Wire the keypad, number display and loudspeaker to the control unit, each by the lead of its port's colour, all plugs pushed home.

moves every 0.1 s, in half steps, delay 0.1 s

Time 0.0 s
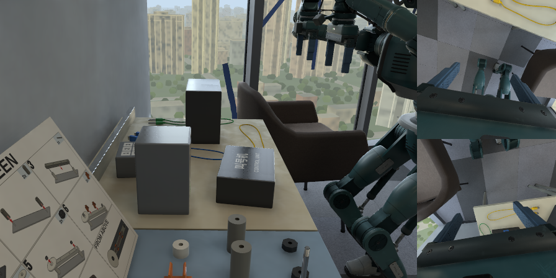C521 R591548596499600500508500400110e605526662 L600547531500600501490499600110e630519468

hold
R500502500500504500500
R500506503500512500460e506490509
R501514506500524500460e511482518
R503522510500538500460e516476525
R503532512500550500460e522470531
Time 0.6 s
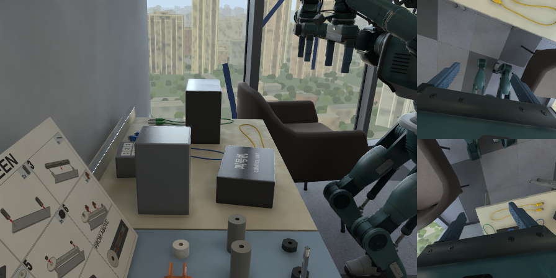C521 R592551597499600500490500400083e608523666 L600547531500600501490499600110e630519468

R503538512500560500460e524466531
R504542515500566500460e520482527
R504542515500566500465
R505542514500566500500
R506544515500566500500
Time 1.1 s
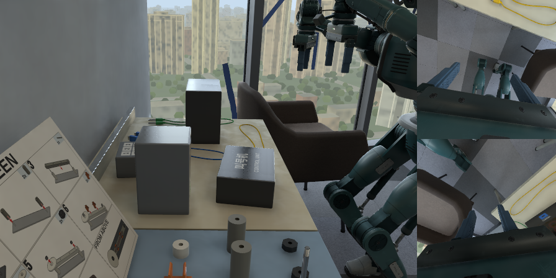C521 R592561601499600501440501420043e612519671 L600547531500600501490499600110e630519468

R505544514499568502500
R502540514499568502500
R502540514500568500500
R504540515500566500500e509506514
R505542514500566500500
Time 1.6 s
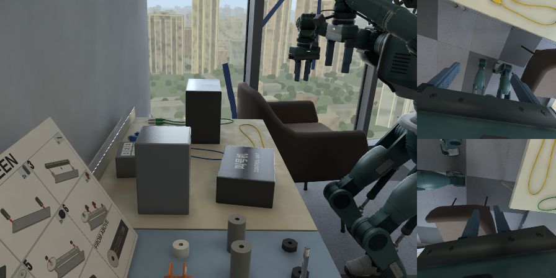C521 R594573605500600501404500472030e614523676 L600547531500600501490499600110e630519468

R504542511500566500500
R504540511500562500500
R502534511500554500500
R503528510500542500500
R501520506500526500500
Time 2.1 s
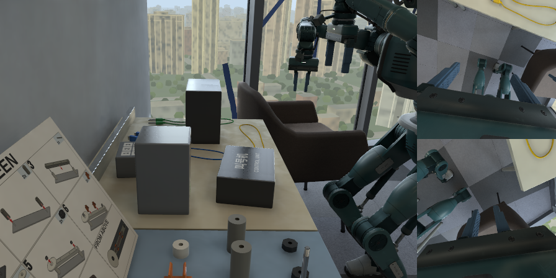C521 R595583608500600501404500528030e615527680 L600547531500600501490499600110e630519468

R500512503500514500500
hold
hold
hold
B503502504
B512507516
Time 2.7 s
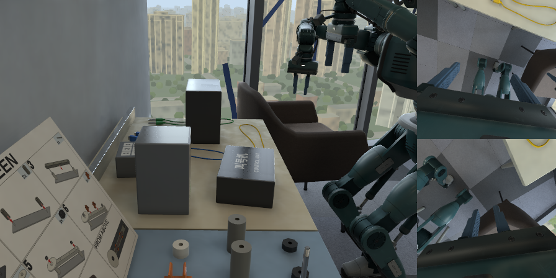C521 R595586609500600501407500537030e616528680 L600547531500600501490499600110e630519468

B524513531
B535520546
B543526557
B548530565
B551532569
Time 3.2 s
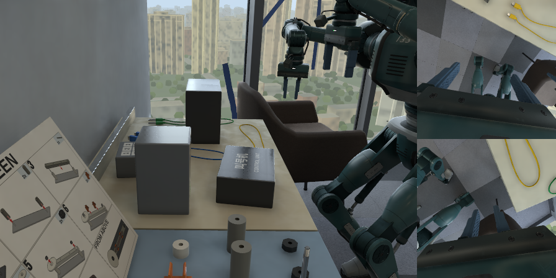C521 R578585586500600501403500524030e590528659 L594547509499600501477499597110e632519450

B552532570
B549531566
B544527559
B536522549
B526515536
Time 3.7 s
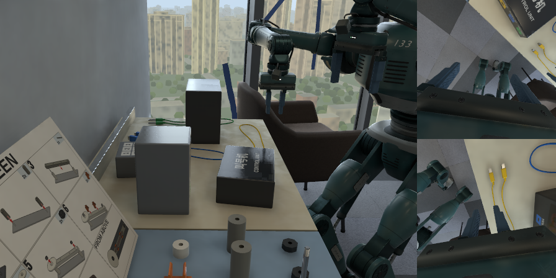C521 R556586535500600502400500499030e548528609 L589547465499600501454498589110e642519418

B515509521
hold
hold
hold
hold
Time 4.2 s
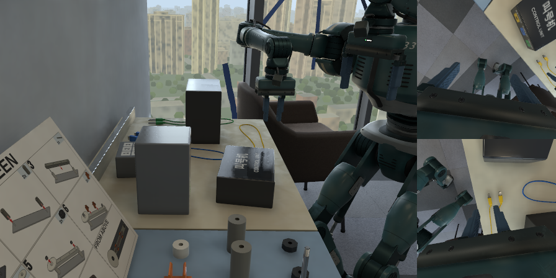C521 R552585520500600501400500491030e539528594 L591547453499600501447499585110e646519410

hold
hold
hold
R498510503
R495522506500502500500
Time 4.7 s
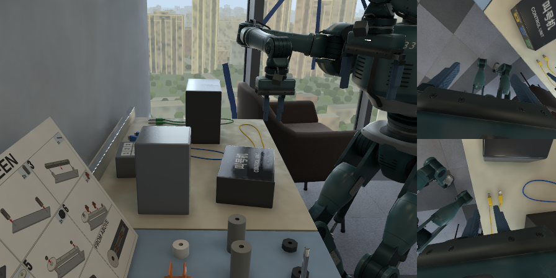C521 R552586520500600501400500491030e539528594 L591547453499600501447499585110e646519410

R491540508500504500500
R488552509
R491560506500502500500
R496558502
R499542502
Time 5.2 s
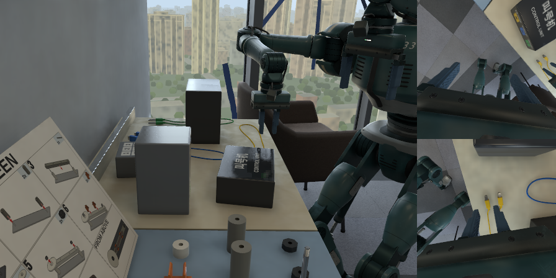C521 R550599522500600502400500494030e539533596 L591547453499600501447499585110e646519410

R500524500
hold
hold
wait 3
R502500501
hold
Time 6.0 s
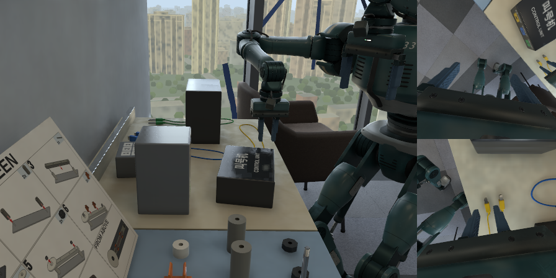C521 R550603522500600501400500494030e539536595 L591547453499600501447499585110e646519410

hold
hold
R500512500
R500526500
R500538500498502499500
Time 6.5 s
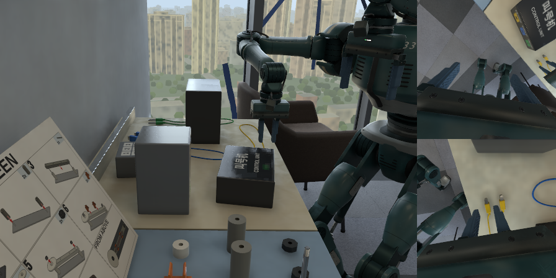C521 R550605522500600501400500494030e539537595 L591547453499600501447499585110e646519410

R498546499
R498546499
R498538499e499510492
R499526502
R500516500
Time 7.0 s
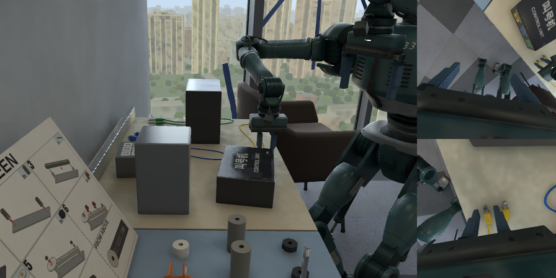C521 R550616522500600501400500495030e538542594 L591547453499600501447499585110e646519410

hold
hold
R500500500500500500470
hold
hold
hold
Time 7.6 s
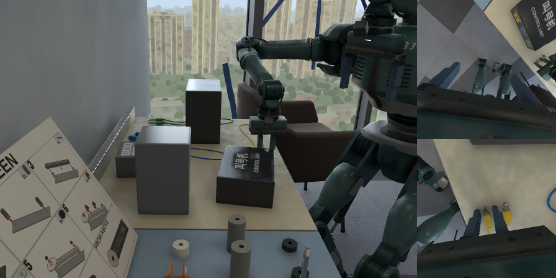C521 R549617522500600501400500495022e538542594 L591547453499600501447499585110e646519410

hold
hold
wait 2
R500492500 L493508502505500506500
R500482500 L485520506512500511460e521510488
R501466496500502500500 L474538508522500521460e534528481
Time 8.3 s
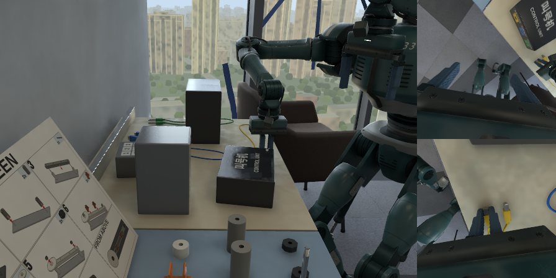C521 R549616522500600501400500495012e539541594 L590548453496600504447495585110e648520409

R503450490497508498500 L463554512532500531460
R502438474492520497500 L451564518542500541460
R497434460489534494500 L444566525547500548460
R496436442486548489500 L439568524549500552460
R497442430481556486500 L438570523549500552462
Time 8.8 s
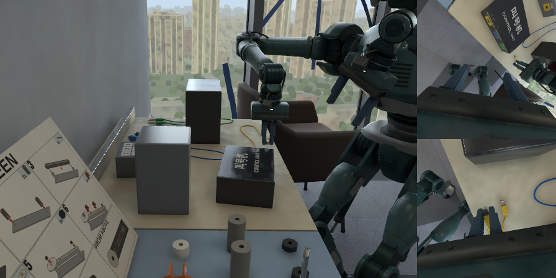C521 R550603517502600495401503510012e538537594 L579562458468589533455455577071e658535404

R497452420479562484500 L439568522544500548500
R498464416480564483500 L442566521540500543500e523574510
R500478410481562478500 L448554519532500534500
R498486406481560476500e496506452 L460540517520498523500
R498488406482560474500 L472526517512498511500
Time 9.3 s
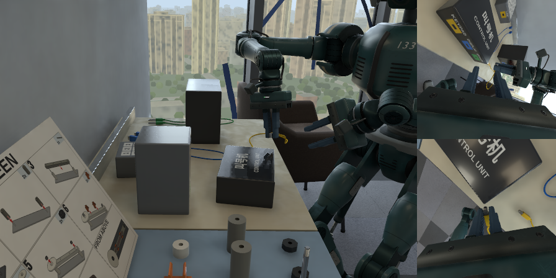C521 R549591495510596474423524560012e537536585 L564579464440551561482416551033e667556405

R499490412485556474500 L485514514505500504500
R499494422486548475500
R497496433487542478500
R499498454492530484500
R501498476494516491500
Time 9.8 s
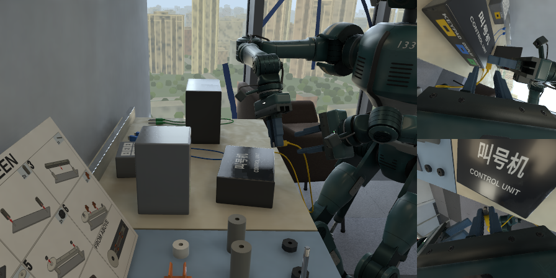C521 R548589472514588455468547582012e537539572 L560583467437544564486413547033e665561406

R501498488
hold
hold
hold
hold
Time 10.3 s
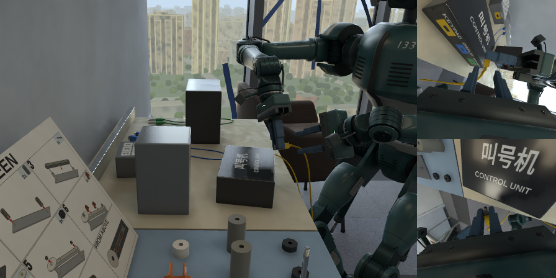C521 R549589469515586452476550583012e537540570 L560583467437544564486413547033e665560406

hold
hold
hold
hold
L496504505
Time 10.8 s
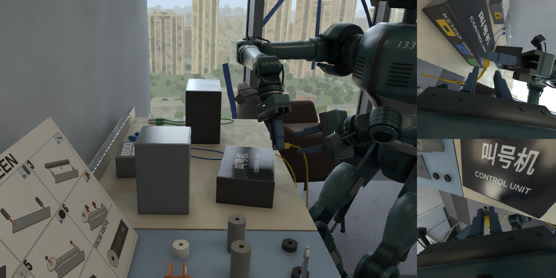C521 R549589469515586452476550583012e537540570 L560583467437544564486413547033e665560406

L492508511
L486514515
L484518518
L481516518
L482512514
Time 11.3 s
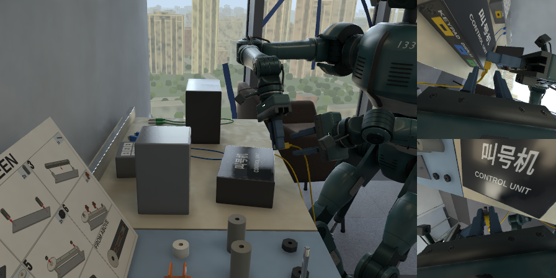C521 R549589469515587452476550583012e537540570 L557586470437544564486413547033e661562407

L487508510
L491504508
hold
hold
hold
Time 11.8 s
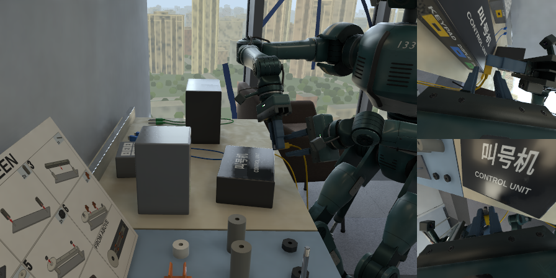C521 R548589469515587452476550583012e537540570 L554588472437544564486413547033e658563409

L500500500500502500467
hold
hold
hold
hold
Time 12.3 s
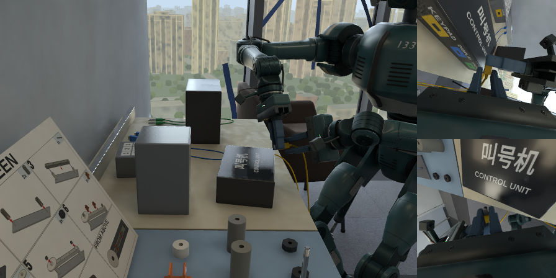C521 R549589469515587452476550583012e537540570 L554588472437544564486413547015e658564409

hold
hold
hold
R500500500500500500516
hold
hold
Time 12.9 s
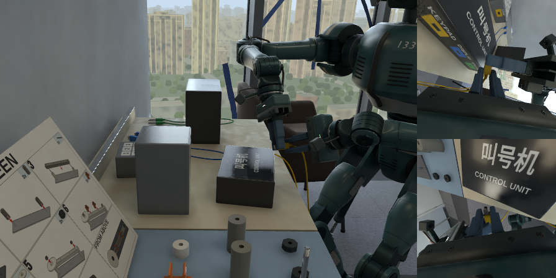C521 R549589469514587452476550583021e537540570 L554588472438544564486413547014e658564409

hold
R499496502
R495490506
R490482510500502500500 L501502498496500502500
R484472511500504500500 L503506492489502502500
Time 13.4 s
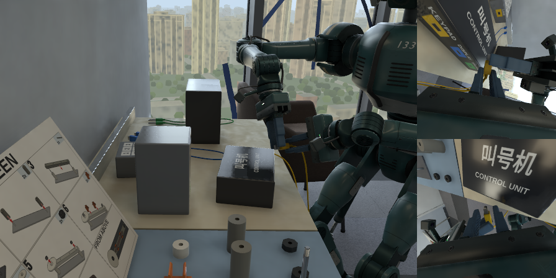C521 R548587470514587452476550583028e537540571 L554588472437544564486413547014e658564409

R472474504501508498472 L505514484477506500500
R456484489503516500500 L506526475464508501500
R443498470503526500500 L510536467453512500500
R439516452503536500500 L513542460441516498500
R436532442502540501500 L514544455435520497500
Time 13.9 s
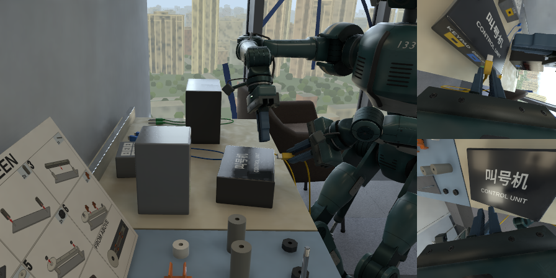C521 R537583466507587452490549587006e537537569 L556594466442562552492432573014e657560407

R436540445503536502500 L516542455436522495500
R446540455502530501500 L518542456439524492500
R464540468502522501500 L517542458441524488500
R480532483502512501500 L509540464451522488500
R492522494 L499534472462518491500
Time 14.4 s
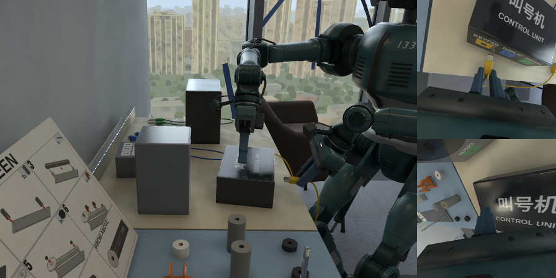C521 R523594455494588454514547587000e540540554 L560606454454587519509483598014e651553407

R497518500 L490528483475512494500
R499524502 L482522494487506498500
R498530499 L481514498
R498536499 L487510500
R498546499 L493508500500500500500
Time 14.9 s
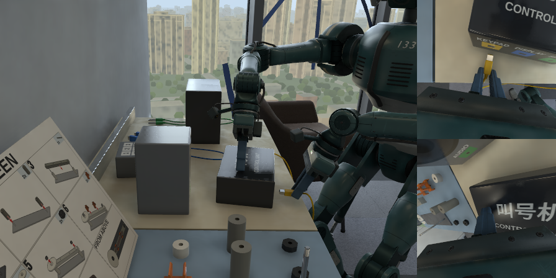C521 R523598454493588453514548587000e541543553 L557612451458590508517499599014e644553410

hold
hold
R500546500504500498500
hold
hold
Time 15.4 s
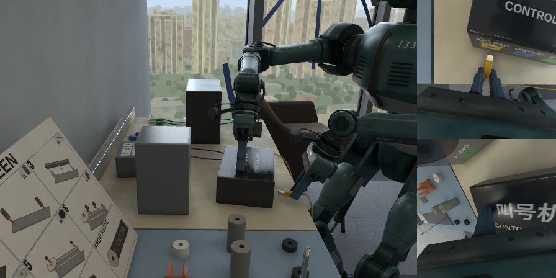C521 R523598454493587451514549586000e541544554 L556613451458590508517499599014e644553410

hold
hold
L494504495
hold
hold
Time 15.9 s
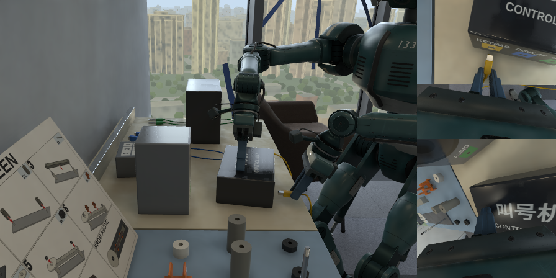C521 R523598454493587451514549586000e540544554 L556613451458590508517499599014e643553410

L496504499
hold
L497504498
L496500495
L495496496
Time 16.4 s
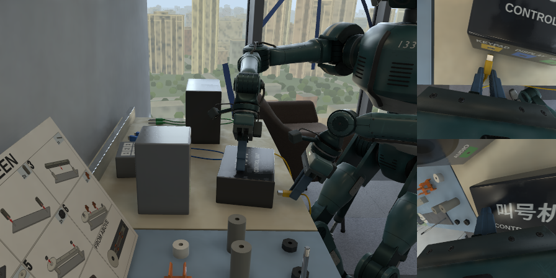C521 R523598454493587451514549586000e540544554 L556613451458590508517499599014e643553410

L494492495501498498500
L492492497e493486500
Re504510488 L490494497
L487498498
L485502496
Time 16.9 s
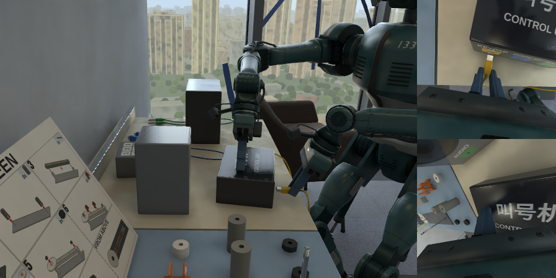C521 R523598454493587451514549586000e540543554 L554610451458591508516499599014e642551410

L484506498
R501548498 L482504501
R504548498 L477504500
R510548497 L473504500
R512548497 L472504501
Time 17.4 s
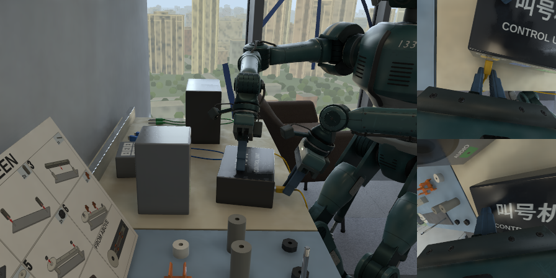C521 R523598454492587451514549586000e540543554 L551610451459591508516498599014e639551412

L473504500
L473504500
R514548495 L473504500500500503500
hold
hold
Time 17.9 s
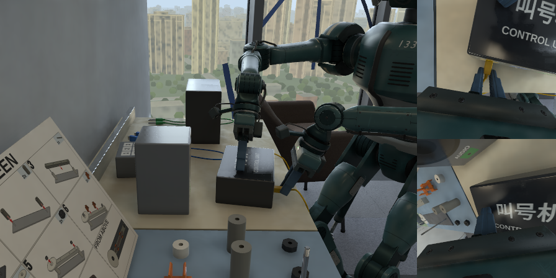C521 R522598454491587451514549586000e540543554 L550610451461592508516498599014e636551413

hold
L483504500
L488504499501500506521
L490502500
hold
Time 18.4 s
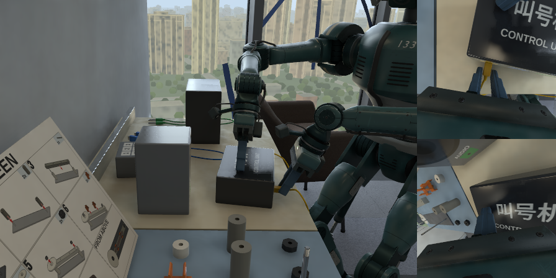C521 R522598454491587451514550586000e540543554 L549610452460591508516499599024e637551413

L500504497
R511544498
R506524499 L501498496
R500500503 L502488497
R499492502 L507474498
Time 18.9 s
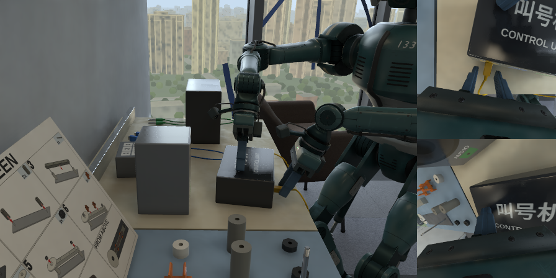C521 R522598454492588453515548586000e540542554 L549609451459591508516498599035e637551413

R499484502 L511462498
R498470506 L514456498
R497462510 L511460498
R494458511 L506468499
R493462512 L504480501
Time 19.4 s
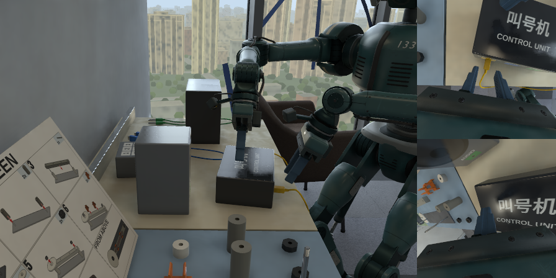C521 R522590456493588453515547587000e540539555 L552599451459591508516499599035e640546411

R493472512 L503490500
R496482509
R499492504
hold
hold
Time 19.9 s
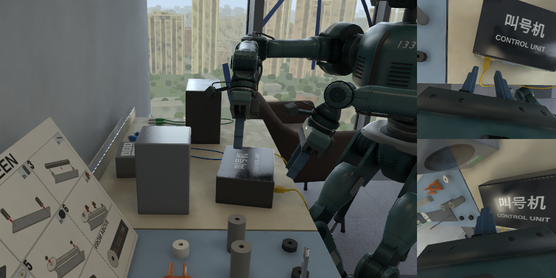C521 R521584458493588453515547587000e539536558 L552597451459591508516498599035e640545410

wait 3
R500502500 L502500501
L503500502
R500502500 L502500501
hold
hold
R504504511503500500500
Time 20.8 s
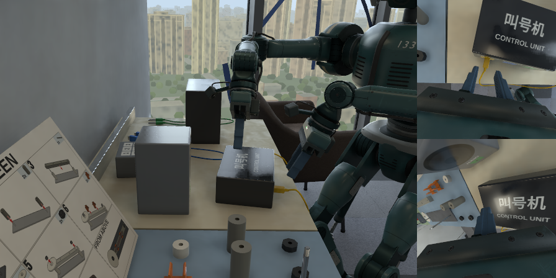C521 R521585458493588453515547587000e539536558 L553597451459591508516498599035e640545410

R509506524506502499530
R515510544508502499500
R520516563512502497500
R525518581515502496500
R529518592518502496500
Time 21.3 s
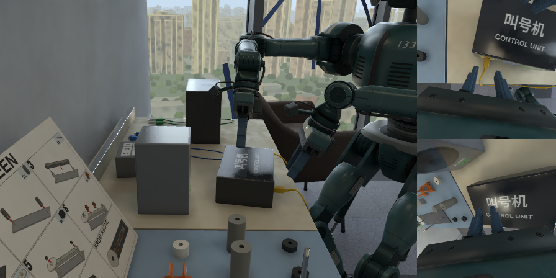C521 R524587468494591459516541590021e538535564 L552597451459591508516498599035e640545410

R534522595521504496500
R537526598521504496500e498486559
R535524601521502496500e501490558
R529520602521502496500e503496562
R531522603521504496500
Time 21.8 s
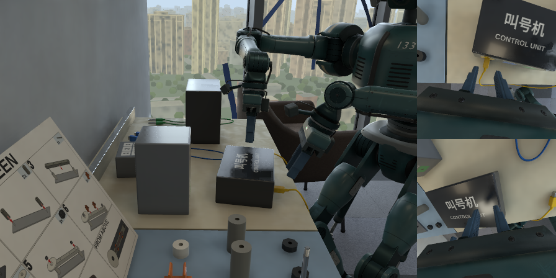C521 R533593494496597476520525595030e537533582 L553597451459591508516498599035e640545410

R533524600521504496500
R534526595521502496500
R533524590519502494500
R525522576516502495500
R516522559512502497500
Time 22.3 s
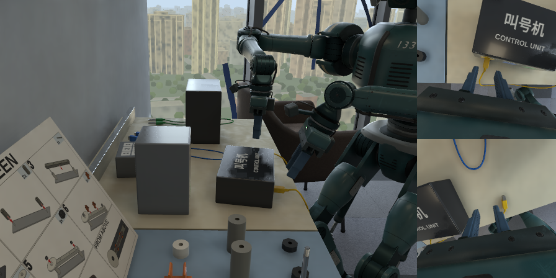C521 R542599520499600494524506597030e539534598 L552597451459591508516498599035e640545410

R508520533507502498500
R504514515
R502506504
hold
hold
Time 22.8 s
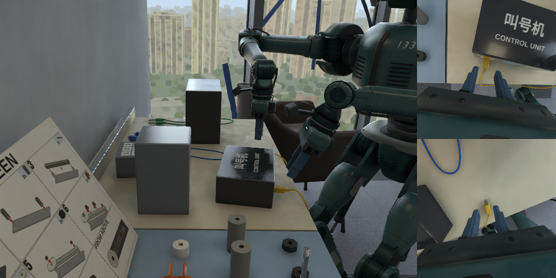C521 R544603529501600499525500597030e541535603 L553597451459591508516498599035e640545410

hold
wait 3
R503510500502498501500
R507524498
R508538496500496500500
R505544496e497514488
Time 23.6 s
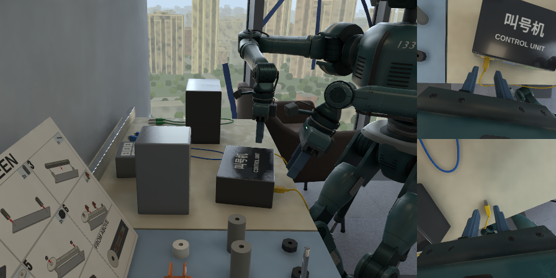C521 R545607528501600500524500597030e541536602 L553597451459591508516498599035e640545410

R504540498500498500500e497510490
R503534500
R502524501
R502516501
R502508501
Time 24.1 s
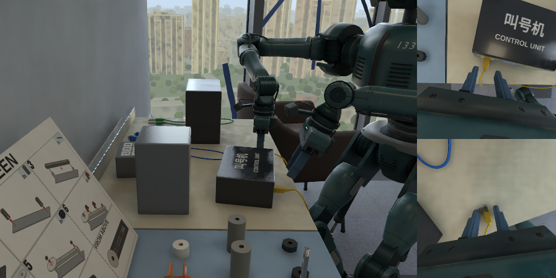C521 R546616528501600500522500598030e540540600 L552597451459591508516498599035e640545410

hold
hold
R500500500500500500470
hold
hold
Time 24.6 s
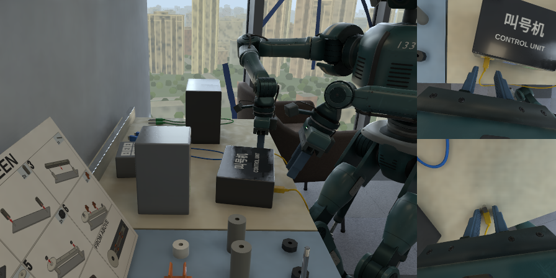C521 R546617528501600500522500598017e540540600 L552597451459591508516498599035e640545410

hold
hold
hold
hold
hold
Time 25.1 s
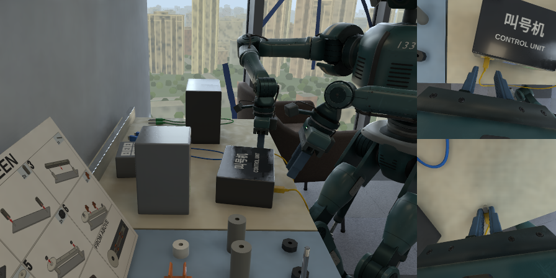C521 R546617528501600500522500598012e540540600 L552597451459591508516498599035e640545410

hold
hold
R500498500 L499498502500498500503
R500492500 L497490508504494501500
R498482499 L495478516510486503497
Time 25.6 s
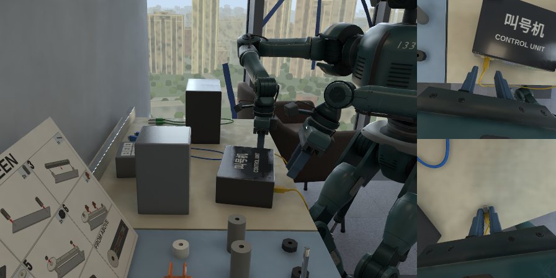C521 R546616528501600500522500598012e540540600 L552596451459591508515498599038e640545410

R498464493497498498500 L487458530520474503500
R496448485492494497500 L479440544528464503500
R490442463480484493500 L475430556535454504500
R487444440470476487500 L477426565540450503500
R480446420459470484500 L474428565540452503500
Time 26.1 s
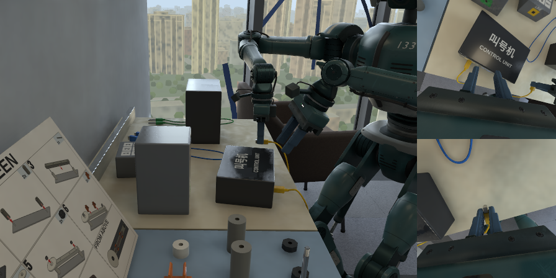C521 R545604522505599490514509599012e540537601 L548582463453587516484474595033e636543412

R476450405450464483500 L470434563539456502500
R476454402445462484500 L472460551530466500500
R475456399441462486500 L474482538520476500500
R473454400437466490500 L480500523512486501500
R472452404438470493500 L487508510
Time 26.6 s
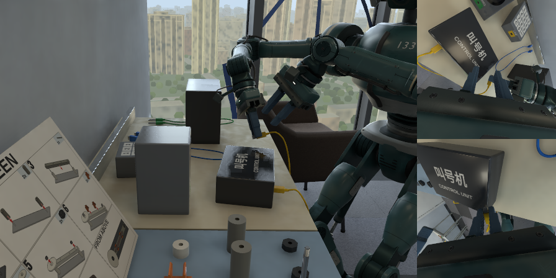C521 R538591496529582450486555582012e539542598 L541570477446581522456450574033e627541418

R475452414441474496500 L495508504
R479456427450478497500
R487468448464484498500
R494482468478490499500
R499492484488496499500
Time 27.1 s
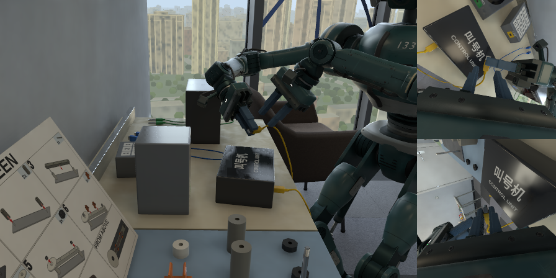C521 R532580477544553427475585546012e539553587 L540571478445581523455449573033e626542419

R499498494
hold
hold
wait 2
L500498500
hold
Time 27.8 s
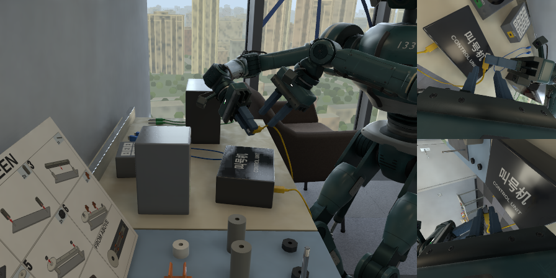C521 R532579476545550426475587543012e539554585 L540571478445581523455449573033e626542419

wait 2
B500499500
B501495500
B504490500
B506485499
B508480499
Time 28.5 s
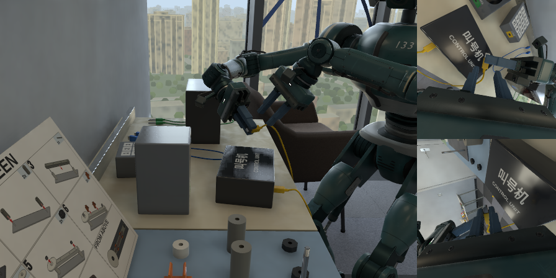C521 R531579477545550426474586543012e537554586 L538571479445581523455449573033e624541420

B509476500
B511472500
R500500500 B512469499
B513467499
B514465499
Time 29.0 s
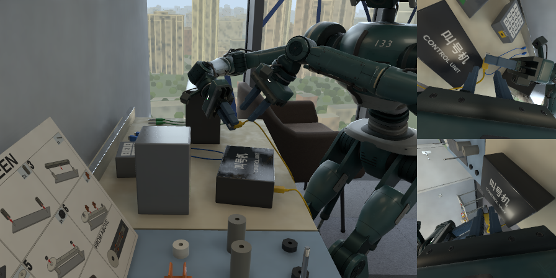C521 R519579486545550426475586543012e526554596 L526571488445581523455449573033e612541429

B515464499
B515463499
B514463500
B513465500
B513467499
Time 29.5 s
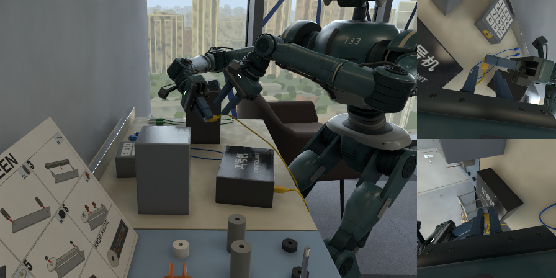C521 R502579500545550426475587543012e509554609 L509571501446581523455449574033e595541442

B512470499
R500500500 B511473499
B509477500
B507482500
B506486500
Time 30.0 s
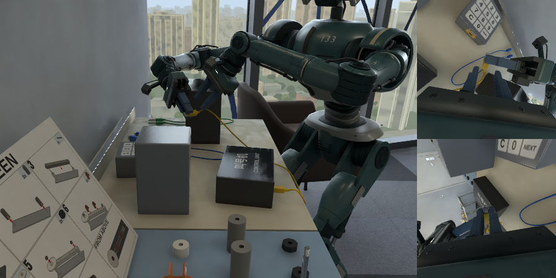C521 R488579511545550426475587543012e495554619 L495571512446581523456449574033e581541453

B504490499
hold
hold
hold
hold
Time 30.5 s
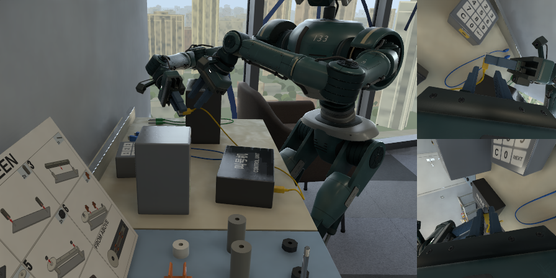C521 R484579514545550426475587543012e492554623 L491571515446581523456449574033e577541455

hold
hold
L499506502
L496514505
L493522510
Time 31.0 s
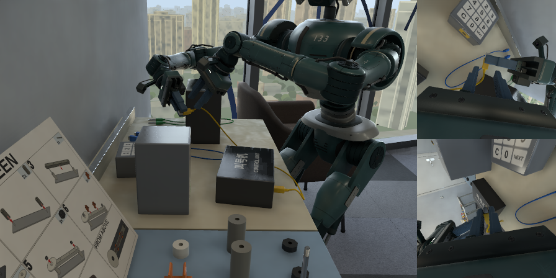C521 R484579513545550426475587543012e492554622 L491572515446581523456449574033e577542455

L492528511500502500500
L490528510
L489524504
L490516503
L493508502
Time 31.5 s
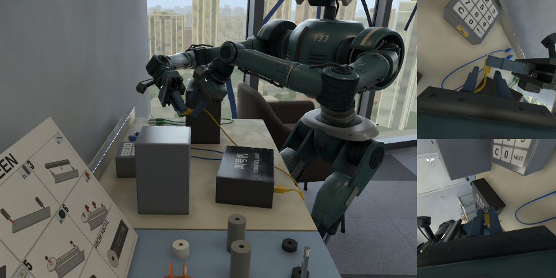C521 R484579513545550426475587543012e492554622 L489579517446581524456449574033e575545457

L496504502
hold
hold
L501500498500500500467
hold
hold
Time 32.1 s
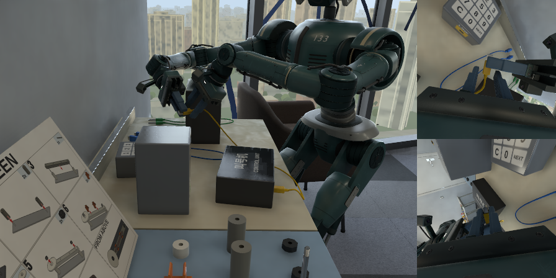C521 R484579513545550426475587543012e492554622 L488580518446581524456449574033e575546458

hold
hold
hold
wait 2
R500500500500500500516
hold
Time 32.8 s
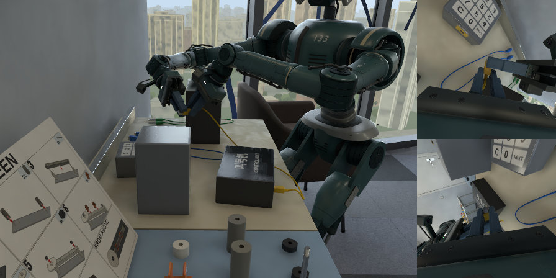C521 R484579514545550426475587543015e492554622 L488580518446581524456449574014e575546458

hold
hold
R498498503
R494494508
R484490515502502501500 L500506497498502499500
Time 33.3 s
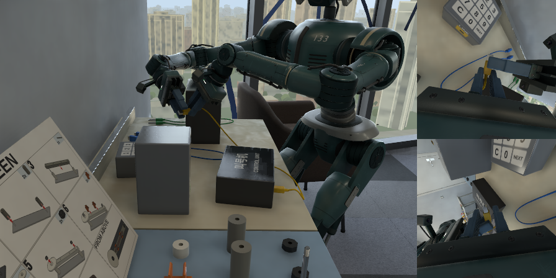C521 R484579514545550426475587544028e492554623 L488580518446581524456449574014e575546458

R468486523504504501500 L500518490492506497500
R451492518512508504472 L503536480482516494500
R438506506522516507500 L505556466470524490500
R431526486534524511500 L506576452462532487500
R422546467546532515500 L509588442456536485500
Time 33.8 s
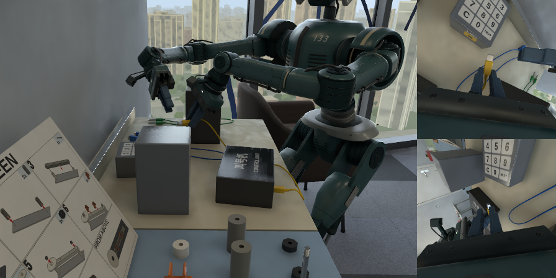C521 R472578517536561429477579556008e491550622 L489589512454587517466465587014e574546458

R423556460551536518500 L506588442456536485500
R428558466547534518500 L496574452464528488500
R440556477539528514500 L488556466476520492500
R459550484527520510500 L480534483488510496500
R479540492515512506500 L480518493494504498500
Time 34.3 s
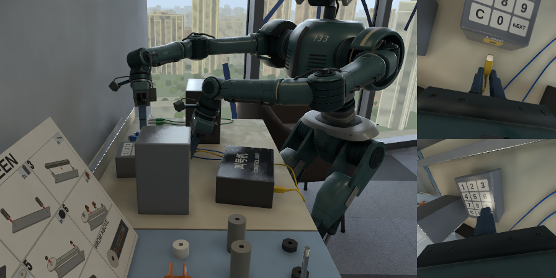C521 R453593509509588454489547588000e491541598 L488609499466594499489497599014e571548462

R491528496 L486512499
R497524498 L491508498
R501526498502500501500
R503530500
R503534500
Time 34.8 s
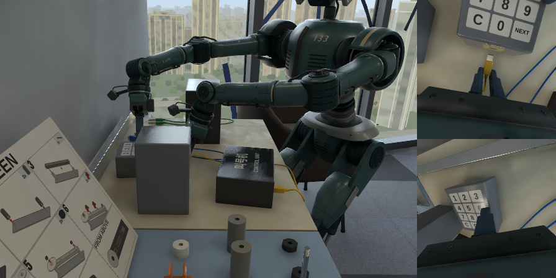C521 R451600508505591458491542590000e493543592 L485612499466594497490499599014e568549465

R502540501
R502542501
hold
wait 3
L495504496
L494504495
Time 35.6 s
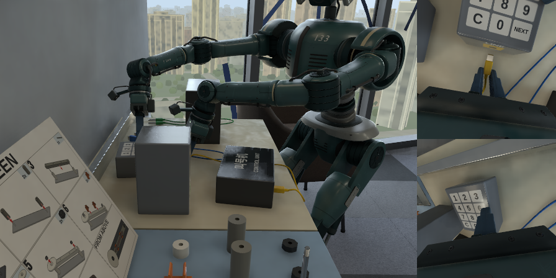C521 R451600508505590457491544590000e493544592 L485611499466594497490499599014e569549465

hold
L496504499
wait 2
L497502498
L494498498
L493496500
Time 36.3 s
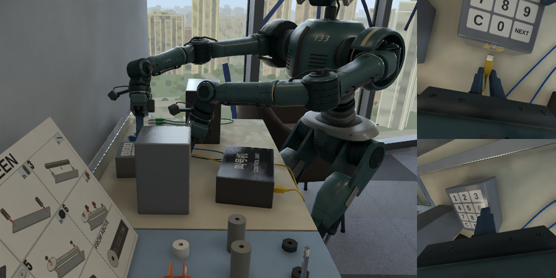C521 R451600508505590457491544590000e493544592 L485611499466594497490499599014e568549465

L492496501
L490498500
L487502498
L484504498
R503542500 L484502498
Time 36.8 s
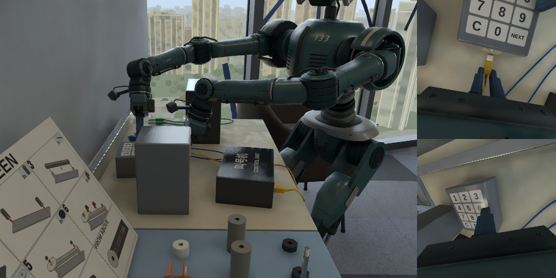C521 R451600508505590457491544590000e493544592 L483610499466594497490499599014e567549466

R504542501 L482502497
R507540500 L479502494
R510540500 L476502495502500501500
R513540500 L474502495
L472502494
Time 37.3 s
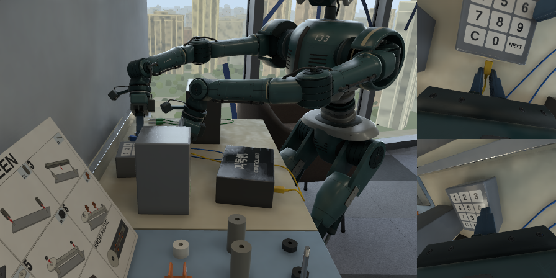C521 R451600508504590456491544589000e493544593 L480610499467594498490499599014e565549469

L476502495
L482502501
R516540499
hold
hold
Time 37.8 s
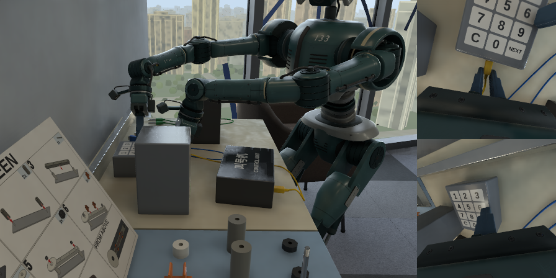C521 R451600509503590456491544590000e493544593 L478610497467595498489499599014e564549471

L479502502
L475502504
hold
hold
L486502505
L491502506502502504521
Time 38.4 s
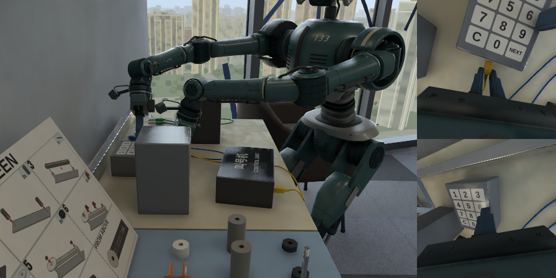C521 R451600509502590457492543590000e492544594 L477610497467594497489499599014e563549472

hold
hold
hold
R515536496 L498502499
R511514498 L501496498
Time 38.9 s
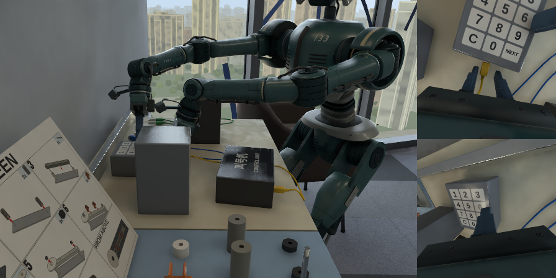C521 R451600509503590457492543590000e492544594 L476609498466594498490498600035e563549472

R506492499 L504486498
R497482500 L510474497
R496476502 L513464500
R498474506 L513458502
R496466509 L513460502
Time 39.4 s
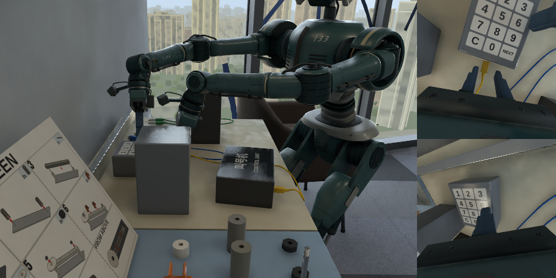C521 R451597509505591458491542590000e493542593 L478603498466594498490498599035e565546469

R494460511 L508468503
R494460511 L503480502
R497470510 L502490501
R500480510 L500498500
R500490507
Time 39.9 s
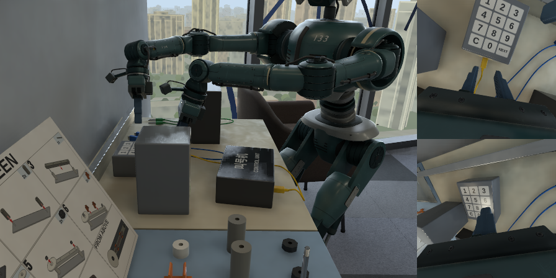C521 R450587512505591458491542590000e492537596 L479597499466594498490498599035e566542467

hold
hold
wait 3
L503500502
R501502498
hold
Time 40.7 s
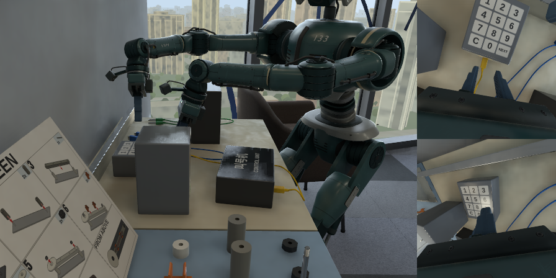C521 R450586513505591458491542590000e491536597 L479597499466594498490498599035e566542467

R500502500
L500500500
L500500500500500500503
R495502496501498506500 L498508499500502500500
R489504492502494511500 L496520495498506499495
R481504486503490520500 L492534491498510499500
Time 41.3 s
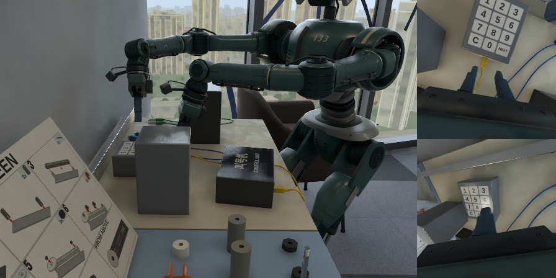C521 R449587512503591459489541590000e492537595 L479598499466594499491498600037e566543467

R474506481507488528500 L487542490499514502500
R472506477507486530500 L490544493499512502500
R472506477507486530500 L494538495500506500500
R472506477507486530500 L497526498
R472506474507486530500 L498518499
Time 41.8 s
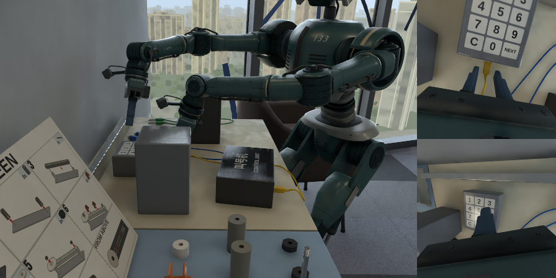C521 R443588507487592463471532590000e493536589 L477607497466594501500499600033e565548469

R472506474506486532500
R472506477506486532500 L500504500500500500467
R474506478507486530500
R475504476507486530500
R478508479507486528500
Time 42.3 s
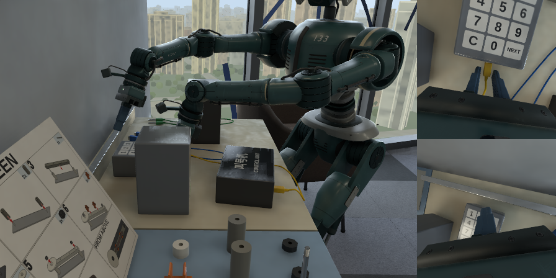C521 R435590501465587466451514586000e497536582 L477610497466594501500499600021e565549469

R480514483506488525500
R486530489504494515500
R492544494500498507500
R496548499
R497542500
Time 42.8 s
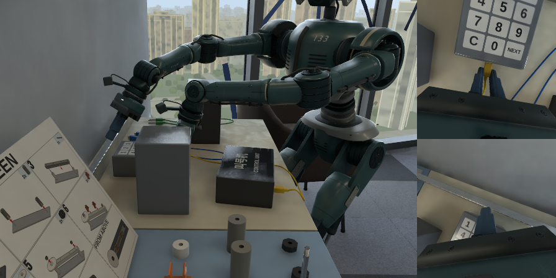C521 R431596497453582466443501582000e499541577 L477610496466594501500499600014e565549469

R500530500
R500518500
R500510500
hold
hold
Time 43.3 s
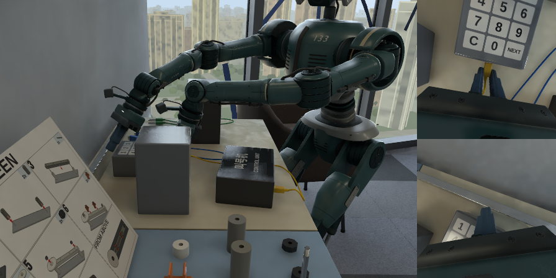C521 R431603497453581466443501582000e500545575 L477610496466594501500499600014e565549469

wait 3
R498498499
hold
hold
R502500501
hold
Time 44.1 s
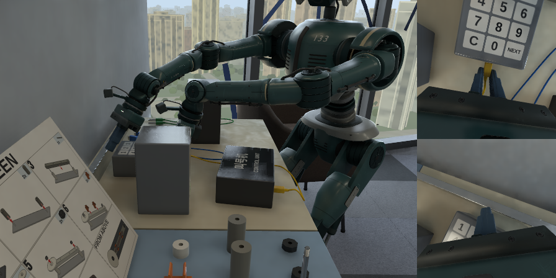C521 R431603497453581466443501582000e500545575 L477610496466594501500499600014e565549469

hold
R503498500 L497500500
R507498500 L493500500
R512500501 L488500499
R514500501 L488500499
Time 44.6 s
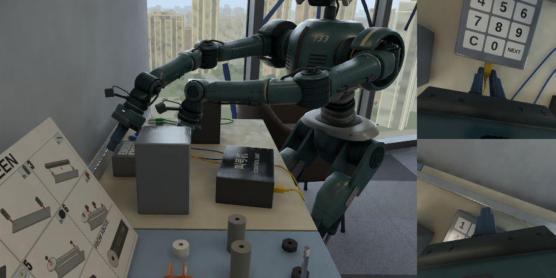C521 R432603497452581466443501582000e500544576 L477610496466594501500499600014e564549470

R520502497501498498500 L486500499
R523502492 L481500498
hold
hold
hold
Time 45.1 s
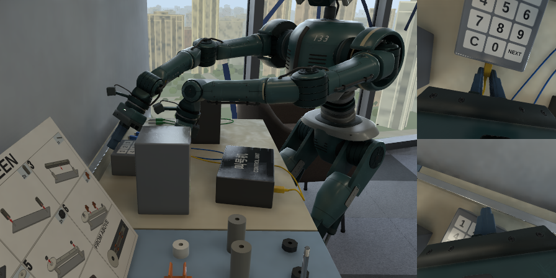C521 R431602498450580467444499583000e498543578 L476610496468595501500499600014e563549471

R529506482 L481498498
R532508477 L480498497
R536510472 L478498499
R540514473 L476498499
R541514476
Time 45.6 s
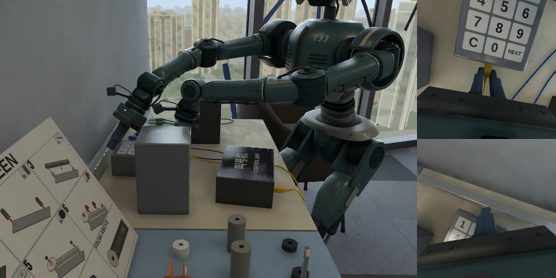C521 R431602497449580467445499583000e499543577 L476610496469595501500499600014e563549472

hold
hold
hold
R520508493 L486496499
R503502502 L493496500500502510521
R496496505 L494496501
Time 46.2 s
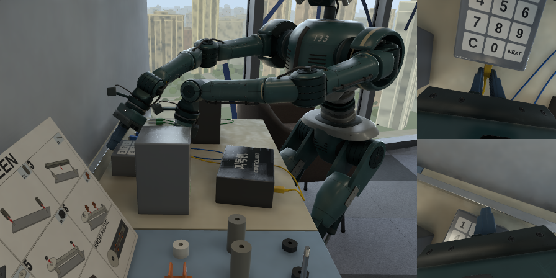C521 R431602496450580467444499583000e500544576 L476610496469595501500499600014e563549472

R492490504 L500498500
R493486502 L504494498
R499480502 L507486498
R499476502 L508472499
R499476502 L510462500
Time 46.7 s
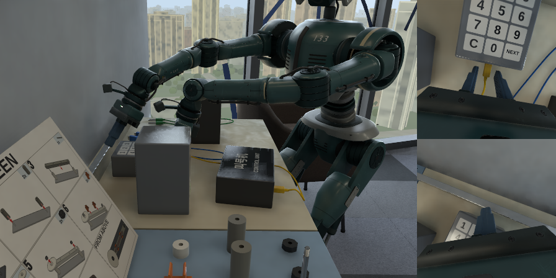C521 R430599497453581466443501582000e499542576 L476608496466594501501499600035e564548470

R497468508 L513458500
R498458513 L513458502
R499462514 L509466502
R502474511 L506478499
R500488507 L503490500
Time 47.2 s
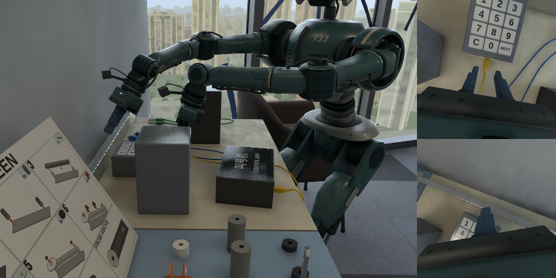C521 R430590499453581466443501582000e497537580 L479598496465594501501499600035e566543466

hold
hold
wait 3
R501502498
hold
hold
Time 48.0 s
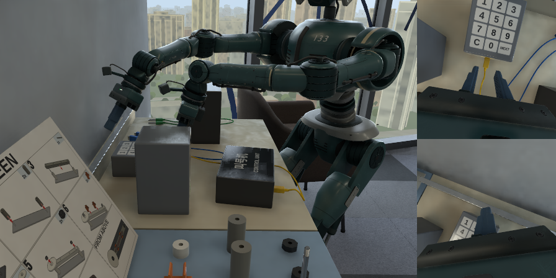C521 R430588500453581466443501582000e497536582 L479596496466594501501499600035e567542466

hold
R502502511500504497500
R504506525500510493529
R506510545500520483500
R512514561498528476500e483488540
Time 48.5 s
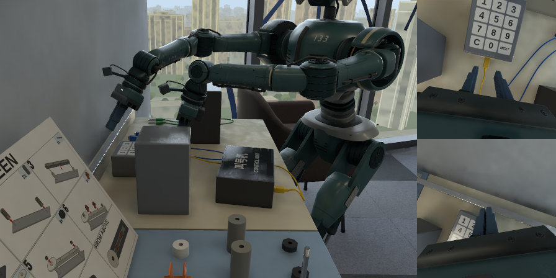C521 R431589504455583469447503585006e496535584 L479596496466594501501499600035e567542466

R512516584498536469500e481484556
R513516600501542466500
R515518604502546464500
R517520600504546465500
R515518604505548466500
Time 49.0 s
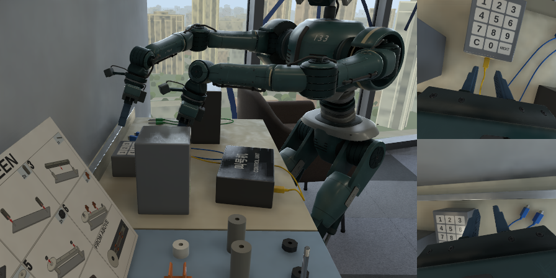C521 R434594528472594482485514598029e491533599 L479596496466594501501499600035e567542466

R514518608507550468500
R515520604509546472500
R515522596510544473500
R511520578510536477500
R505518556508528483500
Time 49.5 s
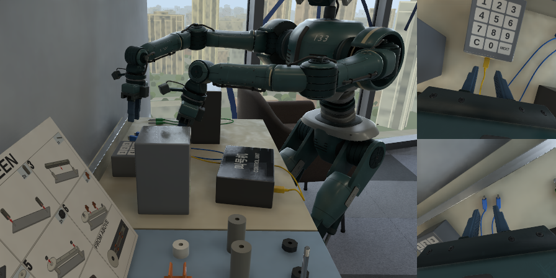C521 R439600557496600497534504594029e489534615 L479596496466594501501499600035e567542466

R502516531506518489500
R499514514
R499508504501502498500
hold
hold
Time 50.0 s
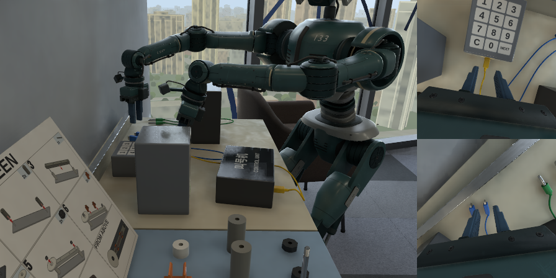C521 R439603562501600500542500591029e489535616 L479596496466594501501499600035e567542466

hold
hold
R501512498
R500528497
R498542496500498500500
R498550496
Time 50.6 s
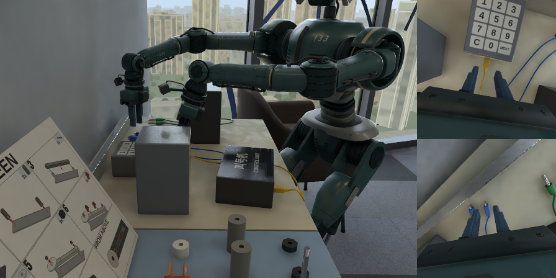C521 R439607561501600500541500591029e489537615 L479596496466594501501499600035e567542466

R500544497
R500536500
R498524499
R498516499
hold
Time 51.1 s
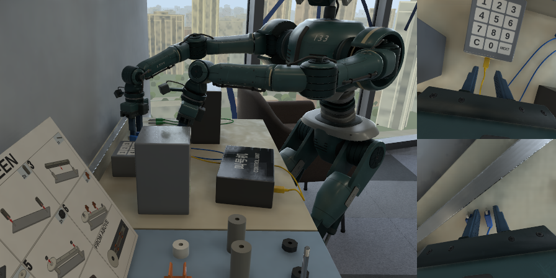C521 R439616561501600500541500591029e490542612 L479596496466594501501499600035e567542466

hold
R500500500499500502471
hold
hold
hold
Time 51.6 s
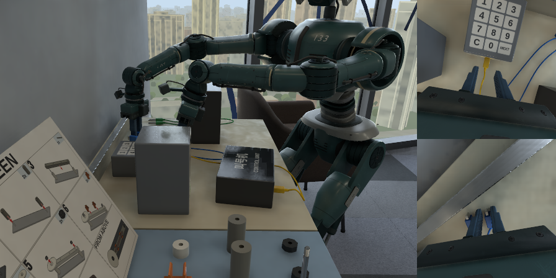C521 R439617561500600499541501591012e490543613 L479596496466594501501499600035e567542466

hold
hold
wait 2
R500490500 L497494508506496502500
R501478498 L492488521515494504504
R505464494496496499500 L484478541530490507500
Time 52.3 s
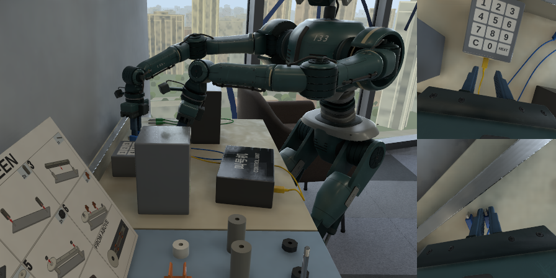C521 R439615561500600499541501591011e490541613 L478595498464593505498494600035e567542466

R508454489491492498500 L478466559543484510500
R516448475482484497500 L476458572553480510500
R526446459471474496500 L475452581560480510500
R532452441458464496500 L472454581561482508500
R536462432450458497500 L473462577554484505500
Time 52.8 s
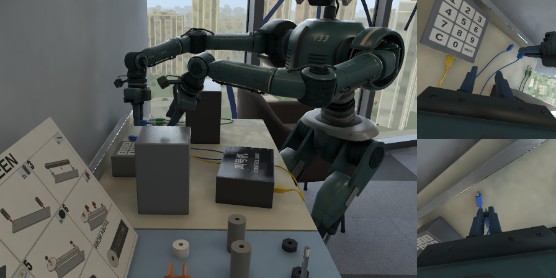C521 R443602554503598482526516595011e490538619 L473585516454581538486452586039e567547467

R539464427444456501500 L474478565542488504500
R540460430442458504500 L476492549528492503500
R538460436445462506500 L480502530516496502500
R532466447454468508500 L488510516
R522476461468478506500
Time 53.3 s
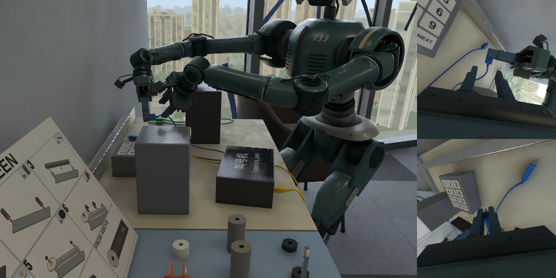C521 R454591534516576438486564575011e491545628 L466582530449566555480428567039e564554473

R512484477480486503500e500508497 L499502502500500500500
R507492488490494500500
L500500500
hold
R499502502500500500500
hold
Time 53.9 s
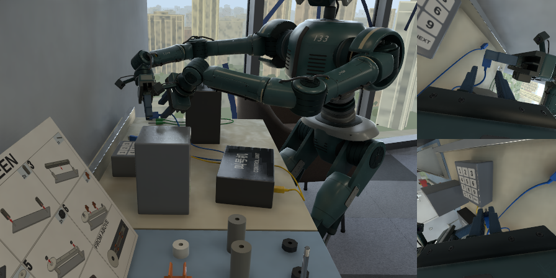C521 R456589530520570432481571568011e491547627 L466582530449566555480428567039e563554473

hold
hold
L498504503
L494508508502500501500
L488516513
L485520514
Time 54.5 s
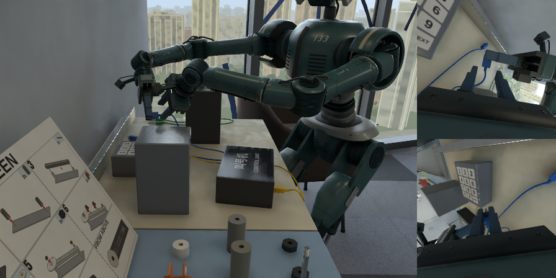C521 R456589531520570432481571568011e491547627 L465583531449565556481428567039e563555474

L485520514
L486516512
L490512510
L495510506
hold
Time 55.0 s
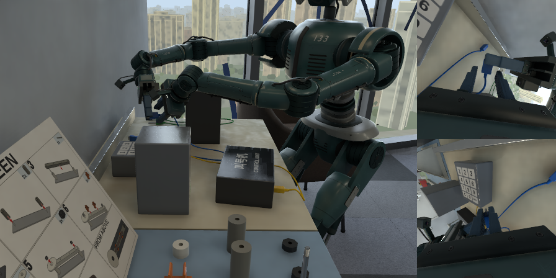C521 R456589531520570432481571568011e491547627 L462588534449565556481428566039e560556479

hold
L500500500500500500461
hold
hold
hold
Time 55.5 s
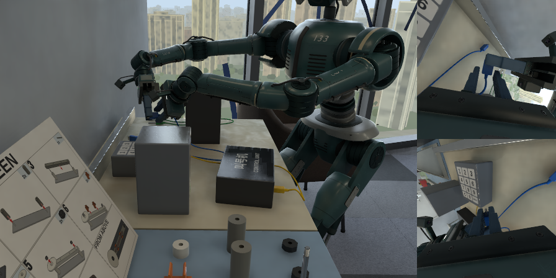C521 R456589531520570432481571568011e491547627 L462588535449565556481428567026e560557479

hold
hold
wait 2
R500500500500500500516
hold
hold
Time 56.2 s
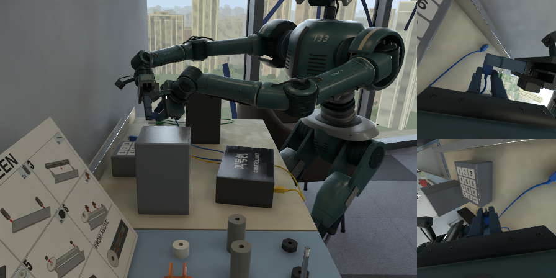C521 R456589531520570432481571568016e491547627 L462588535449565556481428566020e560557479

hold
R498496503
R496490509
R492480517 L507500500
R491468526502500501500 L517498500497500500500
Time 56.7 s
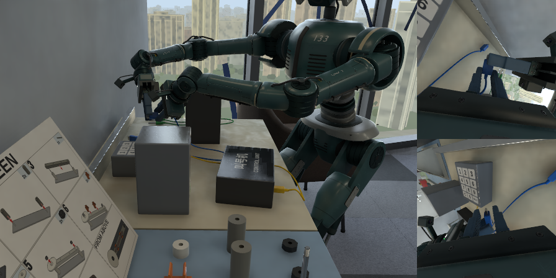C521 R455588531520570432481571568027e491546628 L462588535449565556481428566020e560557479

R498454533509502502473 L538500496493502500500
R510442543516504502500 L563500492486504499500
R531436546523506502500 L586502495483504500500
R547432548530508503500 L602504497481506498500
R560436547536510502500 L611504498478506496500
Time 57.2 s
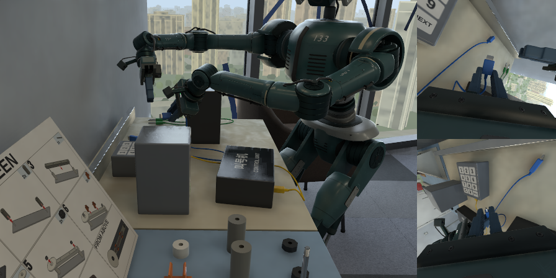C521 R457575541516578439482563576007e492538635 L475589534449570550482434573020e567555468

R569446551538510503500 L611502498478506496500
R576460555538510503500 L611502498478506496500
R584476555536510505500 L611506498478506496500
R588486559538512506500e514464521 L613506499477506498500
R588492566540512507500e514466518 L610506500477508498500
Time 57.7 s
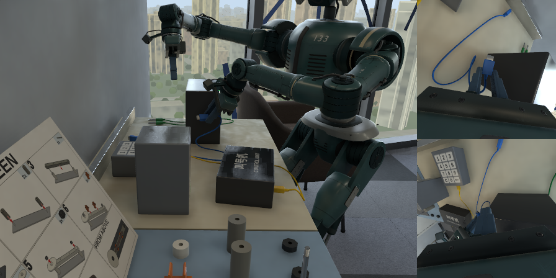C521 R476562555508594467489534593000e496526643 L505590533453580538485451586020e579550455

R582496564536510505500e510476513 L596508509476508495500
R571504555530510503500e507486508 L575512523476506495500
R555514544525508504500e504492505 L552520547476506495500
R541522528516504502500e502496501 L533528570478508493500
R524524515510502500500 L519536584479508494500
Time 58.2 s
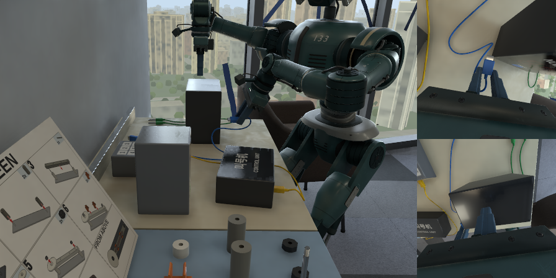C521 R497562570500600496498504600000e499520647 L529593538457588522490471595020e578546456

R511522506 L510540590479508494500e416518599
R504522501 L506542592479508494500e422516614
R501526498 L504540595479508494500e434512615
R501532498 L497536585484506495500
R501536498 L490534567488504496500
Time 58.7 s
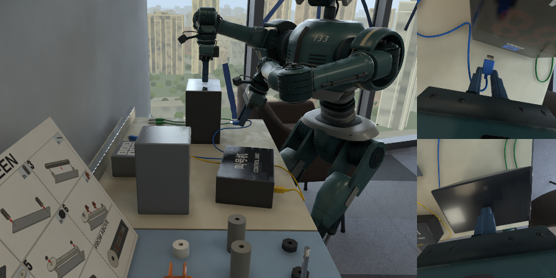C521 R500568572500600500499500600000e498522647 L532603562463593507496491600020e556549484

R500534500 L483528542492504497500
R502536501 L479524522
L477520508
L482512501500500500500
L488506499
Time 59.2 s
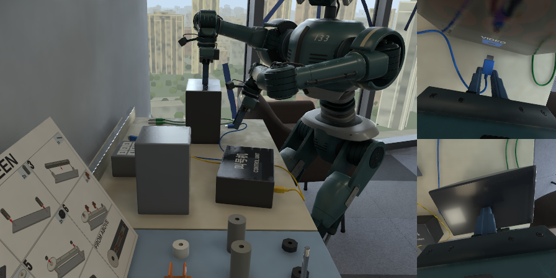C521 R500570572500600500499500600000e498522647 L528611573465594501499498600020e552551498

hold
hold
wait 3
L497500498
hold
L496500499
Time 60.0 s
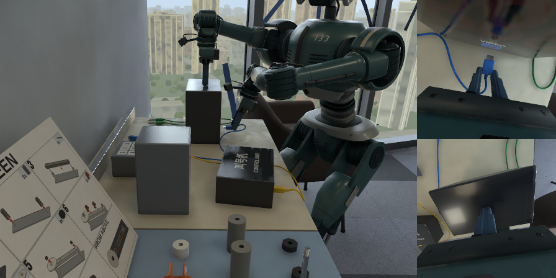C521 R500570572500600500499500600000e498522647 L527611573465594501499498600020e552551498

hold
hold
L497498498
L494494495
L488494493
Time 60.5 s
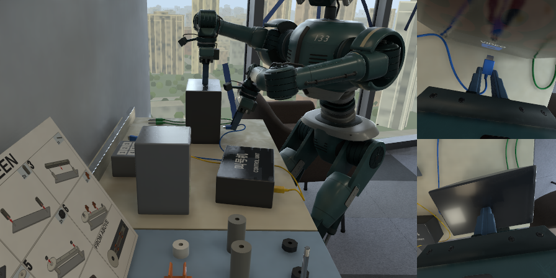C521 R500570572500600500499500600000e498522647 L526611573465594501499498600020e552551498

L485494494498502499500
L485496496
L486498499
L484500498
R504536501 L481500498
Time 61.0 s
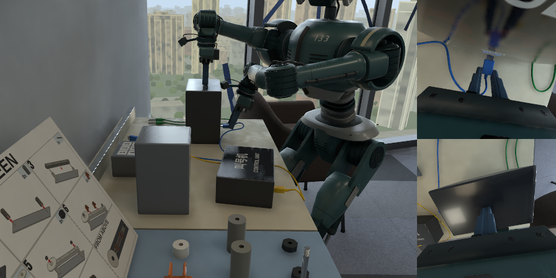C521 R500570572500600500499500600000e498522647 L523609572466594501499499600020e551550498

R507536500 L478502499
R510536500 L468502499
L464502498
L472502497500498503500
hold
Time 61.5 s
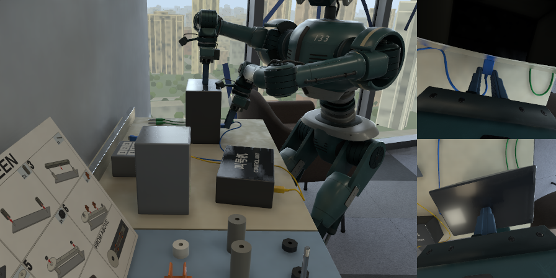C521 R500570572499600500499500600000e498522647 L520609572468595501500499600020e551550498

hold
L482502494
L488502493501500506521
L489502494
hold
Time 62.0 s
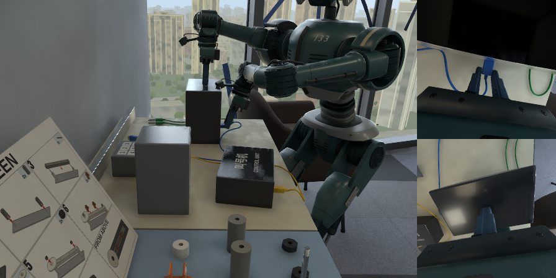C521 R500570572498600500499500600000e498522647 L519609571467594501499498600026e551550498

hold
hold
hold
R510532500
R508510499 L501494498
R504488498 L504486498
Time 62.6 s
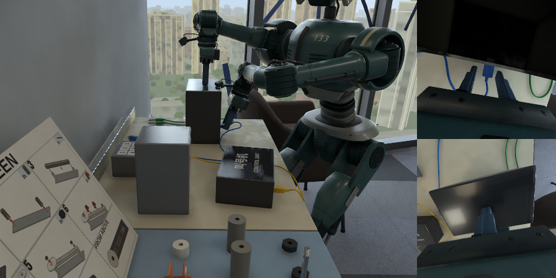C521 R500570572499600500499500600000e498522647 L519610571466594501499498600041e551550498

R501478498 L508472499
R497474500 L512462501
R496472505 L513458500
R496466509 L511460498
R494462511 L508470499e500490497
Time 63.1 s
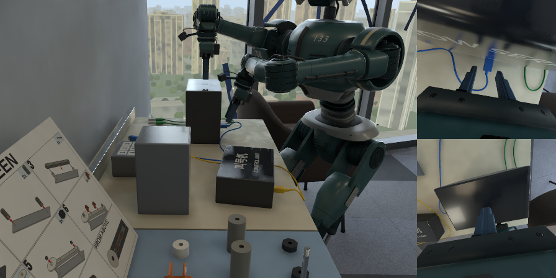C521 R500564572500600500499500600000e499521646 L522601571466594501499498600041e551545497

R494462511 L504480501e500500500
R496472509 L502492501e499500504
R496482509
R496492505
R499498502
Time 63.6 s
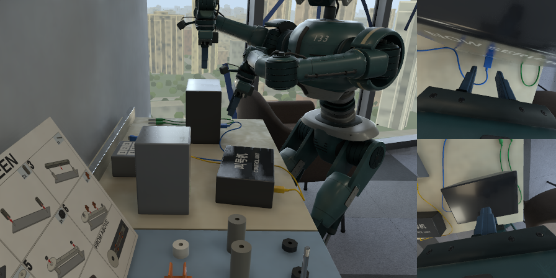C521 R499556575500600500499500600000e500518648 L523596571466594501499498600041e551544497

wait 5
L502502501
hold
hold
hold
R491504506500504500529 L500494500
R476510512500508500500 L500484500
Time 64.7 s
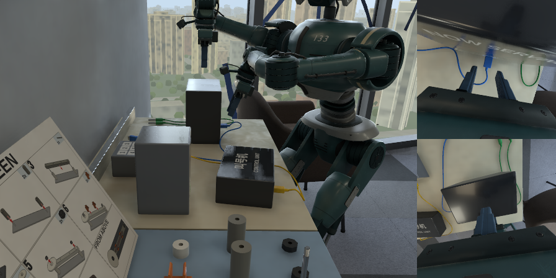C521 R499555575501600500499500600000e500518648 L523597571466594501499498600041e551544497

R457520520500516500500 L500470503
R441528528500524500500e509514522 L500458503
R424538535500530500500e509520524 L502452501
R411548539500534500500e508524523 L500452500
R410552540500534500500e505522516 L500466500
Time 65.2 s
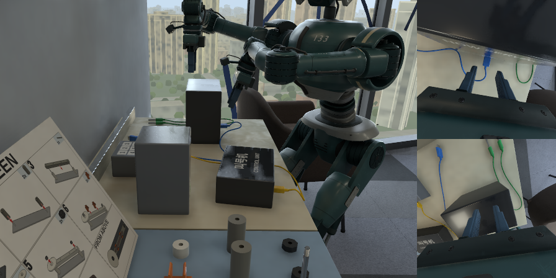C521 R485562582501600500517500599029e502522653 L523587572466594501500498600041e551539497

R413550543499536502500 L500480500
R412552544499538502500 L500490500
R412554544499536502500
R421552539502532501500
R430546533502528501500
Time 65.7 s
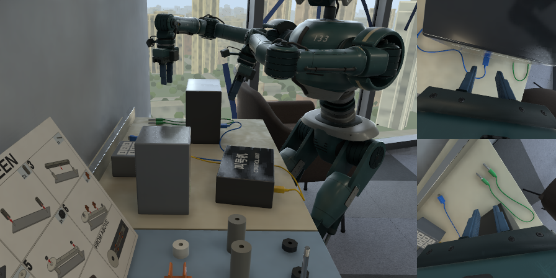C521 R461576594501600499549500587029e502528656 L523582572466594501500498600041e551536497

R449534522499520502500
R470524513499512502500
R486512505500506503500
hold
hold
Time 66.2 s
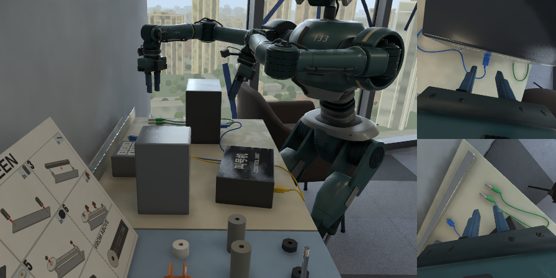C521 R450584599501600499563500578029e501531654 L523582572466594501499498600041e551537497

R500500500500500500500
R500500500
B500504505
B501511513
B501518523
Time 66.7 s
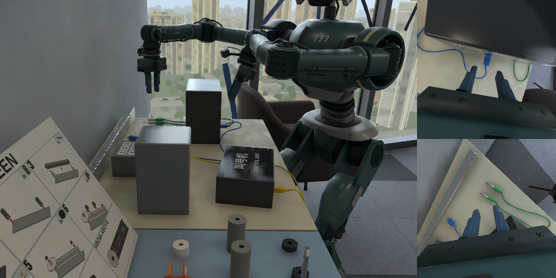C521 R450585597501600499562500578029e501531653 L524582570466594501498499600041e551537496

B501524530
B501529536
B502532539
B502533540
B501531540
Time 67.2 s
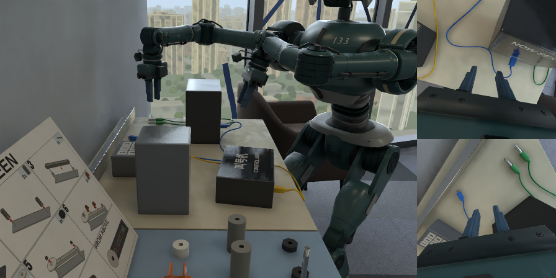C521 R455584564501600500552500586029e499531628 L532582546466594497486498599041e567537479

B501528536
B501524530
B501518522
B501510514
hold
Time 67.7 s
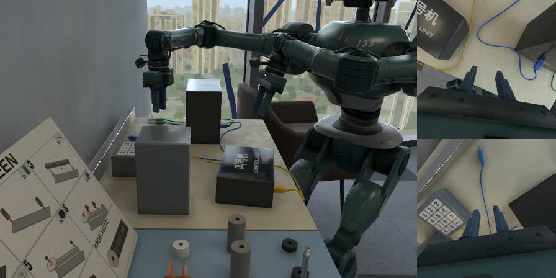C521 R464584535500600500542500591029e500531602 L542582526467594493475498597041e586537462

hold
hold
hold
hold
hold
R491504506
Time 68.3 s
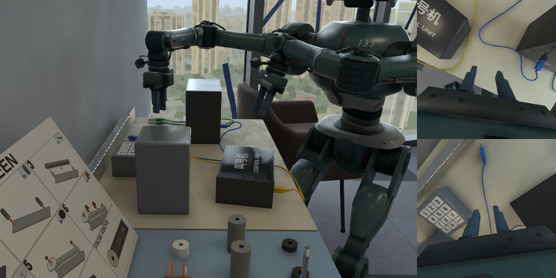C521 R464584534501600500541500591029e499531600 L542582526467594493474498597041e587537461

R482510511
R464518521
R448524529
R434534535
R424542541
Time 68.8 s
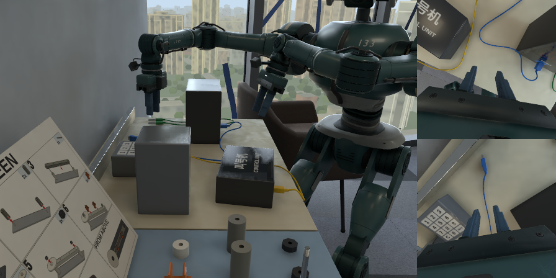C521 R456588539501600500541500591029e499532600 L542582526467594493474498597041e587537461

R426544545
R432540544
R442538537
R456534525
R473524512
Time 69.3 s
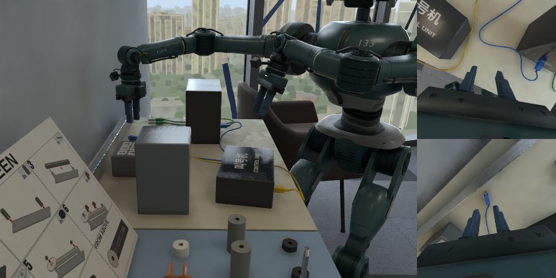C521 R438599550501600500541500591029e498536594 L542582526467594493474498597041e587537461

R488516506
hold
R500502500
hold
hold
R500500500
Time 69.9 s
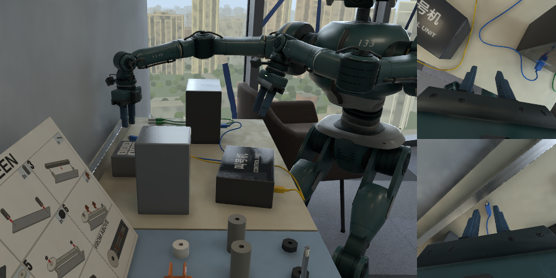C521 R434603552501600500541500591029e497538592 L542582526467594493474498597041e587537461

hold
R499500502
hold
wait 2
R500512500
R502526501
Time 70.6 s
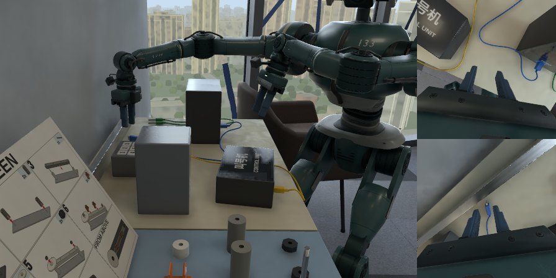C521 R434604552501600500541500591029e497539591 L542582526467594493474498597041e587537461

R503540500
R504548501
R504544501
R504536501
R502524501
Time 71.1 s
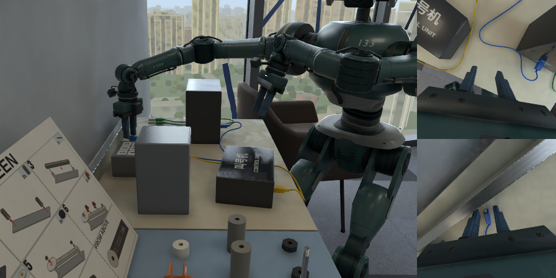C521 R435614552501600500541500591029e497542591 L542582526467594493474498597041e587537461

R502516501500498500500
R500508500
hold
R500500500
R500500500500500500471
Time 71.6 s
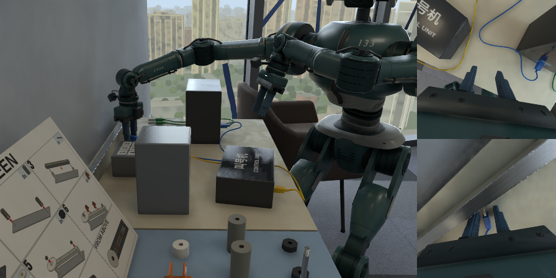C521 R435617552501600500541500591029e497544590 L542582526467594493474498597041e587537461

hold
hold
hold
hold
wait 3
R500490500 L492500494506496505503
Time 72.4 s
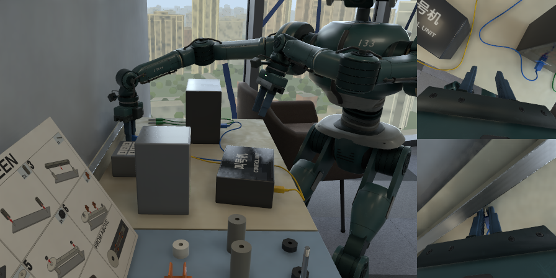C521 R435617552501600500541500591011e497544590 L542582526467594493474498597041e587537461

R500478497 L482500487513492510500
R503464492498498499500 L469500474523484520495
R510456487497494498500 L455500464532476527500
R526454475495486496500 L443500452542472534500
R546458459492476494500e505474524 L435500447547472538500
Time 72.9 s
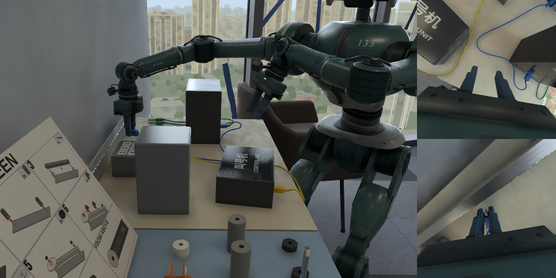C521 R436610551501600498539501592011e497541592 L535582521455589503464478591039e593542453

R565466446486464492500 L432498447552472537500
R576474439483458490500 L434494451555474534500
R581478435481454488500 L434494448557476530500
R581478431481452488500 L437496450552480527500
R583478429480452490500 L442504461542484521500
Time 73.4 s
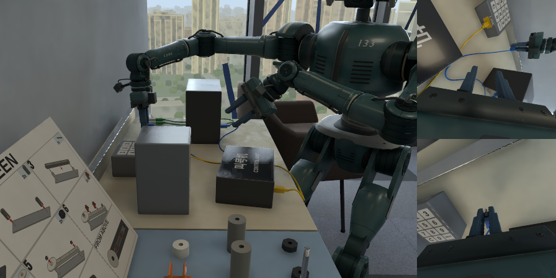C521 R453601536511599488506512599011e498538598 L517581507427562526459428557039e609561440

R579478431478454493500 L450510480528490516500
R576478432476456495500 L464510495516496509500
R575478429475456496500 L476510505
R577476427472456497500 L488506503
R578474426472456497500e494496478
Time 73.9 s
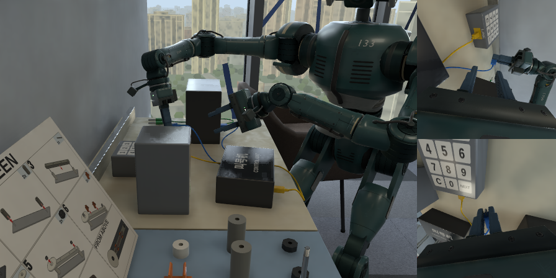C521 R475595517524594475465532588011e498538596 L505583502418546533465413535039e612571443

R571478435477462498500e497498478
R562482447481468498500e497506480
R546490465486476499500e498504489
R530494477488486499500
R513498490494494498500
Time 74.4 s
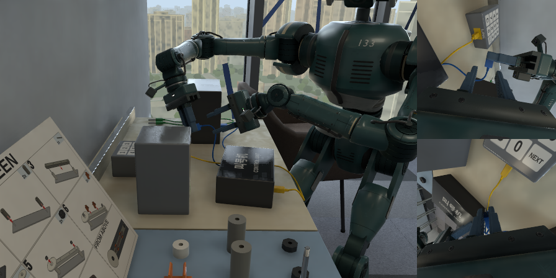C521 R492590501535588467440548564011e497539591 L505584502418546533465413535039e612571443

hold
hold
hold
L496502505502498501500
L491506508
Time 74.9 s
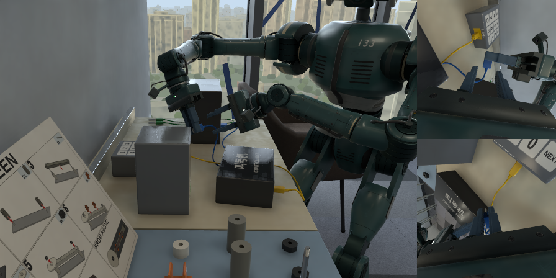C521 R494590500537586465439550561011e497539590 L505584502418546533465413535039e612571443

L482510511
L476514515503500500500
L476514515
L478512509
L484508505
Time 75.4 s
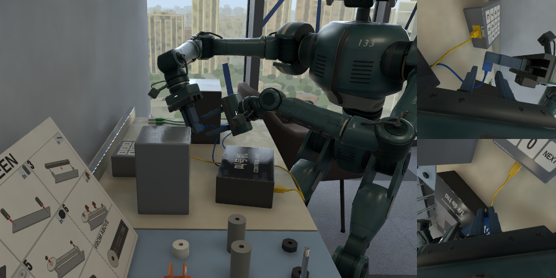C521 R494590500537586466439550561011e497539590 L499587506417545533465412533039e608572448

L488506503
hold
hold
L500500500500500500461
hold
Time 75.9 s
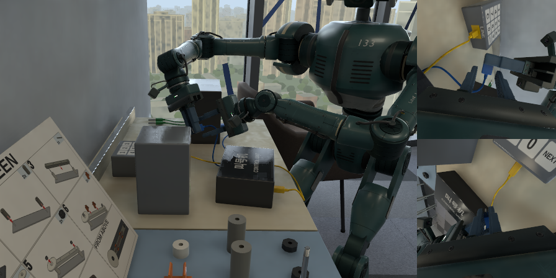C521 R494590500537586466439550561011e497539590 L497588506417545533465412533039e606572449

hold
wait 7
L500498500
hold
hold
R500500500502500501516
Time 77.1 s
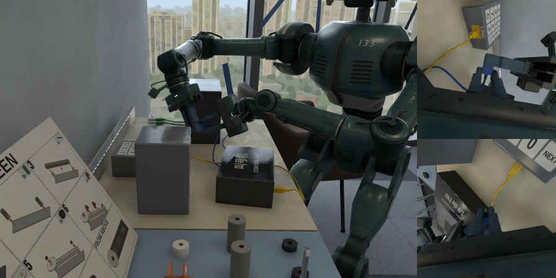C521 R494590500537586466439550561011e497539590 L497588506417546533465412533020e606572449

hold
L500500500
hold
R499496502
R496490502
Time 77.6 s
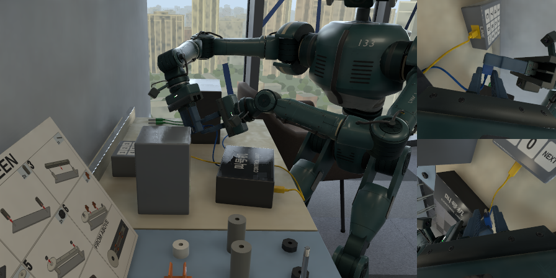C521 R494590500536587466438550561027e497539590 L497588506417545533465412533020e606572449

R490480503500498500500 L505500496496500499500
R485470504500496503500 L514502491491502498500
R494468495501492508473 L534500481485508496500
R510476480505484516500 L557498468476512492500
R534492461509474524500 L578500453467516490500e545462444
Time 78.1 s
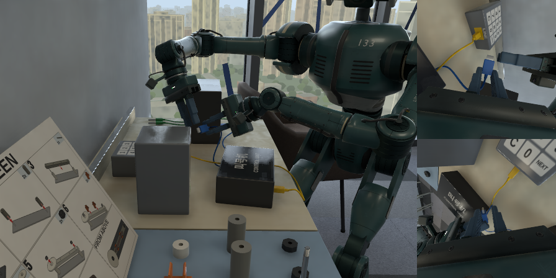C521 R492583500534589469433546559019e497537589 L503588503419550532465416542020e608570446

R556512442513468530500 L590502443463520490500
R569524431515462534500 L598504439460524487500
R571524428516460535500 L599506444461526486500
R567526430517460530500 L600508447461528486500
R561526436517464528500 L601508445461528486500
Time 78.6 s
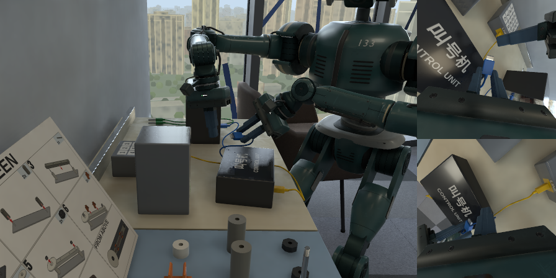C521 R508587483513599490408516535000e497533567 L528588488431568526470441575020e623557430

R550530450514472521500e530490413 L598506443462528484500
R532532467509480514500 L597504440463530482500
R515530484504488508500 L594508441466532482500
R505522494 L591516445467534480500
R498518499 L575534456469534482500
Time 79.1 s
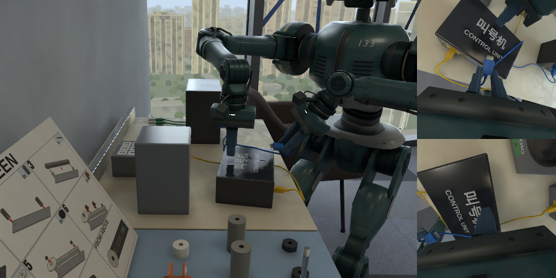C521 R518595473499600501401499516000e503532546 L554590472448584517488473596020e643545422

R497522500 L554554468472534481500
R498530499 L528568483474530481500
R500536500 L501570496481522486500
R501540498 L484562501487516490500
L476544502494508495500
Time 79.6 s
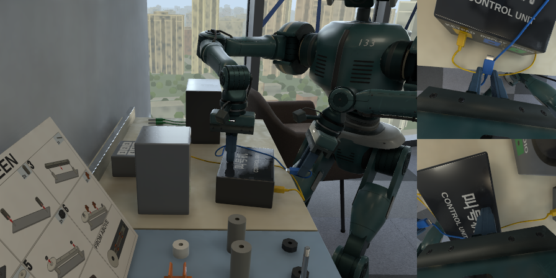C521 R517599472499600500401499516000e503534545 L563606467464593508513496599020e645545422

L476528502497504498500
L483516500
L490510497
hold
R501542498
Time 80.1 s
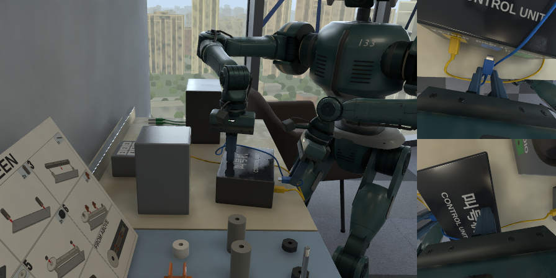C521 R517599472499600501401499516000e504534545 L559611467466594507516498599020e639548423

hold
hold
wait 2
L495504494
hold
L495504496
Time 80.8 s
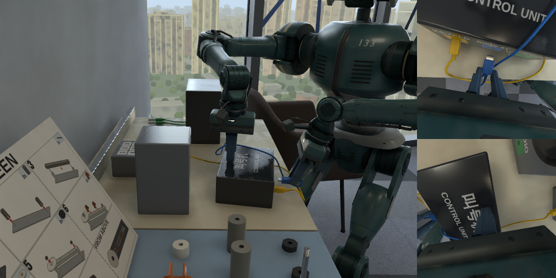C521 R517599472499600501401499516000e504534545 L559611467466594507516498599020e639548423

hold
hold
L495500496
L494496495
L491494496
L487496498500502500500
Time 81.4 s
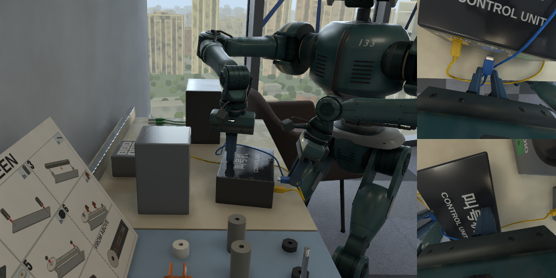C521 R517599472499600501401499516000e504534545 L558611467466594507516498599020e639548423

L486498499
L486500499
R503542500 L486502499
R504542501 L483502500
R508540499 L479502502
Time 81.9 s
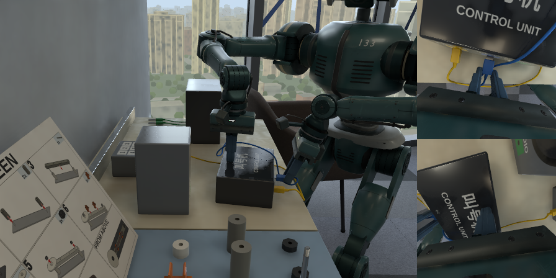C521 R517599472499600501401499516000e504534545 L555610467466594507516499599020e636548424

R511540498 L473502502
L472502501
L473502500
hold
hold
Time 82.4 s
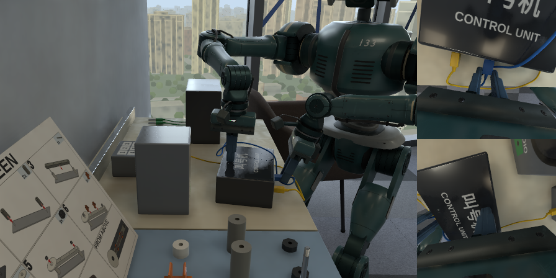C521 R517599472498600501401497516000e504534545 L553610467469595507516499599020e633547425

L484502498
L492502497502500507521
L495502496
hold
hold
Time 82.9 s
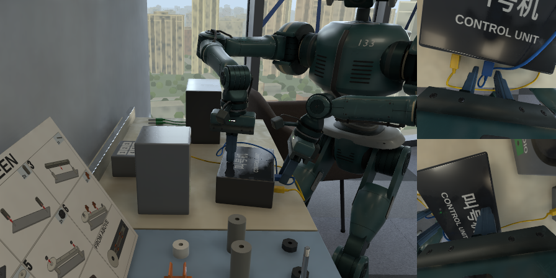C521 R517599472498600501401498517000e504534545 L552610467466594507517498599041e634548424

R510536500
R505518496 L502496497
R500498493 L505486496
R498488493 L510472497
R498482499 L511462498
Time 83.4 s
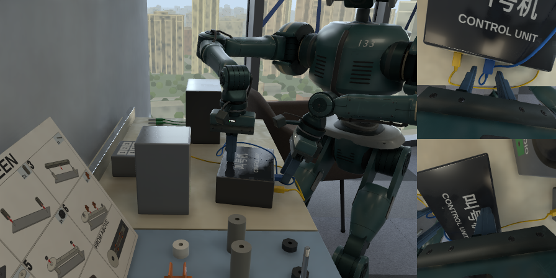C521 R517598471500600501401499516000e504534544 L553607467466594508516498599041e635547424

R498474506 L511458498
R497464508 L510460497
R493458510 L507470498
R492460511 L503482500
R492470511 L502492501
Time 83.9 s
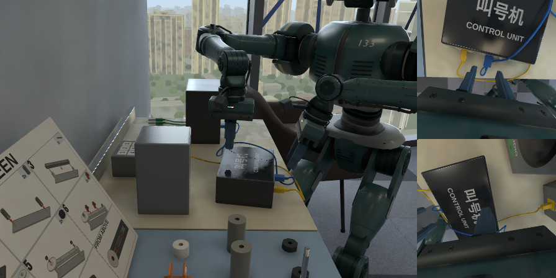C521 R516589473500600501401499516000e503530547 L556597466466594508516498599041e638542423

R493478510
hold
hold
R500500500
R500500500
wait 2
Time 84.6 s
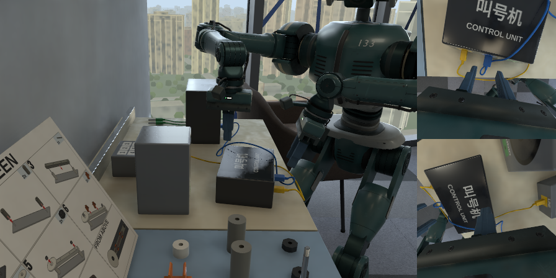C521 R515585475500600501401500516000e502527549 L556597466466594508516498599041e638541423

L502502501
hold
L502500501
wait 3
R488506499496498499500
R474514495490496500500
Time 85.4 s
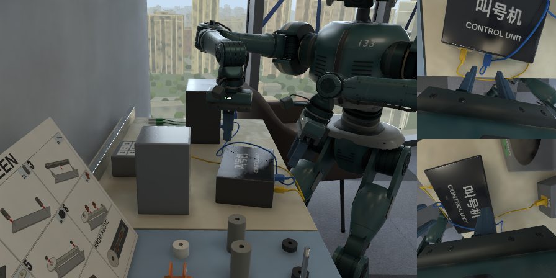C521 R515585475500600500401500516000e502527549 L556597467466594508516498599041e638541423

R453524490482492501500
R435532484473490502500
R423540483466486502500
R418546483463484502500
R426552485466488502500
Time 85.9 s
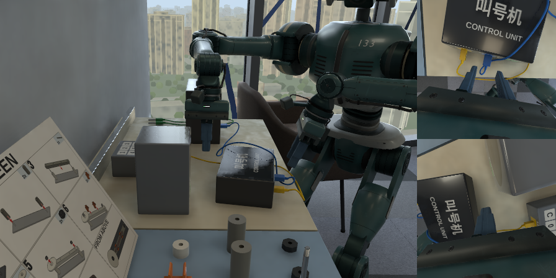C521 R499593471499598478400501506000e499534557 L556597467466594508516498599041e638541423

R441554488474490501500
R466550492484494501500
R484546495
R497532498e502508501
R501520498499500502500
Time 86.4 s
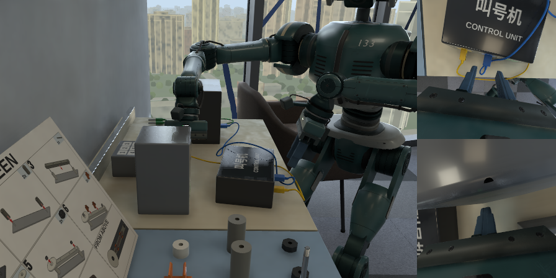C521 R488606469501593462400501500000e498544564 L556597467466594508516498599041e638541423

R504506495
R503502492
R502500484
R503500480
R502500477
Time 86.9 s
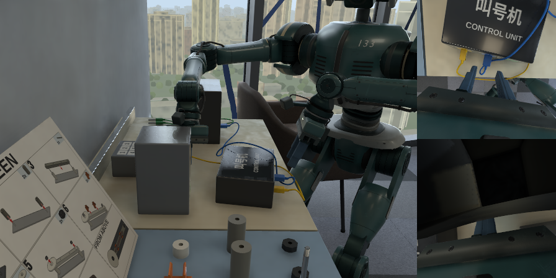C521 R488608467500592462400500500000e498544562 L556597467466594508516498599041e638541423

R503500472
R503498472
R501498476
R500498480
R499498484
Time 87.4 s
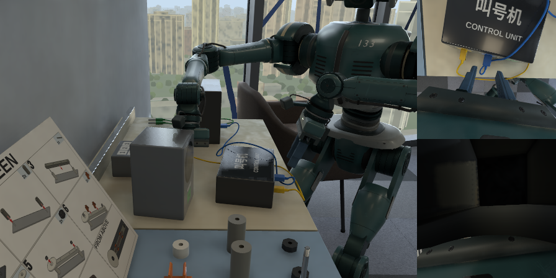C521 R489608460500593462400500500000e500545555 L556597467466594508516498599041e638541423

R498496499
R497488510
R496468515
R498450513
R500452507
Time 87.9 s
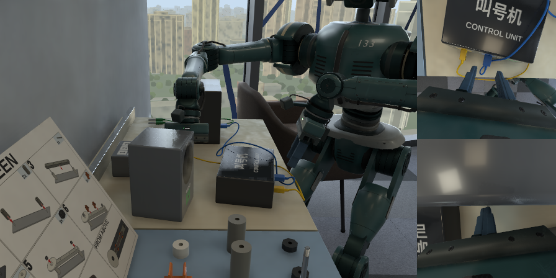C521 R488603462500592462400500500000e499543556 L556597467466594508517498599041e638541423

R499462502
R501482498
R501494498
hold
hold
R502492501 L500492500e501486498
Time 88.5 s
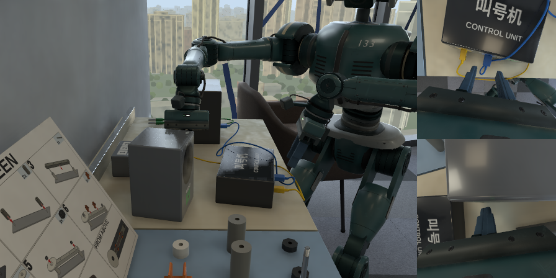C521 R488596462500592462400500500000e499540558 L556597467466594508516498599041e638541423

R502484501 L502482501e500484500
R497474508501504498500 L502468501e501482498
R493470520502510497531 L502460501
R486470539508518493500 L502454501
R477468560512528491500 L499452502
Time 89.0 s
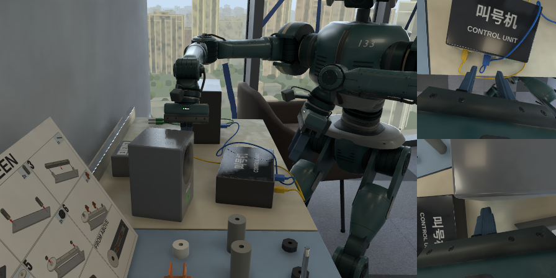C521 R488592464500593463400501504002e498538559 L557591467466594508516498599041e638537422

R471482583514538488500 L499464502
R464496598515544486500 L500478500
R464500605518546486500e494486565 L498488499
R469498604520548487500e497484560
R466498602518548489500e500488557
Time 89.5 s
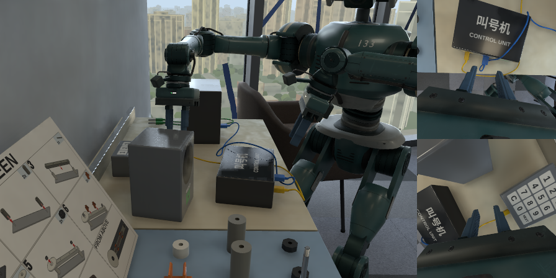C521 R480587487499597475408509539031e496533574 L556582467466594508517498599041e638533423

R460500600517548490500
R461500598518548493500
R464498595519548494500
R469496584518544496500
R475496574515536496500
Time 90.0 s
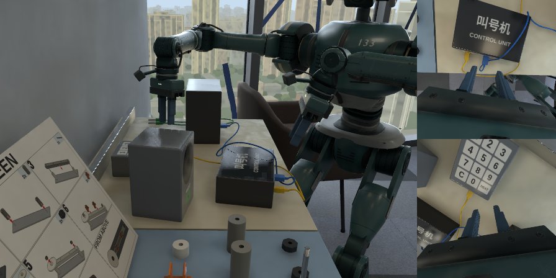C521 R471587515500600492437506577031e497532590 L556582467466594508517498599041e638533423

R483496552510524497500
R489496532506516499500
R495498514503508500500
hold
hold
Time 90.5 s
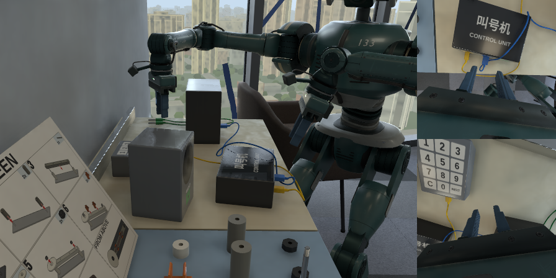C521 R466586527501600500455501589031e498531595 L556582467466594508516498599041e638533423

hold
B501501496
B505505486
B510510472
B516516458
B521520446
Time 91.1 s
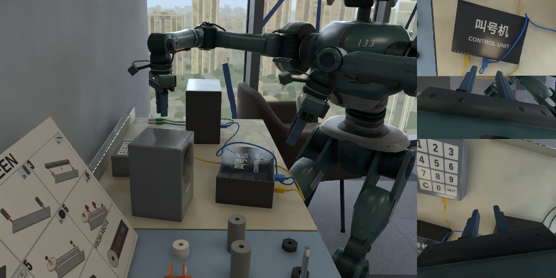C521 R466586531501600500459501591031e500531597 L553582467466594509521498598041e633533419

B525523437
B527525431
L500500500 B528526428
B527525429
R499500502 B526524432
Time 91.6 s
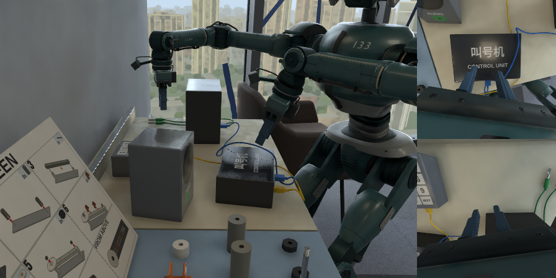C521 R465586550501600500482501598031e514531607 L534582467470594517543498590041e600533402

B523522439
B519518450
B515514461
B509509474
B504504489
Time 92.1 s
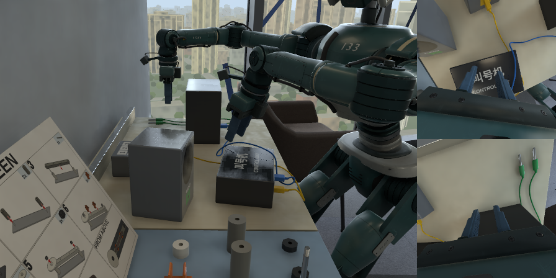C521 R468586568501600499503501600031e528531613 L518582472474594523562498579041e569533394

hold
hold
hold
hold
R495504506
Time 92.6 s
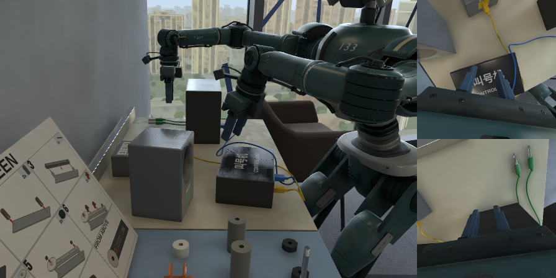C521 R468586570501600499505501600031e530531613 L517582473474594523563498578041e566533394

R490510517
R479518532
R468524546
R461532558
R458538566
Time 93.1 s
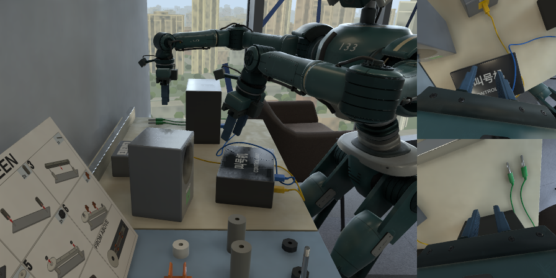C521 R463590578501600499505501600031e529533613 L517582473474594523563498578041e566533394

R456542569
R458542563502500501500
R466540552
R475534536
R486522519
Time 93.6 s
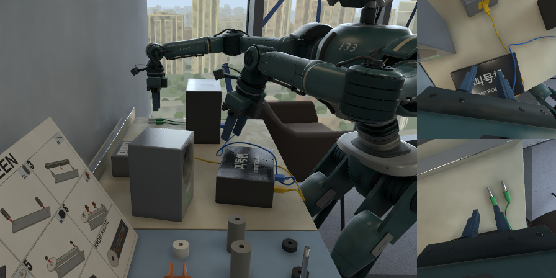C521 R453601594501600500505500600031e526537609 L517582473474594523563498578041e566533394

R492512507
hold
hold
hold
R502508504500494500500
R502518507500486500500
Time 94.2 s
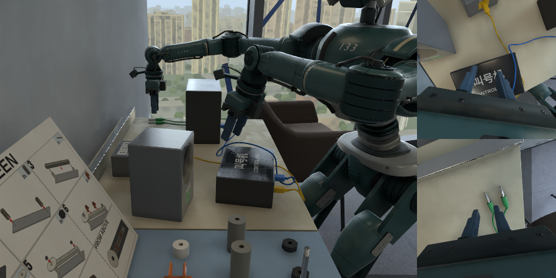C521 R451603596501600500505500600031e525539608 L517582473474594523563498578041e566533394

R500532510500478500500
R498540509500474500500
R499542504500482500500
R498538499500492500500
R500528497500496500500
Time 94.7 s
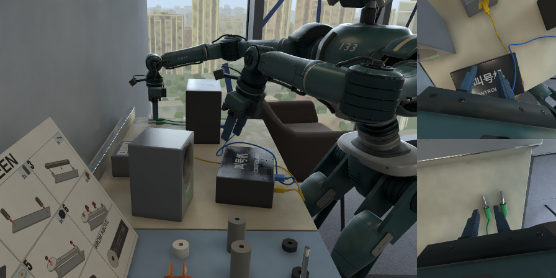C521 R451612598501600500488500599031e524542607 L517582473474594523563498578041e566533394

R500518497
hold
R500502500
R500500500502500501469
hold
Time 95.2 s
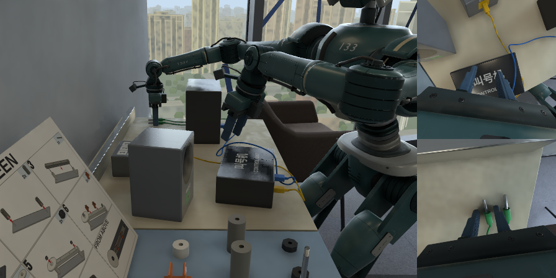C521 R451617598501600500486500599031e524544606 L517582473474594523563498578041e566533394

hold
hold
hold
hold
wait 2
R499490502 L491500508506494499491
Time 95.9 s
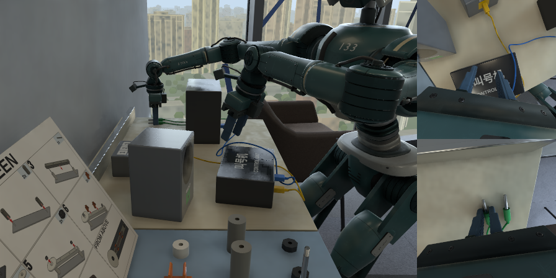C521 R451617598501600501486499599013e524544606 L517582473474594523563498578041e566533394

R500480500 L481500518513484500500
R500466493497500500500 L466498535521472498500
R505458484494500498500 L450496550531460498500
R509454462490498497500 L437490565538450499500
R517458438484496495500 L430484570542446497500
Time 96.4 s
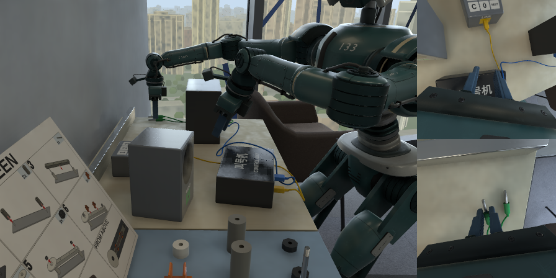C521 R452609595501600498486503599013e525542607 L508581482469589534542481589032e562536397

R519464414478496493500e500486500 L428486576548446493500
R524474398473496492500e495490496 L429490575550448493500
R525478389470496493500 L429492572549450492500
R525476389469496492500 L433494567547456490500
R526470392469496492500 L443502560538466493500
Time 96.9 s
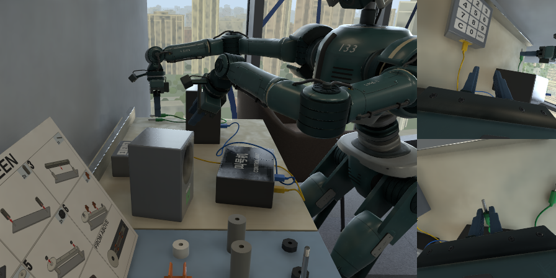C521 R458600569507597475483526595013e525539608 L489578502454573551495441580032e553545409

R529468392470496493500 L457512550526476495500
R529470392469496494500 L471514536515486496500
R527474390468494493500 L483512520
R524476388469494492500 L492508507502500501500
R522476387470496493500 L499504502
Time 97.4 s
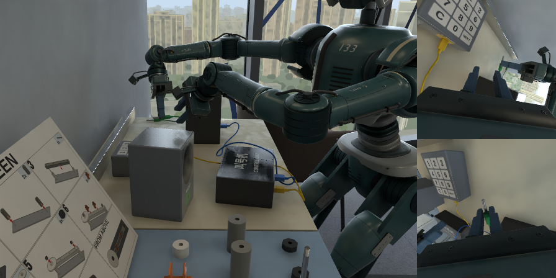C521 R465592539515585449481553583013e523541605 L480581512449566555481429567032e549552419

R521478398474496495500
R521484416476498495500
R516490439484498495500
R510494463490498497500e494502488
R505496484
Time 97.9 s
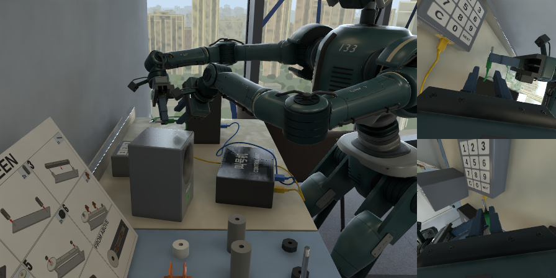C521 R470588516521572434482570569013e519545598 L480581512449566556481428567032e549552420

hold
hold
hold
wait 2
L500498500
hold
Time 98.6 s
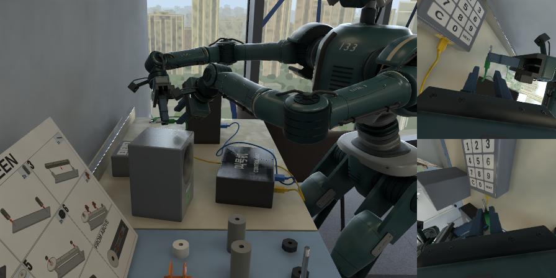C521 R470588515521571433482570569013e519545598 L480581512449566556481428567032e549552420

hold
hold
L498504503
L493510510
L490516517
L489520522501498498500
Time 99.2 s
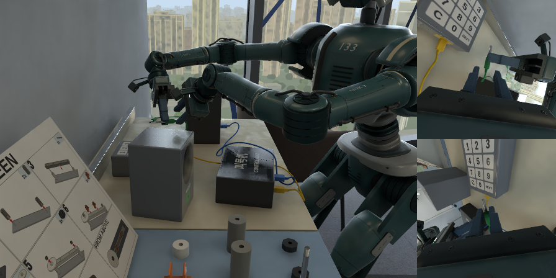C521 R470588515521571433482570569013e519545598 L479582513449566556481428567032e548552421

L487520520
L488518516
L490514510
L492510507
hold
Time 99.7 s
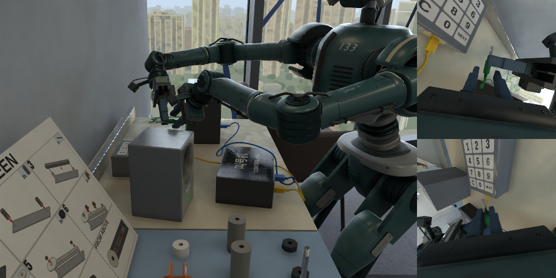C521 R470588515521571433482570569013e519545598 L476587518449566555480428567032e547554426

hold
L500500500500500500468
hold
hold
hold
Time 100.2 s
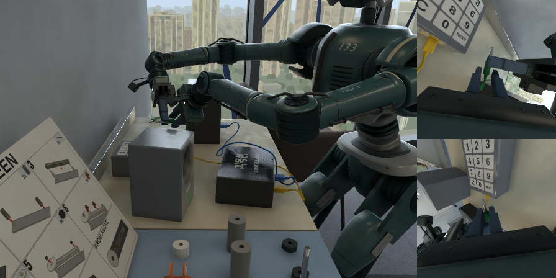C521 R470588515521571433482570569013e519545598 L476588518449566555480428567018e547555427

hold
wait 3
R501500498500500500516
hold
hold
hold
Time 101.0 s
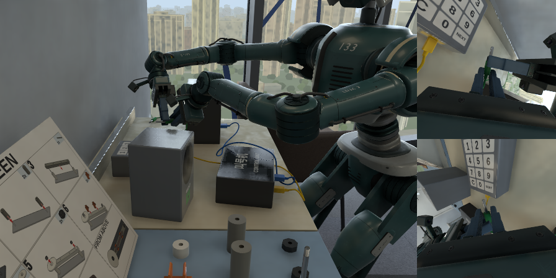C521 R470588515521571433482570569023e519545598 L476588518449566556480428567013e547554427

hold
hold
R498496503
R493490510
R489482514 L505500494497502500500
R486472515500502500500 L514502485494502501500
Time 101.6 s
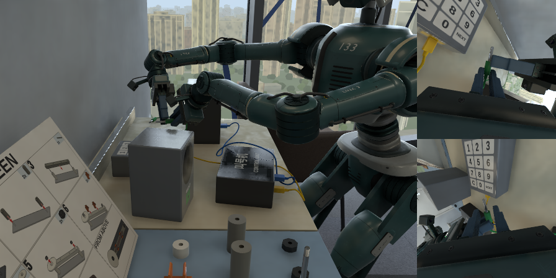C521 R469586516521571433482570569029e519545598 L476588518449566555480428567013e547555427

R487464500502504501471 L527504468492504501500
R492464477504508501500 L543504450487508500500
R499468444507512500500 L554504431480510500500
R508472416510514500500 L564504418476510499500
R514474398512516501500 L570506413474512501500
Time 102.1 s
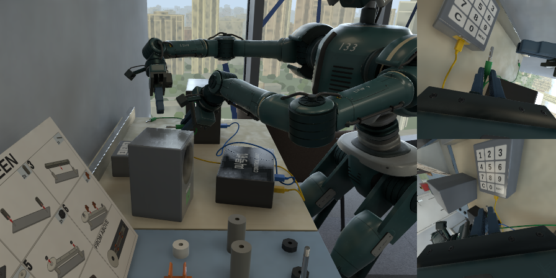C521 R467577509515574434487568573003e517540595 L486589505451572549485438577013e551552416

R517476390512518501500 L575504413474512501500
R517478390512518501500 L576504415474512501500
R516480395512518501500e481462421 L577506410474512498500
R514480398510518503500e487460418 L569506404474512498500
R513478395510518503500e492460407 L555504399474514498500
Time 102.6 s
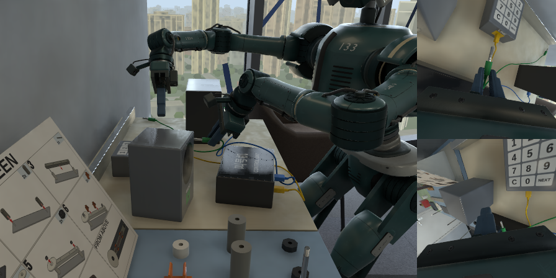C521 R472571480505581441499559581000e511532577 L506590480455582536495457590013e564546396

R513476395510518500500 L537504393474514498500
R515476399510518500500 L515504386475514496500
R517480403510518503500 L502508387475514496500
R516486405510516503500 L500512393475514496500e546480475
R513496420507512500500 L501526408476514495500
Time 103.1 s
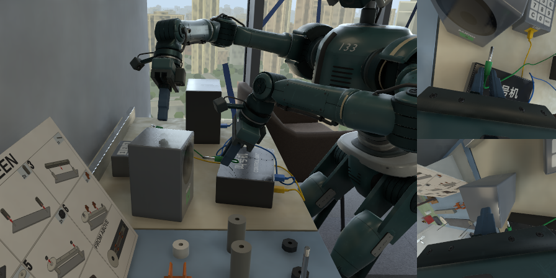C521 R476565452495587450512550586000e512522549 L513591451460589522508480598013e582540383

R507510448504508501500 L497544430478512496500
R502518474502506501500 L492562457481512496500
R500518490 L487568480482510497500
R501520498 L484560495487506498500
R502524501 L480542503
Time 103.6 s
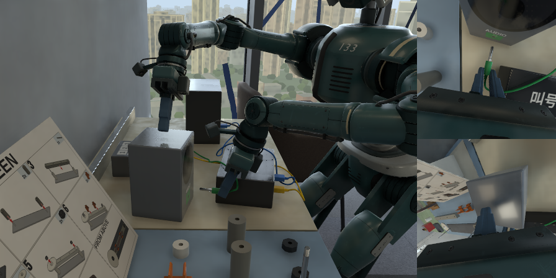C521 R477568442492588453517547586000e516523534 L511606437466593509518497598013e584542381

R500530503 L482526504
R499538502 L486512505500502500500
R498540499 L492506504
R498542499 L494504501500500500500
hold
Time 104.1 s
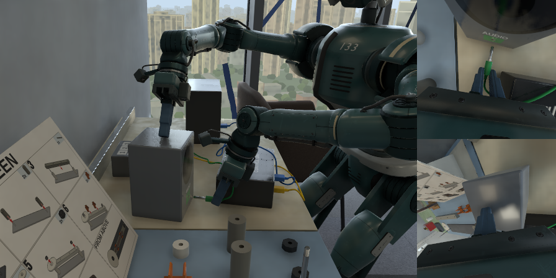C521 R477571442491587451517550585000e515525536 L507610438466594508519499598013e580544384

R497542500507500498500
L497502498
hold
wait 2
L494506495
hold
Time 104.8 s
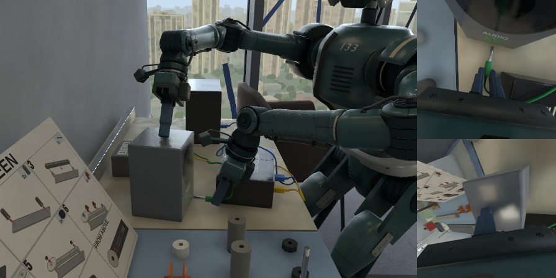C521 R477571442491587451517550585000e515525536 L507610438465594508519499598013e580545384

hold
hold
L494502501
L494500501
L492500501
L492500501
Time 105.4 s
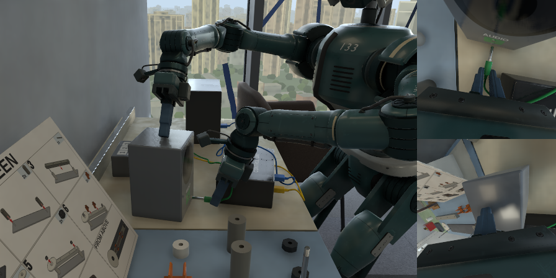C521 R477571442491587451517550585000e515525536 L507610438465594508519499598013e579545384

L489500502
L484500501
L482502501
L482502501
L479502502
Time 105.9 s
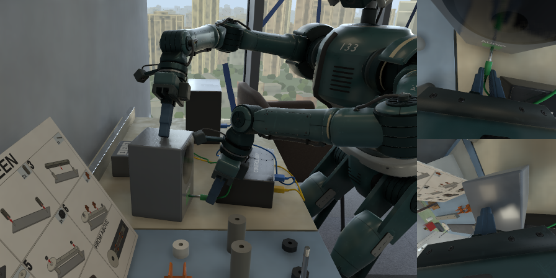C521 R477571442491587451517550585000e515525536 L504610439466594508519499598013e577545386

R498542499 L472502504
R500542500 L469502504
R502542501 L469502504
R506542499 L469502504
R510542500 L466504505
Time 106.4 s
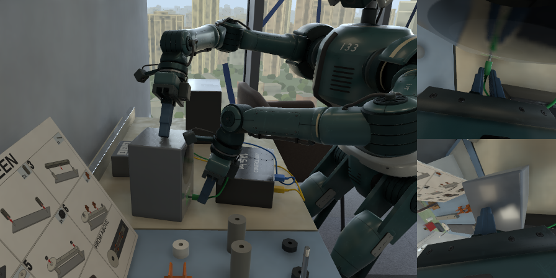C521 R477571442490587451517550585000e515525536 L499610440467594508519499598013e573545388

L469504504
L472502504
L472502504
hold
hold
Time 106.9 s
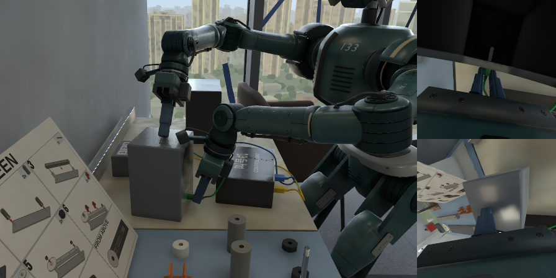C521 R477571442489587451517550585000e514524537 L496610440469595507519499598013e571545390

L482502501
L487502500502500507521
hold
L489502502
hold
hold
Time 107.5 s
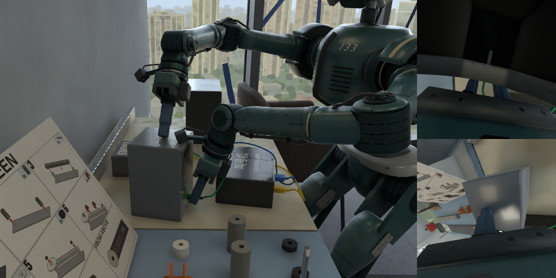C521 R477571442489586451517550585000e514524537 L495610441466594508519498598031e570545390

hold
R511538498
R506518499 L501496498
R500498500 L504488498
R500488500 L507472498
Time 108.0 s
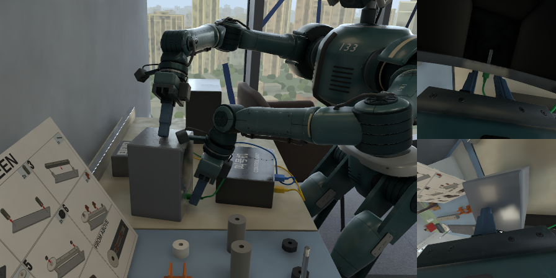C521 R477571442490587452517549585000e515524536 L495610441466594508519498598034e571545390

R499480502 L511460498
R501472506 L513454500
R501464506 L511456498
R500458510 L508466499
R499458512 L506478499
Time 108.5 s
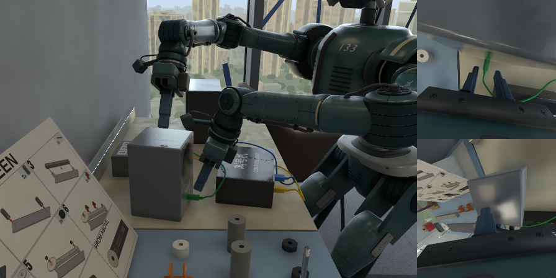C521 R477565443492588454517547586000e516521535 L498599440466594508519498598034e574540388

R499468512 L503492500
R497478510
hold
R500498503
hold
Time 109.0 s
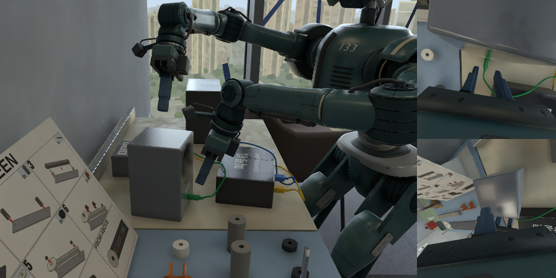C521 R477557445492588454517547586000e516518537 L499596440466594508519498598034e574539387

L500500500
hold
hold
L502500501
R500502500 L503498502
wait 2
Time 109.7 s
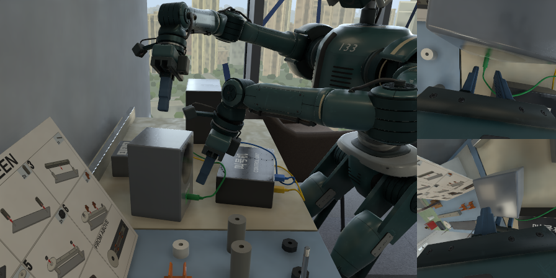C521 R477557446492588454517547586000e516517537 L499596440466594508519498598034e574539387

hold
R498506513501502498531
R496510529
R493518552504506498500
R489526574508508496500
R487532595511510496500
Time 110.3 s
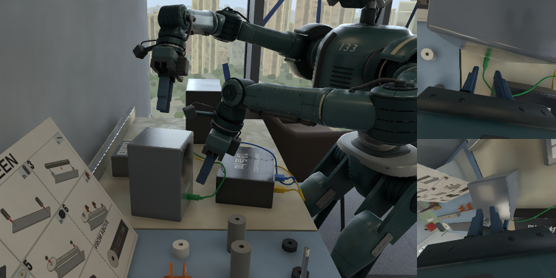C521 R476560452492589455520546587020e514518544 L499596440466594508519498598034e574539387

R485538606511512496500
R483540607512512494500
R479538604512512494500
R482536604512512494500e503500570
R486532609512514494500
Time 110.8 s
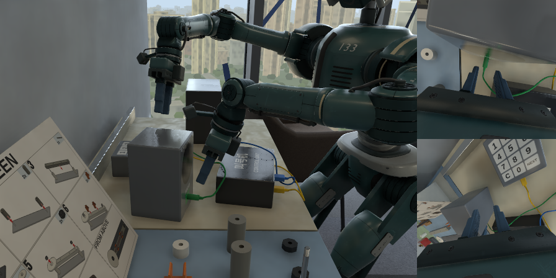C521 R472569480491593465531536588031e512519565 L499596440466594508519498598034e574539387

R486532612512514494500
R486538612512512494500
R485540611512512494500
R483540612512512494500
R484536608512512494500
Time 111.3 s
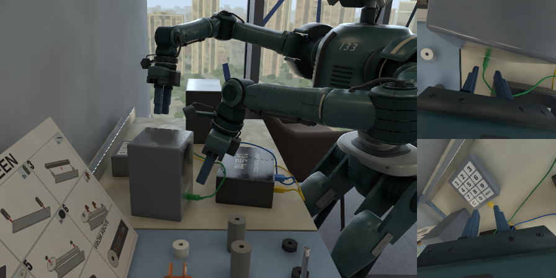C521 R468579510493597476544524586031e515521585 L499596440466594508519498598034e574539387

R484534605512512494500
R485532606511512496500
R487536610512514494500e520506543
R487538610512514494500
R485536604511512496500
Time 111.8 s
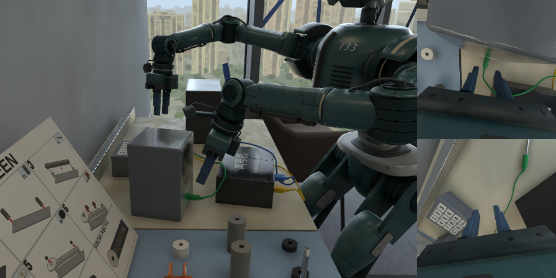C521 R464589540496599487555513582031e520524598 L499596440466594508519498598034e574539387

R485538604511512496500
R486538599511512496500
R490534580509510494500
R495532564508508496500
R497526538
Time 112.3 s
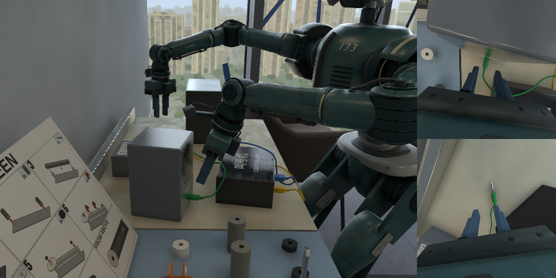C521 R461599567500600497565502576031e524529606 L499596440466594508519498598034e574539387

R497516518503502500500
R498508506
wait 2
R500500500
R501502498
R501512498
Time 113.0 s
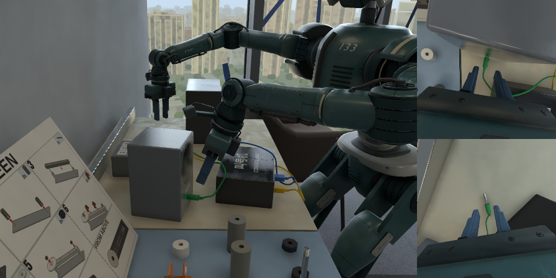C521 R460603572501600499566500575031e524531607 L499596440466594508519498598034e574539387

R502526497
R505540496500498500500
R506546495
R505544496
R500536500
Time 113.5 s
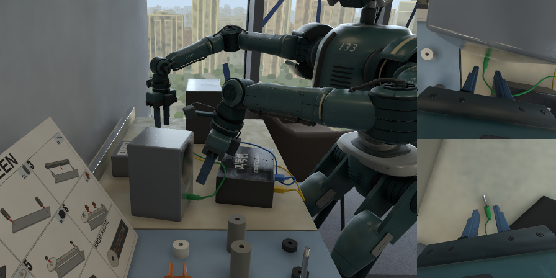C521 R461611571501600499565500576031e524534606 L499596440466594508519498598034e574539387

R499526502
R500518500
hold
hold
hold
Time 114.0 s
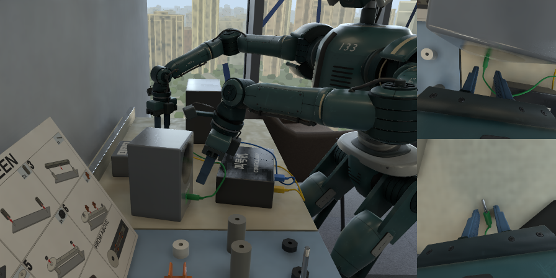C521 R461617571501600499565500576031e523536605 L499596440466594508519498598034e574539387

R500502500500500500469
hold
hold
hold
hold
hold
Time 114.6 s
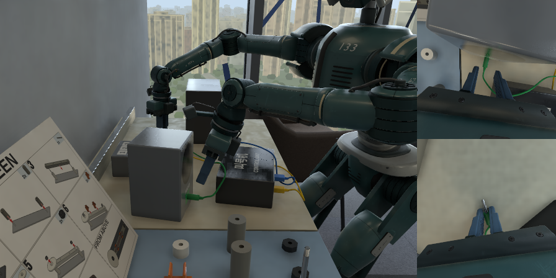C521 R461617571501600499565500576012e523536605 L499596440466594508519498598034e574539387

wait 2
R502492501 L502494511503498500500
R501480498 L504488525510498500503
R498462493499498502500e505476504 L511480546517496500500
R498446483496494502500 L517472565526494499495
R503438460489490502500e502486504 L518464583533492500500e495496504
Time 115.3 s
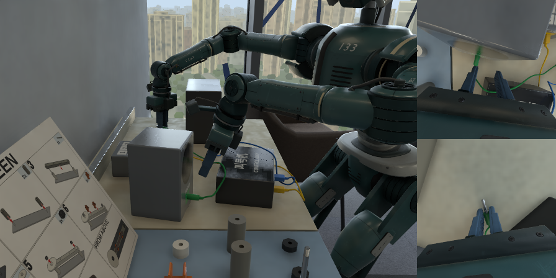C521 R461611570500600499564501576012e523534606 L501593447466592516516489598037e574539387

R506438435480484503500e505482504 L518456596537490500500
R511442416475478504500 L519454602538490499500
R513442402472476504500 L521454603540490497500
R511440396471474506500 L519454604541492496500
R509440394471472506500 L518456603541492496500
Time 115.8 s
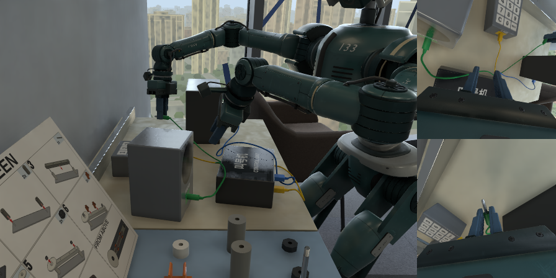C521 R463595549499598478549520585012e524529606 L506581474464582544507455589032e571540390

R518446396471472506500 L514460598538494493500
R531452398470474507500 L512464591534494495500
R552466414468476509500 L505478574525496496500e476506522
R571478425467476510500 L501494558518498496500e478508523
R585488436469478512500 L495504536
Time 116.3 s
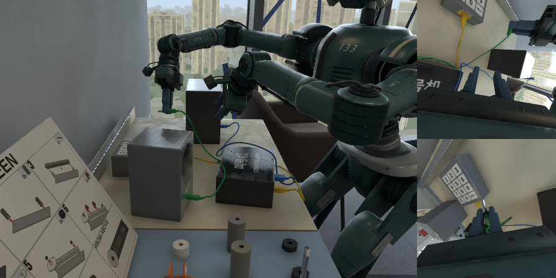C521 R473582523500588452525547585012e523529604 L509572498465568565499431572032e564543396

R597492440470478513500 L496510519504500501500
R594494448472478514500 L497508508
R580492457476482512500
R558498469482488507500
R536500482489492504500
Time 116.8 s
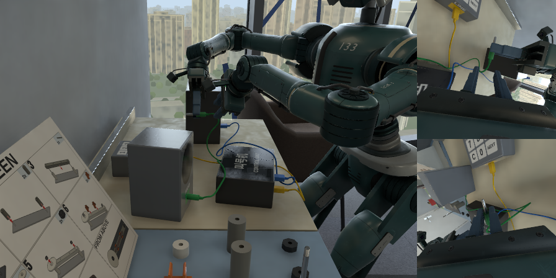C521 R496580508501573432503568573012e529534612 L508573502465566567499428570032e561545399

R516500492
R504500498497498500500
hold
R500502500
hold
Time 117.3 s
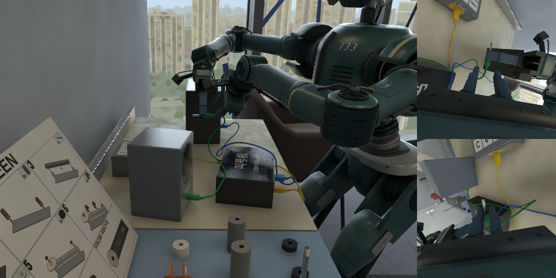C521 R499580507502570429500571570012e529535613 L508573502465566567499428570032e561545399

B499501500
B495505500
B489512500
B482519500
B477524500
B473529500
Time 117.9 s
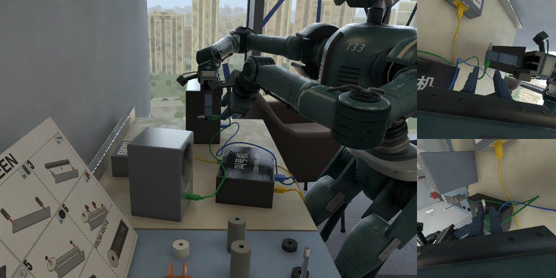C521 R504580503502570429500571570012e535535610 L514573499465566567499428570032e567545396

B470532500
B469533500
B469533500
B471531500
B474528500
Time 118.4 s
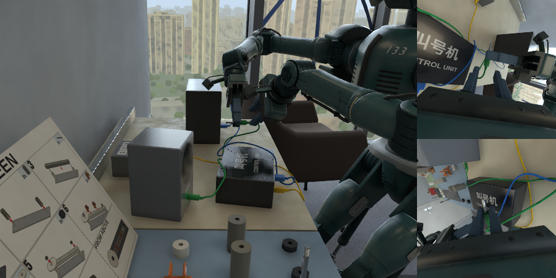C521 R525580491502570429500571570012e555535598 L534573487465566567499428570032e587545384

R499500502 B478524500
B483518500
B489511500
B495505500
hold
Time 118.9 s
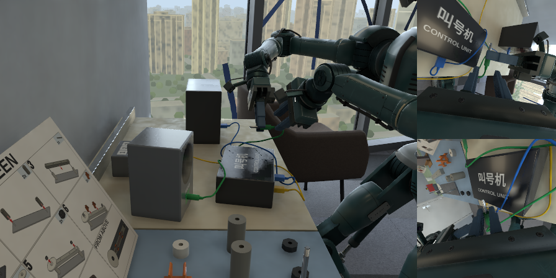C521 R539580483502570429500571570012e569535590 L548573478465566567499428570032e601545375

hold
hold
hold
L496504505
L491510508
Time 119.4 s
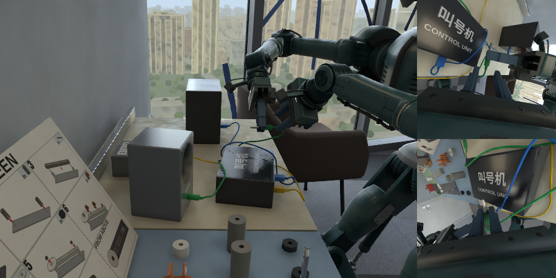C521 R539580483502570429500571570012e569535590 L548573478465566567499428570032e601545375

L488516516
L486520522
L486520522
L490518520
L493514512
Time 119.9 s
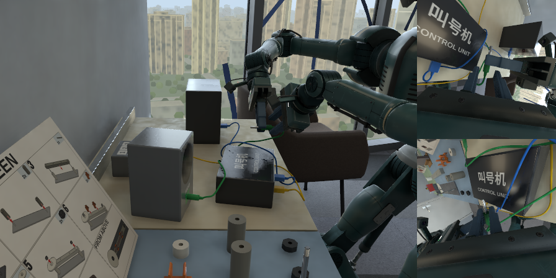C521 R539580483502570429500571570012e569535590 L545578483465566567499428570032e598547380

L497510508
L498504503
hold
L500500500
L500500500500500500468
hold
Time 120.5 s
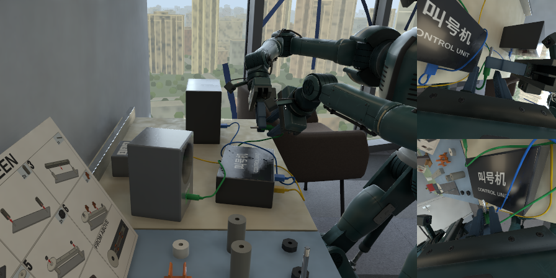C521 R539580483502570429500571570012e569535590 L544580485465566567499428570032e597548381

hold
hold
hold
hold
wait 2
R500500500500500500516
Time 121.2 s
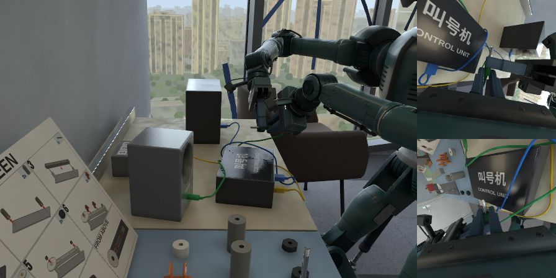C521 R539580483502570429500571570012e569535590 L544580485465566567499428570012e597548381

hold
hold
hold
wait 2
R499498502
R498492509
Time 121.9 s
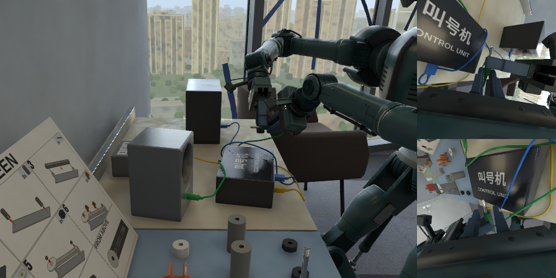C521 R539580483502570429500571570028e569535590 L544580485465566567499428570012e597548381

R495484516 L506502499497500500500
R495476526503500500500 L513506500492502501500
R491478526508502499471 L527516498480504503500
R485486516518504499500 L545528496469506504500
R480504500532506497500 L559542494456508505500
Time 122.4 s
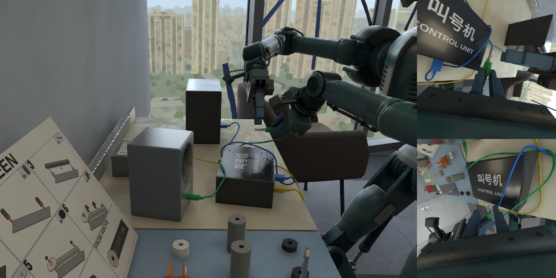C521 R537576488502574432501568574023e572533592 L549582484465572560502436577012e596547382

R478522486545508496500 L566554492444510505500
R475538476554510495500 L564564491439510504500
R472546474558512496500 L560570487443510502500
R472550477558514499500e448462376 L547568488450510500500
R476550482551512498500 L525560494461510498500
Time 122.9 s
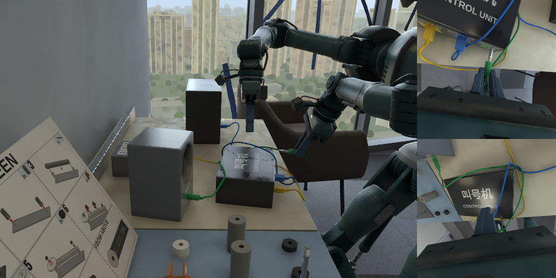C521 R530584484501596472511527596000e558525571 L565599482465591521512482598012e588539394

R482546487540508500500 L506548499474506498500
R490542493524506501500 L490532503487502498500
R495532496514504501500 L488520503496502499500
R500522497 L490510503
R501520498 L493504502
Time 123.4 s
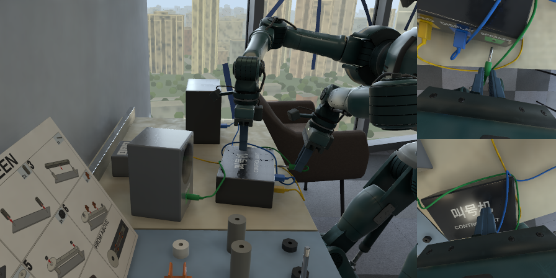C521 R527595481501600500517500598000e552523550 L565609482467594507516499599012e584540405

R501522498
R501530498
R500536500 L500500500
R499538502
R499540502
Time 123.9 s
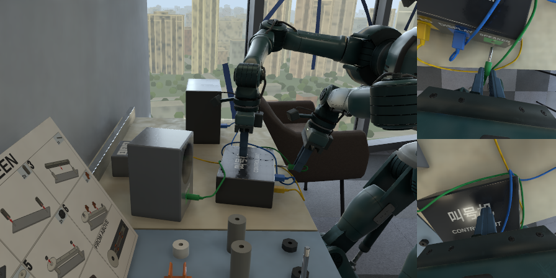C521 R527599481500600499517501598000e551525549 L565609482466594507516499599012e584540406

hold
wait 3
L494502498
L491502498
hold
hold
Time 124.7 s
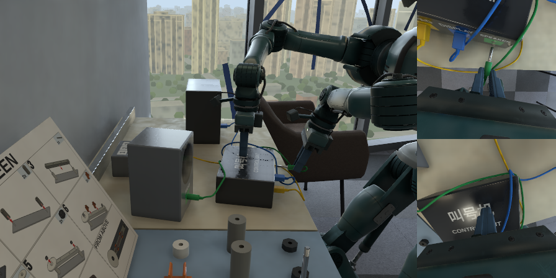C521 R527599481501600500517500598000e551525549 L564609482466594507516499599013e584540405

hold
L496502499
L496504499
L493506500
L491508498
L488506499
L486504499
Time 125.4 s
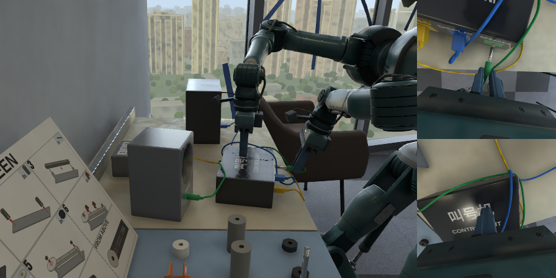C521 R527599481501600500517500598000e551525549 L563610482466594507516499599013e584541406

L482502501
L480502503
L478502503
L474502501
R502540501 L474502501
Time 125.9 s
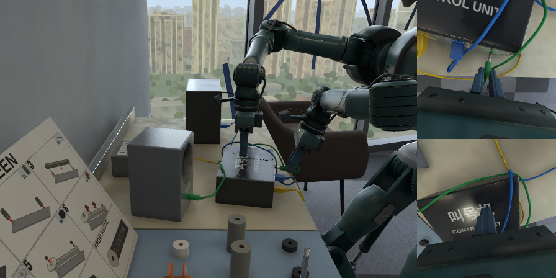C521 R527599481501600500517500598000e551525549 L559610483467594507517498599013e584541406

R503540500 L470502503
R507540500 L469502502
R511540498 L466502502
L468504503
L475504504
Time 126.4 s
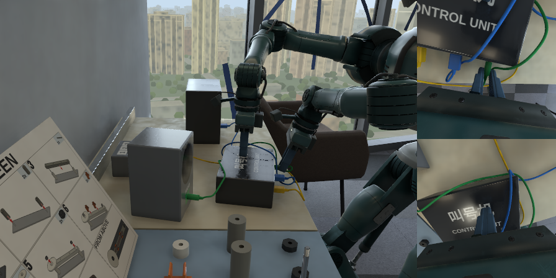C521 R527599481499600500517500598000e551525549 L555610484468594507517499599013e583541408

L475504504500500503500
hold
hold
L482502501
L488502499502500507522
L491502498
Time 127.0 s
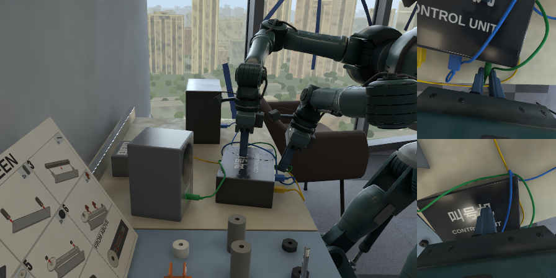C521 R527599481499600500518500598000e551525549 L555610484469595506516499599012e583541409

hold
hold
R510536500 L497500500
R507518500 L500494500
R506498502 L503486500
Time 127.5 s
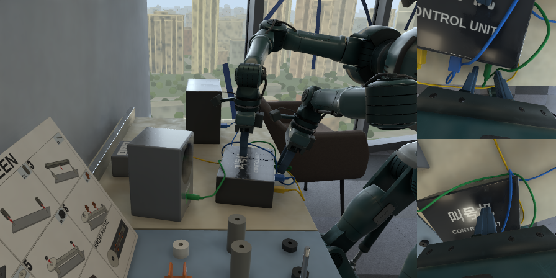C521 R527599481499600500518500598000e551525549 L554610483466594506516499599034e583541408

R503486502 L508470499
R500478503500500500534 L513450500
R499468504 L514432501
R500454507 L514418501
R498436516 L513408500
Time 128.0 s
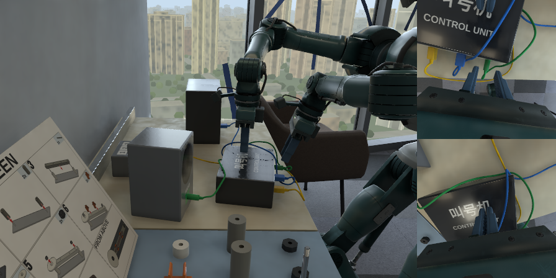C521 R527594481501600500517500598008e552523550 L556599483466594507516499599034e583535407

R498424523 L510408497
R496418532e518462533 L506416495
R498420536e520460533 L505432496
R496432535 L504452498
R496448529 L503470502
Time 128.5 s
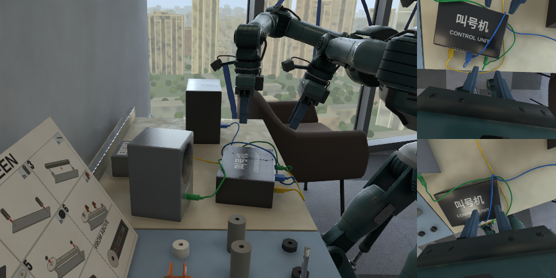C521 R527573488501600500517500598034e556514558 L559575483466594507516499599034e585522405

R497468518 L502488501
R499482512 L500498500
R499490504
hold
hold
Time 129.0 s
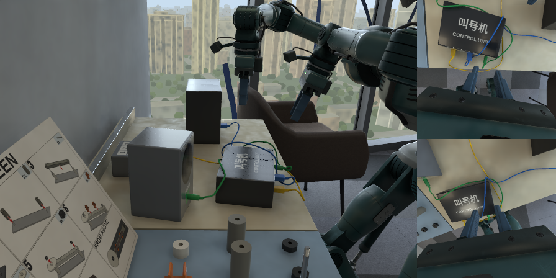C521 R526565493501600500517500598034e558511561 L559571483467594507516499599034e586520405

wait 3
R500502500 L502502501
L503502502
R500502500 L502500501
hold
hold
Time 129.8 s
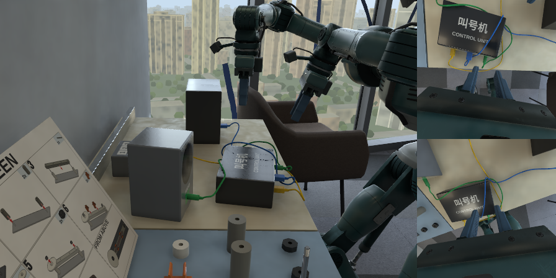C521 R526565493501600500517500598034e558511561 L560571483467594507516499599034e586520405

hold
hold
hold
hold
hold
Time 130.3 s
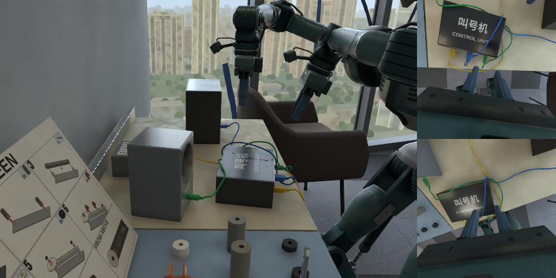C521 R526565493501600500517500598034e558511561 L559571483467594507516499599034e586520405

hold
hold
hold
hold
hold
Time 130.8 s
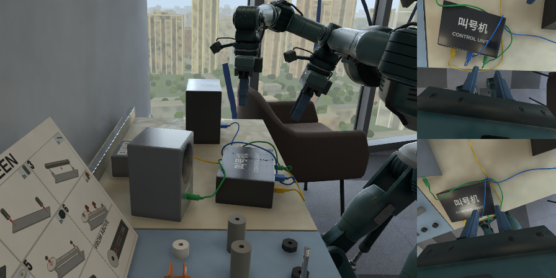C521 R526565493501600500517500598034e558511561 L559571483467594507516499599034e586520405

done
